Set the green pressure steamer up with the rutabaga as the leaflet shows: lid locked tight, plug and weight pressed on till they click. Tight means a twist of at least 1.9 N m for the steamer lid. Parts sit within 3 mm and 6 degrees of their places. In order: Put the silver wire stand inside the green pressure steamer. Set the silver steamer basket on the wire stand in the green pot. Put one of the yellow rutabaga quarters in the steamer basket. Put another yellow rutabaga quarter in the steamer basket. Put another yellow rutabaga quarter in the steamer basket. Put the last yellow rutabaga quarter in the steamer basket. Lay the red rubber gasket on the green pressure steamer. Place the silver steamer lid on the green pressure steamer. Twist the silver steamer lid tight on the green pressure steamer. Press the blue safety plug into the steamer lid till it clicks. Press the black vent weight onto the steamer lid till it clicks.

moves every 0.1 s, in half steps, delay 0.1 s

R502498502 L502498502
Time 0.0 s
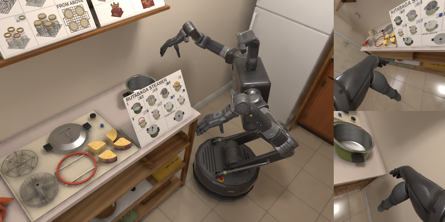C543 R520752665499600500400499501096t515488623i521606624m504606625r487607622l472604602e579749717 L566738484500600502600500498096t515512623i521394624m504394625r487393622l472396602e650737467

R502494502 L502494502
R504484502e508480502 L504484502e506484500
R504470502500500502500e514464504 L504470502500500502500e510468500
R504456502e520446504 L506458502e512454500
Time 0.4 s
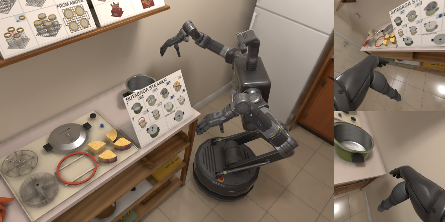C543 R521747664498600500400498501096t515488623i521606624m504606625r487607622l472604602e580746717 L566734484500600502600500498096t515512623i521394624m504394625r487393622l472396602e651734467

R504452502e518442502 L506452502e506450498
R504442502e518434500 L502442502e498448496
R502438502e516432498 L500436502e490450496
R500444502e514438498 L500442502e490456496
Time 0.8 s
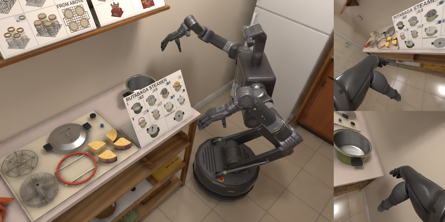C543 R521738664498600500400498501096t515488623i521606624m504606625r487607622l472604602e583733717 L567725484500600502600500498096t515512623i521394624m504394625r487393622l472396602e651724466

R500454502e512448498 L500452502e494460496
R500456502e512450498 L500454502e498460496
R500454502e512448498 L500452502e498456498
R500456502e510450498 L500454502e494460498
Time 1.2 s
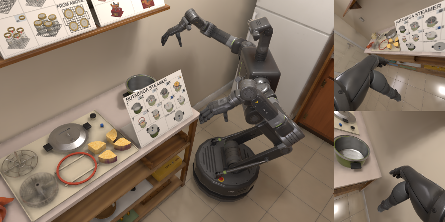C543 R521728665499600500400499501096t515488623i521606624m504606625r487607622l472604602e586723716 L567715484500600502600500498096t515512623i521394624m504394625r487393622l472396602e650716466

R500458502e508454498 L500458502e492466498
R500462502e508458498 L498462504e494470498
R498462502e508458498 L498460502e494470498
R500462502e508458498 L500460502e494466498
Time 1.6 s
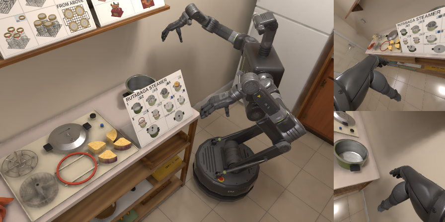C543 R521720665498600500400498501096t515488623i521606624m504606625r487607622l472604602e587714716 L566707484500600502600500498096t515512623i521394624m504394625r487393622l472396602e648710465

R500458502e508452498 L500454502e496460498
R500454502e508446498 L500450504e494456498
R500452502e508444498 L498448502e492454498
R498450502e506442498 L498448502e490456498
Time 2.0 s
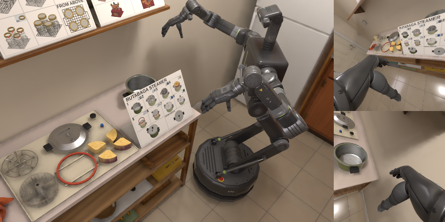C543 R521713664498600500400498501096t515488623i521606624m504606625r487607622l472604602e589704715 L566699484500600502600500498096t515512623i521394624m504394625r487393622l472396602e647702465

R498452502e506444500 L498450502e496452500
R498450502e506444500 L500450504e496452500
R500454502e504448500 L500454502e502450500
R500462504500500498500e506454502 L500462502e516440502
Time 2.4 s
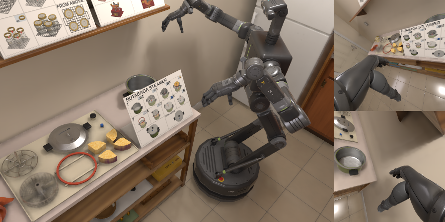C543 R521704664498600500400498501096t515488623i521606624m504606625r487607622l472604602e590694715 L566690484500600502600500498096t515512623i521394624m504394625r487393622l472396602e646693465

R500474504e504464504 L500470502e524442502
R502486504e504478504 L500484504500500498500e518464502
hold
L502498502
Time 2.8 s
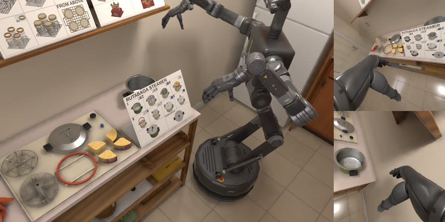C543 R521701665499600500400499501096t515488623i521606624m504606625r487607622l472604602e591689716 L566687484501600502600499498096t515512623i521394624m504394625r487393622l472396602e649685465

hold
hold
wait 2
R500498502 Li499500500m500510500r500504501
Li497500500m500534493r500524499l501512505
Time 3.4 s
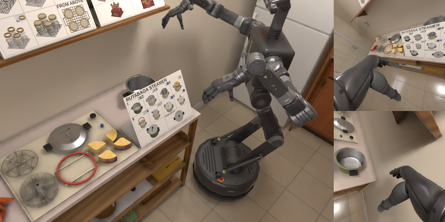C543 R521700665499600500400499501096t515488623i521606624m504606625r487607622l472604602e590689716 L566687484501600502600499498096t515512623i521394624m504396625r487394622l472396602e649686465

Li495500500m501555471r501558481l505543504
Li495500500m502550457r502560455l507563481
Lm502528461r502539450l505551457
Lm501509479r502512466l503524457
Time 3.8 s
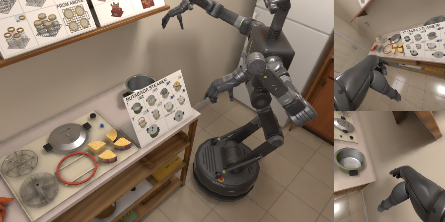C543 R520700664499600500400499501096t515488623i521606624m504606625r487607622l472604602e590689716 L566687484501600502600499498073t515512623i516395624m505452591r489456592l477451598e649686465

Lm501503492r501501488l501503476
Lm500500494l500499491
Lr500500498l500499497
Li500504501r500500496l500499497
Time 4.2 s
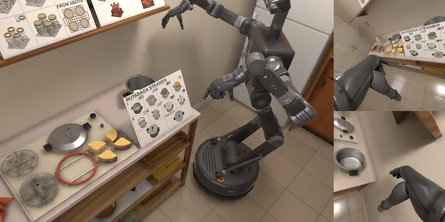C543 R520700664499600500400499501096t515488623i521606624m504606625r487607622l472604602e590689716 L566687484501600502600499498072t515512623i515395624m506457576r490460570l478462562e649686465

L506510498498496500500t500499500
L516530488498488500500t500494502i500510503m500500499r500500497l501500498
L532554478500476500500t500498501i500506501m500501500r500500499l501500500
L542570472500464502500t500494501i500507500
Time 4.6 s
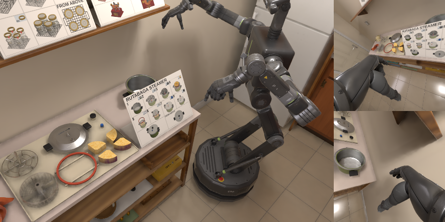C543 R520700664500600500400500501096t515488623i521606624m504606625r487607622l472604602e590689716 L567691482501600501600499503066t515509624i515401626m506456574r490460566l479461559e660680467

L546578468500454502500t500490500i500509499m500500501
L546582466500448502500t500488500i500508499
L544582466500446502500i500511500
L542584466500444500500t500493499i500506500
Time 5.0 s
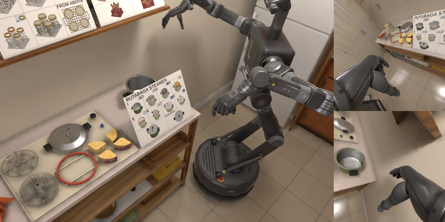C543 R521700665499600500400499501096t515488623i521606624m504606625r487607622l472604602e590689716 L575706476499600502595500533049t515498625i515412625m506456575r490460566l479461560e676673473

L540582466500446500500t500490500i500509500
L542582466500452500500t500487500i500511500
L538570470498462500500t500489500i500512500
L530556478498474500500t500490500i500505500
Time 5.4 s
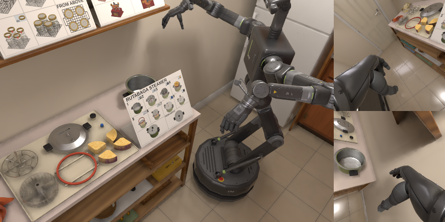C543 R521700665499600500400499501096t515488623i521606624m504606625r487607622l472604602e590689716 L583723468499600502578500563032t515487624i515424625m506456575r490460566l479461560e682669477

L518534488500486500500t500491500i500505500
L508516496t500495499i500508498m500500499r500500499l500500499
Lt501482496i502523494m500500497r500500497l500500498
Lt500498500i499500500m500500499r500499500l499500500
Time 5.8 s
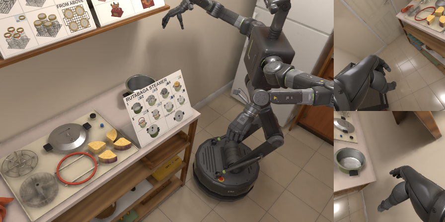C543 R521700664499600500400499501096t515488623i521606624m504606625r487607622l472604602e590689716 L586729466498600502572500569013t515475623i516437623m506456573r490460565l479461559e683669477

Lt501492499i501505500r500499500l500500499
Lt500507502i499488503m500500502r500500502l500500501
hold
L500496502t499505501
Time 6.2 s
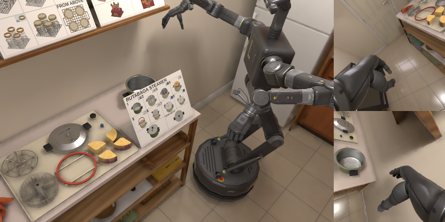C543 R521700665499600500400499501096t515488623i521606624m504606625r487607622l472604602e590689716 L586729466498600501572500569014t516474624i516434625m506456574r490460566l479461559e683669477

L498496502
hold
hold
hold
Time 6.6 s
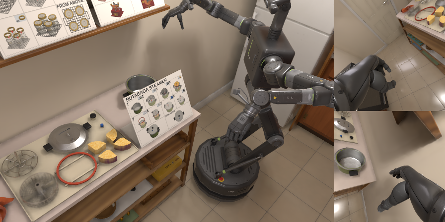C543 R521700665499600500400499501096t515488623i521606624m504606625r487607622l472604602e590689716 L586729466498600501572500569017t515475624i515431625m506456574r490460566l479461559e683669477

E503502
E520510
E550526
E585544
E615560
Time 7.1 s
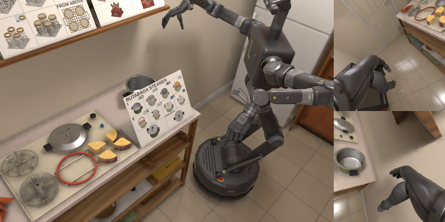C543 R521700665499600500400499501096t515488623i521606624m504606625r487607622l472604602e590689716 L586729466498600501572500569017t515475624i515431625m506456574r490460566l479461559e683669477

E631569
E631569
E613559
E581542
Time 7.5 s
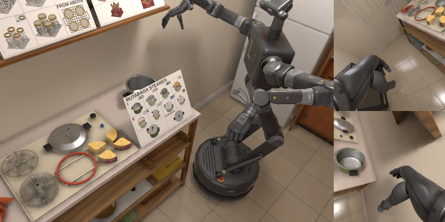C543 R521700664499600500400499501096t515488623i521606624m504606625r487607622l472604602e590689716 L586729466498600501572500569017t515475624i515431625m506456574r490460566l479461559e683669477

hold
hold
hold
hold
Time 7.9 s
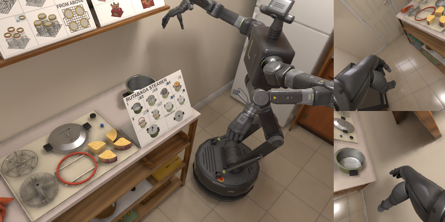C543 R521700665499600500400499501096t515488623i521606624m504606625r487607622l472604602e590689716 L586729466498600501572500569017t515475624i515431625m506456574r490460566l479461559e683669477

hold
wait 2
B500501499
B499504496
B498508492
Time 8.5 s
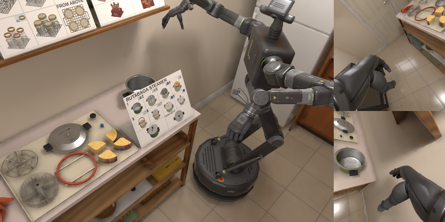C543 R521700665499600500400499501096t515488623i521606624m504606625r487607622l472604602e591689715 L586729466498600501572500569017t515475624i515431625m506456574r490460566l479461559e682669476

B497512487
B497517483
B496521478
B495525474
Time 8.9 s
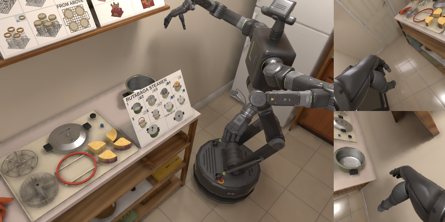C543 R525700665499600500400499506096t515488623i521606624m504606625r487607622l472604602e597689711 L581728463498600501576500566017t515475624i515431625m506456574r490460566l479461559e678669469

B494529470
B494533466
B494537461
B493541457
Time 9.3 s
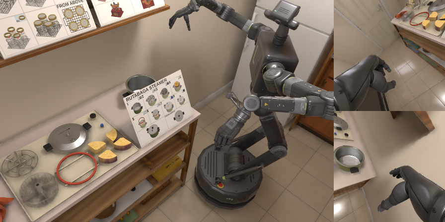C543 R534700663499600500401499515096t515488623i521606624m504606625r487607622l472604602e610689703 L570728457499600501581500558017t515475624i515431625m506456574r490460566l479461559e667669453

B492544455
B492548451
B492552447
B491554444
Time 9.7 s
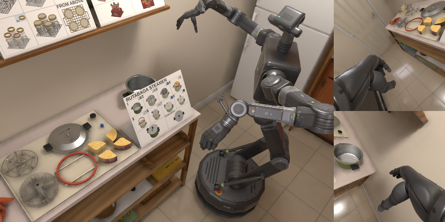C543 R546700659499600500404499529096t515488623i521606624m504606625r487607622l472604602e627689688 L553728450499600502589500546017t515475624i515431625m506456574r490460566l479461559e648669433

L498500499 B491557442
B490560438
B490561437
B490563435
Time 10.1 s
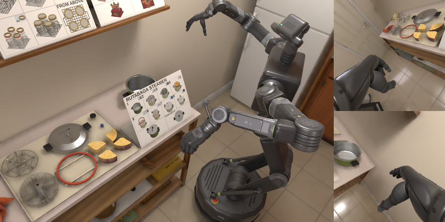C543 R560700652499600500411499545096t515488623i521606624m504606625r487607622l472604602e645689667 L531729445499600502595500530017t515475624i515431625m506456574r490460566l479461559e623669412

B490566432
B490568430
B490569428
B490570428
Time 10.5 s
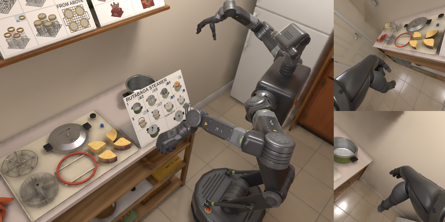C543 R575700641499600500421499562096t515488623i521606624m504606625r487607622l472604602e660689639 L506728444499600502599500511017t515475624i515431625m506456574r490460566l479461559e588669394

R496500501500500500500 B490570428
B489571427
B489572426
B489571427
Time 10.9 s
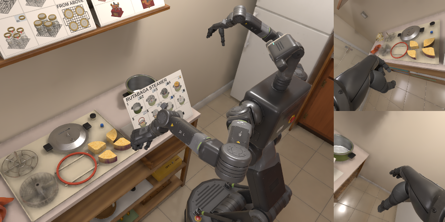C543 R588700625499600501438499578096t515488623i521606624m504606625r487607622l472604602e671689607 L476728449500600502599500488017t515475624i515431625m506456574r490460566l479461559e550669382

B490571427
B490569428
R501502506 B490570428
B490568430
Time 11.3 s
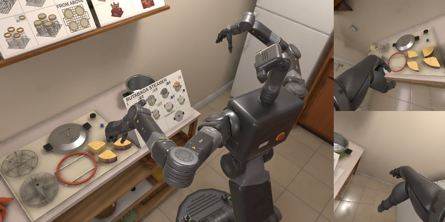C543 R596700611499600501453499588096t515488623i521606624m504606625r487607622l472604602e674689574 L453729458501600502595500470017t515475624i515431625m506456574r490460566l479461559e509669379

B490566432
B490564434
B490563435
B490560438
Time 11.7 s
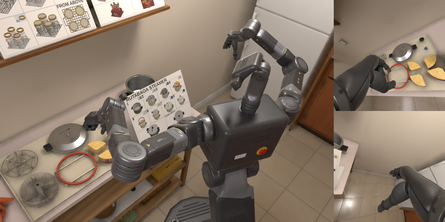C543 R602700592500600501473499596096t515488623i521606624m504606625r487607622l472604602e671689543 L430729473501600502587500450017t515475624i515431625m506456574r490460566l479461559e472669383

B491557441
B491555443
B492553446
B492550449
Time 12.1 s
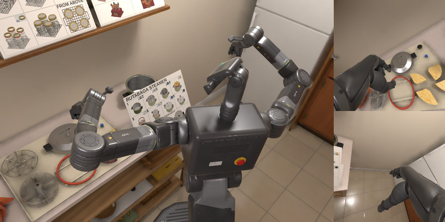C543 R603700579500600501486499599096t515488623i521606624m504606625r487607622l472604602e664689518 L416729486501600502579500439017t515475624i515431625m506456574r490460566l479461559e441669392

B492546452
B492542456
B493538460
B494535464
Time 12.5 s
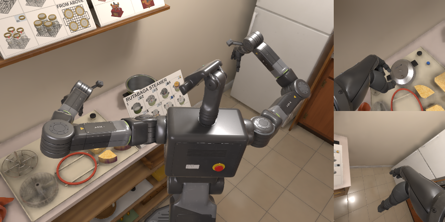C543 R603700568500600501499499600096t515488623i521606624m504606625r487607622l472604602e656689499 L406729499502600502571500429017t515475624i515431625m506456574r490460566l479461559e419669403

B494531468
B495527473
B495523476
B496519481
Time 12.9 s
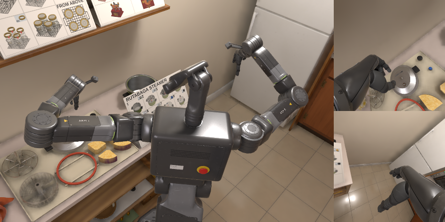C543 R602700560500600501507499600096t515488623i521606624m504606625r487607622l472604602e649689488 L400729508502600501564500424017t515475624i515431625m506456574r490460566l479461559e405669411

B497514485
B498510490
B499506494
hold
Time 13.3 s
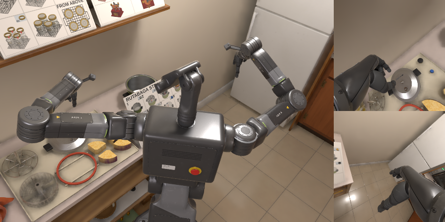C543 R601700557500600501511499599096t515488623i521606624m504606625r487607622l472604602e646689483 L398729511502600501562500421017t515475624i515431625m506456574r490460566l479461559e399669415

hold
hold
hold
hold
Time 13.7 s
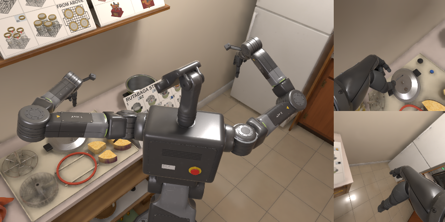C543 R602700558500600501511499599096t515488623i521606624m504606625r487607622l472604602e646689483 L398729512502600501562500421017t515475624i515431625m506456574r490460566l479461559e399669415

L490486491500496500500
L474476479500488500500
L444488454500476500500
L421514436500466500500
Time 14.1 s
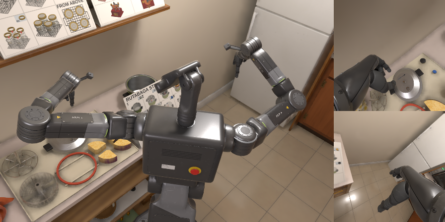C543 R601700558500600501511499599096t515488623i521606624m504606625r487607622l472604602e646689483 L390727506502600501570500428017t515475624i515431625m506456574r490460566l479461559e401667411

L403538422500452500500
L397552420500444500500
L396558418500436500500
L397562420499434501500e497512497
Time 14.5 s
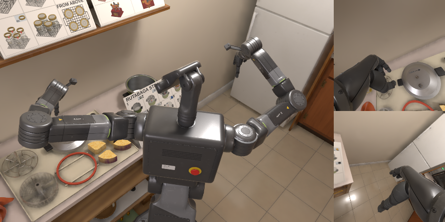C543 R601700557500600501511499599096t515488623i521606624m504606625r487607622l472604602e646689483 L370737491502600502591499459017t515475624i515431625m506456574r490460566l479461559e405666405

L400560422499434501500e489518506
L400562422499434501500
L397562420499436501500
L400564420499440501500
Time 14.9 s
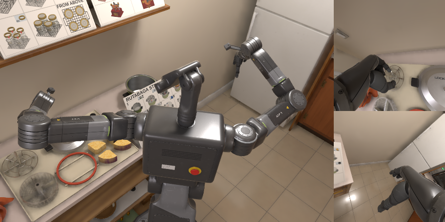C543 R601700557500600501511499599096t515488623i521606624m504606625r487607622l472604602e646689483 L352748478501600502600499496017t515475624i515431625m506456574r490460566l479461559e402669407

L407568426499452501500
R504500501 L421570438500462500500
L447564457500478500500
L474548479499490501500
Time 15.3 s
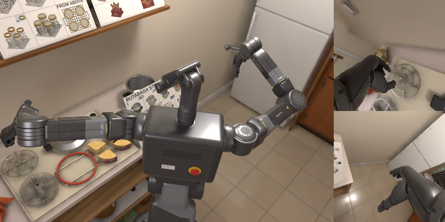C543 R601700557500600501511499599096t515488623i521606624m504606625r487607622l472604602e646689483 L335763465501600503597499523017t515475624i515431625m506456574r490460566l479461559e398675412

L494528495
hold
hold
hold
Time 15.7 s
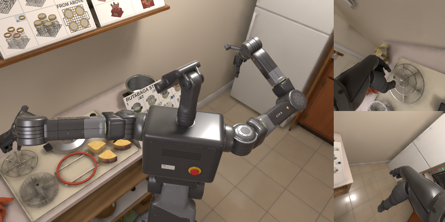C543 R602700558500600501511499599096t515488623i521606624m504606625r487607622l472604602e646689483 L335765464500600502597500524017t515475624i515431625m506456574r490460566l479461559e397676414

hold
L500520500
L499540501
L500552503
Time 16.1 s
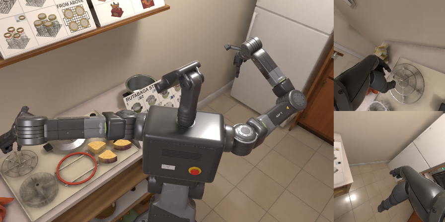C543 R602700557500600501511499599096t515488623i521606624m504606625r487607622l472604602e646689483 L334769464500600502597500524017t515475624i515431625m506456574r490460566l479461559e396677416

L503546503
L504530501
hold
hold
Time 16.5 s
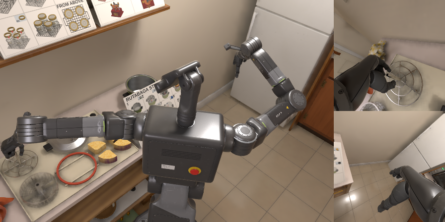C543 R601700558500600501511499599096t515488623i521606624m504606625r487607622l472604602e646689483 L335776465500600502597500524017t515475624i515431625m506456574r490460566l479461559e395680419

Lt500497500i499502500
Lt500495500i499504500
Lt500495500i500504500
Lt500495500i500505500
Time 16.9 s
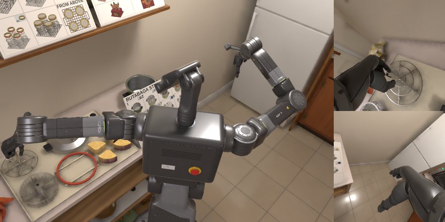C543 R602700557500600501511499599096t515488623i521606624m504606625r487607622l472604602e646689483 L335776465500600502597500524011t515471624i515434625m506456574r490460566l479461559e395680419

Lt500496500i500505500
Lt500496500
Lt500496500i501505500
Lt500496500i501505500
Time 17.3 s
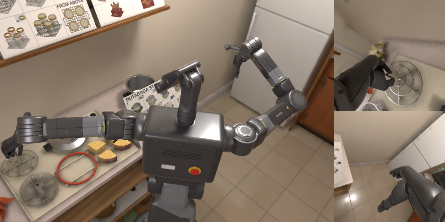C543 R602700557500600501511499599096t515488623i521606624m504606625r487607622l472604602e646689483 L335776465500600502597500524003t515466624i516440625m506456574r490460566l479461559e395680419

Lt500496500i501505500
Lt500501500
Lt500496499i500504499m500500499r500500499
Lt501492497i501508497m500500497r500500497l500500498
Lt501487496i501510496l501500497
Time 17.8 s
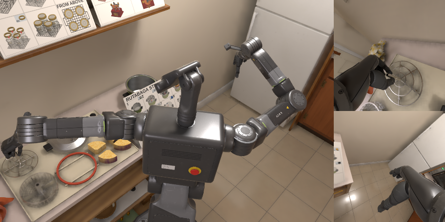C543 R602700558500600501511499599096t515488623i521606624m504606625r487607622l472604602e646689483 L335776465500600502597500524001t515465624i516443625m506456573r490460565l478461558e395680419

Lt501488496m500500497r500500497
Lt501488496i502511496m500500497r500500497l501499497
Lm500500497r500500497
Lm500500497r500500497l500500498
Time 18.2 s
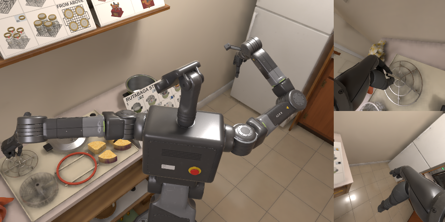C543 R602700558500600501511499599096t515488623i521606624m504606625r487607622l472604602e646689483 L335776465500600502597500524000t515464624i516443625m506456570r490460561l479460555e395680419

Lm500500497r500500497l500500498
L501488501
L504472504m500500497r500499497l500499498
L515454519500502500500e509490481
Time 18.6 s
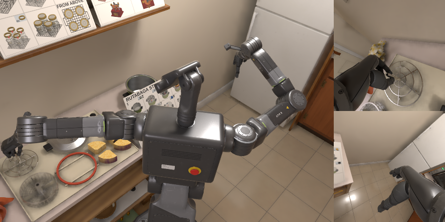C543 R601700558500600501511499599096t515488623i521606624m504606625r487607622l472604602e646689483 L335774465500600502597500524000t515464624i516442625m506456567r491460558l479460553e395679418

L534440542500508500500t501489497m500500497l500499498
L558440570500516500500r499499499
L576448591500524500500
L587460607500530500500m500499499r499499499l500499499
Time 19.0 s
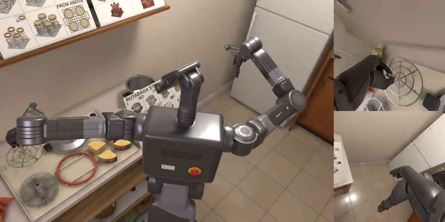C543 R602700557500600501511499599096t515488623i521606624m504606625r487607622l472604602e646689483 L346763479500600502599500512000t515464624i516443625m507456564r490459557l478459551e396677416

L590464615500534500500
L590466615500538500500
L591468613500542500500r500498500e486516533
L593468612501544499500e485524537
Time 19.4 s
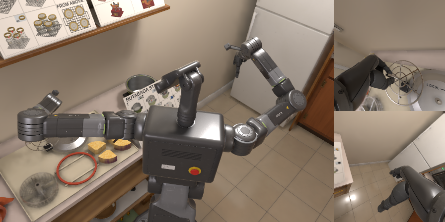C543 R602700558500600501511499599096t515488623i521606624m504606625r487607622l472604602e646689483 L362758498500600502599500490001t515464624i516443625m507455563r490458556l478458551e394678422

L594468610501548499500
L596470609500550500500
L598472609500552500500
L600472607500552500500
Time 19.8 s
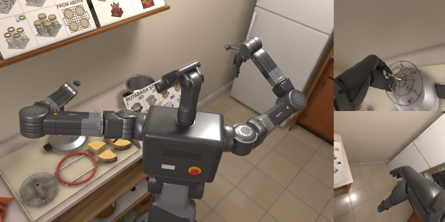C543 R602700558500600501511499599096t515488623i521606624m504606625r487607622l472604602e646689483 L383752521501600501589500455001t515464624i516443625m507455563r490457556l478458551e391683432

L603472607500554500500
L601472606500556500500
L600470605501556499500
L602470604501556499500
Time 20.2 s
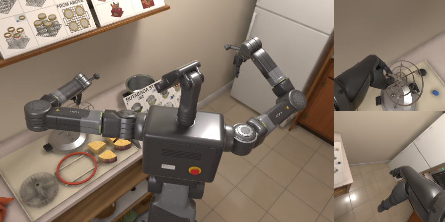C543 R602700558500600501511499599096t515488623i521606624m504606625r487607622l472604602e646689483 L400747539501600500570499428001t515464624i516443625m507455563r490457556l478458551e390689447

L602472602503554500500
L606472600501554501500
L605472596501554501500
L608476596500552500500
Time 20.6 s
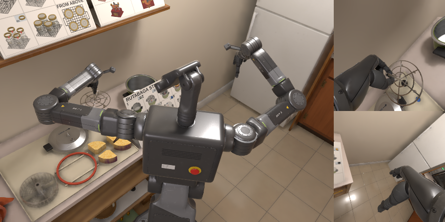C543 R602700558500600501511499599096t515488623i521606624m504606625r487607622l472604602e646689483 L422742560501600500535499406001t515464624i516443625m507455563r490457556l478458551e393697465

L606478594501550499500e537524602
L609476594501548499500
L610474593503546500500
L615476594503544500500
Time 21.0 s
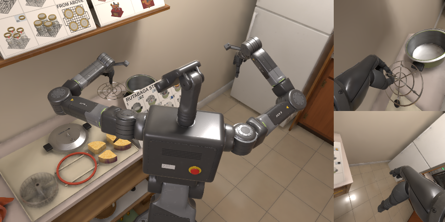C543 R602700558500600501511499599096t515488623i521606624m504606625r487607622l472604602e646689483 L441739576502600499508499400001t515464624i516443625m507455563r490457556l478458551e402702485

L613478593503540500500
L612478591501538501500t502488496
L609480589501534501500
L600490580501526499500
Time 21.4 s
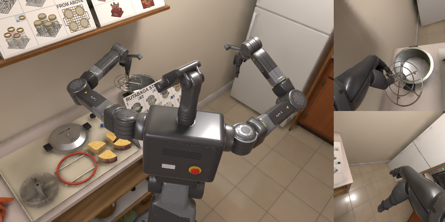C543 R602700558500600501511499599096t515488623i521606624m504606625r487607622l472604602e646689483 L465735596501600499479499402001t515464624i516442625m507455563r490457556l478458551e418704504

L588508567501520499500e585498567
L563524547503512500500e561502543
L534536525
L510534509
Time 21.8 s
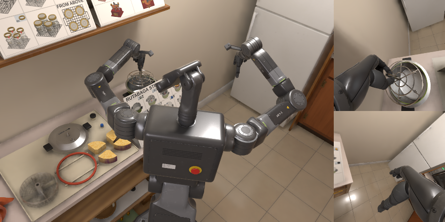C543 R602701558500600501511499599096t515488623i521606624m504606625r487607622l472604602e646689483 L476739604501600499472500404001t515464624i516442625m507455563r490457556l478458551e431704513

hold
L497504497500500500500
hold
hold
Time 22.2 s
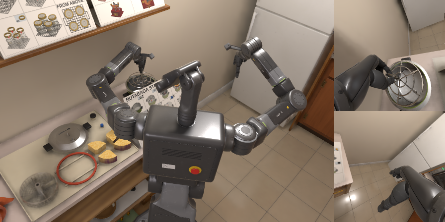C543 R602700558500600501511499599096t515488623i521606624m504606625r487607622l472604602e646689483 L476742605501600499472500404001t515464624i516442625m507455563r490457556l478458551e431705513

hold
hold
hold
L497496494
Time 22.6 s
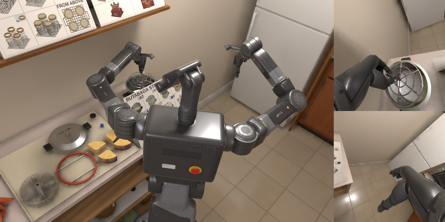C543 R602700558500600501511499599096t515488623i521606624m504606625r487607622l472604602e646689483 L476742605501600499472500404001t515464624i516442625m507455563r490457556l478458551e431705513

hold
hold
hold
R500498497 L503514494501494501500
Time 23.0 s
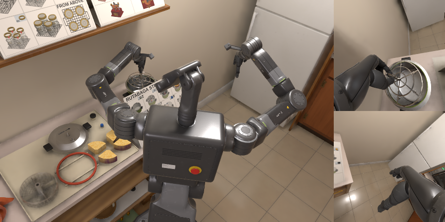C543 R602700558500600501511499599096t515488623i521606624m504606625r487607622l472604602e646689483 L476742604501600499472500404001t515464624i516442625m507455563r490457556l478458551e431705513

L504534493501488501500
L502554491501488501500
L501564496
L500570497
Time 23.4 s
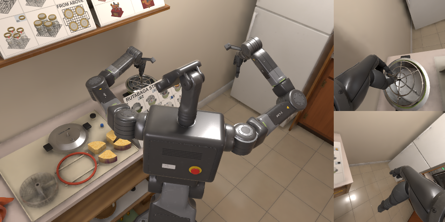C543 R602700558500600501511499599096t515488623i521606624m504606625r487607622l472604602e646689483 L476753604501600500478500402001t515464624i516442625m507455563r490457556l478458551e430710512

L501570499
L500570497
L500568497
L500560497
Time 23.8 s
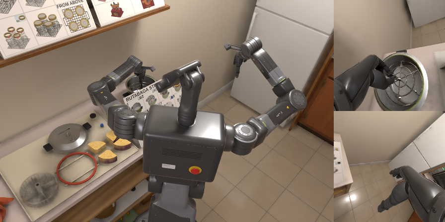C543 R602701558500600501511499599096t515488623i521606624m504606625r487607622l472604602e646689483 L476765604501600500478500402001t515464624i516442625m507455563r490457556l478458551e432716511

L500550497e508516500
L501536496
L500524497
L501516499
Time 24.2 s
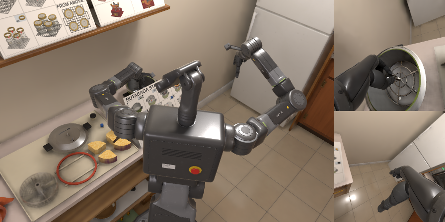C543 R602700558500600501511499599096t515488623i521606624m504606625r487607622l472604602e646689483 L476774604501600500478500402001t515464624i516442625m507455563r490457556l478458551e433719511

L501514499t502491497i501508497
L500508497t501497499i500503499
Lt500501500i500499500
Lt500501500i500499500
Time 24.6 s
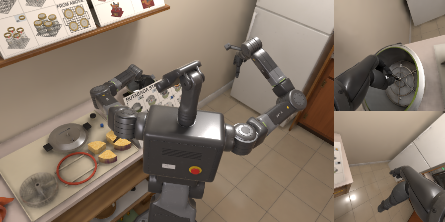C543 R602700558500600501511499599096t515488623i521606624m504606625r487607622l472604602e646689483 L476776604501600500478500402002t515465624i516441625m507455563r490457556l478458551e433720511

L500496497t500502500i500498500
Lt500502500i500498500
Lt500506500i500494500m500500502r500501501l500501501
Lt500507500i499493500m500499504r500500503
Lm500501506r500501504l501502505
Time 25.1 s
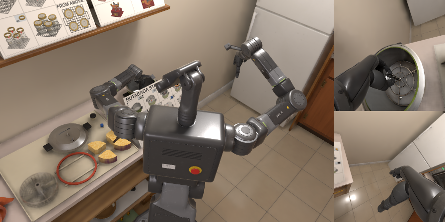C543 R602700558500600501511499599096t515488623i521606624m504606625r487607622l472604602e646689483 L476776604501600500478500402011t515471624i516436625m507455565r490457557l478459551e433720511

Lm500503506r500503505l501501504
Lm500502505r500502506l501501506
Lm500500505l500501504
Lm500500502l500501504
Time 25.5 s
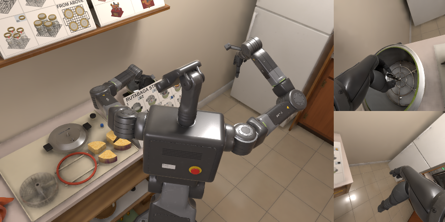C543 R602700558500600501511499599096t515488623i521606624m504606625r487607622l472604602e646689483 L476776604501600500478500402014t515474624i515433625m507457572r490459564l479461557e433720511

Lm499500502r500500502l500500502
hold
Lm500499501
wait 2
L500476497m500500501
L500450497
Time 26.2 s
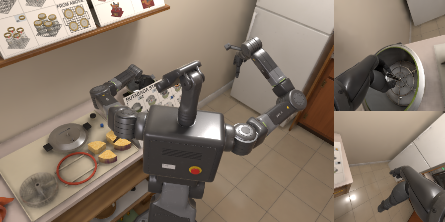C543 R602701558500600501511499599096t515488623i521606624m504606625r487607622l472604602e646689483 L476774604500600500478500402014t515474624i515432625m507456574r490459566l478461559e433719511

L499420499
L495408490500502500500
L480416463500508500500
L461438430499514499500t500501500i500499500
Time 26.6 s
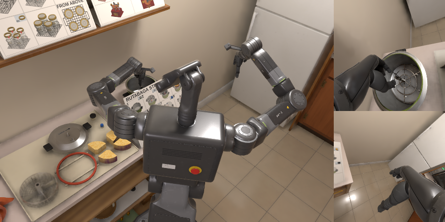C543 R602701558500600501511499599096t515488623i521606624m504606625r487607622l472604602e646689483 L474758600500600501475501403014t515474624i515432625m507457574r490459566l478461559e428714510

L440470399498518496500e403480428
L430488381497522494500i500499500
L423504370497526494500t500501500
L426506370497530494500t500501500i500499500
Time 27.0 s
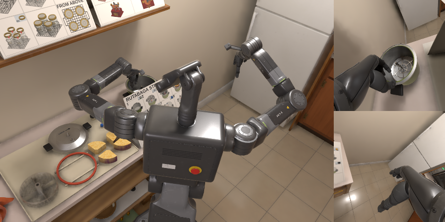C543 R602700558500600501511499599096t515488623i521606624m504606625r487607622l472604602e646689483 L461756578503600500461501408016t515475624i515431625m507456574r490459566l478461559e409710493

L428510372497532494500
L428508374495534493500t500501500i500499500
L428510374494536495500t500501500
L426506373494538495500t500502500i500499500
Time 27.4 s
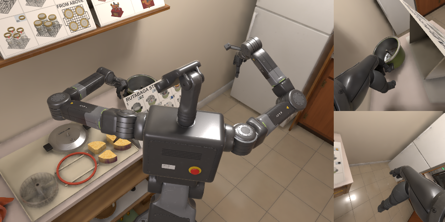C543 R602700558500600501511499599096t515488623i521606624m504606625r487607622l472604602e646689483 L448758557505600497444500417017t515476624i515431626m507456575r490459566l478461559e395703471

L429506373494538495500t500501500
L428506374494538495500t500501500i500499500
L426508373493540493500
L426508373493542493500t500501500i499498500e495448422
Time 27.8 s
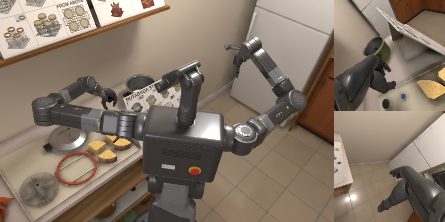C543 R602700558500600501511499599096t515488623i521606624m504606625r487607622l472604602e646689483 L434759533507599492425500434019t515477624i515430626m507456575r490459566l478461559e390691452

L426510373493542493500
L426510373493542496500t501502500i500499500
L425510372491542498500t500501500
L426510373491542498500t500502500i500499500
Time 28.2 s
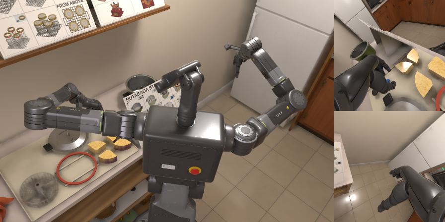C543 R601700558500600501511499599096t515488623i521606624m504606625r487607622l472604602e646689483 L417761506506599485408500460021t515478624i515428626m507456575r490459566l478461559e391683438

L426510376491542498500t500501500
L425510375491542498500t500501500
L425508375491540498500i500499500
L426508373492538500500t500501500i500499500
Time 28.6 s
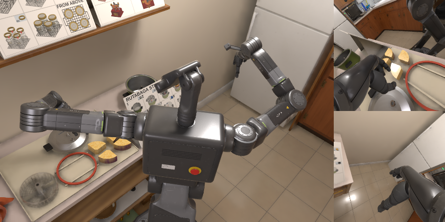C543 R601700558500600501511499599096t515488623i521606624m504606625r487607622l472604602e646689483 L402763482503598479401501486022t515479624i515427626m507456575r490459566l478461559e392678431

L428508372492536500500
L431510371492534500500t500502500i500499500
L428510372492532500500t500501500
L429508373493532502500t500501500i500499500
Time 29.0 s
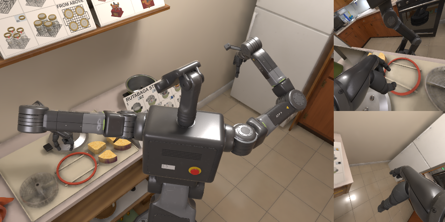C543 R601700558500600501511499599096t515488623i521606624m504606625r487607622l472604602e646689483 L390765461499597476400500506024t515480624i515426626m507456575r490459566l478461559e394674425

L429508376493528502500t500501500
L432510376494526503500i500499500
L438520384494522503500
L444532398496518502500
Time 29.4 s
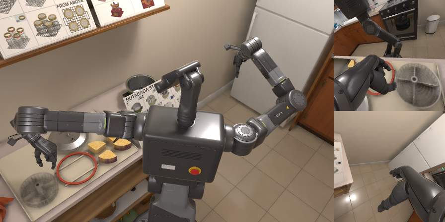C543 R602700557500600501511499599096t515488623i521606624m504606625r487607622l472604602e646689483 L375768435493596473403500524025t515481624i515425626m507456575r490459566l478461559e396672421

L461540430
L479538464499506501500
L494524489
hold
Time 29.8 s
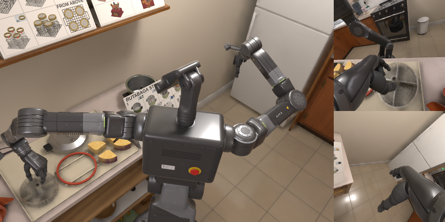C543 R601700557500600501511499599096t515488623i521606624m504606625r487607622l472604602e646689483 L370775428492596473404500528025t515481624i515425626m506456575r490459566l478461559e395676422

L501498501499500501500
hold
hold
hold
hold
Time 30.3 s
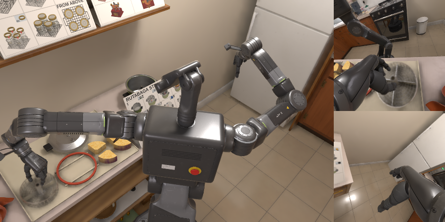C543 R601700557500600501511499599096t515488623i521606624m504606625r487607622l472604602e646689483 L370775428492596472404500528025t515481624i515425626m506456575r490459566l478461559e395676422

hold
L503498503
L504498504
L504498504
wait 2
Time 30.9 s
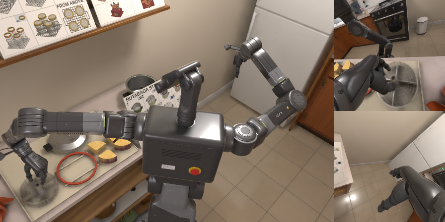C543 R602700557500600501511499599096t515488623i521606624m504606625r487607622l472604602e646689483 L371775428492596472404500528025t515481624i515425626m506456575r490459566l478461559e395676422

L503514500
L504530501
L503540503
L502534504
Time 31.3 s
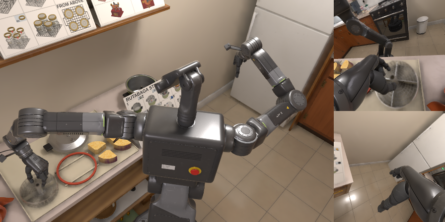C543 R602700557500600501511499599096t515488623i521606624m504606625r487607622l472604602e646689483 L371780428492596472404500528025t515481624i515425626m506456575r490459566l478461559e393679424

L501520501
hold
L503498500
Lt500497500i500504500
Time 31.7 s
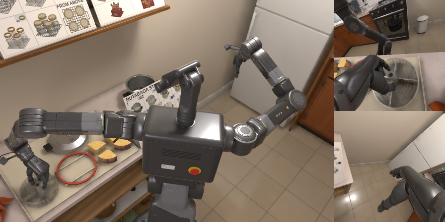C543 R601700557500600501511499599096t515488623i521606624m504606625r487607622l472604602e646689483 L371783428492596472404500528025t515481624i515425626m506456575r490459566l478461559e393680426

Lt500495500i500506500
Li500506500
Lt500496500i500506500
Lt500496500i500506500
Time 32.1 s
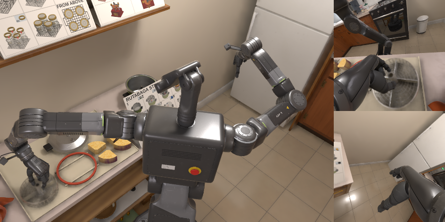C543 R601700557500600501511499599096t515488623i521606624m504606625r487607622l472604602e646689483 L371783428492596472404500528017t515476624i515432626m507456574r490459566l478461559e393680426

Li500506500
Lt500496500i500506500
Lt500496500i500506500
Lt500496500i501507500
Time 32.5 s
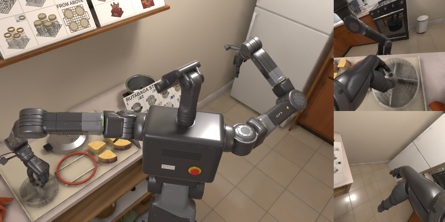C543 R602700557500600501511499599096t515488623i521606624m504606625r487607622l472604602e646689483 L371783428492596472404500528010t515472624i515438626m507456575r490459566l478461559e393680426

Lt500496500i500501499
Lt500494498i501509497m500500499
Lt501487496i502515494m500500497r500500497l501500498
Lt502482494i504521492
Li503519493m500500497r500500497l501500497
Lt502482494m500500497r500500497
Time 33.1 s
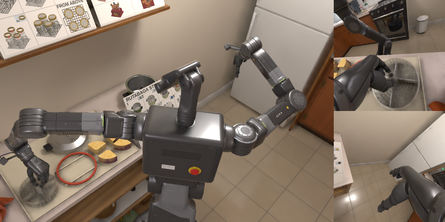C543 R601700557500600501511499599096t515488623i521606624m504606625r487607622l472604602e646689483 L371783428492596472404500528007t515471624i516441625m507456572r490460563l479461557e393680426

Lm500500497l501500498
Lm500500497r500500497l500500498
Lt502485496i503516495m500500497r500500497l500500498
L501488501t501492499i501508498m500500497l500500498
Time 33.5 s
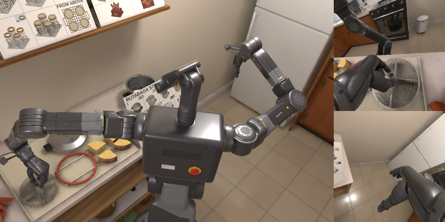C543 R601700557500600501511499599096t515488623i521606624m504606625r487607622l472604602e646689483 L371783428492596472404500528007t515471624i516440626m507456568r490460560l479460555e393680426

L504472501t501492498m500500497r500499497l500499498
L504446501m500500497l500499498
L503420500m500500497l500499498
L501412499t502490498i502510497m500499498r500499499
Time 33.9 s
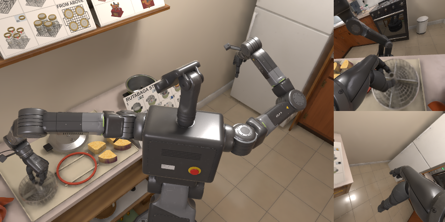C543 R601700557500600501511499599096t515488623i521606624m504606625r487607622l472604602e646689483 L371772428491596473404499528008t515471624i515440626m507456564r490459557l478459552e395675422

L503422500t502488497i502512496m500499498l500499499
L503448503t502486496i502513495r499499499
L500474503t501485495i502515494r499499499
Lt502483495i503516494
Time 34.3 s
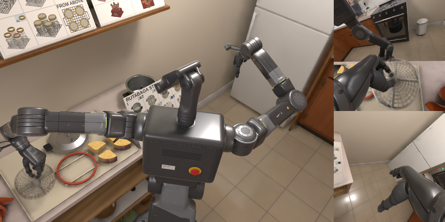C543 R602700557500600501511499599096t515488623i521606624m504606625r487607622l472604602e646689483 L371764428491596473404500528008t515471624i516441625m507455563r490458556l478459551e398670418

Lt502482494i503518493
hold
L504496501 B500500499
B499500491
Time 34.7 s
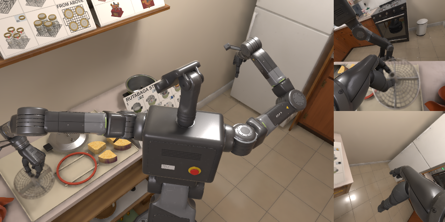C543 R602700557500600501511499599096t515488623i521606624m504606625r487607622l472604602e646689483 L371764428492596472404500528007t516470624i516441625m507455563r490458556l478458551e398670418

B496501475
B494502457
B492502443
B491502434
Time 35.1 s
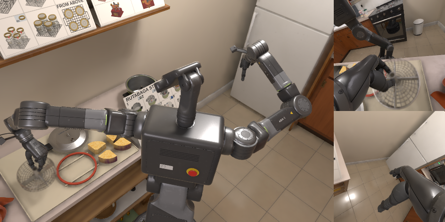C543 R613700547500600501521499598096t515488623i521606624m504606625r487607622l472604602e649689468 L370764443489596473407500538007t515470624i516441625m507455563r490458556l478458551e396670430

B490502431
B490503433
B492502442
B494501455
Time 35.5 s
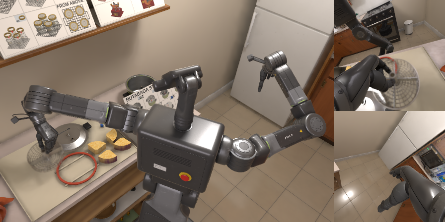C543 R632700523500600501540499591096t515488623i521606624m504606625r487607622l472604602e652689441 L373764470484596476417500556007t515470624i516441625m507455563r490458556l478458551e396670450

B496501472
hold
hold
hold
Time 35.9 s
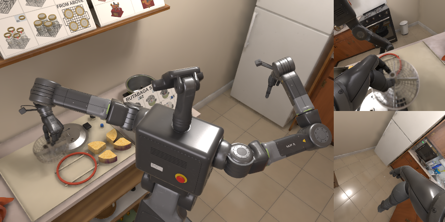C543 R635700519500600501543499590096t515488623i521606624m504606625r487607622l472604602e652689434 L374764474483596477419500559007t515470624i516441625m507455563r490458556l478458551e396670456

hold
hold
L507474509500496500500
L516454524500490500500
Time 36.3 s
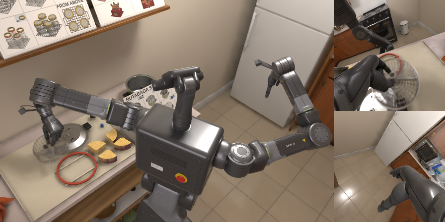C543 R635700519500600501543499590096t515488623i521606624m504606625r487607622l472604602e652689434 L375763475483596477419500558007t515470624i516441625m507455563r490458556l478458551e396669456

L536444559500482500500
L555454591500474500500
L568466618500468500500
L572476624500462500500
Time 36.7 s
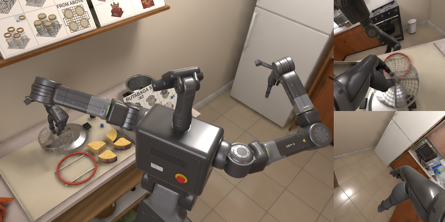C543 R635700519500600501543499590096t515488623i521606624m504606625r487607622l472604602e652689434 L385754493488596474409500542007t516470624i516441625m507455563r490458556l478458551e397669459

L576478628500456500500
L577480626500452500500
L579480627500446500500
L579482622500444500500
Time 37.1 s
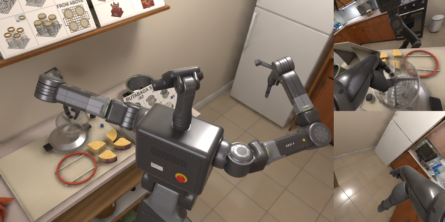C543 R635700519500600501543499590096t515488623i521606624m504606625r487607622l472604602e652689434 L400750516497595470401500510006t516470624i516441625m507455563r490458556l478458551e396674468

L581480621502442501500
L581482621502440501500
L585482618503440499500
L585484616503438499500
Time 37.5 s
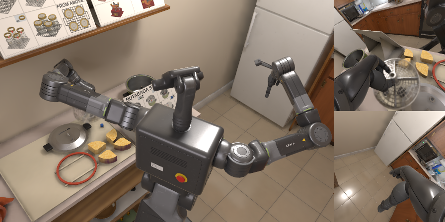C543 R635700519500600501543499590096t515488623i521606624m504606625r487607622l472604602e652689434 L417747539508595471404500472006t516470624i516441625m507455563r490458556l478458551e397679476

L588484615502438501500
L587484613502438501500
L590484612502442501500
L591482612504442502500
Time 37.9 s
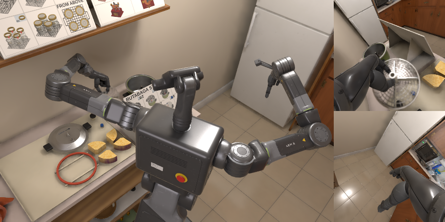C543 R635700519500600501543499590096t515488623i521606624m504606625r487607622l472604602e652689434 L434745561518595476422499437006t516469624i516441625m507455563r490458556l478458551e398684483

L596484612502444501500
L599484611504446500500
L599486609504450500500
L599484605504454502500
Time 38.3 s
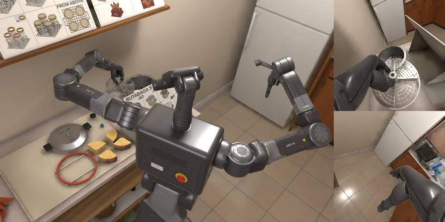C543 R635700520500600501543499590096t515488623i521606624m504606625r487607622l472604602e652689434 L453743582525595484448499414006t516469624i516441625m507455563r490458556l478458551e403694494

L602484604502458501500
L600488598502462501500
L586504584504470502500
L570520566504478502500
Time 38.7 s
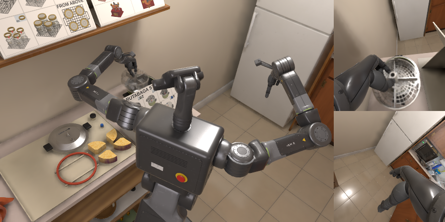C543 R635701520500600501543499590096t515488623i521606624m504606625r487607622l472604602e652689434 L470742599528595489468499405006t516469624i516441625m507455563r490458556l478458551e415706510

L543534542
L520538519
L503526503
L501510498
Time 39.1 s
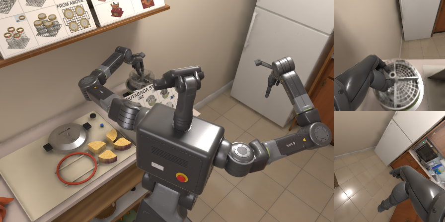C543 R635700520500600501543499590096t515488623i521606624m504606625r487607622l472604602e652689434 L475749605528595491472500404006t516469624i516441625m507455563r490458556l478458551e421710515

hold
hold
hold
hold
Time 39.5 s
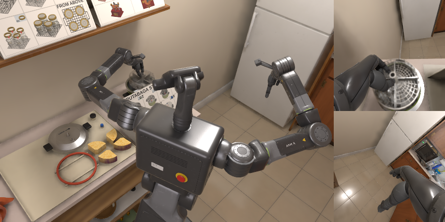C543 R635700520500600501543499590096t515488623i521606624m504606625r487607622l472604602e652689434 L475749605528596492472500404006t516469624i516441625m507455563r490458556l478458551e421710515

hold
hold
hold
hold
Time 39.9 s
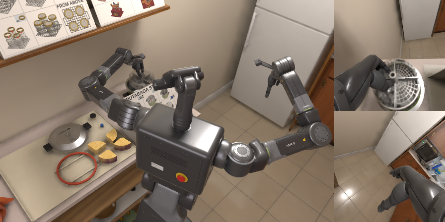C543 R635700520500600501543499590096t515488623i521606624m504606625r487607622l472604602e652689434 L475749605528596492472500404006t516469624i516441625m507455563r490458556l478458551e421710515

L500494494
hold
hold
hold
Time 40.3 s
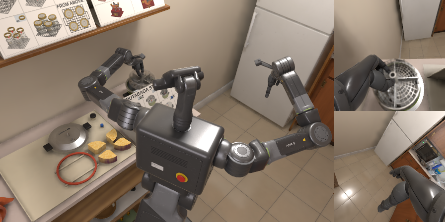C543 R635700520500600501543499590096t515488623i521606624m504606625r487607622l472604602e652689434 L475749604528596492472500404006t516469624i516441625m507455563r490458556l478458551e421710515

L496502498499506497500
L494510500499512493500
L493516501498518488500
L493518501499520487500
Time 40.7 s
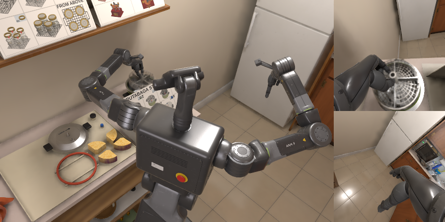C543 R635700520500600501543499590096t515488623i521606624m504606625r487607622l472604602e652689434 L474751605531594489466500406006t516469624i516441625m507455563r490458556l478458551e422712515

L496530500500518489500
L496542498500512494500
L499552497
L500556496
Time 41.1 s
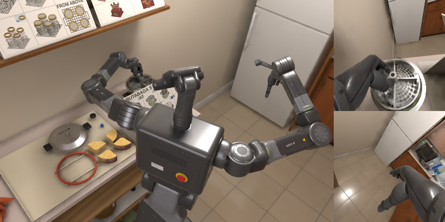C543 R635700520500600501543499590096t515488623i521606624m504606625r487607622l472604602e652689434 L473758605535592486458503409005t516469623i516442625m507455562r490458556l478458551e424716516

L500564494i503516494
L503562497i502509497
L503556497t501491498
L503482497t499504503i499495503m499502512r501502510l501503508
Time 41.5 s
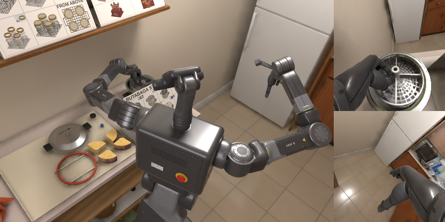C543 R635700520500600501543499590096t515488623i521606624m504606625r487607622l472604602e652689434 L473771605535593486458502409000t516461622i518451623m507455562r490458556l478458551e426721515

Lt499502503i498497503
Lt499500502i498498502
Lt500496501i500502500m500499503
Lt499495500
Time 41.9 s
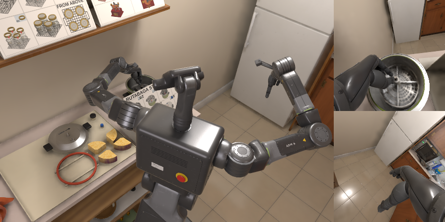C543 R636700519500600501543499590096t515488623i521606624m504606625r487607622l472604602e652689434 L473766605535593486458502409000t515462625i517448626m506457574r491460566l479461559e425719515

Lt499502500i499494500
Lt500509500i499488500
Lt500514500i498483500
Lt500518500i499482500
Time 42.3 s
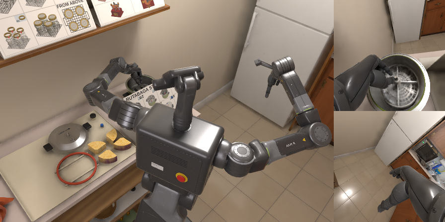C543 R635700520500600501543499590096t515488623i521606624m504606625r487607622l472604602e652689434 L473766605535593486458502409006t515468625i516438626m506456574r491460566l479461559e425719515

Li499487500
hold
Li500497500
hold
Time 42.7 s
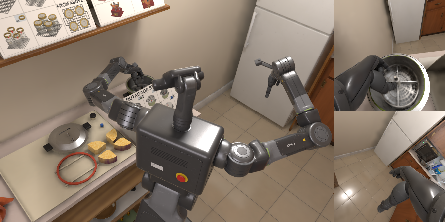C543 R635700520500600501543499590096t515488623i521606624m504606625r487607622l472604602e652689434 L473766605535593486458502409025t515481625i515425626m506456574r491460566l479461559e425719515

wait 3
L508500497501502503500
L513502495500504504500
L515506495502508505500
L510508496501508507500
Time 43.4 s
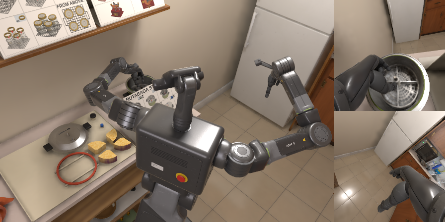C543 R635700520500600501543499590096t515488623i521606624m504606625r487607622l472604602e652689434 L474766605533593485456502410026t515481625i515425626m506456574r491460566l479461559e426719516

L506512496501508507500
L504512495503508508500
L502514496503510508500
L502514496501508507500
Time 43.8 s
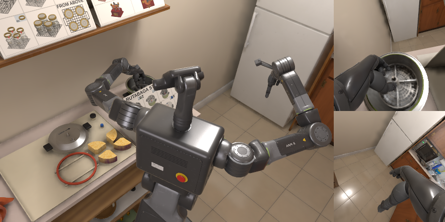C543 R635700520500600501543499590096t515488623i521606624m504606625r487607622l472604602e652689434 L475769604528595485451501413026t515481625i515425626m506456574r491460566l479461559e428720517

L501508498
L503502499501502503500
hold
hold
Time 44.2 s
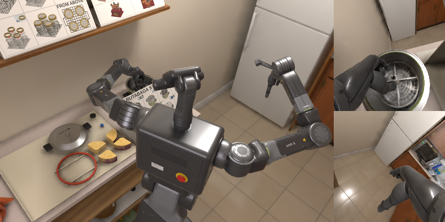C543 R635700520500600501543499590096t515488623i521606624m504606625r487607622l472604602e652689434 L475771605525596485448500414026t515481625i515425626m506456574r491460566l479461559e429720518

hold
L502514494
L505530493
L505540493
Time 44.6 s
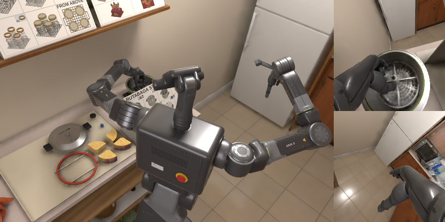C543 R635700519500600501543499590096t515488623i521606624m504606625r487607622l472604602e652689434 L476774604525596485448500415026t515481625i515425626m506456574r491460566l479461559e429722517

L503534497
L501520498
hold
hold
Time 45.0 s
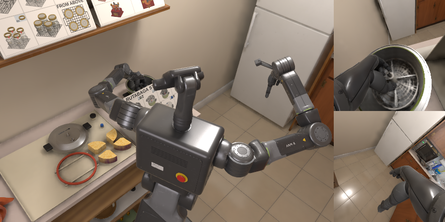C543 R635700520500600501543499590096t515488623i521606624m504606625r487607622l472604602e652689434 L476779604525596485448500414026t515481625i515425626m506456574r491460566l479461559e431724517

Lt501495500i500503500
Lt501493500i500505500
Li500505500
Lt500495500i500506500
Lt500495500i500506500
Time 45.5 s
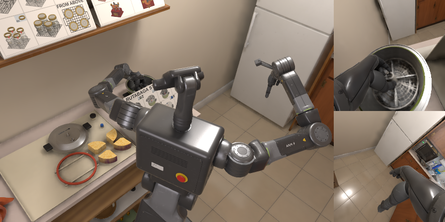C543 R635700520500600501543499590096t515488623i521606624m504606625r487607622l472604602e652689434 L476779604525596485448500414017t516475625i515429626m506456574r491460566l479461559e431724517

Li500506500
Lt500495500i500506500
Lt499500500i500506500
Li500506500
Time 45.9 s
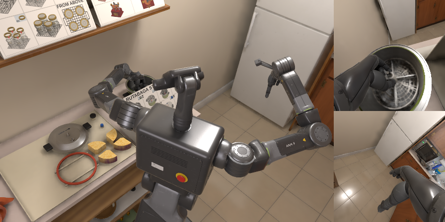C543 R635700520500600501543499590096t515488623i521606624m504606625r487607622l472604602e652689434 L476779604525596485448500414010t515471625i516436626m506456574r491460566l479461559e431724517

Lt500495499i500505499
Lt501486496i501510496m500500498r499500498l500499499
Lt502479494i503516494m500500497r499500497l501500497
Lt502478493i503517493
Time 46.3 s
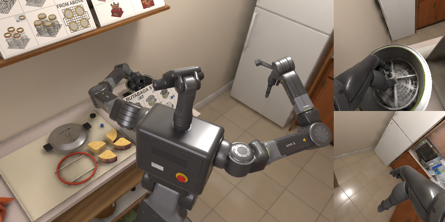C543 R635700520500600501543499590096t515488623i521606624m504606625r487607622l472604602e652689434 L476779604525596485448500414008t515470624i515439625m506456573r490460564l479461558e431724517

Li503518493m500500497r500500497l501500497
Lm500500497r500500497
Lm500500497l500500498
Lt503480494m500500497r500500497l500500498
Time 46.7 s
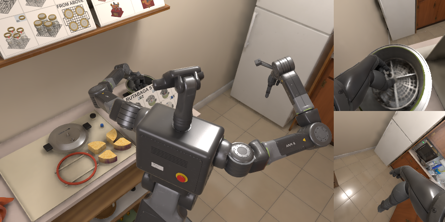C543 R635700520500600501543499590096t515488623i521606624m504606625r487607622l472604602e652689434 L476779604525596485448500414007t514469624i515439625m506456569r490460561l479461555e431724517

hold
L499496497503502499500m500500497r500499497l500499498
L496494500503504499500
L495494502503504499500m500500497r500499498l500499498
hold
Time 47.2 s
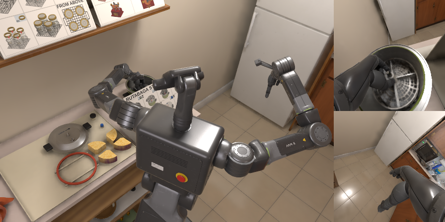C543 R635700520500600501543499590096t515488623i521606624m504606625r487607622l472604602e652689434 L475779604525596485446501416007t516469625i515439625m506456566r490459558l478460552e431724517

L500494500m500500497r500499499l500499499
hold
hold
Lm500499499r500499499l500499500
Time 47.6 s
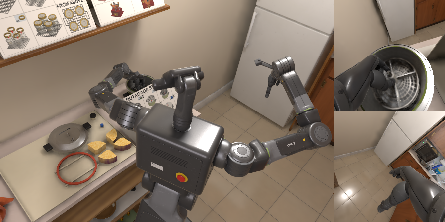C543 R635700520500600501543499590096t515488623i521606624m504606625r487607622l472604602e652689434 L475779605525596486446501416007t516469625i515439625m506455562r490458556l478458551e431724517

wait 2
L502496496500502500500
L502496496500506500500
L502496496500508500500
L502496496500510500500
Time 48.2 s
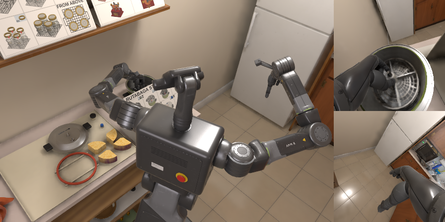C543 R635700520500600501543499590096t515488623i521606624m504606625r487607622l472604602e652689434 L475779605525596485444501417007t516469625i515438625m507455562r490457556l478458551e432724518

L503494497500510500500
Lt500485496i502514496
L501494498502504501500t500495499i501505499
Lt500501500i500499500
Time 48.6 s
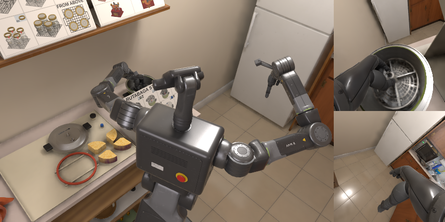C543 R635700520500600501543499590096t515488623i521606624m504606625r487607622l472604602e652689434 L475779605524596484440501420008t516469625i515438626m507455562r490457556l478458551e433724519

hold
Lt501502500i500499500
Lt501502500i500498500
Lt500506500i500495500m500500502r500501501l500501501
Lt500508499i500491499m500503504r500503503l500500503
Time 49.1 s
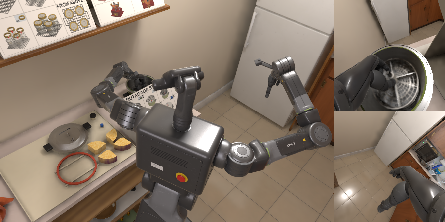C543 R635700520500600501543499590096t515488623i521606624m504606625r487607622l472604602e652689434 L475779605524596484440502420013t516473625i515434626m506455562r490458556l478458551e433724519

Lt499506500i500493500m500501506r500502506l501502505
Lt499503500m500500506l501501503
Lm500500506r500500503l501502505
Lm500500506r500500502
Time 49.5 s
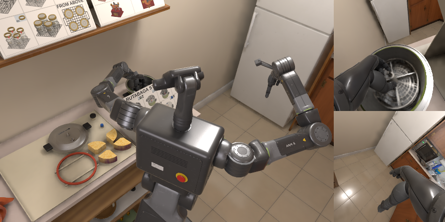C543 R635700520500600501543499590096t515488623i521606624m504606625r487607622l472604602e652689434 L475779605523596484440502420022t515479625i515427626m507456570r490460562l479460556e433724519

L502494496r500500502
L502474496r500500502l500500502
L499448497r500500502
L499416497r500500502
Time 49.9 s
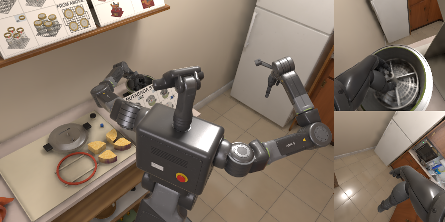C543 R635700520500600501543499590096t515488623i521606624m504606625r487607622l472604602e652689434 L475776605523596484440501420022t515479625i515427626m507456574r490460564l479461559e432723519

L497398492t500502500i500499500e472456499
L482404471502502501500
L463428443501504503500
L439466409503506503500t500503500i500497500
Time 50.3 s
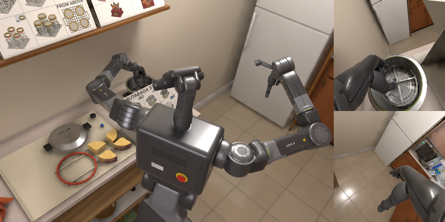C543 R635701520500600501543499590096t515488623i521606624m504606625r487607622l472604602e652689434 L472758600522596485439502421024t515481625i515426626m507456574r490460566l478461560e423715515

L425490386505508504500t500501500i500498500
L417506372507510505500t500504500i500496500
L419512368508512506500t500501500i500499500
L422516371508514506500t500505500i500495500e449352411
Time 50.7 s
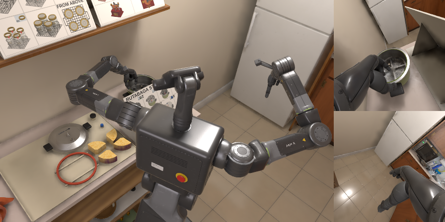C543 R635700519500600501543499590096t515488623i521606624m504606625r487607622l472604602e652689434 L456758578518598488434503425029t515483625i515423626m507456574r490460566l478461560e404697496

L422518371508514506500t500501500i499499500e470362416
L421518373510512507500t500506500i499494500e480396413
L421520369510512507500t500502500i500499500e481430405
L423520368510512507500t500506500i500494500e477468390
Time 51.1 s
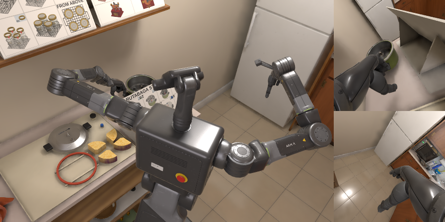C543 R635701519500600501543499590096t515488623i521606624m504606625r487607622l472604602e652689434 L443762556513599493428505430034t515487625i514419626m507456574r490460566l478461560e399675479

L426520367509514504500t500502500i500498500e475498374
L436522362509514504500t500506500i500494500e478522361
L454524363508512506500t500503500i500497500e489534356
L489524378507510505500t500505500i500495500e500522376
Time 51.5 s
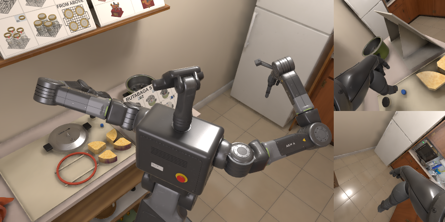C543 R635700519500600501543499590096t515488623i521606624m504606625r487607622l472604602e652689434 L429766531510599499423507437041t514492625i515414626m507456574r490460566l478461560e394677453

L526524402505508504500t500504500i500496500
L566528432503508503500t500504500i500496500
L586536460503506503500
L573542481
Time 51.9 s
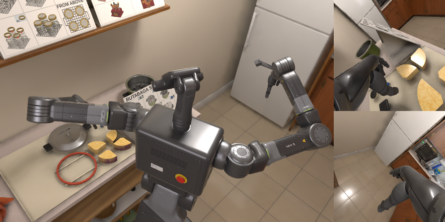C543 R635700519500600501543499590096t515488623i521606624m504606625r487607622l472604602e652689434 L437772512507600503419508442049t515497625i515409626m507456574r490460566l478461560e395678443

L542542492
L516528498
hold
hold
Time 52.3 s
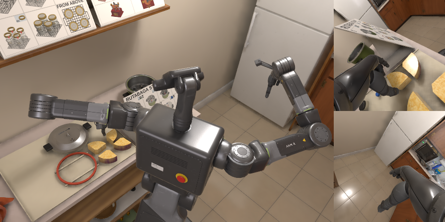C543 R635700519500600501543499590096t515488623i521606624m504606625r487607622l472604602e652689434 L442778511507600503419508442049t515497625i515409626m507456574r490460566l478461560e394680448

L501498498
hold
hold
hold
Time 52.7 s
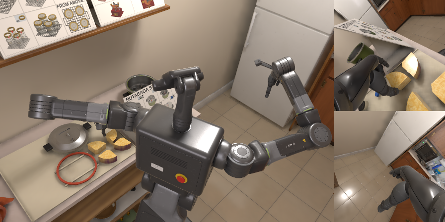C543 R635700519500600501543499590096t515488623i521606624m504606625r487607622l472604602e652689434 L442778511507600503419508442049t515497625i515409626m507456574r490460566l478461560e394680447

hold
L502498501
L503500503
hold
L501500503
hold
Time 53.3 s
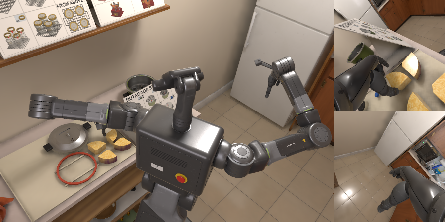C543 R635700519500600501543499590096t515488623i521606624m504606625r487607622l472604602e652689434 L442779512507600503419508442049t515497625i515409626m507456574r490460566l478461560e394681448

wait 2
L502516501
L500532500500502500500
L500542500
L500536500
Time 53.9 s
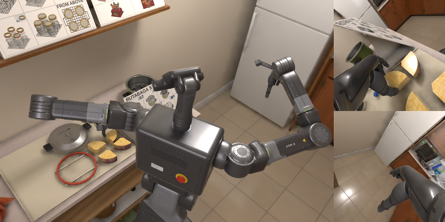C543 R635700519500600501543499590096t515488623i521606624m504606625r487607622l472604602e652689434 L442783512507600503418508443049t515497625i515409626m507456574r490460566l478461560e393685449

L502522501
L502508501
L502500501
hold
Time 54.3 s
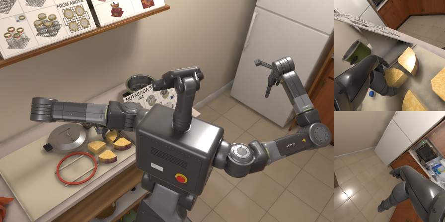C543 R635700519500600501543499590096t515488623i521606624m504606625r487607622l472604602e652689434 L442787512507600503418508443049t515497625i515409626m507456574r490460566l478461560e393687450

Lt500498499i500502499
hold
Lt500497500i500503500
Lt500495500i500506500
Lt500495500
Li500505500
Lt500496500i500505500
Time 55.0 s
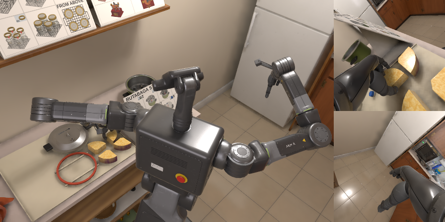C543 R635700519500600501543499590096t515488623i521606624m504606625r487607622l472604602e652689434 L442787512507600503418508443040t515491624i515416625m507456574r490460566l478461560e393687450

Lt500496500i500505500
Lt500501500i500501500
Lt501493500i501507500l500500499
Lt501484498i502516498m500500497r500500497l501500497
Lt501477497i502522496
Lm500500497r500500497
Lt501477497i502523496m500500497r500500497l501500497
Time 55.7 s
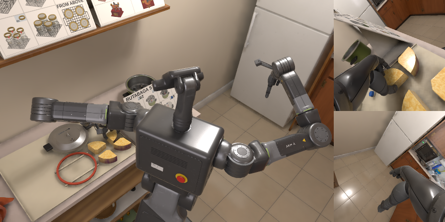C543 R635700519500600501543499590096t515488623i521606624m504606625r487607622l472604602e652689434 L442787512507600503418508443034t515488624i515421625m507456571r490460563l479461557e393687450

Lm500500497r500500497
Lm500500497
Lm500500497r500500497l500500498
L502488501
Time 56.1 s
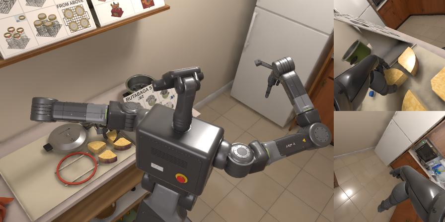C543 R635700519500600501543499590096t515488623i521606624m504606625r487607622l472604602e652689434 L442787512507600503418508443033t515487624i515422625m507456568r491460560l479461555e393687450

L500472500t502477496m500500497r500499497l500499498
L495446507e505462487
L487420516501500498500e508452475
L468408539503502499500m500499498r499499499l500499499e509460480
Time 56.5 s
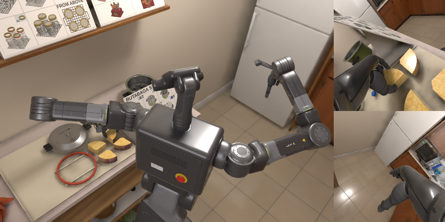C543 R635700519500600501543499590096t515488623i521606624m504606625r487607622l472604602e652689434 L440778513508600503418508443033t515487624i515422625m507456564r491459557l479460552e394681448

L442414565503502497500e504486491
L433432591502504496500
L448450608502504496500r500498499l500499499
L484460619502504496500
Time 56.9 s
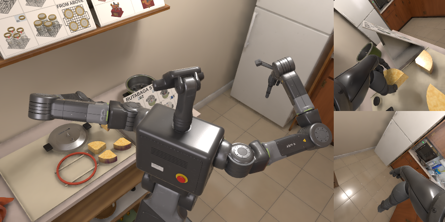C543 R635700519500600501543499590096t515488623i521606624m504606625r487607622l472604602e652689434 L430764528510599505417511445034t515487624i515422625m507455563r490458556l478459551e394681451

L526464624503504497500
L558464624504506495500
L578464620504506495500
L586464615504506495500
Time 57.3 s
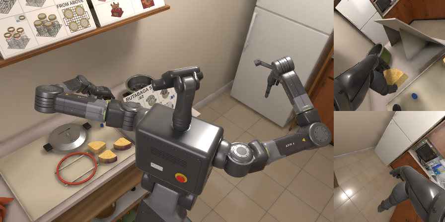C543 R635700519500600501543499590096t515488623i521606624m504606625r487607622l472604602e652689434 L438758552513599506416514448034t515487624i515422625m507455563r490457556l478458551e394686470

L591466608504504495500
L595466605504504495500
L596466601504504495500
L601464601506506496500
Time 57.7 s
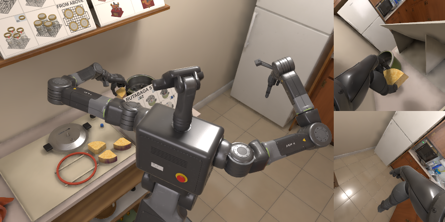C543 R635700519500600501543499590096t515488623i521606624m504606625r487607622l472604602e652689434 L453753571516598507415518451034t515487624i515422625m507455563r490457556l478458551e401693490

L601466599506504496500
L602468597504504495500
L599476594
L590488586503502497500
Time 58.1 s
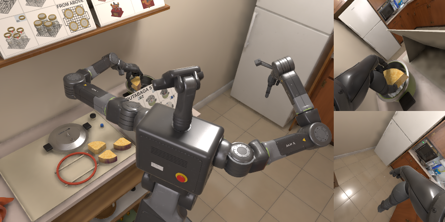C543 R635700520500600501543499590096t515488623i521606624m504606625r487607622l472604602e652689434 L475747592520598508414521454034t515487624i515422625m507455563r490457556l478458551e414700509

L574510571
L547536544e554520547
L522562520502500501500e533520525
L503570503
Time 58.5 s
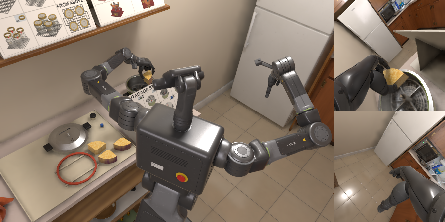C543 R635701520500600501543499590096t515488623i521606624m504606625r487607622l472604602e652689434 L486751603521597508413522455034t515487624i515422625m507455563r490457556l478458551e425704519

L497564497
L500540496
L502520496
hold
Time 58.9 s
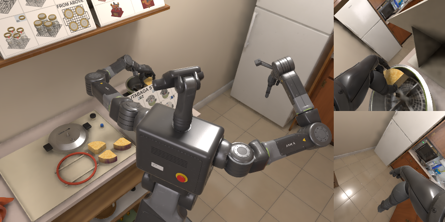C543 R635700520500600501543499590096t515488623i521606624m504606625r487607622l472604602e652689434 L486763603521597509413522455034t515487624i515422625m507455563r490457556l478458551e427708520

hold
hold
hold
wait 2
L500494496
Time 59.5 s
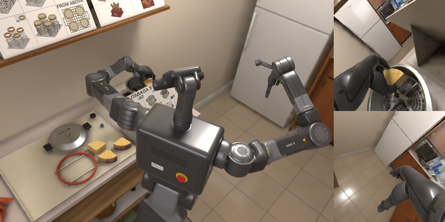C543 R635700520500600501543499590096t515488623i521606624m504606625r487607622l472604602e652689434 L486763603521597509413522455034t515487624i515422625m507455563r490457556l478458551e427708520

hold
L500494496
hold
hold
L502514496498504504500
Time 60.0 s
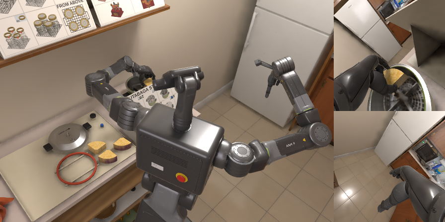C543 R635700520500600501543499590096t515488623i521606624m504606625r487607622l472604602e652689434 L486763603521597509413522455034t515487624i515422625m507455563r490457556l478458551e426708519

L503532497496508505500
L503546497496508505500
L503546497
L501542498
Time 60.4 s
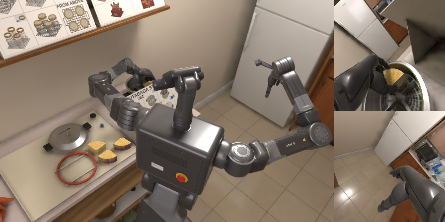C543 R635701520500600501543499590096t515488623i521606624m504606625r487607622l472604602e652689434 L486772603518598506411519459034t515487624i515422625m507455563r490457556l478458551e430712521

L502536496
L501528498503498499500
L503524497503498497500
L503520499
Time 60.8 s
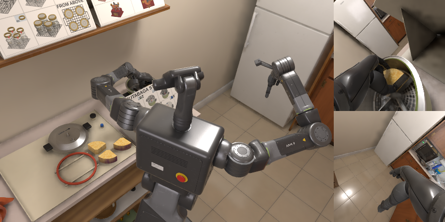C543 R635700520500600501543499590096t515488623i521606624m504606625r487607622l472604602e652689434 L487777603519598507412520458034t515487624i515422625m507455563r490457556l478458551e432715521

L501516498
L501508498
hold
hold
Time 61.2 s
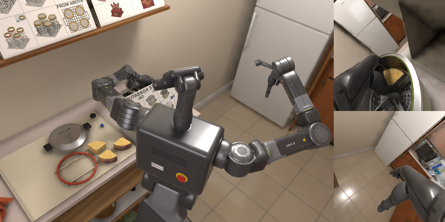C543 R635700520500600501543499590096t515488623i521606624m504606625r487607622l472604602e652689434 L487780603520598507412521458034t515487624i515422625m507455563r490457556l478458551e433717521

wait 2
L502498496501498498500
L502502496t501483498i502516498
Lt500494500i500506500
Lt500501500i500499500
Lt500501500
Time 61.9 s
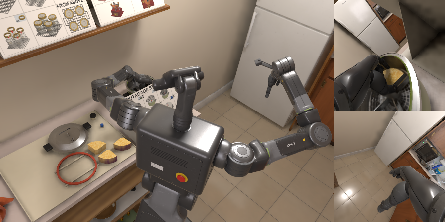C543 R635700519500600501543499590096t515488623i521606624m504606625r487607622l472604602e652689434 L487781603520598508412522457035t515487625i515420626m507455563r490457556l478458551e432717521

Lt500502500i500499500
Lt500502500i500499500
Lt500503500i500497500
Li500498500
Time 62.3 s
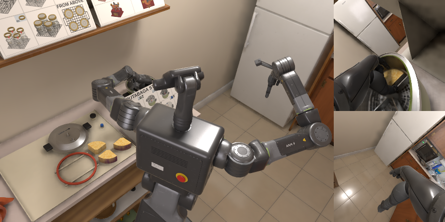C543 R635700520500600501543499590096t515488623i521606624m504606625r487607622l472604602e652689434 L487781603520598508412522457038t515490625i515419626m507455563r490457556l478458551e432717521

Lt500501500i500498500m500501504r500501502l500501501
hold
L501494498
L501478498r500500502l500500501
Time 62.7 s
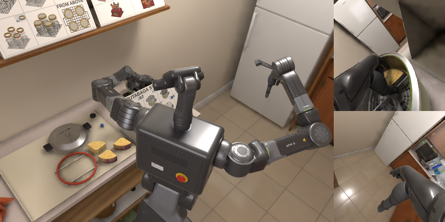C543 R635700520500600501543499590096t515488623i521606624m504606625r487607622l472604602e652689434 L487781603520598508412522457040t515491625i515417626m507456567r490458558l478459552e432717521

L499458497l501500502e487474499
L499428497i500498500e479458498
L497408497
L490400487500504500500i500499500m500500503r500501503l500500502
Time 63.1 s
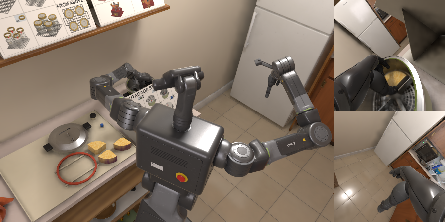C543 R635700520500600501543499590096t515488623i521606624m504606625r487607622l472604602e652689434 L487772603520598508412522457040t515491625i515416626m507456567r490458559l479459553e429711521

L476410470499510502500m500500505r500502503
L446438443498520504500m500500505r500502503
L417468415498528506500t500501500i500499500m500500504r500501503l500500502
L398496398497536507500
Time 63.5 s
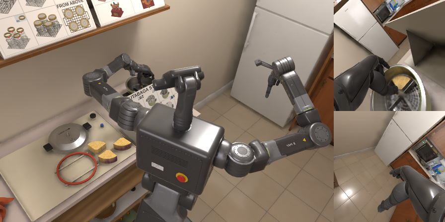C543 R635701520500600501543499590096t515488623i521606624m504606625r487607622l472604602e652689434 L480757596519598506409520465041t515491625i515415626m507456572r490460562l478459555e419705514

L393508394496542509500t500502500i500498500m500500502r500500502
L395514393496546509500t500501500r500500502l500500502
L399516390498550510500t500502500i500498500
L403518385498552510500t500501500
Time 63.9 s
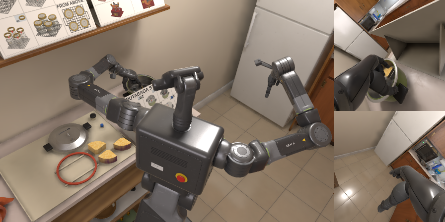C543 R635700520500600501543499590096t515488623i521606624m504606625r487607622l472604602e652689434 L456759574513599500401513495043t515493625i515413626m507456574r490460566l478459558e408700503

L405518380499554513500t500502500l501502502
L409518377499556513500
L411518376502556512500t500502500i500498500l500501501
L419518373502556512500e470460437
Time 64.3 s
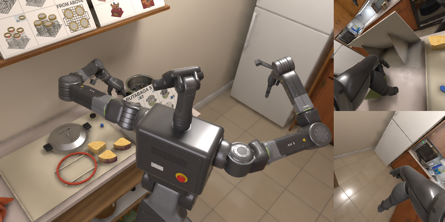C543 R635700520500600501543499590096t515488623i521606624m504606625r487607622l472604602e652689434 L440763554505600497404506526045t515494625i515412626m507456574r490460566l479461560e401693492

L425518369503554512500e472460432
L435520362504552510500t500501500
L445520357505550509500t500502500i500499500
L468522350505546509500
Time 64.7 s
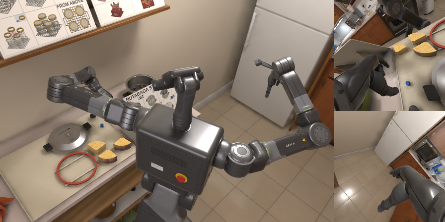C543 R635700519500600501543499590096t515488623i521606624m504606625r487607622l472604602e652689434 L425766529498600500418498557047t515496625i515411626m507456574r490460566l478461560e396684477

L489520352504542506500i500498500
L506528357504534506500
L514536375503526503500
L514544415502516501500
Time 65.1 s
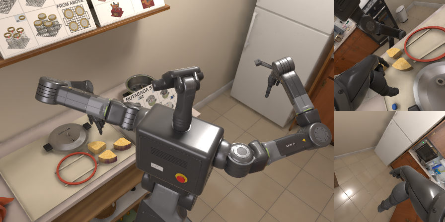C543 R635700519500600501543499590096t515488623i521606624m504606625r487607622l472604602e652689434 L422772502494600505436492576049t515497625i515409626m507456574r490460566l478461560e396674464

L509542454500508500500
L504528486
L502510496
hold
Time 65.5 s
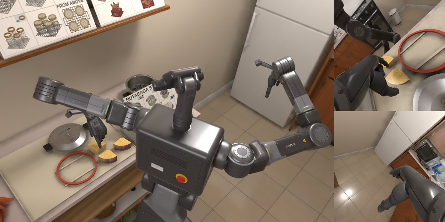C543 R635700519500600501543499590096t515488623i521606624m504606625r487607622l472604602e652689434 L423779493494600506440491580049t515497625i515409626m507456574r490460566l478461560e396674464

hold
hold
hold
hold
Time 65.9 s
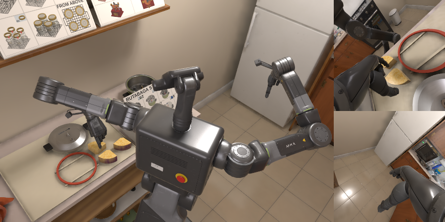C543 R635700519500600501543499590096t515488623i521606624m504606625r487607622l472604602e652689434 L423779493494600506440491579049t515497625i515409626m507456574r490460566l478461560e396674464

L503500503
hold
hold
hold
L504516500
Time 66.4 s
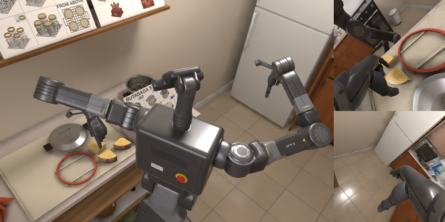C543 R635700519500600501543499590096t515488623i521606624m504606625r487607622l472604602e652689434 L423779494494600506440491579049t515497625i515409626m507456574r490460566l478461560e396674465

L505532498
L505542498
L503536497
L501522498
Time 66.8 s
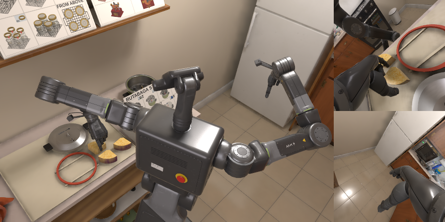C543 R635700519500600501543499590096t515488623i521606624m504606625r487607622l472604602e652689434 L424786493494600506440492579049t515497625i515409626m507456574r490460566l478461560e396677469

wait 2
Lt500498500i500501500
Lt500496500i500503500
hold
Lt500496500i500504500
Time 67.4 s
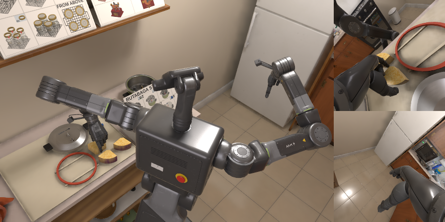C543 R635700519500600501543499590096t515488623i521606624m504606625r487607622l472604602e652689434 L424787493494600506440491579045t515494625i515411626m507456574r490460566l478461560e396678470

Lt500497500i500503500
Lt500497500i500504500
Lt500497500i500504500
Lt500497500i500504500
Lt500497500i500504500
Lt500497500i500504500
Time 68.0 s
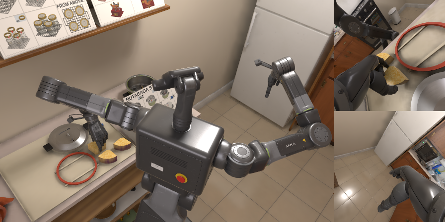C543 R635700519500600501543499590096t515488623i521606624m504606625r487607622l472604602e652689434 L424787493494600506440491579037t515489625i515418626m507456574r490460566l478461560e396678470

Lt500497500i500504500
hold
Lt501489499i501512499m500500497r500499498l501500498
Lt502480497i502520497r500500497
Lt502479497i502521496m500500497l501500497
Lt501477496i502523495m500500497r500500497
Lt501477496m500500497r500500497l501500497
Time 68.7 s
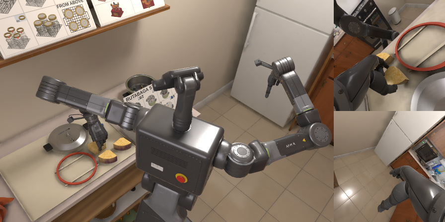C543 R635700519500600501543499590096t515488623i521606624m504606625r487607622l472604602e652689434 L424787493494600506440492579033t515486624i515421625m507456571r491460563l479461557e396678470

Lm500500497
Lm500500497r500500497l500500498
Lm500500497l500500498
L503488499
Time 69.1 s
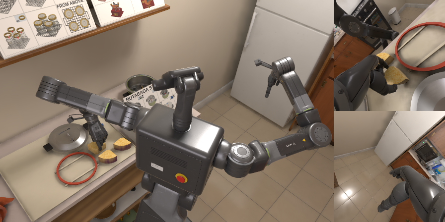C543 R635700519500600501543499590096t515488623i521606624m504606625r487607622l472604602e652689434 L424787493494600506440491579032t515486624i515422625m507456567r491460559l479461554e396678470

L502470501i503522496m500500497r499499498l500499498
L497448516500492500500
L486432544501478503500
L479430571501460503500m500499498r500499499l500499499e498496475
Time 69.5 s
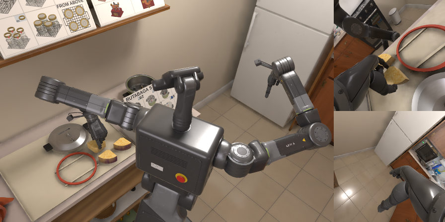C543 R635700519500600501543499590096t515488623i521606624m504606625r487607622l472604602e652689434 L423781495494600506438491578032t515486624i515422625m507456564r490460558l479460552e396675466

L476442594501444503500
L487456603502436501500
L506466600501432503500r500499499l500499499
L523470590503432503500
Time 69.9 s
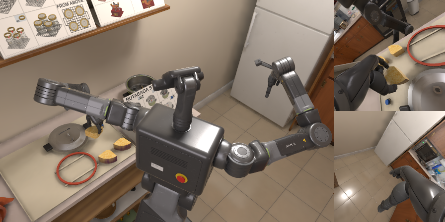C543 R635700519500600501543499590096t515488623i521606624m504606625r487607622l472604602e652689434 L420771512490599503414490550033t515486624i515422625m507455562r490459557l478459552e395677466

L535472582502432505500
L539472577502432505500r500499499
L541474572501432503500
L542474570501430503500
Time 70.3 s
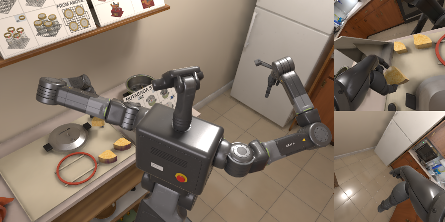C543 R635700519500600501543499590096t515488623i521606624m504606625r487607622l472604602e652689434 L427765530487599498401487501033t515486624i515422625m507455562r490458556l478458551e395678469

L544476566501430503500
L544476564500430504500
L545476563500432504500
L545476563498432504500
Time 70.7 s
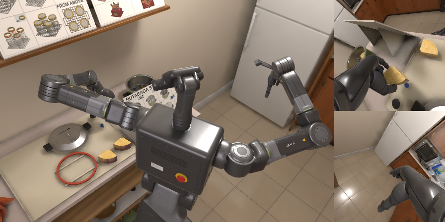C543 R635700519500600501543499590096t515488623i521606624m504606625r487607622l472604602e652689434 L435762541487599492409485462033t515486624i515422625m507455562r490457556l478458551e397677473

L543474562499430502500
L543474562499430502500
L543474562499430502500
L548476561499430502500
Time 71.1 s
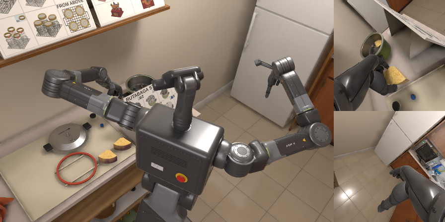C543 R635700519500600501543499590096t515488623i521606624m504606625r487607622l472604602e652689434 L443757553490598486435482426032t515486624i515422625m507455562r490457556l478458551e399677481

L550476562497430501500
L551476565497430501500
L550474567497430501500
L552474567497430501500
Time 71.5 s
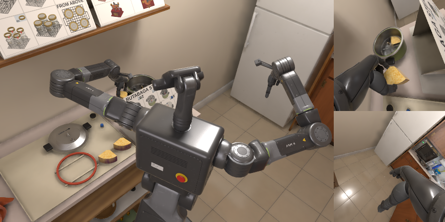C543 R635700519500600501543499590096t515488623i521606624m504606625r487607622l472604602e652689434 L454753567498598480481480404032t515486624i515422625m507455562r490457556l478458551e402690492

L555472571497430501500
L562472578497432501500
L569474588497432501500e612590610
L573484585497442501500
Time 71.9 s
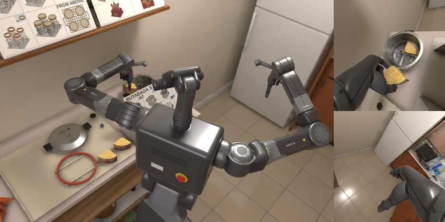C543 R635700520500600501543499590096t515488623i521606624m504606625r487607622l472604602e652689434 L464749580507598479520478404032t515486624i515422625m507455562r490457556l478458551e417711510

L567502574497456501500
L548530551499474502500
L524558525
L506570507
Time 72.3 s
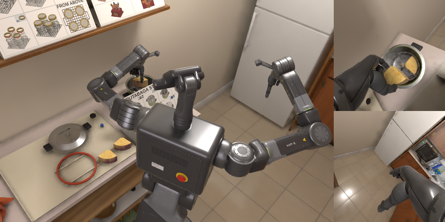C543 R636701520500600501543499590096t515488623i521606624m504606625r487607622l472604602e652689434 L476753594512597480545477414032t515486624i515422625m507455562r490457556l478458551e433718521

L499564497
L499542497
L501520498
L503504499500500500500
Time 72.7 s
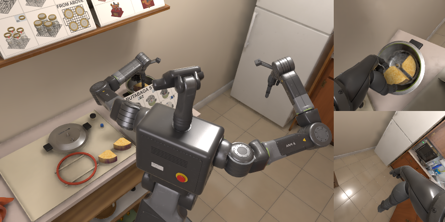C543 R635700519500600501543499590096t515488623i521606624m504606625r487607622l472604602e652689434 L475763594512597481545477413032t515486624i515422625m507455562r490457556l478458551e433721520

hold
hold
hold
hold
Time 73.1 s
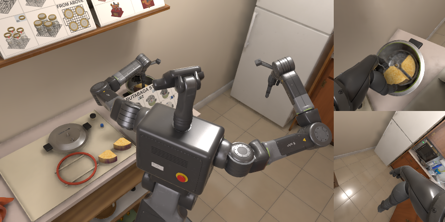C543 R635700520500600501543499590096t515488623i521606624m504606625r487607622l472604602e652689434 L476763594512597481545477414032t515486624i515422625m507455562r490457556l478458551e433721520

hold
L500494496
L498494495
hold
hold
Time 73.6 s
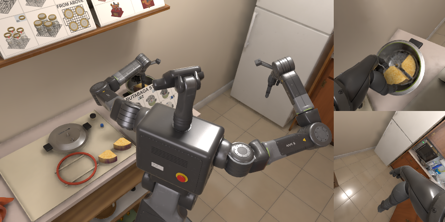C543 R635700520500600501543499590096t515488623i521606624m504606625r487607622l472604602e652689434 L475763594512597481545477413032t515486624i515422625m507455562r490457556l478458551e432721519

hold
hold
Le494480504
Le489464506
Le486454507
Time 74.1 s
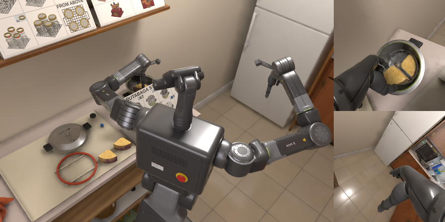C543 R635700520500600501543499590096t515488623i521606624m504606625r487607622l472604602e652689434 L475763594512597480545477413032t515486624i515422625m507455562r490457556l478458551e431718520

Le487456505
Le491458507
Le493460506
Le497462507
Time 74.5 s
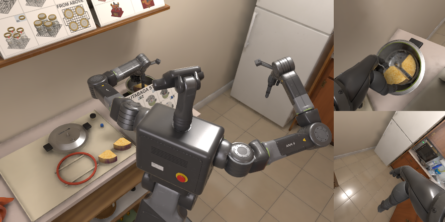C543 R635700520500600501543499590096t515488623i521606624m504606625r487607622l472604602e652689434 L475763594512597480545477413032t515486624i515422625m507455562r490457556l478458551e429710521

Le496460505
Le498460506
Le501464507
Le500460504
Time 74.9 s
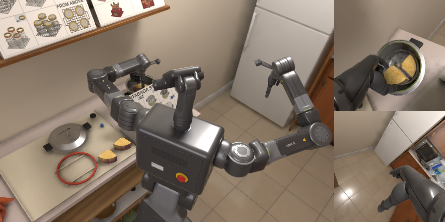C543 R635700520500600501543499590096t515488623i521606624m504606625r487607622l472604602e652689434 L475763594512597480545477414032t515486624i515422625m507455562r490457556l478458551e429702522

Le504464506
Le504460506
Le508464508
Le506470507
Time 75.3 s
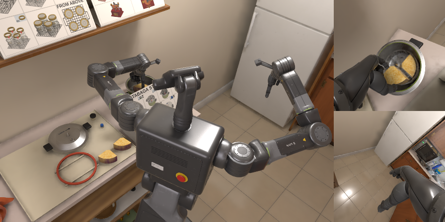C543 R635701520500600501543499590096t515488623i521606624m504606625r487607622l472604602e652689434 L475763594512597480545477414032t515486624i515422625m507455562r490457556l478458551e429695523

hold
hold
hold
L499498497
L497514497504502500500
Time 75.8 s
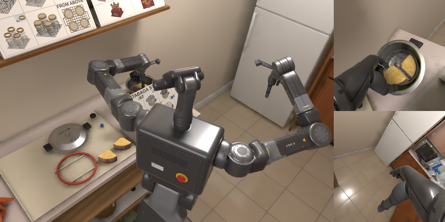C543 R635700520500600501543499590096t515488623i521606624m504606625r487607622l472604602e652689434 L475763594512597481545477414032t515486624i515422625m507455562r490457556l478458551e430693523

L495530496510504502500
L495544496510504502500
L497546497
L499540497
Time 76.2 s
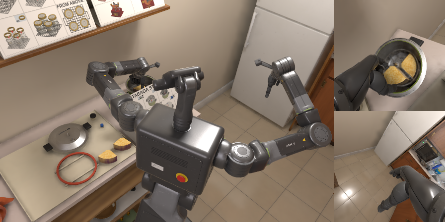C543 R635700520500600501543499590096t515488623i521606624m504606625r487607622l472604602e652689434 L474770594511598485543482412032t515486624i515422625m507455562r490457556l478458551e429696523

L502534496
L502528494
L502524494499498497500
L500520496
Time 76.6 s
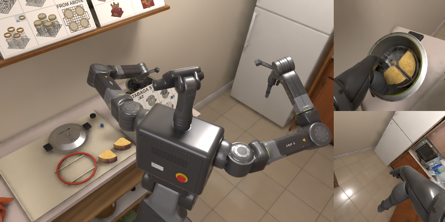C543 R635700520500600501543499590096t515488623i521606624m504606625r487607622l472604602e652689434 L475778594511598485543481412032t515486624i515422625m507455562r490457556l478458551e430699523

L501516498
L501510498
hold
hold
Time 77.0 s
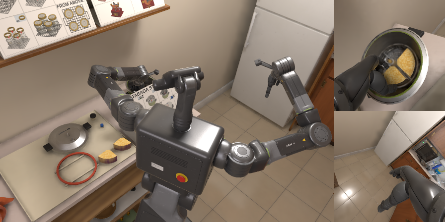C543 R635700520500600501543499590096t515488623i521606624m504606625r487607622l472604602e652689434 L475780594512598484544481412032t515486624i515422625m507455562r490457556l478458551e431700524

hold
hold
L501496498499500502500
L501500498
L501502498
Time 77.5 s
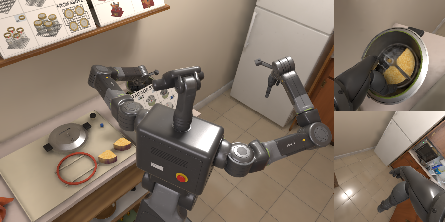C543 R635700520500600501543499590096t515488623i521606624m504606625r487607622l472604602e652689434 L475781594511598484544481412032t515486624i515422625m507455562r490457556l478458551e431700524

L499502497501502503500t501483497i501517497
L499500497t500494500i500505500
Lt500501500i500499500
Lt500501500i500498500
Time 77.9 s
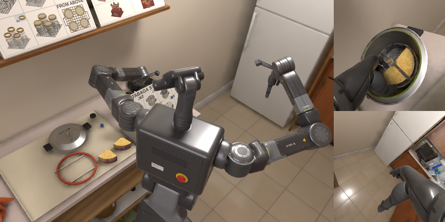C543 R635700519500600501543499590096t515488623i521606624m504606625r487607622l472604602e652689434 L475781594510598485543482412035t515488625i515421625m507455562r490457556l478458551e431700524

Lt500501500i500497500
L499500497t500501500i500497500
Lt500503500i500495500
hold
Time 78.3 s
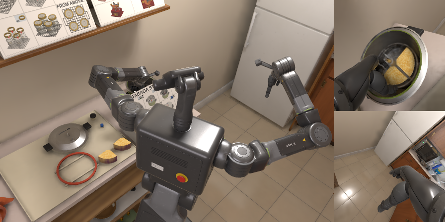C543 R635701520500600501543499590096t515488623i521606624m504606625r487607622l472604602e652689434 L474781594510598484543482412037t515489625i515418625m507455562r490457556l478458551e431700524

Li501499500
Lt500503499
hold
Lt500504499
L502492496t499505500
L502472496e496486498
L502444496t498505500e488476493
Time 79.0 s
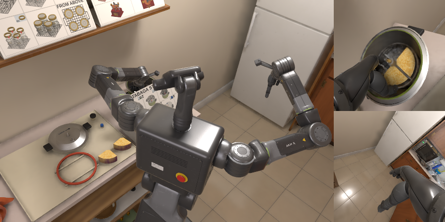C543 R635700520500600501543499590096t515488623i521606624m504606625r487607622l472604602e652689434 L474781594510598484543481412038t516489624i516417625m507455562r490457556l478458551e431699524

L499412493500504500500e478466486
L493392486500512500500t498505500i500499500e466464477
L474396469502530501500t498504500m500500501
L454416450503548503500i499498500m500501503r500501502l500501502
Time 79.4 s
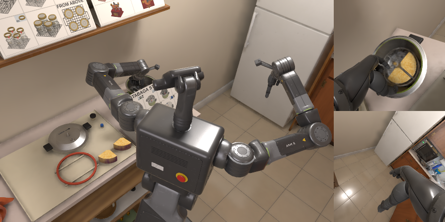C543 R635700520500600501543499590096t515488623i521606624m504606625r487607622l472604602e652689434 L473762592509598484536482408043t515494624i516416625m507455562r490457556l478458551e424693519

L436452432503564503500t500498500i499499500m500501506r500501503l500501503
L427476421503574503500t501498500i499499500m500500506r500502508l501502506
L428494420504578502500t501498500m500500506l500501503
L431500421506580502500i500499500m500500506r500500504
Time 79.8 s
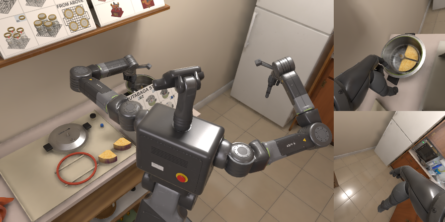C543 R635700519500600501543499590096t515488623i521606624m504606625r487607622l472604602e652689434 L459756578499599485492485402042t515493624i515415625m507456569r490460562l478460556e407694501

L441504425506582502500r500500502l500500502
L444504427506584500500i500499500m500500503r500500502
L450502429506582500500e467514412
L450502429505580498500t500501500i500499500r500500502l500500502e475520425
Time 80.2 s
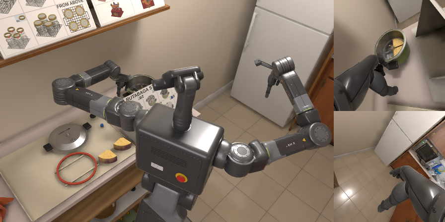C543 R635700519500600501543499590096t515488623i521606624m504606625r487607622l472604602e652689434 L448757566492599491447488416042t515492624i515414625m507456574r490460565l478460557e397696483

L455504427505582498500e482518436
L457504427505584498500i500499500e489516450
L461504427503582497500l501501501e492516458
L464502431503582497500t500501500i500499500
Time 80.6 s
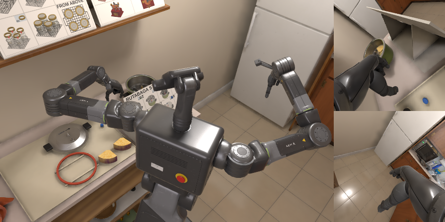C543 R635700519500600501543499590096t515488623i521606624m504606625r487607622l472604602e652689434 L439758552491600500411492454043t515493624i515413625m507456574r490460566l478460559e394699471

L468504428502584496500
L472504427502582494500t500501500i500499500
L475504425500582494500
L478504423500582496500t500501500i500499500e499506491
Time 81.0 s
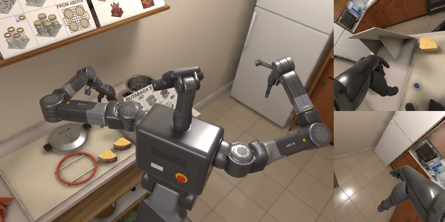C543 R635700519500600501543499590096t515488623i521606624m504606625r487607622l472604602e652689434 L431759537497600507401496513045t515494624i515412625m507456574r490460566l479461560e394701466

L483504423500584496500e499506491
L487502423500582496500t500501500i500499500
L491504418498582495500
L496504416495584496500t500501500i500499500
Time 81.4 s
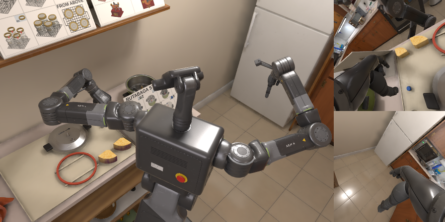C543 R635700519500600501543499590096t515488623i521606624m504606625r487607622l472604602e652689434 L428760522505600508422499562046t515495624i515412625m507456574r490460566l479461560e393701464

L505504415495584496500
L512502416494582498500t500501500i500499500
L519502413494582498500t500501500e498476495
L527504410494582498500t500502500i500499500e498470499
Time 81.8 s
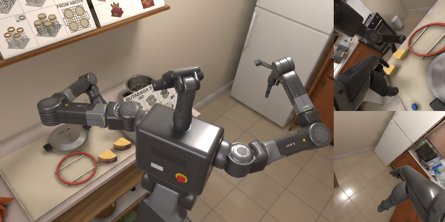C543 R635700519500600501543499590096t515488623i521606624m504606625r487607622l472604602e652689434 L429761508511599503460502591047t515495624i515411625m507456574r490460566l479461560e393699462

L533512407493582497500i500499500e498466506
L538522405493580497500i500498500e501468513
L539542408493578497500t500501500e502476531
L537562412494572498500e506488548
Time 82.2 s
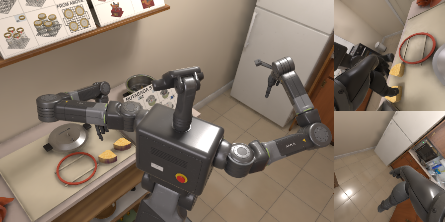C543 R635700519500600501543499590096t515488623i521606624m504606625r487607622l472604602e652689434 L435765491512599493513506599049t515497624i515409625m507456574r490460566l479461560e393693464

L526570437496552500500e507502560
L518562462496530500500
L508540486498512499500
hold
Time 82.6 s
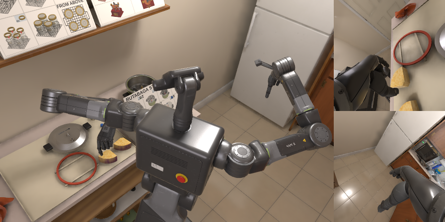C543 R635700519500600501543499590096t515488623i521606624m504606625r487607622l472604602e652689434 L440778479509599486544508589050t515497624i515409625m507456574r490460566l479461560e395693474

hold
hold
L501498498
hold
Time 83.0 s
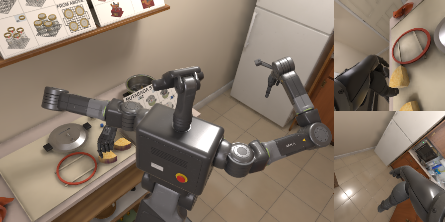C543 R635700519500600501543499590096t515488623i521606624m504606625r487607622l472604602e652689434 L440778479509599487544508590050t515497624i515409625m507456574r490460566l479461560e395693474

hold
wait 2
L504498502
L503500503
hold
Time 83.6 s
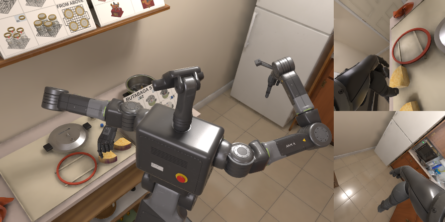C543 R635700519500600501543499590096t515488623i521606624m504606625r487607622l472604602e652689434 L440779479509599487544508590050t515497624i515409625m507456574r490460566l479461560e395693474

hold
hold
L503516497
L503532497
L503542497499500502500
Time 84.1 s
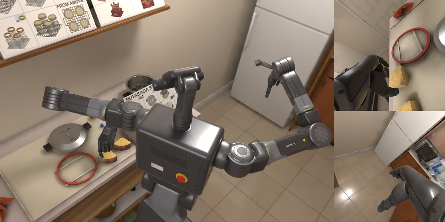C543 R635700519500600501543499590096t515488623i521606624m504606625r487607622l472604602e652689434 L440781479509599487544508590050t515497624i515409625m507456574r490460566l479461560e396694477

L501536498
L501522498
L501508498
hold
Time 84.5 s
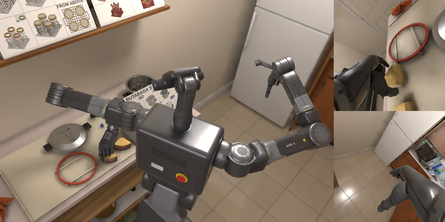C543 R635700519500600501543499590096t515488623i521606624m504606625r487607622l472604602e652689434 L440787479509599486543509590050t515497624i515409625m507456574r490460566l479461560e397695482

Lt500497500i500503500
Lt500495500i500505500
Lt500495500i500505500
Lt500495500i500505500
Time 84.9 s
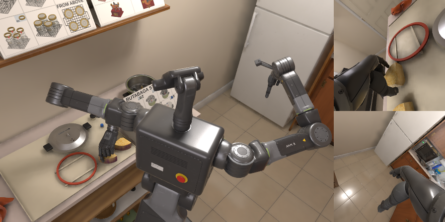C543 R635700519500600501543499590096t515488623i521606624m504606625r487607622l472604602e652689434 L440787479509599486543509590043t515493624i515414625m507456574r490460566l479461560e397695482

Lt500495500i500505500
Li500505500
Lt500496500i500505500
Lt500496500i500505500
Lt500501500i500501500
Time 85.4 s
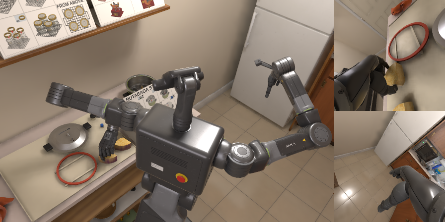C543 R635700519500600501543499590096t515488623i521606624m504606625r487607622l472604602e652689434 L440787479509599486543509590035t515488624i515420626m507456573r490460566l479461559e397695482

Lt501493500i501508500m500500499r500500499l500500499
Lt501484498i502516498m500500497r500500497l500500497
Lt501478497i502522496l501500497
Lm500500497r500500497
Lt502477496i502523496m500500497r500500497l501499497
L502488501i502522496m500500497
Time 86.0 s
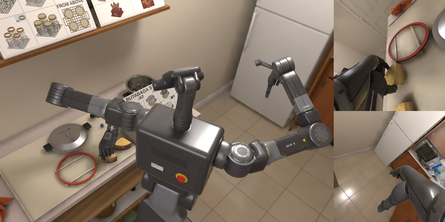C543 R635700519500600501543499590096t515488623i521606624m504606625r487607622l472604602e652689434 L440787479509599486543508590033t515487624i515422625m507456569r491460562l479460555e397695482

L502472501t502477496m500500497r499500497
L498446510500494500500m500500497r499500497l500500498
L490420524500484500500
L477412553499468502500m500500497r500499497l500500498
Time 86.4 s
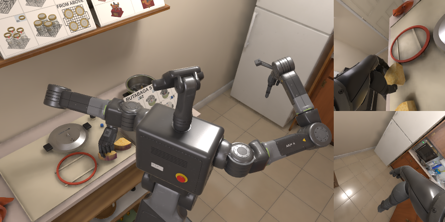C543 R635700519500600501543499590096t515488623i521606624m504606625r487607622l472604602e652689434 L440778481509599487540508591032t515486624i514422625m507456566r490460559l479460553e395693475

L463418587497452501500
L454438613497440501500
L455456622498434499500m500499498r500499499l500499499
L462470621497432501500
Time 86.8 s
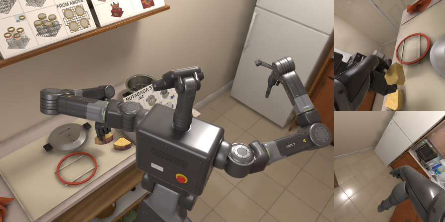C543 R635700519500600501543499590096t515488623i521606624m504606625r487607622l472604602e652689434 L431765503514598490499510599033t515486624i514422625m507455563r490459557l479459552e394693470

L474476613496432500500
L485478607498434499500t501477496r500499499l500499499
L495478604498432499500
L503478601500432500500
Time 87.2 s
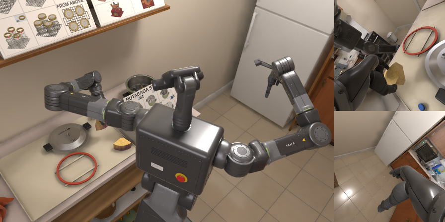C543 R635700519500600501543499590096t515488623i521606624m504606625r487607622l472604602e652689434 L428761524518598495456513589033t515486624i514422625m507455563r490458556l478458551e396694479

L512480596498432499500
L518482592500432500500
L520482591498432499500
L524482588501432498500
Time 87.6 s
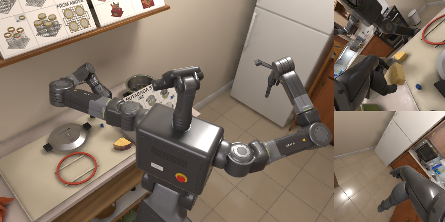C543 R635700519500600501543499590096t515488623i521606624m504606625r487607622l472604602e652689434 L432758542520598501422515560033t515486624i514422625m507455563r490458556l478458551e398694485

L528482588501432498500
L533482586501430498500
L538480585501430498500
L542480585502430496500
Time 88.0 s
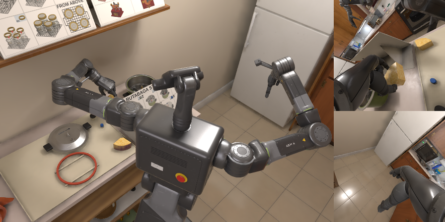C543 R635700519500600501543499590096t515488623i521606624m504606625r487607622l472604602e652689434 L438755559518598510403516519033t515486624i514422625m507455563r490458556l478458551e400694488

L545480584502430496500
L547480583502432496500
L552478583503432499500
L557478585503432499500
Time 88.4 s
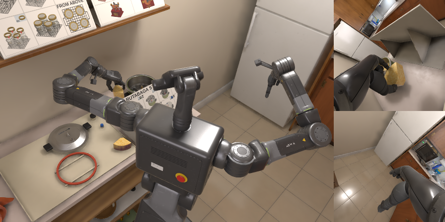C543 R635700519500600501543499590096t515488623i521606624m504606625r487607622l472604602e652689434 L446752573515598516404518480033t515486624i514422625m507455563r490458556l478458551e401694490

L562478589503430499500
L566478591503434497500
L569478590505438498500
L573478589505442498500
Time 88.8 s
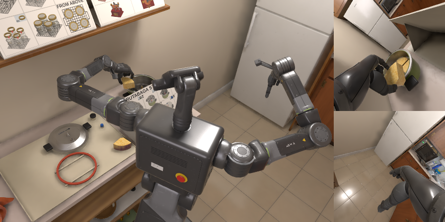C543 R635700519500600501543499590096t515488623i521606624m504606625r487607622l472604602e652689434 L457749591507597521421519441033t515486624i514422625m507455563r490458556l478458551e405695498

L581480597507444499500
Re498500499 L583486602507446499500e572490591
L574504592506458500500
L557524570504472502500
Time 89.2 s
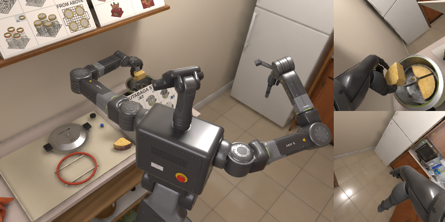C543 R635700520500600501543499590096t515488623i521606624m504606625r487607622l472604602e652689434 L472747610501597525446521418033t515486624i514422625m507455563r490458556l478458551e417694513

L533556536
L512572512
L501572498t500478496r499499500
L502554496
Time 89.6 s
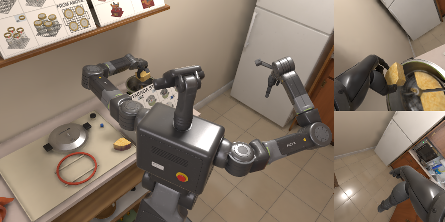C543 R635700519500600501543499590096t515488623i521606624m504606625r487607622l472604602e652689434 L476761615499597525451521416033t514486624i514422625m507455563r490457556l478458551e424698519

L502526496
hold
hold
L502496496
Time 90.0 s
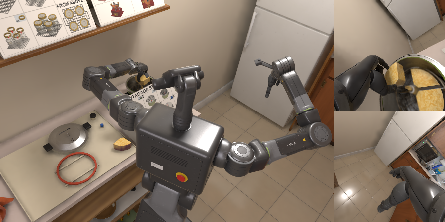C543 R635700520500600501543499590096t515488623i521606624m504606625r487607622l472604602e652689434 L476763615499597526450522416033t513486624i514422625m507455563r490457556l478458551e425699519

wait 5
L502494496
hold
hold
Lt502477496i503521496
hold
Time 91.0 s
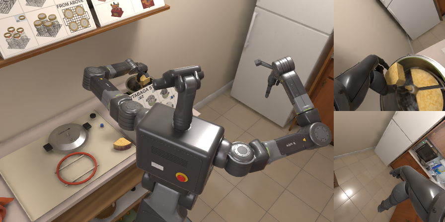C543 R635700520500600501543499590096t515488623i521606624m504606625r487607622l472604602e652689434 L476763615499597526450522416033t513486624i514422625m507455563r490457556l478458551e424699519

L500500496501498498500
L498516495498498495500
L495532496496496494500
L495544496495498496500e514508513
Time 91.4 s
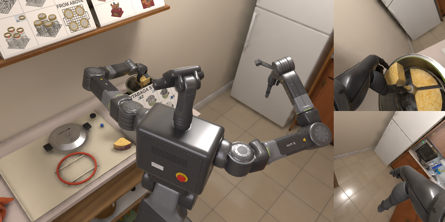C543 R635700520500600501543499590096t515488623i521606624m504606625r487607622l472604602e652689434 L475768614501597524453521415032t514486624i515422625m507455563r490457556l478458551e425701519

L499542497497498497500
L499536497t503478496
L501532498503498499500
L501528498
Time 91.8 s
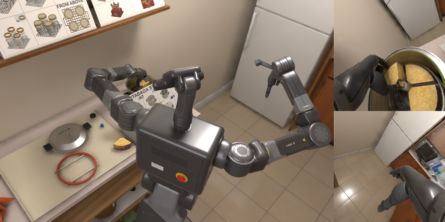C543 R635700520500600501543499590096t515488623i521606624m504606625r487607622l472604602e652689434 L475776615502597524454522414032t514486624i515422625m507455563r490457556l478458551e427703521

L501526498503498499500
L500518500
L499516497503500499500
hold
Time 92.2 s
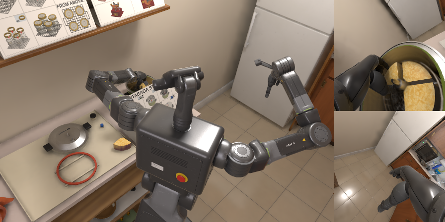C543 R635700520500600501543499590096t515488623i521606624m504606625r487607622l472604602e652689434 L475780615502597525454523414032t515486624i515422625m507455563r490457556l478458551e428705521

hold
hold
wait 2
L503498499
L503500499499500502500t502483498i502516498
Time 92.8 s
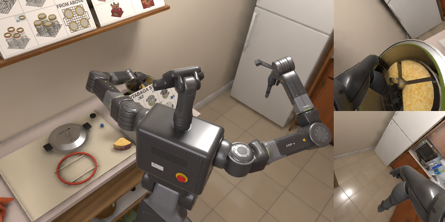C543 R635700520500600501543499590096t515488623i521606624m504606625r487607622l472604602e652689434 L475781615502597525454523414032t515486624i515422625m507455563r490457556l478458551e428706521

Lt501494500i501506500
Lt500501500i500499500
Lt500501500
Lt500501500i500498500
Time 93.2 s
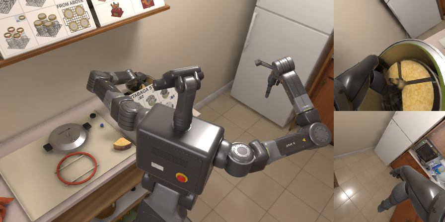C543 R635700520500600501543499590096t515488623i521606624m504606625r487607622l472604602e652689434 L475781615502597524454522414036t515488624i515420625m507455563r490457556l478458551e429706522

Lt500502500i500498500
Lt500503500i500497500m500500501
Lt500502500m500501504r500502503l500501503
Li500498500m500501506r500503504
Lm500500506r500502507l501502506
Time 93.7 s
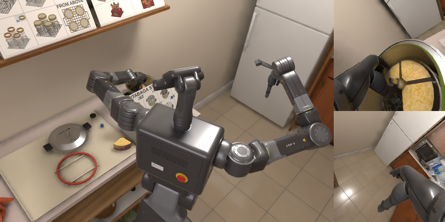C543 R635700520500600501543499590096t515488623i521606624m504606625r487607622l472604602e652689434 L475781615502597525454522414039t515490624i515417625m507456565r490458558l478459552e429706522

L501494498m500500506l500501504
L499480497t500499500m500500505r500500504l500500503
L499458497m500501504l500500502
L500432496r500500502
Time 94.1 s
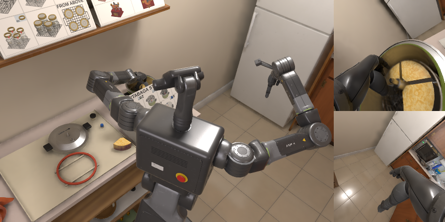C543 R635700520500600501543499590096t515488623i521606624m504606625r487607622l472604602e652689434 L475779615502597524454522414039t515490624i515417625m507456572r490460564l478460557e428704521

L503410497
L502390496r500500502l501500501
L502382496
L500400496
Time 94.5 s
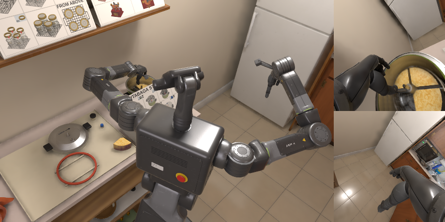C543 R635700520500600501543499590096t515488623i521606624m504606625r487607622l472604602e652689434 L475762615502597525454523414038t515490624i515417625m507457574r490460566l478460558e423698518

L499428497l500501501e493474497
L501462498
hold
hold
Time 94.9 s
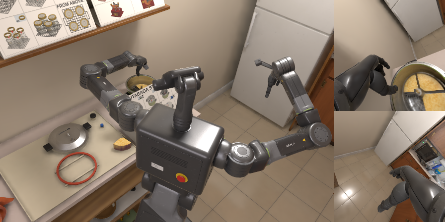C543 R635700519500600501543499590096t515488623i521606624m504606625r487607622l472604602e652689434 L475749615502597525454522414038t515490624i515416625m507457574r490460566l478461559e422695518

hold
B500500501
B497498509
B492495525
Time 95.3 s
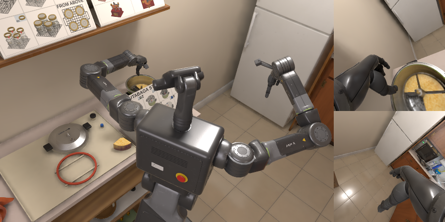C543 R635701520500600501543499590096t515488623i521606624m504606625r487607622l472604602e652689435 L474750614501597524454522414038t515490624i515416625m507457574r490460566l478461560e421695516

B486491543
B481487557
B478485565
B476484570
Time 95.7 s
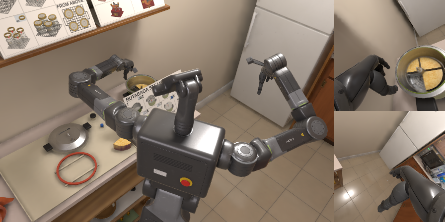C543 R619700527500600501526499596096t515488623i521606624m504606625r487607622l472604602e651689445 L444749593497597524470523407038t515490624i515417625m507457574r490460566l478461560e410695492

B477485568
B480486562
B485489549
B490493532
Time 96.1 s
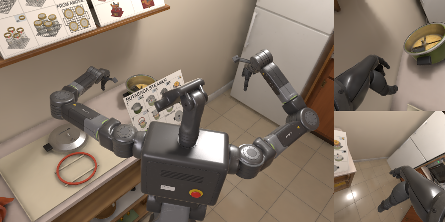C543 R604700532500600501512499599096t515488623i521606624m504606625r487607622l472604602e648689458 L422749570494597524484523404038t515490624i515417625m507457574r490460566l478461560e403695462

B495497515
hold
hold
hold
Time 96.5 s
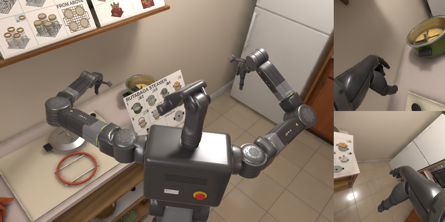C543 R602701534500600501509499600096t515488623i521606624m504606625r487607622l472604602e647689459 L418750567493597523487522403038t515490624i515416625m507457574r490460566l478461560e402695457

hold
hold
L509480484500496500500t500501500
L520472470497492500500t500502500i500498500
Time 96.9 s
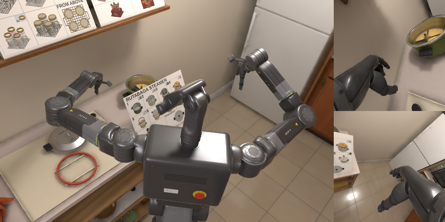C543 R602700533500600501509499600096t515488623i521606624m504606625r487607622l472604602e647689459 L418749566493597523487522403038t515490624i515417625m507457574r490460566l478461560e402694457

L541482439493484499500
L557506411490476496500t500502500i500497500
L569526392487468493500t500502500
L569536389484462493500t500503500i500498500
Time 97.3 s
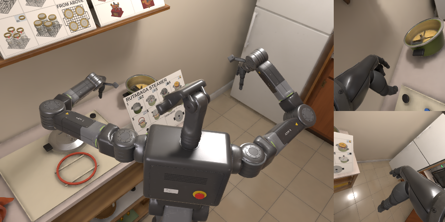C543 R602700533500600501509499600096t515488623i521606624m504606625r487607622l472604602e647689459 L428749551492598517502517401042t515492624i515414626m507457574r490460566l478461560e398694449

L570542390483456492500
L570548388481452491500t500503500i500498500
L570548388483452489500
L570552385483454486500t500502500i500497500e508504518
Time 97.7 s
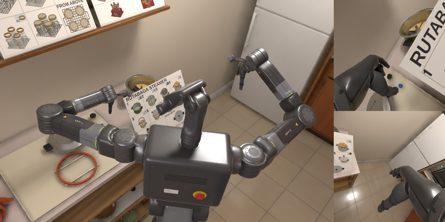C543 R602700533500600501509499600096t515488623i521606624m504606625r487607622l472604602e647689459 L441758530495600505532506405046t515495624i515412626m507457574r490460566l478461560e398696447

L571554383485456486500
L567556388487460488500t500502500i500498500
L563562395488468489500
L551566411491476492500i500499500
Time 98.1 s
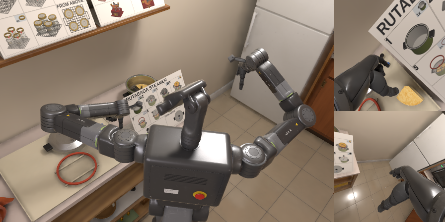C543 R602700533500600501509499600096t515488623i521606624m504606625r487607622l472604602e647689459 L453768509503600497556496417049t515497624i515410626m507457574r490460566l478461560e400699452

L535560437494486495500
L519548465
L505526486499498499500
L503510494
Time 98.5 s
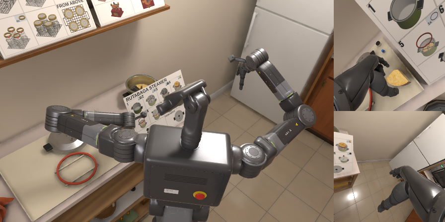C543 R602700533500600501509499600096t515488623i521606624m504606625r487607622l472604602e647689459 L458778501506600495561492421049t515497624i515409626m507457574r490460566l478461560e402703455

hold
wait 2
L499516499499500501500
L496534499
L497546497
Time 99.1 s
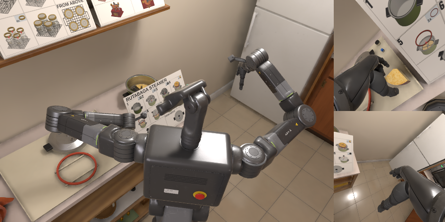C543 R602700533500600501509499600096t515488623i521606624m504606625r487607622l472604602e647689459 L458780501506600494561492421049t515497624i515409626m507457574r490460566l478461560e402704455

L497540497
L500524497
hold
hold
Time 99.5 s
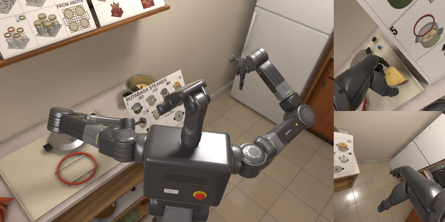C543 R602700533500600501509499600096t515488623i521606624m504606625r487607622l472604602e647689459 L457787501506600494561492421049t515497624i515409626m507457574r490460566l478461560e403706456

Lt500498500i500502500
L500498497t500496500i500504500
Lt500496500i500504500
Lt500496500i500504500
Lt500496500i500504500
Lt500496500i500504500
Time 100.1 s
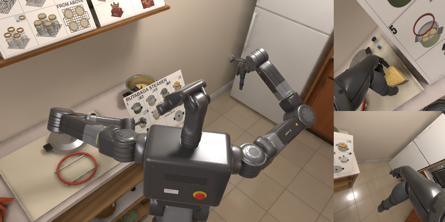C543 R602700533500600501509499600096t515488623i521606624m504606625r487607622l472604602e647689459 L457787501506600494561492421042t515492624i515414626m507457574r490460566l478461560e403706456

Lt500496500i500504500
Lt500496500i500504500
Li500505500
Lt500501500i499500500
Lt501493499i501507499m500500499r500500499l501500499
Lt501484498i501515498m500500497r500500497l501500497
Lt501478497i502521497
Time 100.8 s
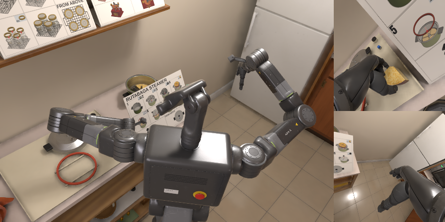C543 R602700533500600501509499600096t515488623i521606624m504606625r487607622l472604602e647689459 L457787501506600494561492421035t515488624i515419625m507457573r490460566l479461559e403706456

Lm500500497r500500497
Lt501477496i502523496m500500497r500500497l501499497
Lm500500497
Lm500500497r500500497
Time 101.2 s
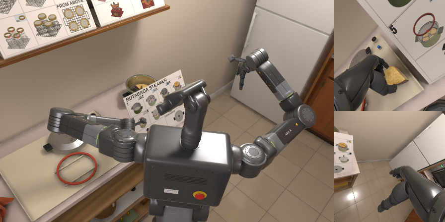C543 R602700533500600501509499600096t515488623i521606624m504606625r487607622l472604602e647689459 L457787501506600494561492421032t515486624i515421625m507457569r490460562l479461555e403707456

Lm500500497r500499497l500500498
L501488499
L500470497m500500497r500499497l500500498
L487446505500506500500
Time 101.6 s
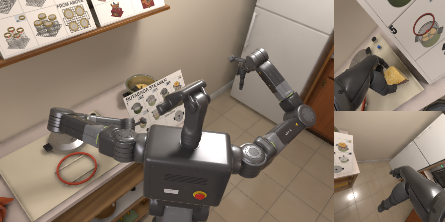C543 R602700533500600501509499600096t515488623i521606624m504606625r487607622l472604602e647689459 L457786501506600494561492421032t515486624i514421625m507457566r490459559l479460553e403706456

L467426515499518499500
L444414527497534497500m500499498r500499498l500499499
L425414536494552497500
L416424539494562497500
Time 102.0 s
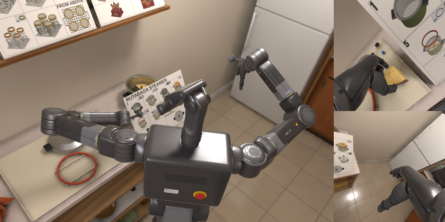C543 R602700533500600501509499600096t515488623i521606624m504606625r487607622l472604602e647689459 L448771505506599490544489411032t515486624i514421625m507456563r490458556l478459551e396698442

L415434541494568497500
L422440539494568497500
L428444539496568499500
L430446539494568500500
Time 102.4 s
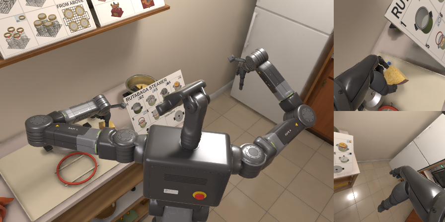C543 R602700533500600501509499600096t515488623i521606624m504606625r487607622l472604602e647689459 L432759513502599485501485401032t515486624i514421625m507456563r490458556l478459551e393695429

L430446536493568502500
L428444536493568502500
L425442539494568503500
L418444544494564503500
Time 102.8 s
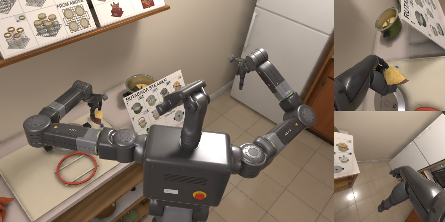C543 R602700533500600501509499600096t515488623i521606624m504606625r487607622l472604602e647689459 L420750519495598481464481409032t515486624i514421625m507456563r490458556l478459551e393694433

Re499500499 L411448545496558504500e518486572
L418464541497546503500e520486569
L444492527500526503500e517492549
L472512512e509502525
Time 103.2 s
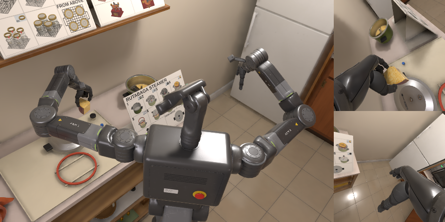C543 R602701534500600501509499600096t515488623i521606624m504606625r487607622l472604602e647689459 L402743528487597482434478428032t515486624i514421625m507456563r490458556l478459551e397692445

L490510502e503502508
hold
hold
hold
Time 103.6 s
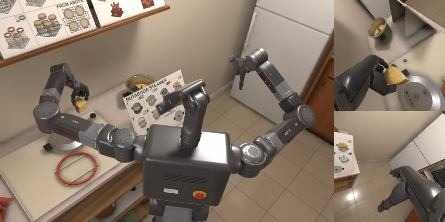C543 R602700533500600501509499600096t515488623i521606624m504606625r487607622l472604602e647689459 L401744529486597483434478428032t515486624i514421625m507456563r490458556l478459551e397693445

L501496499t500478497i503523496m500499500r500499499l500499500
B507499492
B518498478
B532495462
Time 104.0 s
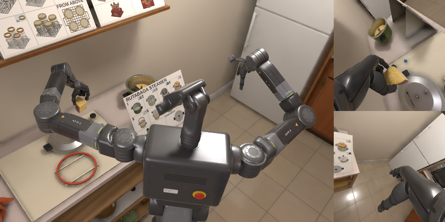C543 R607699533500600501513499599096t515488623i521606624m504606625r487607622l472604602e649690459 L406744536485598484431478431033t513486625i515421625m507455563r490457556l478458551e398693452

B543493450
B551491441
B554491436
B554491436
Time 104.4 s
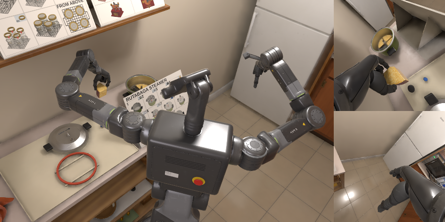C543 R630701540500600500527500596096t515488623i521606624m504606625r487607622l472604602e661690459 L431745573483597485422477442033t513486625i515421625m507455563r490457556l478458551e413693491

L499492490500500500500 B551492440
Lt502478496i502522496 B543493449
B532495461
B520497476
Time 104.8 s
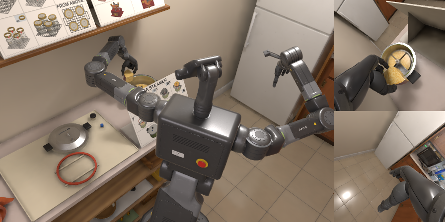C543 R655701541500600501542500591096t515488623i521606624m504606625r487607622l472604602e672689455 L464745605480597488414477455033t513486624i515421625m507455563r490457556l478458551e431693524

R497496492
hold
L496496494
Lt503478496
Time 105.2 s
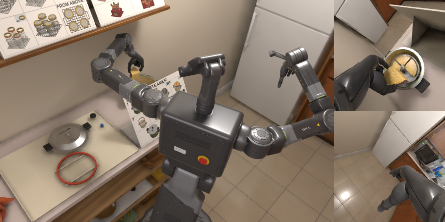C543 R655700539501600501543499590096t515488623i521606624m504606625r487607622l472604602e673689455 L464744604481597488414478455033t513486624i515421625m507455563r490457556l478458551e433693527

hold
hold
hold
hold
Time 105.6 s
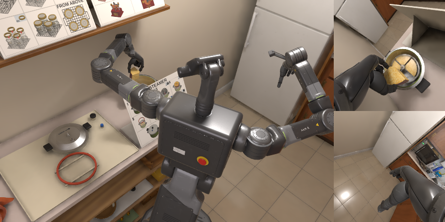C543 R656701541500600500543500590096t515488623i521606624m504606625r487607622l472604602e673690456 L465745606481597488414477455033t514486624i515421625m507455563r490457556l478458551e433693528

hold
hold
hold
L503508499
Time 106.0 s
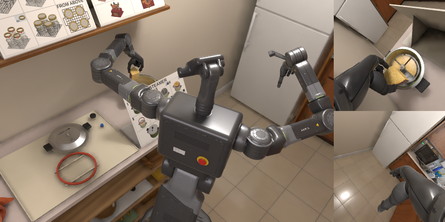C543 R656700540500600501543499590096t515488623i521606624m504606625r487607622l472604602e673689456 L465744605481597488414477455033t514486624i515421625m507455563r490457556l478458551e433693528

L504520500
L503542497
L502556496
L500558496
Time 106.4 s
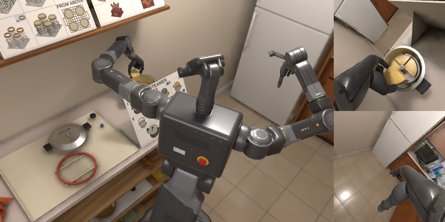C543 R656701541500600501543499590096t515488623i521606624m504606625r487607622l472604602e673690456 L465752605481597488414477455033t514486624i515421625m507455563r490457556l478458551e434694528

L501544498
L503522499
hold
hold
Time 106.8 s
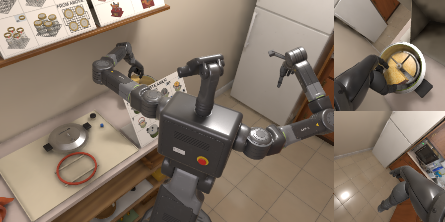C543 R656700541500600501543499590096t515488623i521606624m504606625r487607622l472604602e673690456 L465758605481597488413477455033t514486624i515421625m507455563r490457556l478458551e434696529

hold
L500496496
hold
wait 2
L501512498502502496500
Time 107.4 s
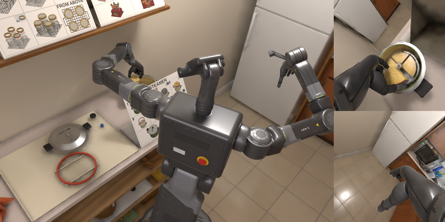C543 R656700541500600501543499590096t515488623i521606624m504606625r487607622l472604602e673690456 L465758605481597488414477455033t514486624i515421625m507455563r490457556l478458551e434696529

L501530498503504493500
L501544498
L501546498502502496500
L501544498
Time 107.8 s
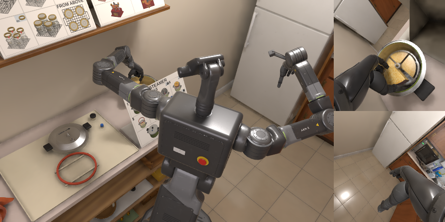C543 R656700541500600501543499590096t515488623i521606624m504606625r487607622l472604602e673690456 L465767605484598489412481457033t514486624i515421625m507455563r490457556l478458551e435698529

L501540498501500498500
L502532496
L502526496
L501518498
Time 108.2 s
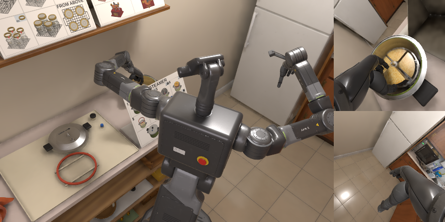C543 R656700541500600501543499590096t515488623i521606624m504606625r487607622l472604602e673690456 L465774605485598490412482457033t514486624i515421625m507455563r490457556l478458551e436700530

L501514498499500502500
hold
hold
hold
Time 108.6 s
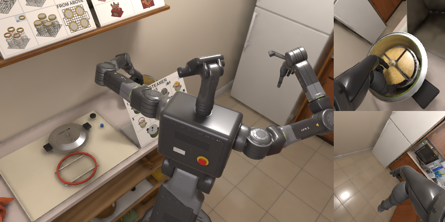C543 R656700541500600501543499590096t515488623i521606624m504606625r487607622l472604602e673690456 L465776605484598489412481457033t514486624i515421625m507455563r490457556l478458551e437701531

hold
L501496498
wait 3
L502498496502498501500
L500500496502496501500t502483497i502517497
Lt501494500i501506500
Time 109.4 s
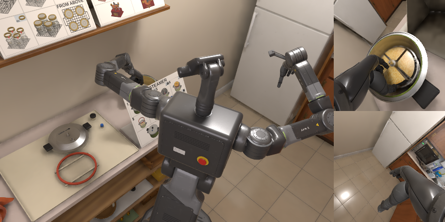C543 R656700541500600501543499590096t515488623i521606624m504606625r487607622l472604602e673690456 L465776606484598489412481456033t514486624i515421625m507455563r490457556l478458551e436701531

L499498497t500501500i500499500
Lt500501500i500499500
Lt500501500i500499500
Lt500502500i500498500
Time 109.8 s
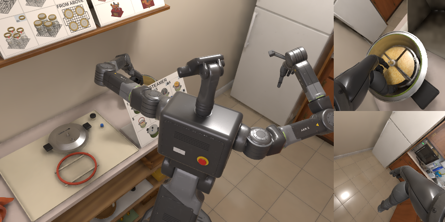C543 R656700541500600501543499590096t515488623i521606624m504606625r487607622l472604602e673690456 L465777605484598489413481455037t515488625i515419626m507455563r490457556l478458551e436701531

Lt500505500i500495500m500501502r500501502l500501501
Lt500504500i500496500m500501505l500500503
Li500497500m500501506r500501505l500501504
Lm500500506l501503504
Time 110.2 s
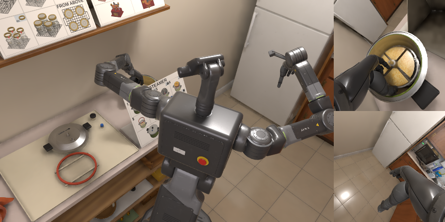C543 R656700541500600501543499590096t515488623i521606624m504606625r487607622l472604602e673690456 L465777606484598490413481455041t515491625i515415626m507456566r490458557l478459553e436701531

Lm500500506r500501507l501502505
Li500498500m500501505
L499494497r500501504
L501478498l500500502
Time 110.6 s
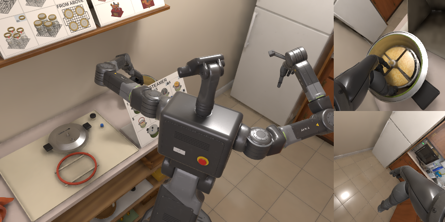C543 R656700541500600501543499590096t515488623i521606624m504606625r487607622l472604602e673689456 L465777606484598489413481455041t515491625i515415626m507456573r490459564l478461558e436701531

L501456498r500500501
L503426497i500501500
L503408497m500500501e487470490
L502412496
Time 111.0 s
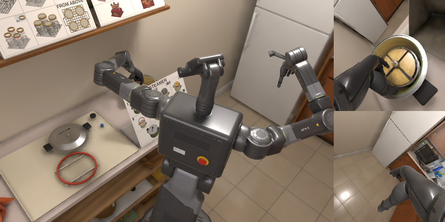C543 R656700541500600501543499590096t515488623i521606624m504606625r487607622l472604602e673690456 L465767606484598490413481455042t515492625i515414626m507457574r490460566l478461560e434697529

L499430497
L499460497
hold
hold
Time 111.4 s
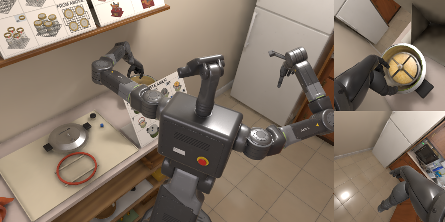C543 R656700541500600501543499590096t515488623i521606624m504606625r487607622l472604602e673690456 L465756606484598490413481455042t515492625i515414626m507457574r490460566l478461560e433695528

hold
hold
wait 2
Lt505497500i500497500m500500501
Lt530481499i502482497m499501515r500501507l501500501
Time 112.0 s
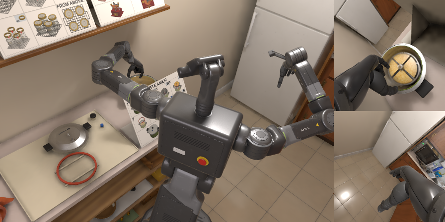C543 R656700541500600501543499590096t515488623i521606624m504606625r487607622l472604602e673690456 L465756606484598489413481455041t518491625i515413626m507457575r490460566l478461560e433695528

Lt552457487i506461487m497471545r498493532l500500514
Lt550436469i508453478m497419544r493453553l492477541
Lt521427455i509466480m499397515r491408534l482436537
Lt490440459i506483487m501421487r491408504l478419510
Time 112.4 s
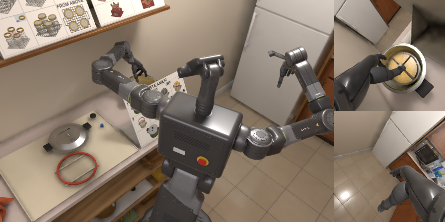C543 R656700541500600501543499590096t515488623i521606624m504606625r487607622l472604602e673690456 L465756606484598489413481455039t575431598i523367607m503387626r483418621l473441600e433695528

Lt485467476i504492493r499442482l485440488
Lt490489492i502497497m500493494l495476486
Lt495502505i502506506m500525514r503505503l500497497
Lt493512515i502518514m500579512r504554517l504523513
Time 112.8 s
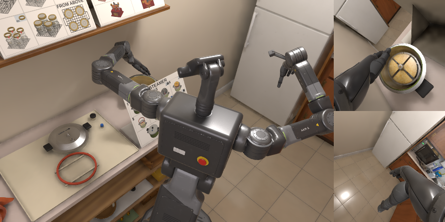C543 R656700541500600501543499590096t515488623i521606624m504606625r487607622l472604602e673690456 L465756606484598489413481455024t560399576i527361602m504358612r482362604l458382589e433695528

Lt484518518i502523516m501603473r507595492l514565508
Lt477519514m501578445r507588453l519578475
Lt481512506i501510506m501532449r505549443l514555453
Lt489505501i500507504l507519458
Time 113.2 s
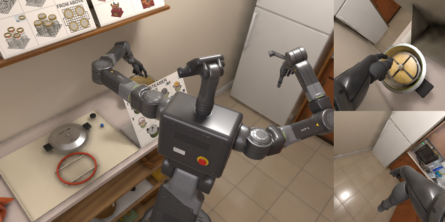C543 R656700541500600501543499590096t515488623i521606624m504606625r487607622l472604602e673690456 L465756606484598489413481455000t536419594i529384618m505461574r490463574l476463573e433695528

Lt497502499i500506503m500500493l503501485
Lt499502501m500499495r500499494l501499495
L502496494502490501500t500502501m500499495r500499495
L505492489506472502500t500502501m500499497r500499496
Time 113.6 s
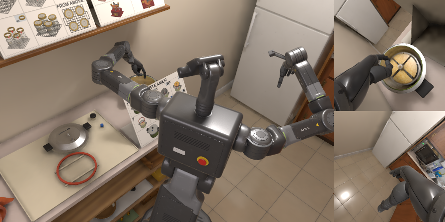C543 R656701541500600501543499590096t515488623i521606624m504606625r487607622l472604602e673690456 L465756605484598489415481452000t533421595i529389621m505460564r490463560l478462555e433695528

L504490485507454505500
L505492483508442506500t499501500
L507496483508436508500
L507498483508432508500
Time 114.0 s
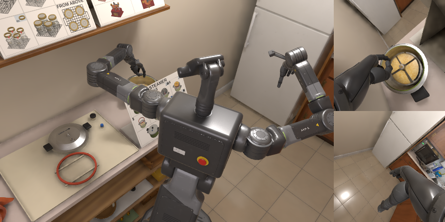C543 R656700540500600501543499590096t515488623i521606624m504606625r487607622l472604602e673690456 L466755603484598488435481426000t533422595i529389621m505460564r490463559l478462555e428695521

L508498486507430509500
L506500487507428509500
L505500489504430511500
L505500489502430512500
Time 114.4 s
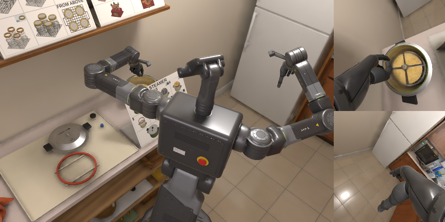C543 R656700541500600501543499590096t515488623i521606624m504606625r487607622l472604602e673690456 L467756601484597484482481403000t532422595i529389621m505460564r490463559l478462555e427695519

L507500488502430512500
L507500488500430511500
L506500487499430513500
L507502490497430512500e534494547
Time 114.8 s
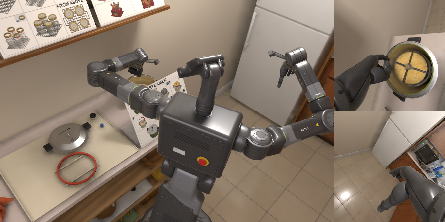C543 R656700541500600501543499590096t515488623i521606624m504606625r487607622l472604602e673690456 L468756599486596477529482406000t532422595i529389621m505460564r490463559l478462555e431695525

L506502487495430511500
L505502489493430510500
L504504485492432509500
L504504485492432509500
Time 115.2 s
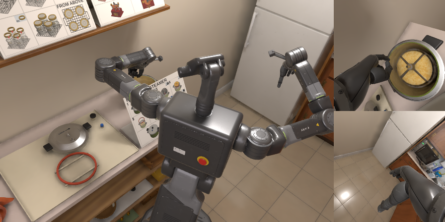C543 R656701541500600501543499590096t515488623i521606624m504606625r487607622l472604602e673689456 L469757597492595469565482426000t532422595i529389621m505460564r490463559l478462555e439695534

L503514482492442508500
L504530485494460504500
L504546486497478503500
L501550492
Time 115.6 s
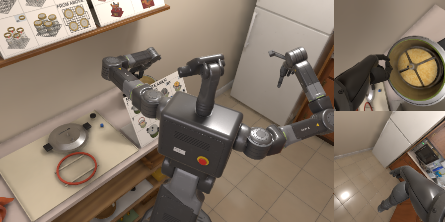C543 R656700541500600501543499590096t515488623i521606624m504606625r487607622l472604602e673689456 L470764595499593464585482450000t532422595i529389621m505460564r490463559l478462555e444697538

L500540496
L499520497500500500500
hold
hold
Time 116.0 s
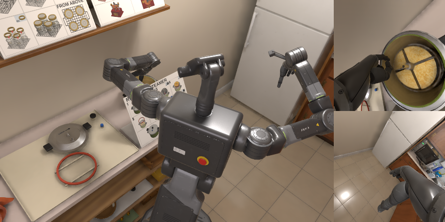C543 R656700541500600501543499590096t515488623i521606624m504606625r487607622l472604602e673689456 L470768595499593463585482450000t532422595i529389621m505460564r490463559l478462555e445699539

L499508497e503494503
L498520499e507498505
L496528498e507506505
L496528498
L494524498
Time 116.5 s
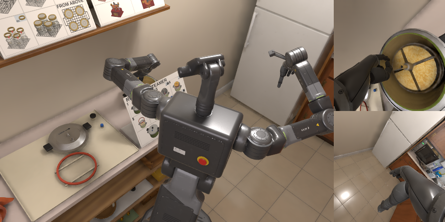C543 R656701541500600501543499590096t515488623i521606624m504606625r487607622l472604602e673689456 L469773595499593463585482450000t532422595i529389621m505460564r490463559l478462555e446699539

L494516498
L499510497
L499510497
hold
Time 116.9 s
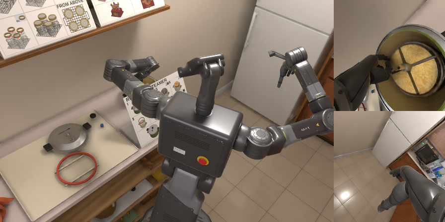C543 R656700541500600501543499590096t515488623i521606624m504606625r487607622l472604602e673689456 L468776595499593463585482450000t532422595i529389621m505460564r490463559l478462555e446701540

hold
L503498497i500501500
L506498496
L508498497i500501501
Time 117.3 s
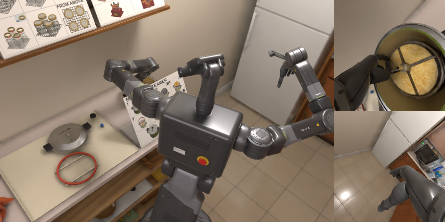C543 R656700541500600501543499590096t515488623i521606624m504606625r487607622l472604602e673689456 L468777595498593463585482450000t532422595i529389621m505460564r490463559l478462555e446701540

L506496496
Li500502501
L503494497
L503482497
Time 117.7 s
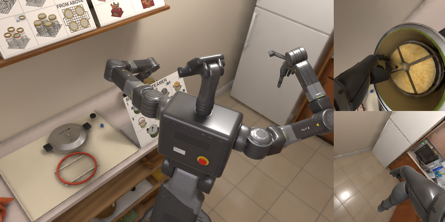C543 R656700541500600501543499590096t515488623i521606624m504606625r487607622l472604602e673689456 L469777595498593464585482450000t532422595i528390621m505460564r490463559l478462555e446701540

L503464497
L505434498
L508412497i500499500
L510410498
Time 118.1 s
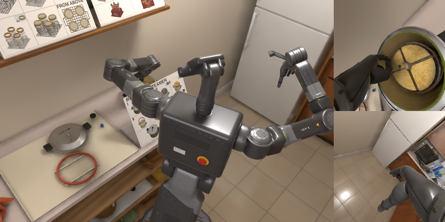C543 R656701541500600501543499590096t515488623i521606624m504606625r487607622l472604602e673689456 L470769595499593464585482450000t532422595i529391622m505460564r490463559l478462555e445698539

L508430497
L505460498
hold
hold
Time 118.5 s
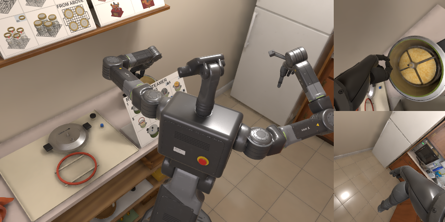C543 R656700541500600501543499590096t515488623i521606624m504606625r487607622l472604602e673689456 L471757594498593464585482450000t532422595i529390622m505460564r490463559l478462555e444696538

hold
L499498497
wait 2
L501476498
L501454498
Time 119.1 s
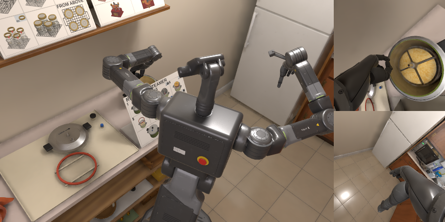C543 R656700541500600501543499590096t515488623i521606624m504606625r487607622l472604602e673689456 L471757595498593463585482450000t532422595i529390622m505460564r490463559l478462555e444695538

L501442498e496480498
L502452496e498482499
L502470496e500490500
Le502498501
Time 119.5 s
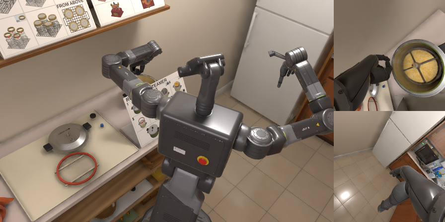C543 R656700541500600501543499590096t515488623i521606624m504606625r487607622l472604602e673689456 L471748595499593464585482450000t532422595i529390622m505460564r490463559l478462555e443692538

hold
hold
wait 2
B500500501
B501499508
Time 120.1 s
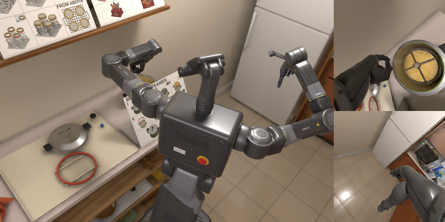C543 R656700541500600501542499591096t515488623i521606624m504606625r487607622l472604602e673689456 L471748594499593463585482450000t532422595i529390622m505460564r490463559l478462555e443692538

B503498522
B506498540
B508497555
B509496565
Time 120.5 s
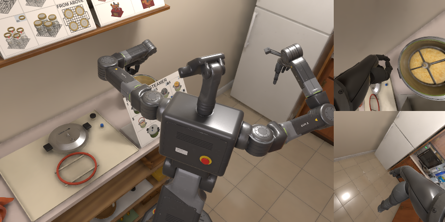C543 R646700555500600501531499595096t515488623i521606624m504606625r487607622l472604602e673689470 L456748586503593463590482461000t532422595i529390622m505460564r490463559l478462555e437692529

B510495572
B510496574
B510496573
B509496566
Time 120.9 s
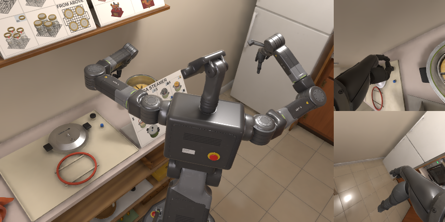C543 R628701574500600501514499599096t515488623i521606624m504606625r487607622l472604602e669689498 L435748571509593465596482478000t532422595i529390622m505460564r490463559l478462555e426692508

B508496556
B506497542
B504498527
hold
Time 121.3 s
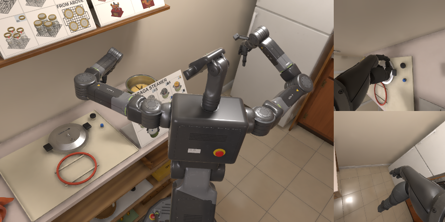C543 R613701586500600501501499600096t515488623i521606624m504606625r487607622l472604602e664689516 L423748557514593466598482491000t532422595i529390622m505460564r490463559l478462555e421692494

L503496497
hold
hold
hold
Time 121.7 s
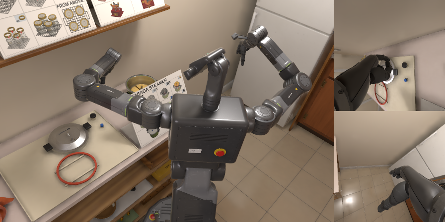C543 R613700586500600501500499600096t515488623i521606624m504606625r487607622l472604602e664689516 L422748557514593466598482491000t532422595i529390622m505460564r490463559l478462555e421692494

hold
Lt501504505i500498499m500500502
Lt500525523i498492495m500497519r500501506l500501502
Lt494570531i495486490m499473544r499490538l500502520
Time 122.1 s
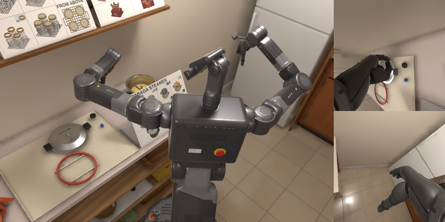C543 R613701586500600501500499600096t515488623i521606624m504606625r487607622l472604602e664689516 L423748557514593466598482491000t533434609i528385619m506460575r490464562l478463556e421692494

Lt486598513i493485489m499431547r496450556l497477547
Lt484585494i494487490m499419526r497414541l493431541
Lt488554481i497493494r499415509l491412508
Lt496523485m500473494l494437487
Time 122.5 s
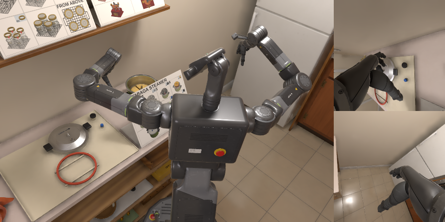C543 R613700586500600501500499600096t515488623i521606624m504606625r487607622l472604602e664689516 L422748557514593466598482491096t517527614i521371608m504382613r487388614l472403604e421692494

Lt502509493m500487495l499476484
Lt503503497r500495497l500492492
hold
Ll499496495
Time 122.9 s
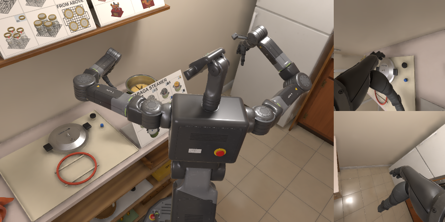C543 R613700586500600501500499600096t515488623i521606624m504606625r487607622l472604602e664689516 L422748557514593466598482491096t519537608i521370607m504370609r487369605l470378587e421692494

Lt495499499l499497497
L499488487501498501500t496500499
L496474469503494500500t497499501i500501501m500501501r500501501l500499499
L488482436504488502500
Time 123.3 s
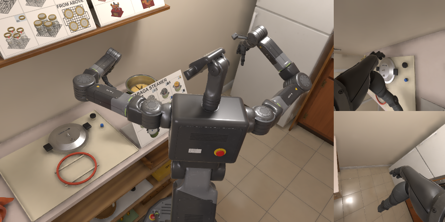C543 R613701586500600501500499600096t515488623i521606624m504606625r487607622l472604602e664689516 L422745554515593468598482493096t515536607i521371608m504370609r487370605l469376584e420692492

L482504401508480503500t500499501r500502501
L476532374511472506500t500498501i500501501m500501501r500502501l500501501
L475546364514464506500t500499500r500501501l500501501
L477556360514460506500t500499501r500501502l500501501
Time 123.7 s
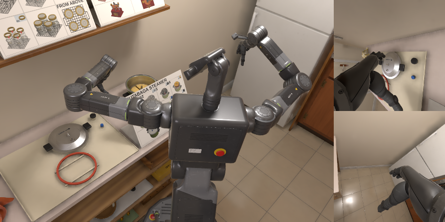C543 R613700586500600501500499600096t515488623i521606624m504606625r487607622l472604602e664689516 L417750534516596476599486508096t515534608i521372609m504371610r488372606l470377586e414694471

L477556363514456509500t500495504i500503502m500502501r500502502l501501502
L477558360513454512500t500499502m500503502e501496375
L477558363513454512500t500499501m500502501r500503502l501502502e511496377
L478558361513454512500t500502499i500499500r500501501e519494384
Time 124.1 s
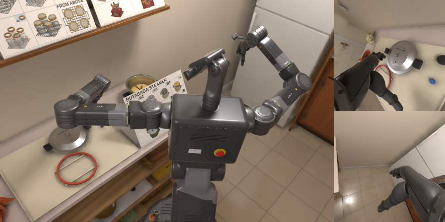C543 R613701586500600501500499600096t515488623i521606624m504606625r487607622l472604602e664689516 L411764505513599492592491539096t515532610i521375610m504374611r488374609l471380589e414693447

L478554364512456513500t500499500i500499500r500502502l500501501e526490388
L480556363509458513500t500495503i500502501m500501501e531484400
L481560364508462515500t500497503i500504503m500502503r500502502l500499499e535486410
R503500500 L482564374505468512500t500499501i500502501m499500500l500499499e532490428
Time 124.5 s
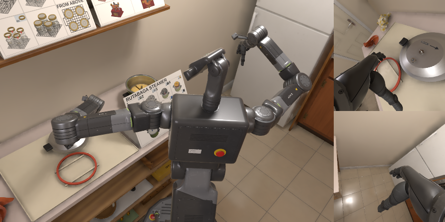C543 R613700586500600501500499600096t515488623i521606624m504606625r487607622l472604602e664689516 L406775479505600502579495561096t515529613i521376612m504375613r488376611l471382591e419691427

L481570388504474510500t500503498i500499500m500500501
L486566421501482507500t499500500i501500500m500501500
L491556454t500494504i500504503m500504502
L497532484t500501500i500501501m500501501
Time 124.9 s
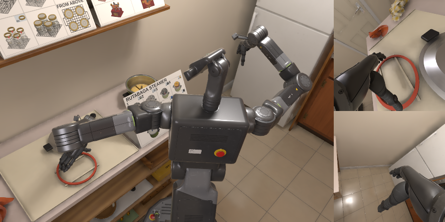C543 R613700585500600501500499600096t515488623i521606624m504606625r487607622l472604602e664689516 L403787465501600503572497569096t515529613i521377612m504376613r488376611l471381591e422690421

L499514496500500500500t500501500
Lt500495503i500503502m500502501
L503498500t499500500i500501500m500501500
Lt500501499
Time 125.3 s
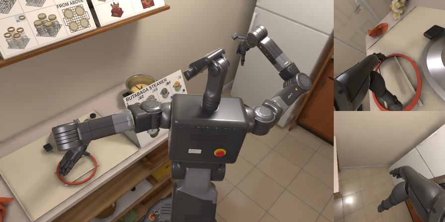C543 R613700586500600501500499600096t515488623i521606624m504606625r487607622l472604602e664689516 L403789465501600504572497569096t515526615i521379614m504378614r488376611l471381591e422690422

Lt500503498m500500501
Li500499500m500500501
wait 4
L503498503
hold
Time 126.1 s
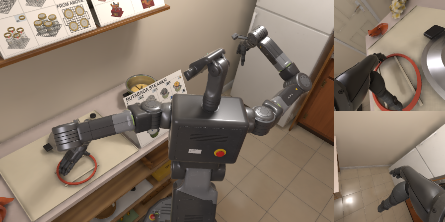C543 R613700585500600501500499600096t515488623i521606624m504606625r487607622l472604602e664689516 L403789465501600504572497569096t515529613i521378614m504377615r488376611l471381591e422690422

hold
L501498501
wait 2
L499512499
L497526497499500501500
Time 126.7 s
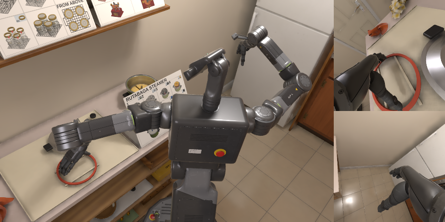C543 R613700585500600501500499600096t515488623i521606624m504606625r487607622l472604602e664689516 L403790465501600503572497570096t515529613i521378614m504377615r488376611l471381591e422691422

L499532499
L500528500t500503498i500497498m500497498r500498498l499497497
L501520501t500504497i500496497m500496497r500497497l499496496
L500514500t500503498i500498498m500498498r500498498l499498498
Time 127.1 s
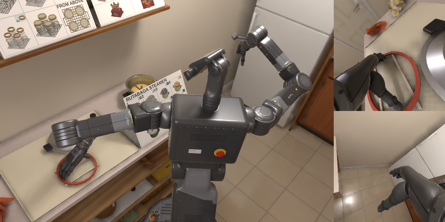C543 R612700586500600501500499600096t515488623i521606624m504606625r487607622l472604602e664689516 L403796464501600503572497569096t515532611i521375611m504374613r488374609l471379588e420692427

L503510500t500505494i500495495m500495495r500494495l499496495
L504508502t500505494r500495496
Li500495496m500495496r500494495e499508501
Lt500506494i500496497m500496497r499494495
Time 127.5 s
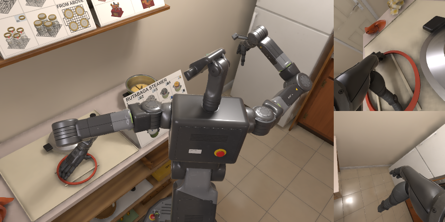C543 R613700586500600501500499600096t515488623i521606624m504606625r487607622l472604602e664689516 L403797465501600503572497570096t515532609i521373609m504372610r488373607l470377585e419693427

Lt501507494i500495497m500496497r499494495
Lt501508493i500495496m500495497r499493495
Lt501509493m500495497r499493495
Lt501510492i500494496m500495497r499492494
Li500494496
L500490500t501511491i500494495m500494497r499491494
L501474499t501512490i500493495r498491493
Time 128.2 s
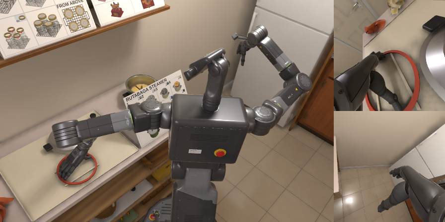C543 R613700586500600501500499600096t515488623i521606624m504606625r487607622l472604602e664689516 L403796465501600504572497570096t515531609i521372608m504371608r488372606l470376585e420693426

L500446508499504501500t502514489m500494497r498491493
L497420527499510501500t502515487r498491493
L488410559501518501500t502517486i500494495
L480418595500524500500t503518484r498491494
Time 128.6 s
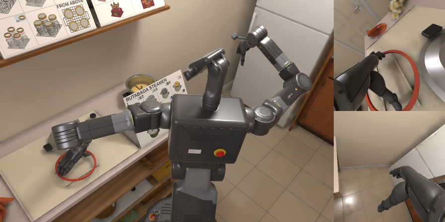C543 R612700585500600501500499600096t515488623i521606624m504606625r487607622l472604602e664689516 L402784469501600503576497565096t514530611i521371607m504370608r488370605l470376585e422690422

L474438625500530500500t503519483e476514551
L473458644500536500500t503520482r498490493
L484470651500542500500t503521481
L503478647500546500500t504521480i500493495
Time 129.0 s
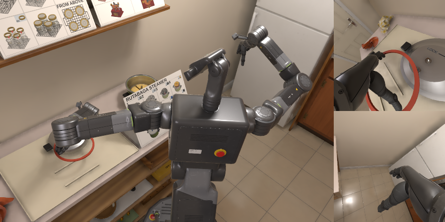C543 R612700586500600501500499600096t515488623i521606624m504606625r487607622l472604602e664689516 L397775495502600503589497546096t514531611i521371607m504370608r488371605l470376585e417692435

L526478643500548500500t504522478
L542476640501550501500t504523477m501494498r498489492
L557476636501552501500t504523476
L567476633501554501500t503524475r497488491
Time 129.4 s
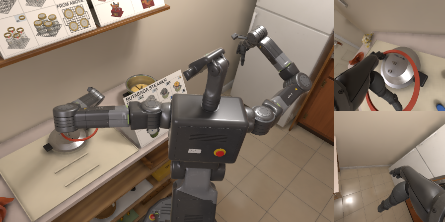C543 R612700586500600501500499600096t515488623i521606624m504606625r487607622l472604602e664689516 L403771519503600502598497519096t515531610i521371608m504370609r488371606l470376585e413694453

L575478629500554500500i500492494r497487490
L579476625501556499500t504524474m500493496
L587478621501556499500t505525474i499491493r497487489
L591478617501556499500t506525474r497486489e513502590
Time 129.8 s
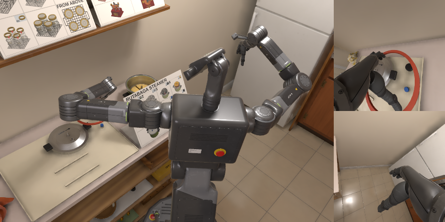C543 R612700586500600501500499600096t515488623i521606624m504606625r487607622l472604602e664689516 L418767544504600501598497482096t513532610i521372608m504371609r488371606l470376585e414696470

L595478613500554500500i500490493r497486488e520500595
L598476610500552500500t507525473i500490492m501492495e524492593
L602478605500550500500r497485487
L605478602501550499500t507525473i500490491
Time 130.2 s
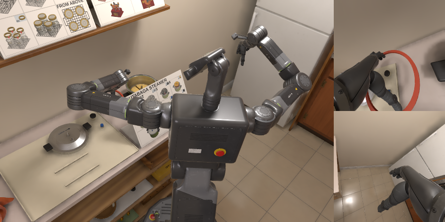C543 R613701586500600501500499600096t515488623i521606624m504606625r487607622l472604602e664689516 L436764565504600498586496449096t514532610i521372608m504371609r488372606l470376585e419695489

L606480601501546499500i500489491m501492495r497484487
L608480600501544499500t507525472
L609480601501540499500t507525472i500489491r496484486
L609482601500536500500i500489491m501492495r496483486e568492595
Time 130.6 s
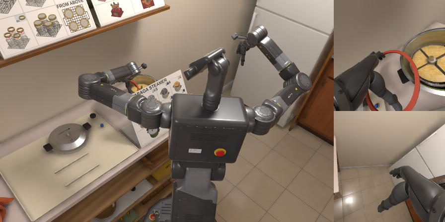C543 R613700586500600501500499600096t515488623i521606624m504606625r487607622l472604602e664689516 L460760588504600497563495423096t514531610i521372608m504370609r488371606l470376585e428695506

L602492594501530501500t508525472m501491495r496483485
L590504580503522500500i500488490
L568520558501514499500t508525471m501491494r496483485
L538534533501508499500r496482485
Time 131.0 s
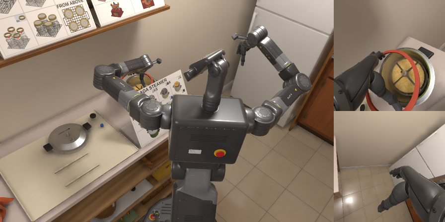C543 R613700586500600501500499600096t515488623i521606624m504606625r487607622l472604602e664690516 L478761604503600496550495413096t515531611i521371607m504370608r488371605l470376585e442696521

L515534514r496482484
L503518503t508526470
hold
hold
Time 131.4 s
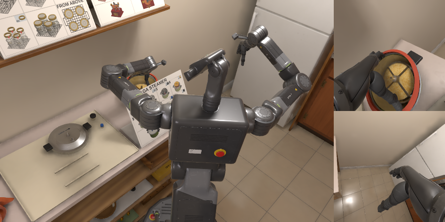C543 R613700586500600501500499600096t515488623i521606624m504606625r487607622l472604602e664690516 L480765606503600497548495413096t515530611i521370607m504369608r488370605l470376585e445698523

Lt508527469m501493496r495483484
Lr495482484
Lt509527469
Lr495482483
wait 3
L499496496
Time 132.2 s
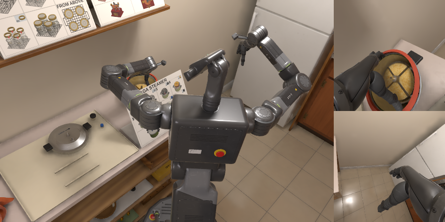C543 R613700586500600501500499600096t515488623i521606624m504606625r487607622l472604602e664690516 L480765606503600497549496413096t515530611i521370607m504369608r488370605l470376585e444698523

Lt509527469m501494497
L499496496r495481482
Lt510527468
Lr494481482
hold
L499498499r494481481
L499506499499500501500
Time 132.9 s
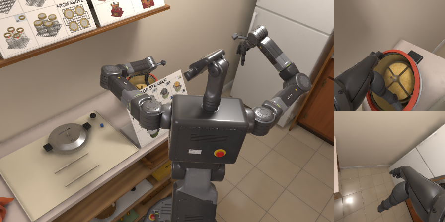C543 R613700586500600501500499600096t515488623i521606624m504606625r487607622l472604602e664690516 L480765605503600497549496413096t515530611i521370607m504369608r488370605l470376585e444698523

L497514497496500501500m501494497r494480481
L499520499496500501500t510527469m501495498
L499518499
Lr494480481
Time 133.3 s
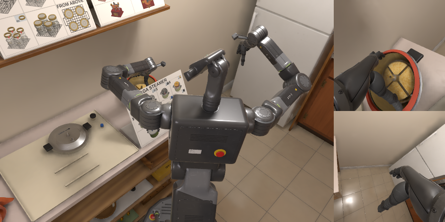C543 R613700586500600501500499600096t515488623i521606624m504606625r487607622l472604602e664690516 L479769605503600495549494413096t516530611i521370607m504369608r488370605l470376585e445700523

L500502497
Li500489492
Lt505516487i500497499m500501502r497490493l501503504
Lt501505498i500504504m500505505r499501502
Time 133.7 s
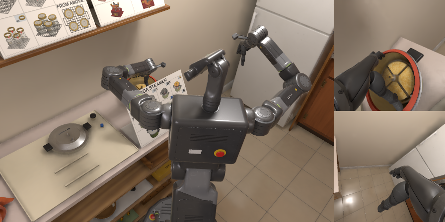C543 R613700586500600501500499600096t515488623i521606624m504606625r487607622l472604602e664690516 L479769605502600495549495413096t517530611i521370607m504369608r488370605l470377586e445700523

Lt499499502i500507506m500509507r500506506l502505505
L500498497t497495504i500508506m500507505r500509508l501505505
L500496497t498500500i500504502m500502500r500505504l500501501
L500490497t499491505i500511506m500504501
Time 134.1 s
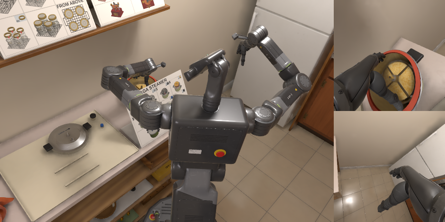C543 R613700586500600501500499600096t515488623i521606624m504606625r487607622l472604602e664690516 L479769605502600495549495413096t516528614i521375612m504377614r488378612l472384593e445700523

L500480497t500480508i500514506m500507502
L500456497t500475510i500515507m500508503
L500438497t500508496i500496499m500498500
L500428497
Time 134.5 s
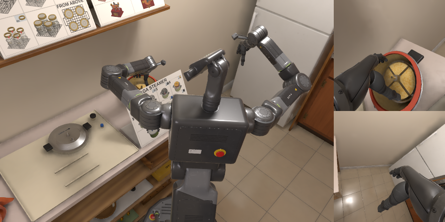C543 R613700586500600501500499600096t515488623i521606624m504606625r487607622l472604602e664690516 L479760605503600495549494413096t515516620i521384617m504381616r487377611l471382592e444697523

L500436497
Re499502501 L500460497i500497498m500498499e501478501
hold
hold
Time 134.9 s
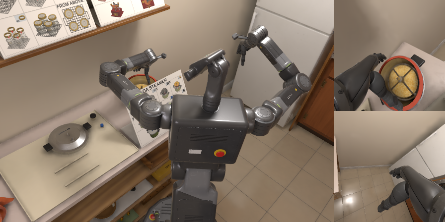C543 R613700586500600501500499600096t515488623i521606624m504606625r487607622l472604602e664690517 L479754605503600495549494413096t515529614i521378614m504378615r487377611l471382592e444693522

hold
L499498499
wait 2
Li500501501m500501501
Lt499497503i498504504m500512503r500508503l500500499
Lt501491506i496510507m500555495r500543505l501520512
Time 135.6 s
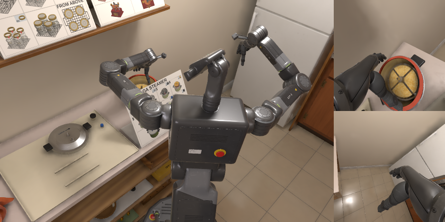C543 R613700586500600501500499600096t515488623i521606624m504606625r487607622l472604602e664690517 L479754605503600495549494413096t515528614i520379615m504380616r487378612l471383592e444693522

Lt501487508i495514509m501571475r501575481l505558509
Lt501487507i496513507m502560461r502570457l507575482
Lt500491504r500540452l505555458
Lt499495502m501508484r501511474l503523459
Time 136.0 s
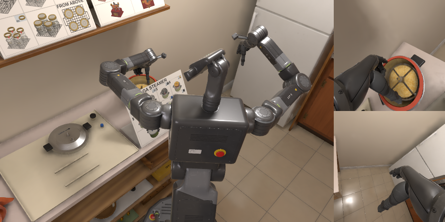C543 R613700586500600501500499600096t515488623i521606624m504606625r487607622l472604602e664690517 L479754605503600495549494413076t516514622i515393623m505454583r489459577l478458581e444693522

Lm501502493r501501490l501503482
Lm500501495l501500494
Rm500499500 Lm500501496r501500498
Ri498500500m500485500r500492501l500499501 Lr500500498
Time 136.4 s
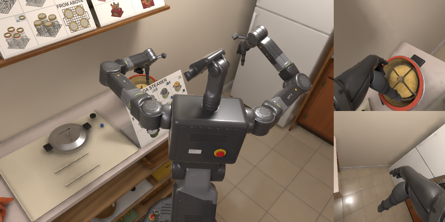C543 R613700586500600501500499600096t515488623i521606624m504606625r487607622l472604602e664690517 L479754605503600495549494413071t515512623i515396624m506456575r490460567l479461561e444693522

Ri496500500m500453485r500462496l502480507 Ll500500499
Ri495500500m501445465r502437471l505448498 Lr500500499l500500499
Rm502457453r502445450l507437471
Ri498500500m502481463r502472451l505457452
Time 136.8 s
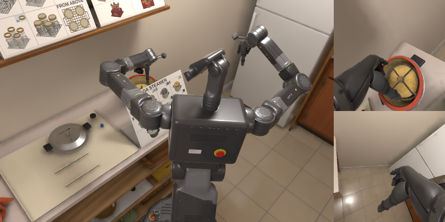C543 R613700586500600501500499600074t515488623i516605624m505549593r489545596l476553601e664690517 L479754605503600495549494413071t515512623i515396624m506457574r490460566l478461560e444693522

Rr501495472
hold
Rr500501497l500501495
Rr500500498l501500498
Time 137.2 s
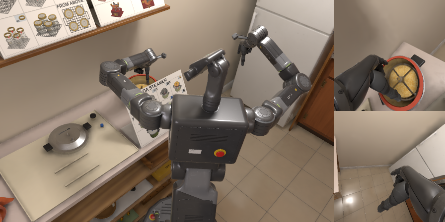C543 R613700586500600501500499600072t515488623i516605624m506543575r490540567l479539560e664690517 L479754605503600495549494413071t515512623i515396624m506457574r490460566l479461560e444693522

R495500497500500503500
R489502497498502507500
R479506495495502512500e499502501
R469508493493504519500e499500501
R459510491490504525500e499502501
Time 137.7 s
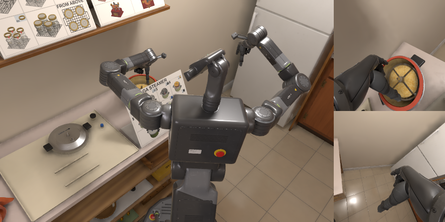C543 R609702585492600498502502600072t515488623i516605624m506543575r490540566l479539560e664690517 L479754605503600495549494413071t515512623i515396624m506457574r490460566l479461560e444693522

R451510487488506532500e499502501
R443512484484508536500e497504503
R435512481479512543500e497506503
R428510476475514547500e494514508
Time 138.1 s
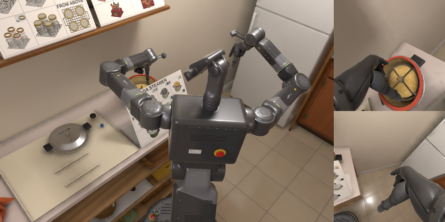C543 R597704583469595489505513599072t515488623i516605624m506543575r490540566l479539560e663691517 L479754605503600495549494413071t515512623i515396624m506457574r490460566l479461560e444693522

R424506474469516552500e494514508
R418502471463520555500e495510507
R418500468456524558500e494512505
R414490464447526561500e493512507 Le500498503
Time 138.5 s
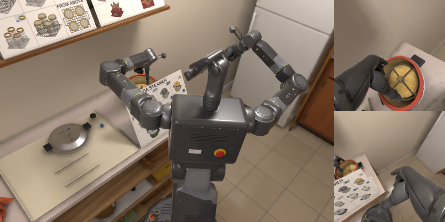C543 R577704576432568474509543590072t515488623i516605624m506543574r490540566l479539560e662693519 L479754605503600495549494413071t515512623i515396624m506457574r490460566l479461560e444693522

R417480464440528562500e491512508
R420478467430532563500e490514509
R424466472421534562500e494510505
R431464476410536561500e493514507
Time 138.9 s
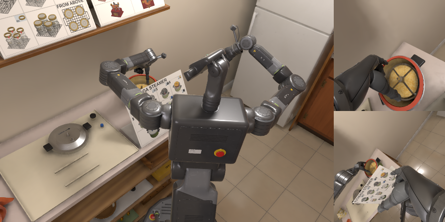C543 R562698571408527470501577564072t515488623i516605624m506543574r490540566l479539560e660695520 L479754605503600495549494413071t515512623i515396624m506457574r490460566l479461560e444693522

R439458485402536558500e490516509
R445458493392536556500e488518508
R453460502384534553500e488518508 Le501500504
R461462511377532551500e490516506 L501496499
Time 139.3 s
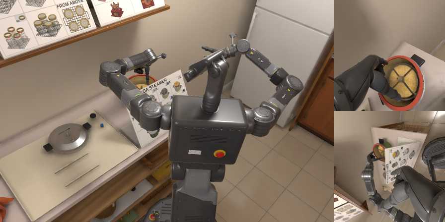C543 R550687571403476494475597504072t515488623i516606624m506543574r490540566l479539560e659698521 L479753605503600495549494413071t515512623i515396624m506457574r490460566l479461560e444692522

R470476521370530546500e488524508
R481470533368530548500e493520504
R496464547371536553500
R515464559372540558500
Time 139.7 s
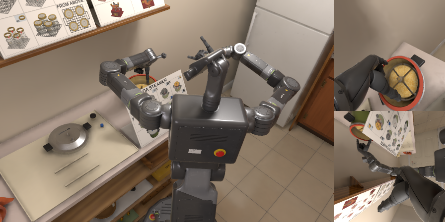C543 R547681580419461544441556442072t515488623i516606624m506543574r490540566l479539560e657701522 L479754605503600495549494413071t515512623i515396624m506457574r490460566l479461560e444693522

R529472565372540561500
R531482568379538560500
R521488572389538553500
R513496574401538545500
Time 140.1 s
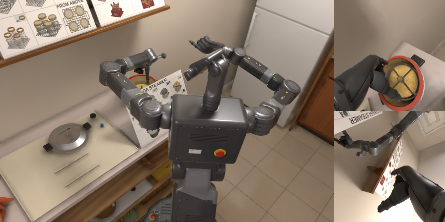C543 R554678598451494587418470451072t515488623i516606624m506543574r490540566l479539560e658703521 L479754605503600495549494413071t515512623i515396624m506457574r490460566l479461560e444693522

R509508570406538541500
R512524562409540539500
R516538550410542534500
R519548537413542532500
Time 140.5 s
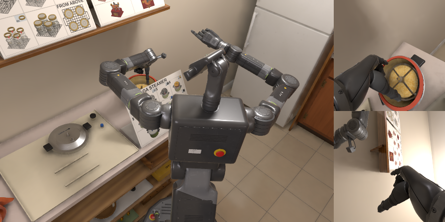C543 R557685609468533589423436496072t515488623i516606624m506543574r490540566l479539560e655696524 L479754605503600495549494413071t515512623i515396624m506457574r490460566l479461560e444693522

R523556523416542526500
R525560510424544523500
R526562499425544518500e478468511
R526564487431544516500e480466510
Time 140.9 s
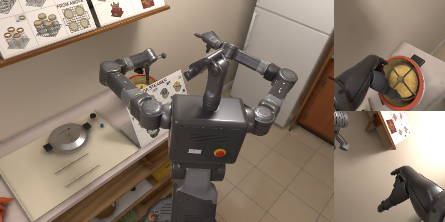C543 R562699611481572567442437551072t515488623i516606624m506543574r490540566l479539560e651690526 L479754605503600495549494413071t515512623i515396624m506457574r490460566l479461560e444693522

R530558479437544511500e484462506
R529550472443542508500e486464505
R532552466447542504500e486472505
R531544462452540503500e487474504
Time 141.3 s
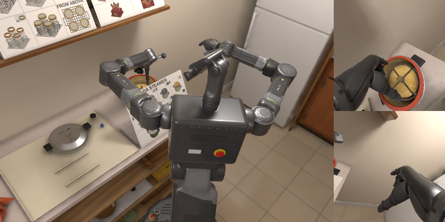C543 R567712605490592538465461585072t515488623i516606624m506543574r490540566l479539560e649684527 L479754605503600495549494413071t515512623i515396624m506457574r490460566l479461560e444693522

R528536459457536500500e487476504
R526530460463532498500e489478502
R525522465469528495500e489480502
R523518466472526496500e489482502
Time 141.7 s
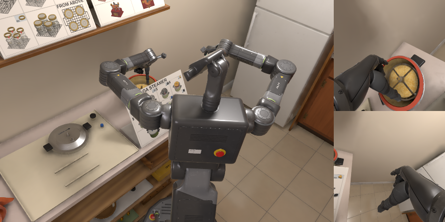C543 R572719597496599515486484598072t515488623i516606624m506543574r490540566l479539560e647680528 L479754605503600495549494413071t515512623i515396624m506457574r490460566l479461560e444693522

R519512470478522496500e489482502
R517510474483518496500e493488501
R512506481487512498500e496494501
R509502486490508498500e496496501
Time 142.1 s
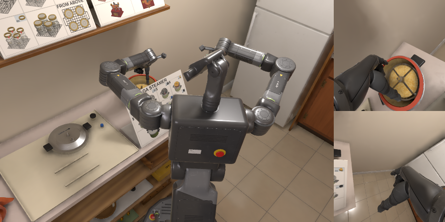C543 R576721591499600502499498600072t515488623i516606624m506543574r490540566l479539560e646677528 L479754605503600495549494413071t515512623i515396624m506457574r490460566l479461560e444693522

R506500492e496496501
hold
hold
hold
hold
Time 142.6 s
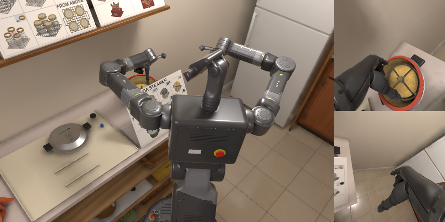C543 R576721590500600501500499600072t515488623i516606624m506543574r490540566l479539560e645677528 L479754605503600495549494413071t515512623i515396624m506457574r490460566l479461560e444693522

hold
R502496496
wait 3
E498500
E482500
E453500
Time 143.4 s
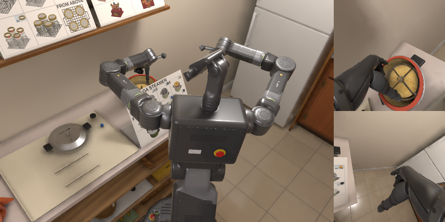C543 R576721590500600501500499600072t515488623i516606624m506543574r490540566l479539560e646677528 L479754605503600495549494413071t515512623i515396624m506457574r490460566l479461560e444693522

E418500
E391500
E379500
E387500
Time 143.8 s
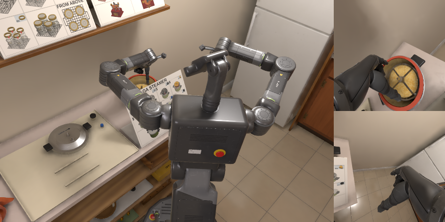C543 R576721590500600501500499600072t515488623i516606624m506543574r490540566l479539560e646677528 L479754605503600495549494413071t515512623i515396624m506457574r490460566l479461560e444693522

E413500
hold
hold
hold
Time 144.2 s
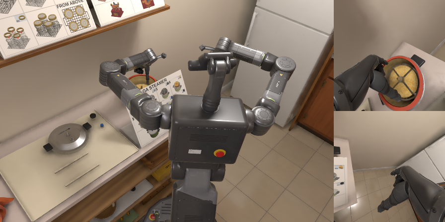C543 R576721590500600501500499600072t515488623i516606624m506543574r490540566l479539560e646677528 L479754605503600495549494413071t515512623i515396624m506457574r490460566l479461560e444693522

hold
hold
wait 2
B499502503
B494509512
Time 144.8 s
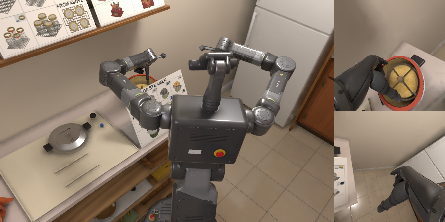C543 R576721590500600501500499600072t515488623i516606624m506543574r490540566l479539560e645677528 L479754605503600495549494413071t515512623i515396624m506457574r490460566l479461560e443693522

B485520528
R493494493 B476532544
B468542558
B463548567
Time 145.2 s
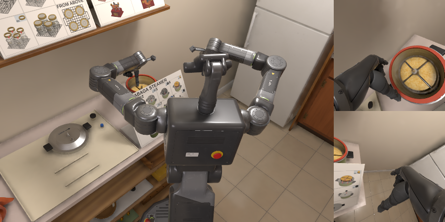C543 R551721584499600500489499599072t515488623i516606624m506543574r490540566l479539560e625676529 L452754588503600495558494419071t515512623i515396624m506457574r490460566l479461560e425693501

B460551572
B461549570
B464546565
B470539555
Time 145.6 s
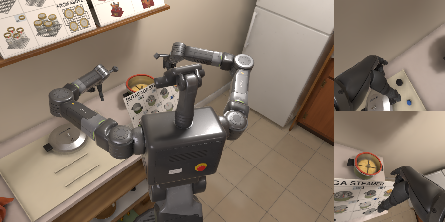C543 R500721561500600501468499595072t515488623i516606624m506543574r490540566l479539560e590676526 L403754544505600496574494433071t515512623i515396624m506457574r490460566l479461560e399693459

B478530543
B487517525
B495508512
B498510511
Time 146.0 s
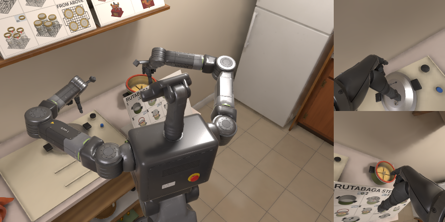C543 R486721553500600501462499592072t515488623i516606624m506543574r490540566l479539560e576677523 L391754529505600497579494438071t515512623i515396624m506457574r490460566l479461560e391693440

B496520523
B493534538
B490544551
B487553560
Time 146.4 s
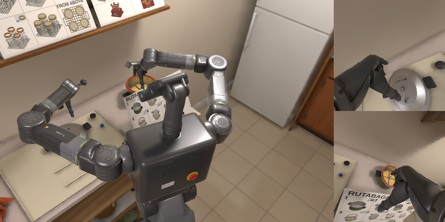C543 R466721545499600500453500588072t515488623i516606624m506543574r490540566l479539560e555676521 L373754512504600496584494446071t515512623i515396624m506457574r490460566l479461560e379693421

B485558566
B485558567
B487554563
B488549557
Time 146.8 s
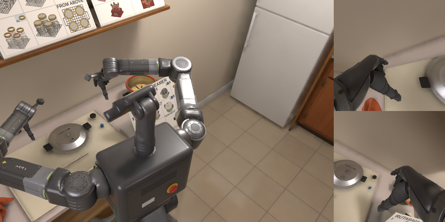C543 R423721516500600501437499578072t515488623i516606624m506543574r490540566l479539560e517676512 L338754467506600498593494463071t515512623i515396624m506457574r490460566l479461560e363693381

B490542548
B493531536
B496519522
hold
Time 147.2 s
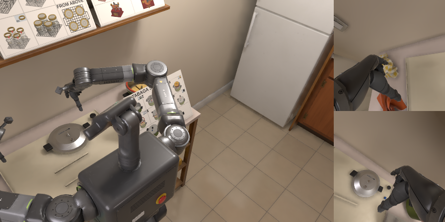C543 R401721497500600501429499571072t515488623i516606624m506543574r490540566l479539560e496677503 L322754439506600499596494473071t515512623i515396624m506457574r490460566l479461560e357693357

hold
hold
hold
hold
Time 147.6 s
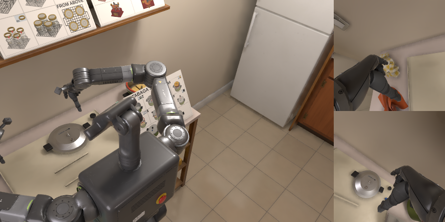C543 R403721499499600500429500571072t515488623i516606624m506543574r490540566l479539560e496677503 L323754441505600498596494473071t515512623i515396624m506457574r490460566l479461560e357693357

hold
hold
hold
hold
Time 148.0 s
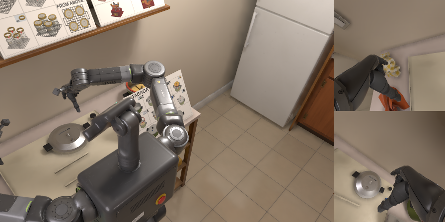C543 R402721498499600500429499571072t515488623i516606624m506543574r490540566l479539560e495677503 L322754439506600498596494473071t515512623i515396624m506457574r490460566l479461560e357693356

R505506514t500501500i500499500 L512484513500502500500t500499501i500499500
R504518522t500506502i500494502m500500499r500500499l500501499 L525474527500506500500t500498501i500502501
R505546536t500502501i500499501m500501500r501500500 L545484554501514502500t500496501i500504501
R507576547t500507502i500492502r501500500 L564510579501520502500t500486504i500515504m500500498r500500498l500500498
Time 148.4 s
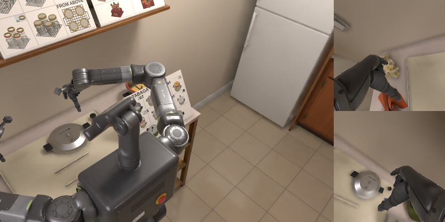C543 R402727503500600500429499571067t515491624i516602625m506544574r490540566l479539559e496679504 L328752446505600498594494467066t515509624i515401626m506457574r490460566l479461560e357692359

R509606558t500514503i500485503m500500498r500500498l500500499 L578536599502528503500t500494501i500502500m501500500r499500500l501500500e514518572
R508620564t500505500i499497500m500499500r499500500l500500501 L582548606502532503500t500493502i500502501m500500499r500500499e519522583
R506626565 L583554605504536505500t500484502i500512501m500500498r500499498l500500499e523528578
R507626562t500499498i500507497m500500501 L585556604502538503500t500501499i500496498m500500501r500500501l500500501e529536583
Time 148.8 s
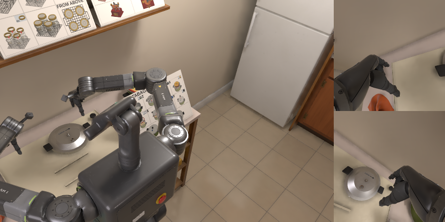C543 R403747514500600500429500571053t515499625i515591628m506543574r490540565l478539559e499690506 L342760464503600499587496451051t515499627i515409628m506457573r490460565l479461559e361696374

R505624561i500500498 L583558598504536502500t500500498i500500498e534538582
R506620558t500504500i500497498 L579556596504534502500t500502497i500494497m500500502l500500501
R505618554t500505500i500499499e490558493 L570564588504528502500t500496499i500500499
R504608549t500505500i500496500e483552490 L560568575504522502500t500498500i500504500
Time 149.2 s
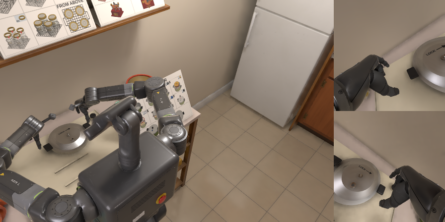C543 R404771525500600500429500571051t515501624i515591625m506543574r490540566l478539560e498703506 L357772483502600499573498432048t515496625i515408625m506457574r490460566l478461560e368704389

R502582533t500505500e483540490 L540562547t500495500i500508500m500500499r500500499
R500556517t500509500i500489500m500500499r500500499l501500499 L522548523503504500500t500484500i501519500m500500497r500500497l501500497
R500524503t500502500i500499500m500500501r501500500l501500500 L506524505t500499500i500502500m500499500r500499500l501500500
R499508498501502502500t500510500i500491500m500500499r500500499l500500499 Li500495500m500500501r500500501
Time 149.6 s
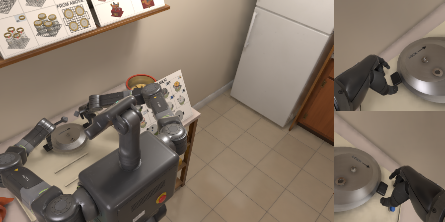C543 R405784531499600500429500571040t515509624i515584626m506543574r490540566l479539559e496709504 L363782490502600500570499428035t515488625i516420626m506456573r490460565l479461559e374710396

Rt500497500i500504500m500500501r500500501l500499500 L498498497501500502500
hold
hold
hold
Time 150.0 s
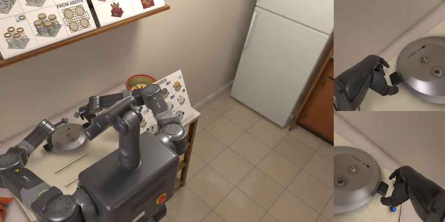C543 R405784531499600500430499571043t515507624i515587626m506543575r490540566l479539559e496709504 L363782490501600501570500428044t515494625i515412626m506457574r490460566l479461560e374711396

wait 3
R499496496 L499498496
R498496494
L499498496
hold
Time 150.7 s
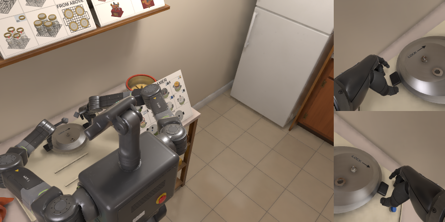C543 R404784530499600500430499571044t515506624i515587626m506543575r490540566l479539559e496709504 L363782490501600501570500428044t515494625i515412626m506457574r490460566l479461560e374711396

hold
hold
R500518497 L501518494
R500538497500498500500 L502540493
R502552496 L502554493
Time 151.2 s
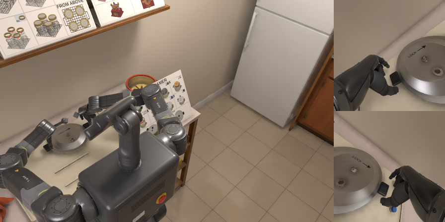C543 R404786530499600500430499571044t515506624i515587626m506543575r490540566l479539559e495711503 L362784489501600501570500428044t515494625i515412626m506457574r490460566l479461560e374713396

R502544499 L502544496
R502528496 L500526497
R500508497
hold
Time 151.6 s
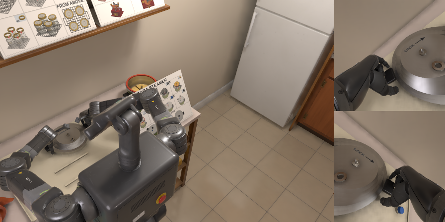C543 R404794530499600500429499571044t515506624i515587626m506543575r490540566l479539559e494715502 L363792489501600500570499428044t515494625i515412626m506457574r490460566l479461560e376717397

Rt500503500i500498500 Lt500499500i500502500
Rt500505500i500496500 Lt500497500i500504500
Ri500496500 L500498497i500504500
Rt500504500i500496500 Lt500497500i500504500
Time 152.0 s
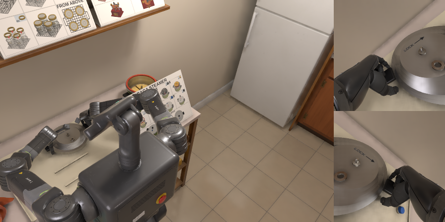C543 R404794530499600500429499571038t515510624i515584626m506543575r490540566l479539559e494715502 L363792489501600501570500428040t515492625i515416626m506457574r490460566l479461560e376717397

Rt500504500i500495500 Lt500497500i500505500
Li500505500
Rt500503500i500495500 Lt500497500i500505500
Rt500503500i500495500 Lt500497500i500505500
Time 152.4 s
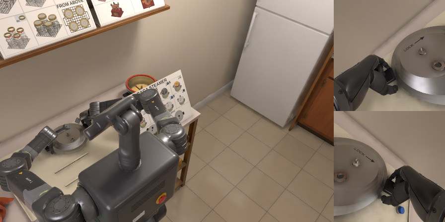C543 R404794530499600500429499571033t515514624i515579626m506543575r490540566l479539559e494715502 L363792489501600501570500428035t515489625i515421626m506457574r490460566l479461560e376717396

Rt500503500i500495500 Lt500497500i500505500
Rt500504500i500495500 Lt500497500i500505500
Rt500504500i500494500 Lt500496500i500505500
Rt500504500i500499500 Lt500495500i499500500
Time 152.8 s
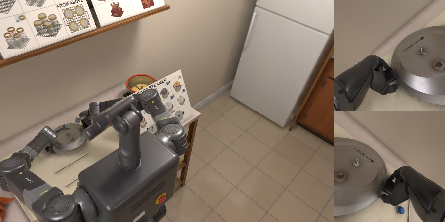C543 R404794530499600500429499571027t515517624i515574626m506543575r490540566l479539559e494715502 L363792489501600501570500428030t515486625i515425626m506457574r490460566l479461560e376717396

Rt500501500i500501500 Lt500495500i500499500
Rt501515497i502484496m500500498r500500498l500501499 Lt500495500
Rt502530491i504468489m500500497r500500497l501501498 Lt500495500
Rt504541485i506458482m500500497l501500497 Lt500498500
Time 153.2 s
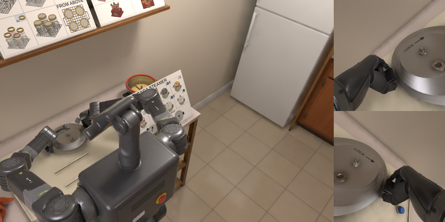C543 R404794530499600500429499571022t515520624i515571625m506544573r490540565l479539558e494715502 L363792489501600501570500428025t515480625i515425626m506457574r490460566l479461560e376717396

Rm500500497r500500497l501501497 Lt501485497i502516497m500500499r500500499l500500499
Rt504540485m500500497r500500497 Lt502470490i503531490m500500497r500500497l500500497
Rm500500497r500500497l500500498 Lt504458483i506541483
R500496497m500500497r500500497l500500498 Lt504460483i506538484m500500497r500500497
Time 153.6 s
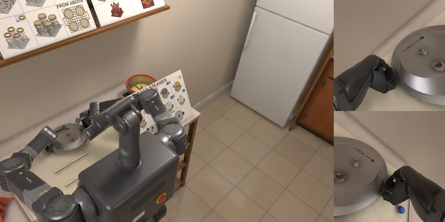C543 R404794530499600500429500571020t515522624i516570625m506544569r490540561l479540555e494715502 L363792489501600501570500428018t515476624i514429624m506456572r490460564l479461557e376717396

Lt505460483i507538484m500500497r500500497l501499497
Rm500500497r500501497l500501498 Lm500500497
Li507538484m500500497r500500497
Rt504537484i506466484m500500497r500501498l500501498 Lt504463484m500500497r500499497l500500498
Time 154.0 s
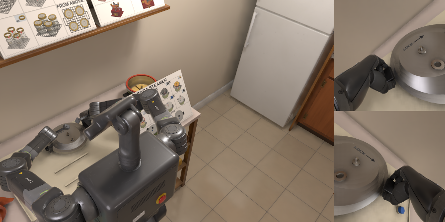C543 R404794530499600500429499571013t516526623i517563623m506544566r490541558l478541553e494715502 L363792489501600500570499428012t516472623i516434623m506456568r490460561l479460555e376717397

hold
Ri505468485m500500497r500501499l500501498 L502496499502500499500m500500497r500499497l500500498
R500492497 L502494499
hold
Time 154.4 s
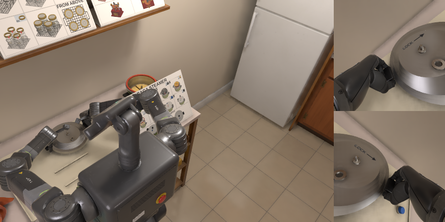C543 R404794530499600501429499571014t516524624i516562623m506545564r490541557l478542551e494715502 L363792489501600500570499428013t516473624i516435623m506455567r490459557l479460552e376717397

Ri505469486m500500498r499501499 Li506532486m500500497r500499499l500499499
hold
hold
R501480494 L503482498t504462483i506532486r499499499l500499499
R500464497e502478506 L503464498e493476500
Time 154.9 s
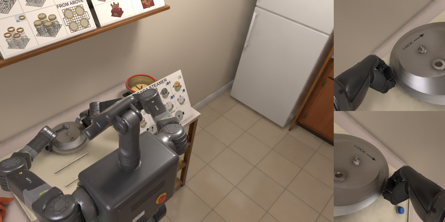C543 R404793530499600500429499571015t516524624i516562623m506546564r490542556l478542551e494714502 L363792489502600500569499428014t516473624i515435623m507454565r490458556l478459551e376716396

R495438504498492501500e504464509 L509438496501492502500
R488426511500482500500 L517426490500482500500
R483416520500472500500 L528418487502472499500
R478420524500468500500 L534420485502468499500
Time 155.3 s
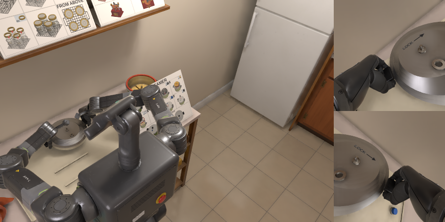C543 R403783532499600501424499565015t516524624i516562623m506546564r490542556l478542551e495707504 L364781488501600501575499433014t516474624i516435623m506454565r490458556l478458551e373709396

R476422528498464501500 L538422487500464500500
R473428525498464501500 L539426489500464500500
R476424525498464501500 L541424492500464500500e515462526
R477424522500466500500 L541424492500466500500e518460531
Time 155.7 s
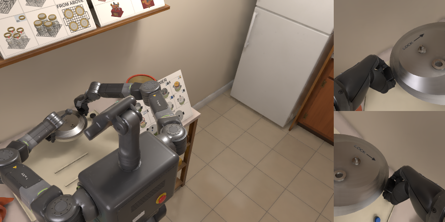C543 R398769538499600500411499546015t516524624i516562623m506546564r490542556l478542551e492703504 L371767486501600501588500452014t516474624i516435623m506454565r490458556l478458551e374702398

R485430516500474500500 L535432497500472500500
R492446509500484500500t504540483i505470487r500501499 L523446498500482500500
R497468502498492501500 L510466497
L505484496500496500500
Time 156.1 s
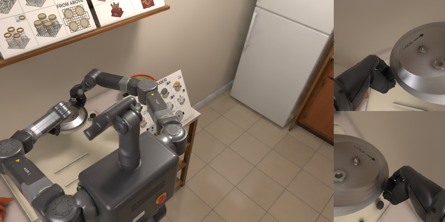C543 R395757542498600500405498531015t516524624i516562623m506546564r490543556l478542551e489701503 L377755486501600501595500467014t516474624i516436623m506454565r490458556l478458551e376697402

R500496497
hold
hold
hold
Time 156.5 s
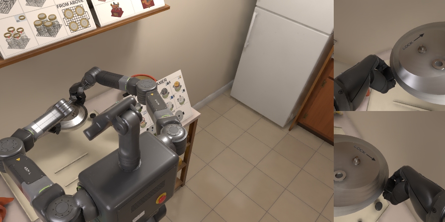C543 R395757542498600499405498530015t516524624i516562623m506546564r490543556l478542550e489701503 L377755486501600501595499468014t516474624i516436623m506454565r490458556l478458551e377697402

hold
R503496498 L499498496
R503498498
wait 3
B500499500
B500495500
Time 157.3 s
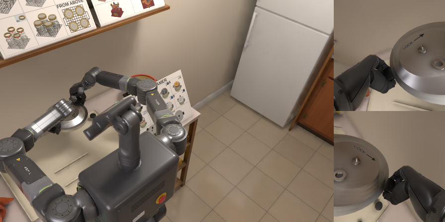C543 R395757542498600499405498530015t516524624i516562624m506546564r490543556l478542550e489701503 L377755486501600501595499468014t516474624i516436623m506454565r490458556l478458551e377697402

B500488501
B499480501
B499474501
B499468501
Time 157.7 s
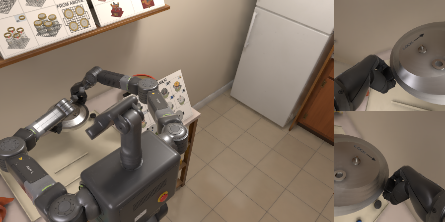C543 R399757546499600500405499530015t516524624i516562624m506546564r490543556l478542550e494701508 L381755490501600501595499468014t516474624i516436623m506454565r490458556l478458551e382697407

B499462502
B499456503
L500496497 B499451503
B498447503
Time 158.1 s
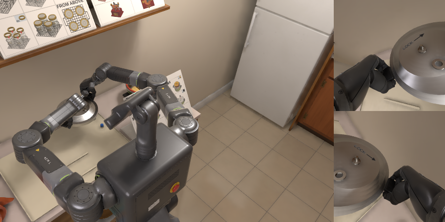C543 R409757556498600500404499529015t516524624i516562624m506546564r490543556l478542550e505701520 L392755500501600501595499469014t516474624i516436623m506454565r490458556l478458551e394697418

Rt505540482i505470487 B498443502
Li505531487r500499500 B498440503
B498437503
B498435503
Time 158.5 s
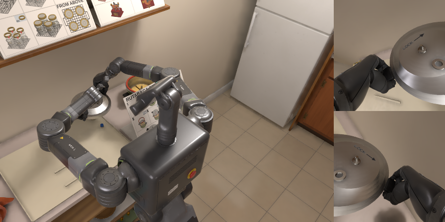C543 R425757571498600500404498528015t516524624i516562624m506546564r490543556l478542550e522701536 L408755515501600501595499469014t516474624i516435623m506454565r490457556l478458551e412697433

B498433503
B498432503
B498433504
L502496496503500500500 B499434503
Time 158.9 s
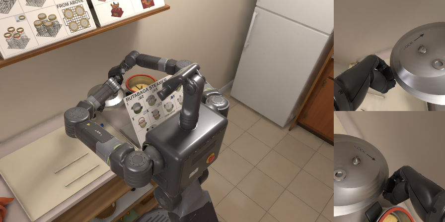C543 R446757592498600499404498528015t516525623i516563624m506546564r490543556l478542550e541701555 L430755536501600501596499471014t516473624i516435623m506454565r490457556l478458551e431697452

L498496494 B499434503
B498436503
B498439504
B498442503
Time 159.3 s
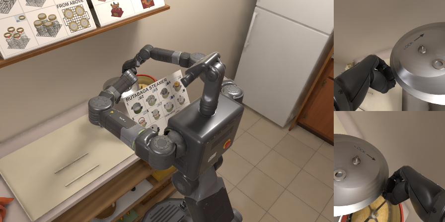C543 R463757610498600499404498527015t516525623i516563624m506546564r490543556l478542550e558701574 L447755553501600501596500471014t516473624i516435624m506454565r490457556l478458551e450697469

B498447502
B498451502
B499456502
B499462502
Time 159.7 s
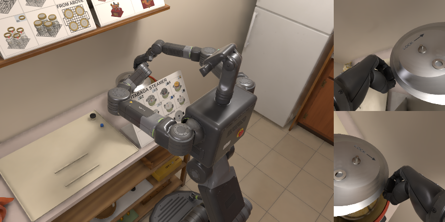C543 R476757622498600499403498526015t516525623i516563624m506546564r490543556l478542550e572701588 L460755566501600501596500472014t516473624i516435624m506454565r490457556l478458551e464697483

B499468502
B499473502
B500479501
B500486500
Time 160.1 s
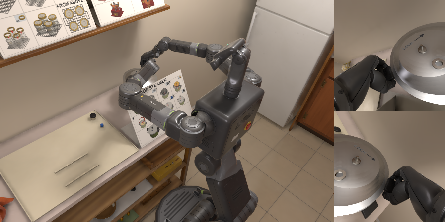C543 R484757632498600500403498526015t516525623i516563624m506546564r490543556l478542550e580701597 L469755575501600501596500472014t516473624i516435624m506454565r490457556l478458551e472697490

hold
hold
hold
hold
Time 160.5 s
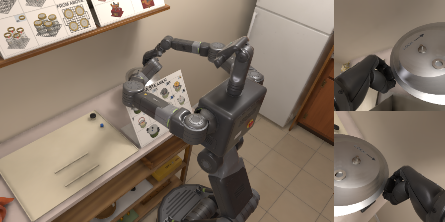C543 R485757632498600500403498526015t516525623i516563624m506546564r490543556l478542550e581701598 L470755576501600501596499472014t516473624i516435624m506454565r490457556l478458551e473697491

hold
Lt504461482m500501498
hold
hold
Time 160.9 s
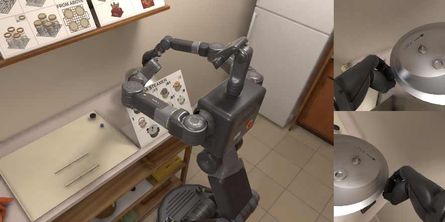C543 R485757633498600500403498526015t516525623i516563624m506546564r490543556l478542550e581701598 L470755576501600501596500472014t516473623i516435624m506454565r490457556l478458551e473697492

hold
R496510498499500498500 L496512498501500497500
R492526498498500494500 L493528500499500496500
R493538500 L493538500498498494500
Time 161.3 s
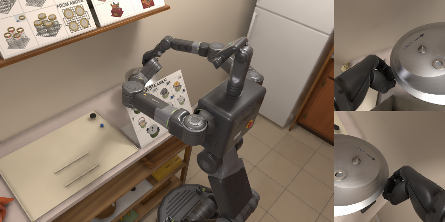C543 R485760633500600499403500525015t516525623i516563624m506546564r490543556l478542550e579703597 L469758576502600500596498472014t516473623i516435624m506454565r490457556l478458551e474699492

R492536498497500495500 L494536499501498494500
R496530498 L497530499
R499522496 L501524497502500499500
R504516495 L501516497
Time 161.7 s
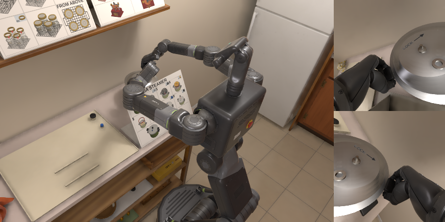C543 R484767633502600498403502525015t516525623i516563624m506546564r490543556l478542550e574707594 L468765577505600500596495473014t516473623i516435624m506454565r490457556l478458551e474703493

R504512495 L502514496
R502508496
L501502497
hold
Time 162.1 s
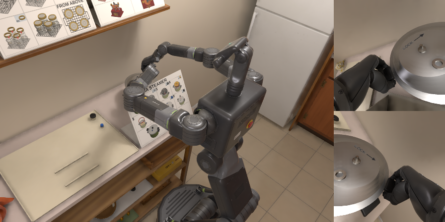C543 R484769634502600498403502525015t516525623i516562624m506546564r490543556l478542550e574708594 L469767577505600500596495473014t516473623i516435624m506454565r490457556l478458551e475704493

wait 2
R501498494
R499502496 L498504497
R501508497t505540482i505471488 L499508498
R501514497 L499514498
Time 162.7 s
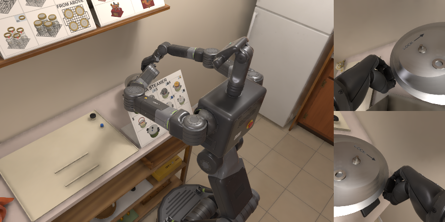C543 R484769633501600498403501525015t516524623i515562624m506546563r490543556l478542550e574708594 L469767577504600500596496473014t516474623i516436623m506454565r490457556l478458551e475704493

R499520498 L499520498
R499526498 L499526498
R502532499499504496500 L496532501501502497500i504529488
R516536494499518496500 L483536507501516497500t503461483i505532484
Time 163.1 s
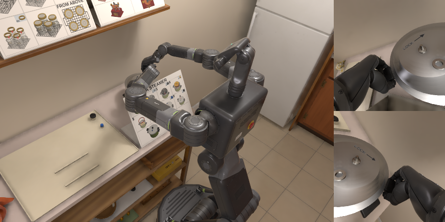C543 R484769633500600499403500526015t516524623i516562624m507546563r490543556l478542550e572709593 L468767577503600501596497473014t516474623i517437623m506454564r490457556l478458551e475705493

R529540490498532494500t504539484i507468483 L467538512498532497500
R539544486497540495500 L459540518498540497500
R538546484495542496500 L458542521498542494500
R535546481494540494500 L462544523498540494500t504460483i505529486
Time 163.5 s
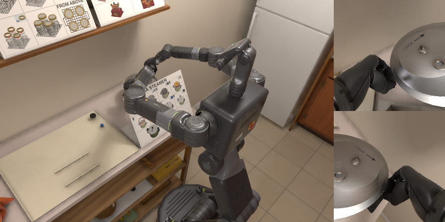C543 R490770631498600500413498550014t516523623i516559622m507546562r490543556l478542550e582706598 L461767580502600500586498449014t516476624i517440622m507454562r490457556l478458551e473706491

R533548480493538493500t504540484i506471485 L465544523498538494500
R530548480493536493500 L468546524498536494500
R529550478493534493500 L471546525497534495500
R526550478493530493500 L475546524497530495500
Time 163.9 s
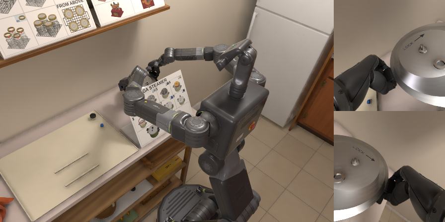C543 R495770627498600500425498566014t515523623i516560622m507547562r490543556l478542550e587704600 L456768583502600500574499433015t517478624i516442622m507455561r490457556l478458551e473707490

R523552477493528493500 L477546523497528495500
R522552478493526493500 L481546522496526493500
R518552481491524494500 L483548521496524493500
R516552484
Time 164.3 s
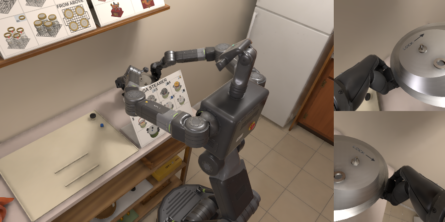C543 R497770624498600501437498578014t515524623i516560622m507547562r490543556l478542550e588703601 L452768587501600500562499421015t517478624i516442621m507455561r490457556l478458551e475708492

L502548506496508493500
R512552492491502494500
hold
hold
R512546492t503530490i504477490 L506542501t502467489i504519492m500500501
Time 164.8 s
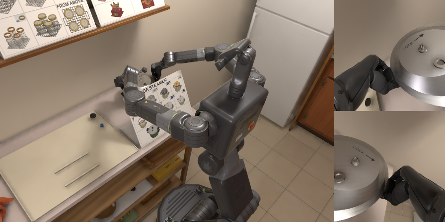C543 R498770624498600501439498579014t515524623i516560622m506547563r490543556l478542550e589703601 L451768587501600501559500420014t517478624i516442621m507454561r490457556l478458551e475708492

R513540494t501511498i501491498m500499500 L506536501t500488498i501507498
R513536494t500499500i500499500m500500501 L507532503t500501500i500500501
R513532494t500499500i500500499 L507528500t500501500i500499500m500500501
R513530494t500499499i500500499 L509526499i500498500
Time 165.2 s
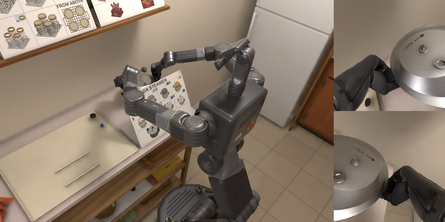C543 R498769624499600500439499579018t514522623i516564624m506547563r490543556l478542550e589703601 L451768588502600500559499419020t517482624i516441622m507454560r490457556l478458551e474708492

R511526495t500498500i500500499 L508520497t500499500i500498500
R512508497t500495500i500505501m500498503r500499502l500499501 L508502497t500502500i500491501m500502503r500501502l500501501
R511482498t500490501i499515502m500497507r501497503l501498505 L509478499495500496500t499508500i499483503m499502508r500502504l500502504
R510450501t501488501i500523502r500498506l500499504 L506446501t498512500i499479503m499503511r500503505l501503504
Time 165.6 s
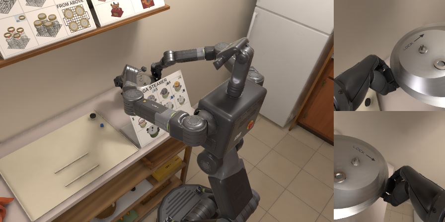C543 R499769623501600498439502579026t514517623i516570624m506546566r490542557l478541552e590702601 L451767588503600498559496419026t517485624i516432623m507456563r490458558l478459552e474707491

R506420501i500520501m500498509r500499504l501498504e508460504 L504416502t498508500i499484502m499500511r500501506l501501505
R503418498i500508500m500499505r500500503l500499504 L501418497t499503500i500491500
R499440496i500499500r500500502l501499504 L502438496i500496500m500499503r500500504l501500503
R499470496r500500502 L499470496l501501502
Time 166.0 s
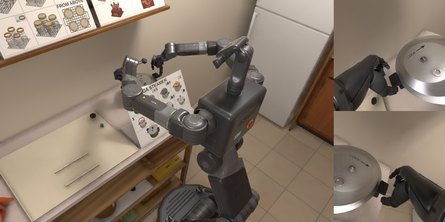C543 R499756624500600497440502580042t515508624i515587625m506544574r490540562l478539557e592696602 L452753589504600497559496419041t515492624i515416625m506456574r490459564l478461557e473700491

Rr500500502 Lr500500502l500500502
R499498498r500500502l500500501
Rr500500502 Lr500500501l500500501
Rr500500502
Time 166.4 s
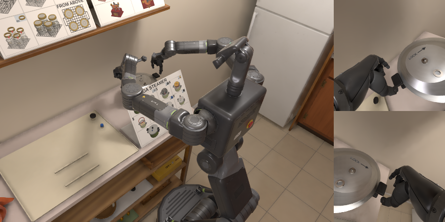C543 R499754624500600497439503580041t515508624i515586626m506544574r490540564l478539559e592695602 L452752589504600497559495420042t515492624i515415625m506456574r490459566l478461559e473700491

hold
hold
hold
hold
L501498497
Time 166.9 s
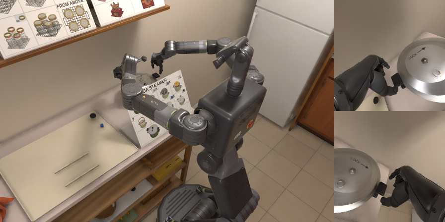C543 R499754624500600497439503580041t515508624i515586626m506544574r490540566l478539559e592695602 L452752589504600497559495420042t515492624i515415625m506456574r490460566l479461559e473700491

hold
R501500497
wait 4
Lt500502501i501496501m500500505
Lt500508501i503490501m499495523
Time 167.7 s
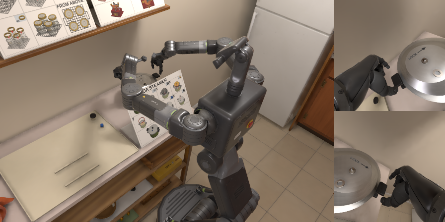C543 R499755624500600497439503580041t515508624i515586626m506544574r490540566l478539559e592695602 L452752589504600497559495420042t515492624i515415625m506456574r490460566l479461559e473700491

Lt500515500i506485500m498472544
Lt500517498i506487499m499449544
Li506489498m499445527
Lm502462508
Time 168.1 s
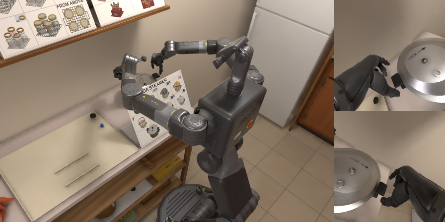C543 R499755624500600497439503580041t515508624i515586626m506544574r490540566l478539559e592695602 L452752589504600497559495419083t515508624i521398626m504421623r490460566l479461559e473700491

Lm502482500
Lt500501500
hold
hold
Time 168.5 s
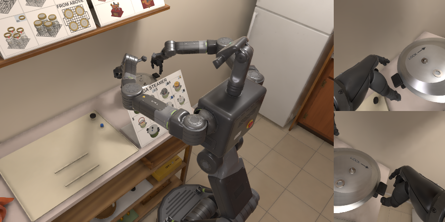C543 R499755624500600497439503580041t515508624i515586626m506544574r490540566l478539559e592695602 L452752589504600497559495419096t515512623i524394624m506394625r490460566l479461559e473700491

hold
R506482501502498499500 L493480483500504500500t500497501i500502501m500503500
R515468504 L482466462501510502500t500493501i500503501m500504500
R536454514503496501500 L461472425501518502500t500492501i500505501m500506500e449488421
R557452520501494502500 L446498392503526501500t500493500i500507500m500508500e437502393
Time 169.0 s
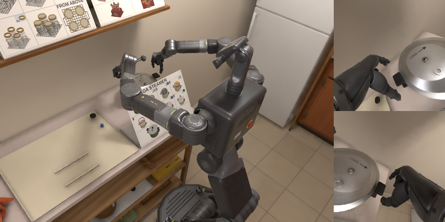C543 R502750625501600498438502579041t515508624i515585626m506544574r490540566l478539559e595693603 L448748583503600497554496416093t515506624i524398625m506398625r490460566l479461559e468698484

R574452532501490502500 L433520369502534499500t500495500i500511500e441518369
R586454538503488501500 L429530362502540499500t500493500i500511500m500507500e452526368
R592460544503486501500 L431536361502544499500t500494500i500511500m500510500
R595462545503486501500e592490501 L434542366503544501500t500492500i500506500m500513500
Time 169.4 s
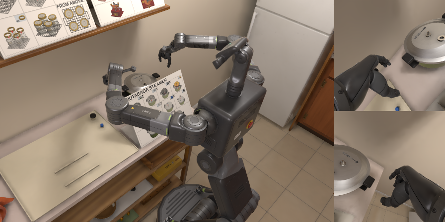C543 R517742632500600500433500574041t515508624i515585626m506544574r490540566l478539559e612691605 L435753558502600498532497405074t515498624i524411626m506407625r490460566l479461559e458702459

R597464548501486502500e589488496 L442562378503544501500t500489500i500508500m500512500
R596468546501488502500 L454586396503540501500t500487500i500507500m500511500
R587480543500490500500 L471614428502534499500t500488500i500511500m500510500
R571492534 L485618460502528499500t500491500i500505500m500505500
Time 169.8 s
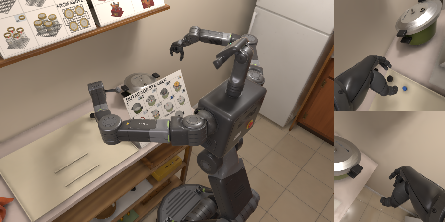C543 R535736641499600501427499568041t515508624i515585626m506544574r490540566l478539559e629690603 L425768537502600500506500400049t515485624i524421625m506422625r490460566l479461559e457712444

R547506524 L494602484500518500500t500497500i500505500m500504500
R529516514 L498572494t500498500i500503500
R512512504 L501534497501502502500t500498500m500502500
Lt501486498i499508499m500507499r500500498l500499498
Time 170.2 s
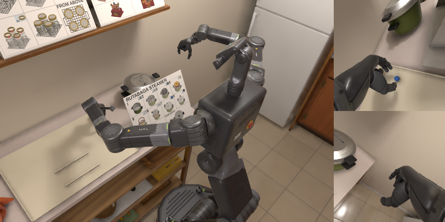C543 R542738645499600500426499567041t515508624i515585626m506544574r490540566l478539559e634691602 L424784535502600500498500400040t515481624i524426625m506426625r490460566l479461559e459720447

Lt500499500i500501500m500501500r501500500l501500500
Lr500500501l500500501
Lm500497501r500500501
hold
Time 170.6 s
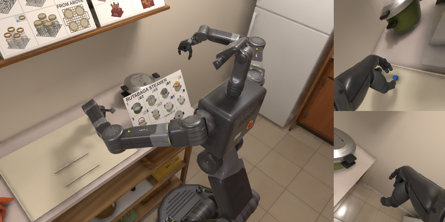C543 R542738645499600501426499567041t515508624i515585626m506544574r490540566l478539559e634691602 L424784535502600500498500400035t515478624i524428625m506428625r490460566l479461560e459720446

hold
R501498497
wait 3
L500498500
hold
hold
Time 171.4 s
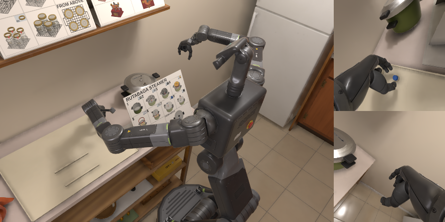C543 R542738645499600500426499567041t515508624i515585626m506544574r490540566l478539559e634691602 L424784536502600500498500400038t515480624i524427625m506427625r490460566l478461560e459720447

hold
L499512498
L499526498
L500536500
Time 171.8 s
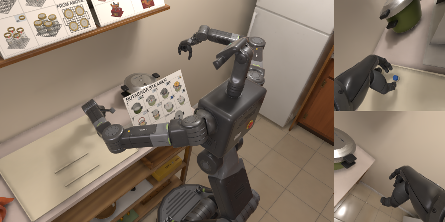C543 R542738645499600500426499567041t515508624i515585626m506544574r490540566l478539559e634691602 L424788536502600500498500400038t515480624i524427625m506427625r490460566l478461560e460722448

L500528500e504510517
L500516500
L501506497
hold
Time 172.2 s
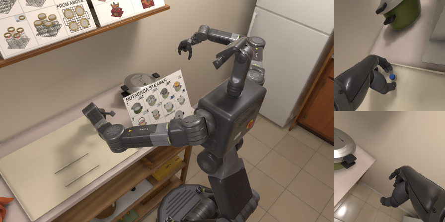C543 R542738645499600500426499567041t515508624i515585626m506544574r490540566l478539559e634691602 L424791536502600500498500400038t515480624i524427625m506427625r490460566l478461560e461723450

Lt500497500i500503500m500503500
Lt500495500i500505500m500505500
Lt500495500i500505500m500505500
Lt500496500i500505500m500505500
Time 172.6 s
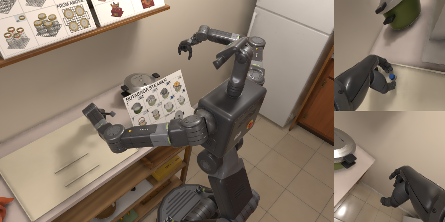C543 R542738645499600500426499567041t515508624i515585626m506544574r490540566l478539559e634691602 L424791536502600500498500400028t515475624i524432625m506432625r490460566l478461560e461723449

Lt500496500i500505500m500505500
Lt500496500i500505500m500505500
Lt500496500i500506500m500505500
Lt500496500i500506500m500505500
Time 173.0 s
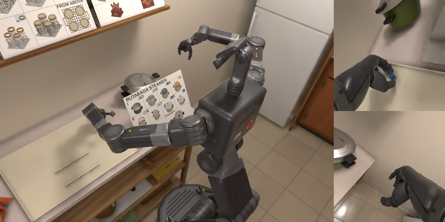C543 R542738645499600500426499567041t515508624i515585626m506544574r490540566l478539559e634691602 L424791536502600500498500400019t515471624i524437626m506437625r490460566l478461560e461723449

Lt500496500i500506500m500505500
Lt500496500m500505500
Lt500498500i500501500
Lt500496499i499503499m500502499l501500499
Lt501492497i499505498m500503498r500500497l501500497
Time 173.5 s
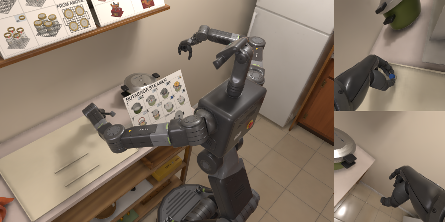C543 R542738645499600500426499567041t515508624i515585626m506544574r490540566l478539559e634691602 L424791536502600500498500400012t515469625i524442626m506442626r490460566l478461560e461723449

Lt501489496i499506497m500504497
Lt501490497i499506498r500500497
Lt501489497i499507498m500504498r500500497l501500497
hold
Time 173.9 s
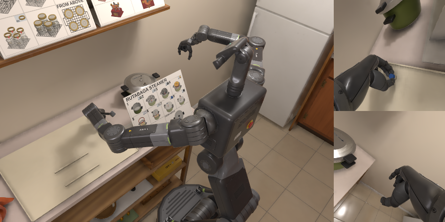C543 R542738645499600500426499567041t515508624i515585626m506544574r490540566l478539559e634691602 L424791536502600500498500400010t515467624i524442625m506443625r490460563l479461557e461723449

Lr500500497
Lr500500497l500500498
hold
L501486497r500499497l500499498
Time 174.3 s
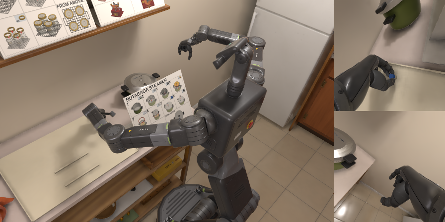C543 R542738645499600500426499567041t515508624i515585626m506544574r490540566l478539559e634691602 L424791536502600500498500400010t515467624i524443626m507442625r490460560l479461554e461723449

L501470497
L500440500
L502412503r499499499l500499499
L507386517500498500500
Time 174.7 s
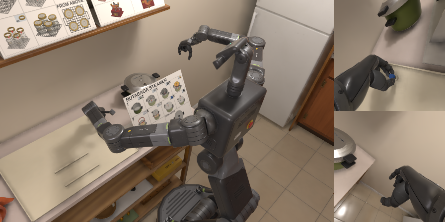C543 R542738645499600500426499567041t515508624i515585626m506544574r490540566l478539559e634691602 L424784536501600500498500400010t515467624i524443626m507442625r490459557l479460552e459719447

L518374534500494500500e484440508
L535388559500494500500r500499499l500499499e491442526
L551418576500494500500e497458546
L574446592499494498500e504470563
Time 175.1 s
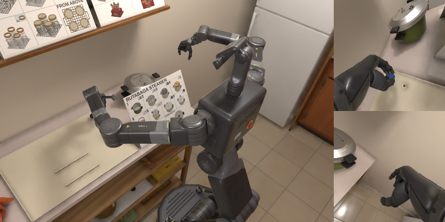C543 R542738645499600501426499567041t515508624i515585626m506544574r490540566l478539559e634691602 L428763544501600500501500400010t515467624i524443626m507442625r490458557l478459551e457709451

L591458600499492498500e508472569
L601458600500492500500
L608458599501492502500
L607458594501492502500
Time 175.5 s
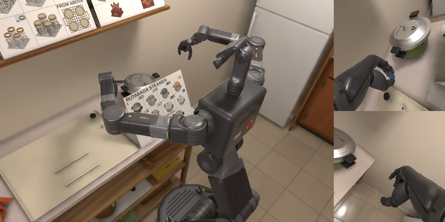C543 R542739645499600500426499567041t515508624i515585626m506544574r490540566l478539559e634691602 L448753565502600499507499400010t515467624i524443626m507442625r490458556l478458551e459703464

L610460595502490499500
L607464594502492499500e538474592
L607468594500492500500e548470596
L598478588
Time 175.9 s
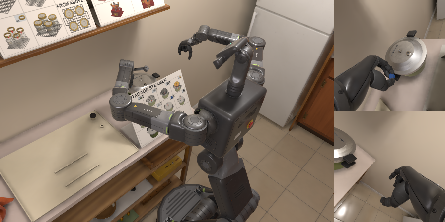C543 R542738645499600500426499567041t515508624i515585626m506544574r490540566l478539559e634691602 L469747584502600500512500401010t515467624i524443625m507442625r490458556l478458551e466698481

L586498577500496500500
L560518554
L532534526
L511534505t502489497i498507498m499504499r500499499
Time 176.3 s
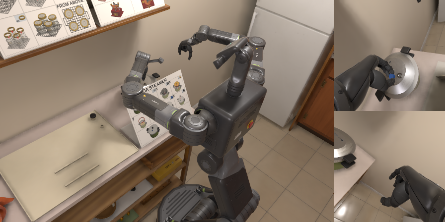C543 R542739645499600500426499567041t515508624i515585626m506544574r490540566l478539559e634691602 L482749596502600499514499401010t515467624i524443625m507442625r490458556l478458551e475700494

L501520497
hold
Li498508497
hold
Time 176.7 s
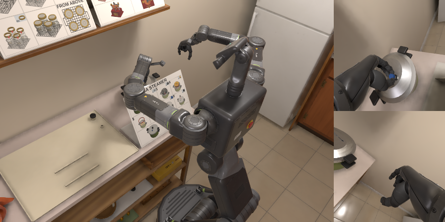C543 R542738645499600501426499567041t515508624i515585626m506544574r490540566l478539559e634691602 L482752596502600500514499401009t515467624i524443626m506443625r490457556l478458551e475701494

hold
Lt502488496m500504498
Lt502487496
hold
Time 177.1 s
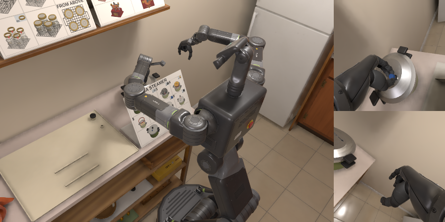C543 R542738645499600500426499567041t515508624i515585626m506544574r490540566l478539559e634691602 L482752596502600500514499401009t515467624i524443626m506443625r490457556l478458551e475701494

Li499509497m500505498
Lt502487496
L501500497t502486496
L501504497501500497500
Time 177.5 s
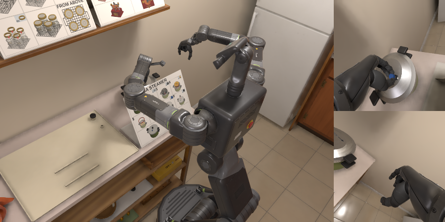C543 R542738645499600500426499567041t515508624i515585626m506544574r490540566l478539559e634691602 L482752596502600500514499401009t515467624i525443626m506443625r490457556l478458551e475701494

L501508497
L501510497499500496500i497509496
L499510498
L501512497501500497500
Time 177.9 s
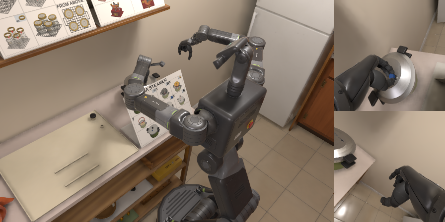C543 R542738645499600500426499567041t515508624i515585626m506544574r490540566l478539559e634691602 L482754596504600499514499401009t515467624i524443625m506443625r490457556l478458551e475703494

L501510497
L501510497
L501508497
hold
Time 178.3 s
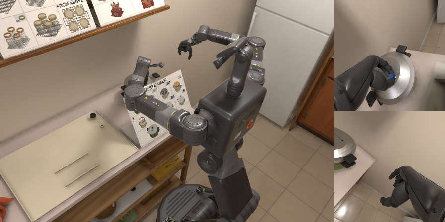C543 R542738645499600500426499567041t515508624i515585626m506544574r490540566l478539559e634691602 L482756596505600500514499401009t515467624i524443625m506443625r490457556l478458551e476704494

hold
hold
L501504497t501492498i499504499m500502499
L501498497t500499500i500499500m500500501
L502480496t500501500m500499500
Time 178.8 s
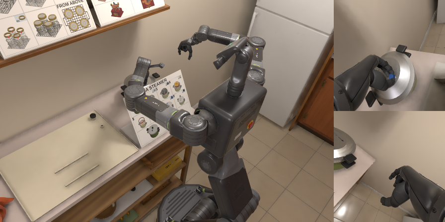C543 R542738645499600500426499567041t515508624i515585626m506544574r490540566l478539559e633691602 L482756596505600500514499401011t515469624i524442625m506443625r490457556l478458551e476704494

L501458494500498500500e496474498
L492432488500496500500i500500499m500499500e491458494
L480426475500492500500t500502500i500496500m500496500r500501502l500501501e482454481
L458454449500488500500t500507500i500490500m500490500r500502506l501503503
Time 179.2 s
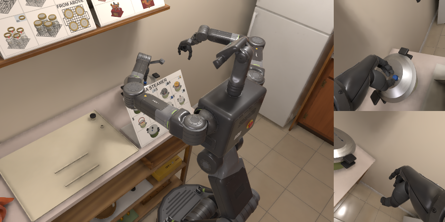C543 R542739645499600500426499567041t515508624i515585626m506544574r490540566l478539559e634691602 L480745594505600500517499402014t515470624i524440625m506440625r490458557l478459551e473698492

L435494425500484500500t500503500i500495501m500495500r500501504l501502505
L414526411498478501500t500507500i500493500m500493500r500503504
L404540408500474500500t500503500i500497500m500497500r500501505l500500502
L399546411500472500500t500508500i500492500m500492500l500500503e464516421
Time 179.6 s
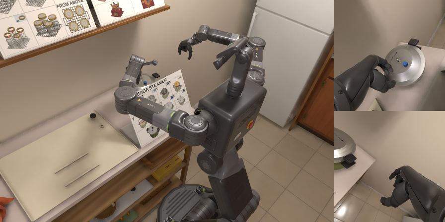C543 R542738645499600501426499567041t515508624i515585626m506544574r490540566l478539559e634692602 L463750578504600501532499405028t515476624i524432625m506432625r490460563l479461556e464699478

L397548415498470501500t500502500i500497500m500497500e472514430
L393548423498470501500t500507500i500493500m500493500r500500502l500500503e480516446
L389554428498468501500t500503500i500498500m500498500r500500501e486524454
L383554434499468503500t500508500i500492500m500493500e491528465
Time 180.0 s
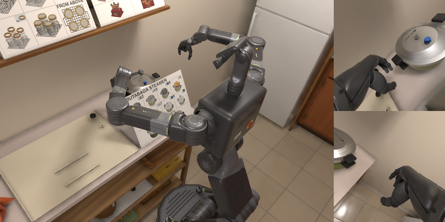C543 R542738645499600500426499567041t515508624i515585626m506544574r490540566l478539559e634691602 L445758566504600500548499412040t515481624i524426625m506426625r490460566l478461559e459702465

L380556441499470503500t500502500i500498500m500498500e496524476
L379556446499474503500t500505500i500494500m500493500
L381558452500476500500t500501500i500498500m500498500
L395564462500480500500t500504500i500495500m500495500
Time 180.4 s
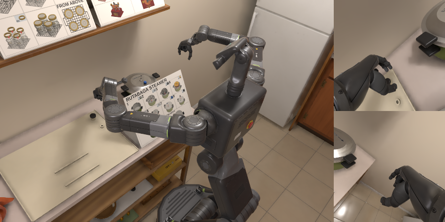C543 R542738645499600501426499567041t515508624i515585626m506544574r490540566l478539559e634691602 L419771555503600501565498424050t515486624i524421625m506421625r490460566l478461559e459707463

L411570471501484502500
L444564482499490503500
L473550489
L493526497
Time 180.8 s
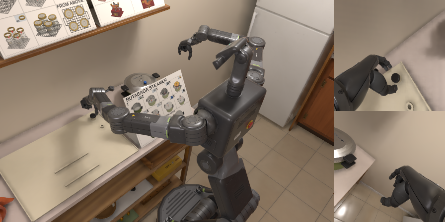C543 R542738645499600500426499567041t515508624i515585626m506544574r490540566l478539559e634691602 L409782552503600500569498428055t515488624i524418625m506418625r490460566l478461559e462715468

hold
L502498499
hold
hold
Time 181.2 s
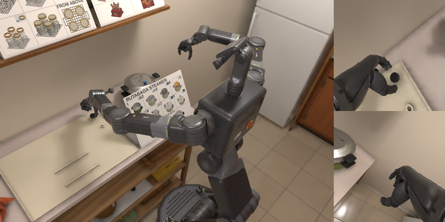C543 R542738645499600500426499567041t515508624i515585626m506544574r490540566l478539559e634691602 L408784552502600500569499428055t515488624i524418625m506418625r490460566l478461559e463716469

hold
L501512497
L501524497501500502500
L501532497
L501526497
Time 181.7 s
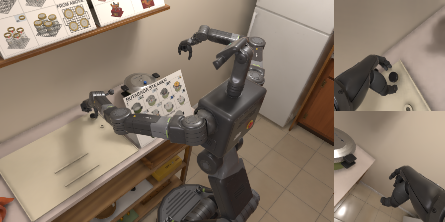C543 R542738645499600500426499567041t515508624i515585626m506544574r490540566l478539559e634691602 L408788552501600500569499428055t515488624i524418625m506418625r490460566l478461559e464718470

L502514499
hold
L501498497
Lt500496500i500503500m500503500
Lt500490500i500508500m500508500
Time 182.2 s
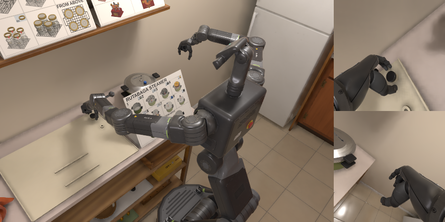C543 R542738645499600500426499567041t515508624i515585626m506544574r490540566l478539559e634691602 L408790552501600501569500428052t515487624i524420625m506419625r490460566l478461559e465719471

Lt500487500i500512500m500512500
Lt500489500i500512500m500512500
Lt501500500i500501500m500501500
Lt501495499i500502499m500502499r500500499
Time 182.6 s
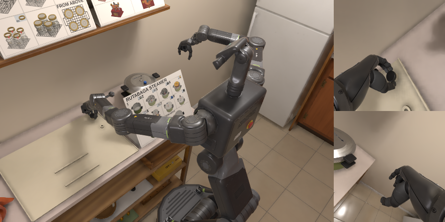C543 R542738645499600500426499567041t515508624i515585626m506544574r490540566l478539559e634691602 L408790552501600501569500428032t515477625i524430625m506430625r490460566l478461559e465719471

Lt501486496i499505498m500505497r500500497l501500498
Lt502475493i499513497m500512496
Lr500500497l501499497
Lt502480494m500511497r500500497
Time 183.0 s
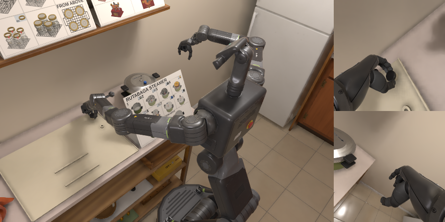C543 R542738645499600500426499567041t515508624i515585626m506544574r490540566l478539559e634691602 L408790552501600501569500428027t515473624i524431625m506431624r490460563l479460557e465719471

Lt502480494l500500498
Lr500500497l500500498
Lt502479494l500500498
Lr500499497l500499498
hold
Ll500499498
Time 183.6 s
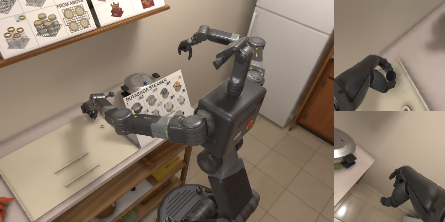C543 R542738645499600500426499567041t515508624i515585626m506544574r490540566l478539559e634691602 L408790552501600501569500428027t515473624i524432625m506431625r490459558l479459553e465719471

L501490497r499499498l500499498
L502472499
L507444503e487466487
L514418510500502500500m499511496r500498499e483452485
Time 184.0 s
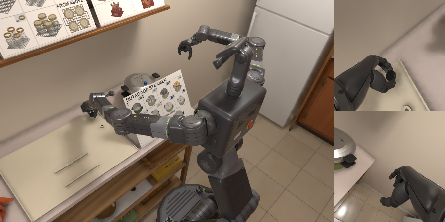C543 R542738645499600500426499567041t515508624i515585626m506544574r490540566l478539559e634691602 L409786553501600501569500428027t515473624i524432625m506431625r490459556l478458551e463717469

L532398522500506500500e483444485
L552390537500510500500e486446497
L573392555502514499500e494448509
L585402566500516500500e502456525
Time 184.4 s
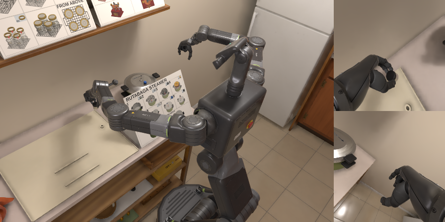C543 R542738645499600500426499567041t515508624i515585626m506544574r490540566l478539559e634691602 L417766559501600501565500424027t515473624i524432625m506431625r490457556l478458551e461706468

L596418575500518500500e511462541
L600430580500518500500e518468555
L604442582501518497500e525472563
L606450583502520499500e529478565
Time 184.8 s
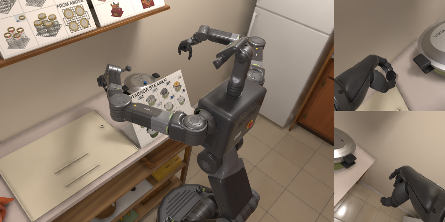C543 R542738645499600500426499567041t515508624i515585626m506544574r490540566l478539559e634691602 L436752575501600501556500417027t515473624i524432625m506431625r490457556l478458551e463699476

L607456584500520500500e538482571
L607456584500518500500e546482575
L607456584500516500500e555480581
L607458584500514500500
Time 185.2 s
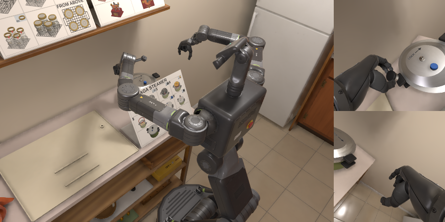C543 R542738645499600500426499567041t515508624i515585626m506544574r490540566l478539559e634691602 L460743593501600500544500410027t515473624i524432625m506431625r490457556l478458551e472695490

L597470577500512500500
L584492564502508499500
L561516544
L533532521
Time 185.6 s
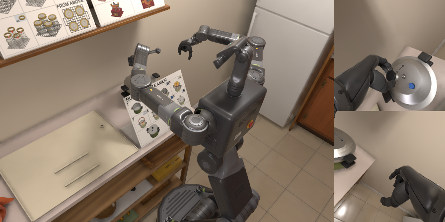C543 R542739645499600500426499567041t515508624i515585626m506544574r490540566l478539559e634691602 L475743605502600500540499408027t515473624i524432625m506431625r490457556l478458551e483695502

L509532503
L501518497
hold
hold
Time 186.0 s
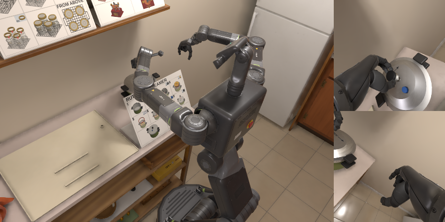C543 R542738645499600501426499567041t515508624i515585626m506544574r490540566l478539559e634691602 L475747605502600501540500408027t515473624i524432625m506431625r490457556l478458551e484698503

L502496496
Lt503480493i498511497
hold
hold
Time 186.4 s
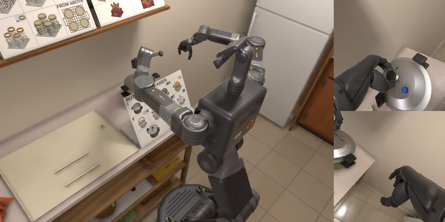C543 R542738645499600500426499567041t515508624i515585626m506544574r490540566l478539559e634691602 L475747605502600501540500408027t516473624i524432625m506431625r490457556l478458551e484698503

hold
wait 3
L501496494
hold
hold
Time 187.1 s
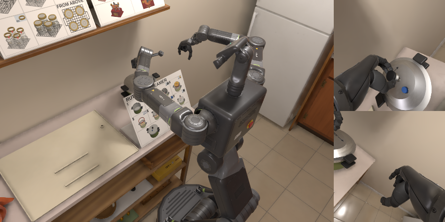C543 R542738645499600500426499567041t515508624i515585626m506544574r490540566l478539559e634691602 L475747605502600501540500408027t516473623i524432625m506431625r490457556l478458551e484697503

Lt501480494
hold
hold
L501502494
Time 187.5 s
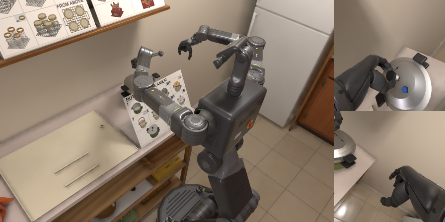C543 R542738645499600500426499567041t515508624i515585626m506544574r490540566l478539559e634691602 L475747605502600501540500408027t516473624i524432625m506431625r490457556l478458551e484697503

L501506494
L500510493501500502500
L500510493
L501510494
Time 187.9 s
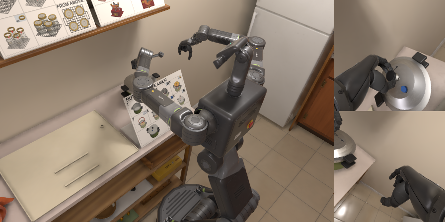C543 R542738645499600500426499567041t515508624i515585626m506544574r490540566l478539559e634691602 L475749605501600501540501408027t516473624i524432625m506431625r490457556l478458551e483699502

L501510494
L502510496
L499510496
L499510496
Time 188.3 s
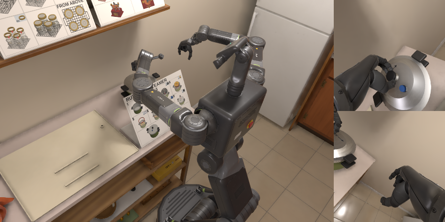C543 R542738645499600500426499567041t515508624i515585626m506544574r490540566l478539559e634691602 L475751605501600501540500408027t516473624i524432625m506431625r490457556l478458551e483700502

L499510496
L501510497
L501508497e506500506
hold
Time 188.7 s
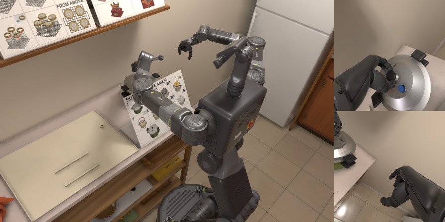C543 R542738645499600501426499567041t515508624i515585626m506544574r490540566l478539559e634691602 L475753605501600501540501408027t516473624i524432625m505431624r490457556l478458551e484701502

L499506496
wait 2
L499504496t500483496i498509498m501508498
L499498496t500494498i499503499m500503499
L499480496t500501500i500499500m500499500
L501454494t500501500
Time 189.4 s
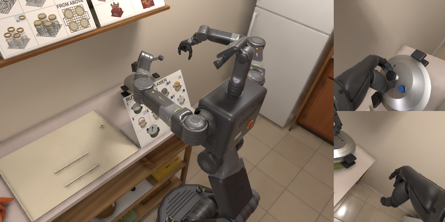C543 R542739645499600500426499567041t515508624i515585626m506544574r490540566l478539559e633691602 L475753605501600501540501408028t516474624i524431625m506431625r490457556l478458551e484700503

L501414494t500502500i500499500m500499500
L501392494t500505500i500496500m500496500r500501501l500501501
L502400496t500510500i500490500m500490500r500501502l500500503
L502428496t499509501m500492501r500502506l500501504
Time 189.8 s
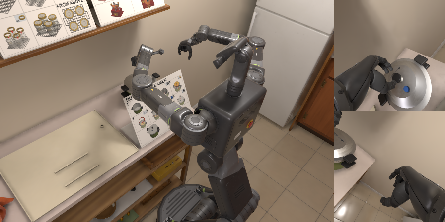C543 R542738645499600500426499567041t515508624i515585626m506544574r490540566l478539559e634691602 L475737604501600501540501408034t516478624i524428625m506428625r490458556l478459552e483692502

L502462496i500494501r500501504e508474504
Lr500502504l501502504e505484504
Lt500501500m501499500r500502503
Lr500501503l501501503
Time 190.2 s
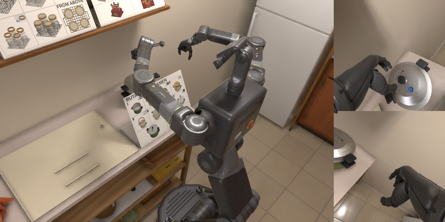C543 R542739645499600500426499567041t515508624i515585626m506544574r490540566l478539559e634691602 L476731605501600501540500408050t515485625i524420626m506421625r490460562l478460556e484688502

hold
Lr500500502l500500502
Lr500500502
hold
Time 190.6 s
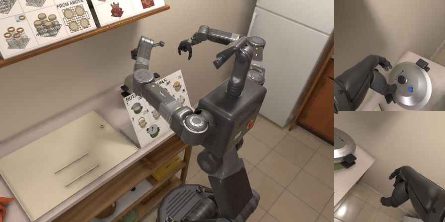C543 R542738645499600500426499567041t515508624i515585626m506544574r490540566l478539559e634691602 L476731604501600501540500408050t515486624i524421626m507421625r490461565l478461559e484688502

Lr500499501
hold
hold
hold
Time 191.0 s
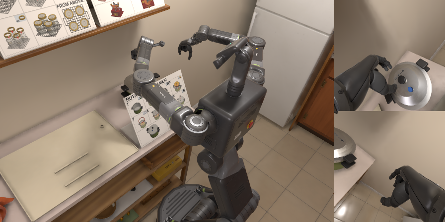C543 R542738645499600500426499567041t515508624i515585626m506544574r490540566l478539559e634691602 L476731604501600501540500408050t515486624i524421626m507421625r490460566l478461560e484688502

done
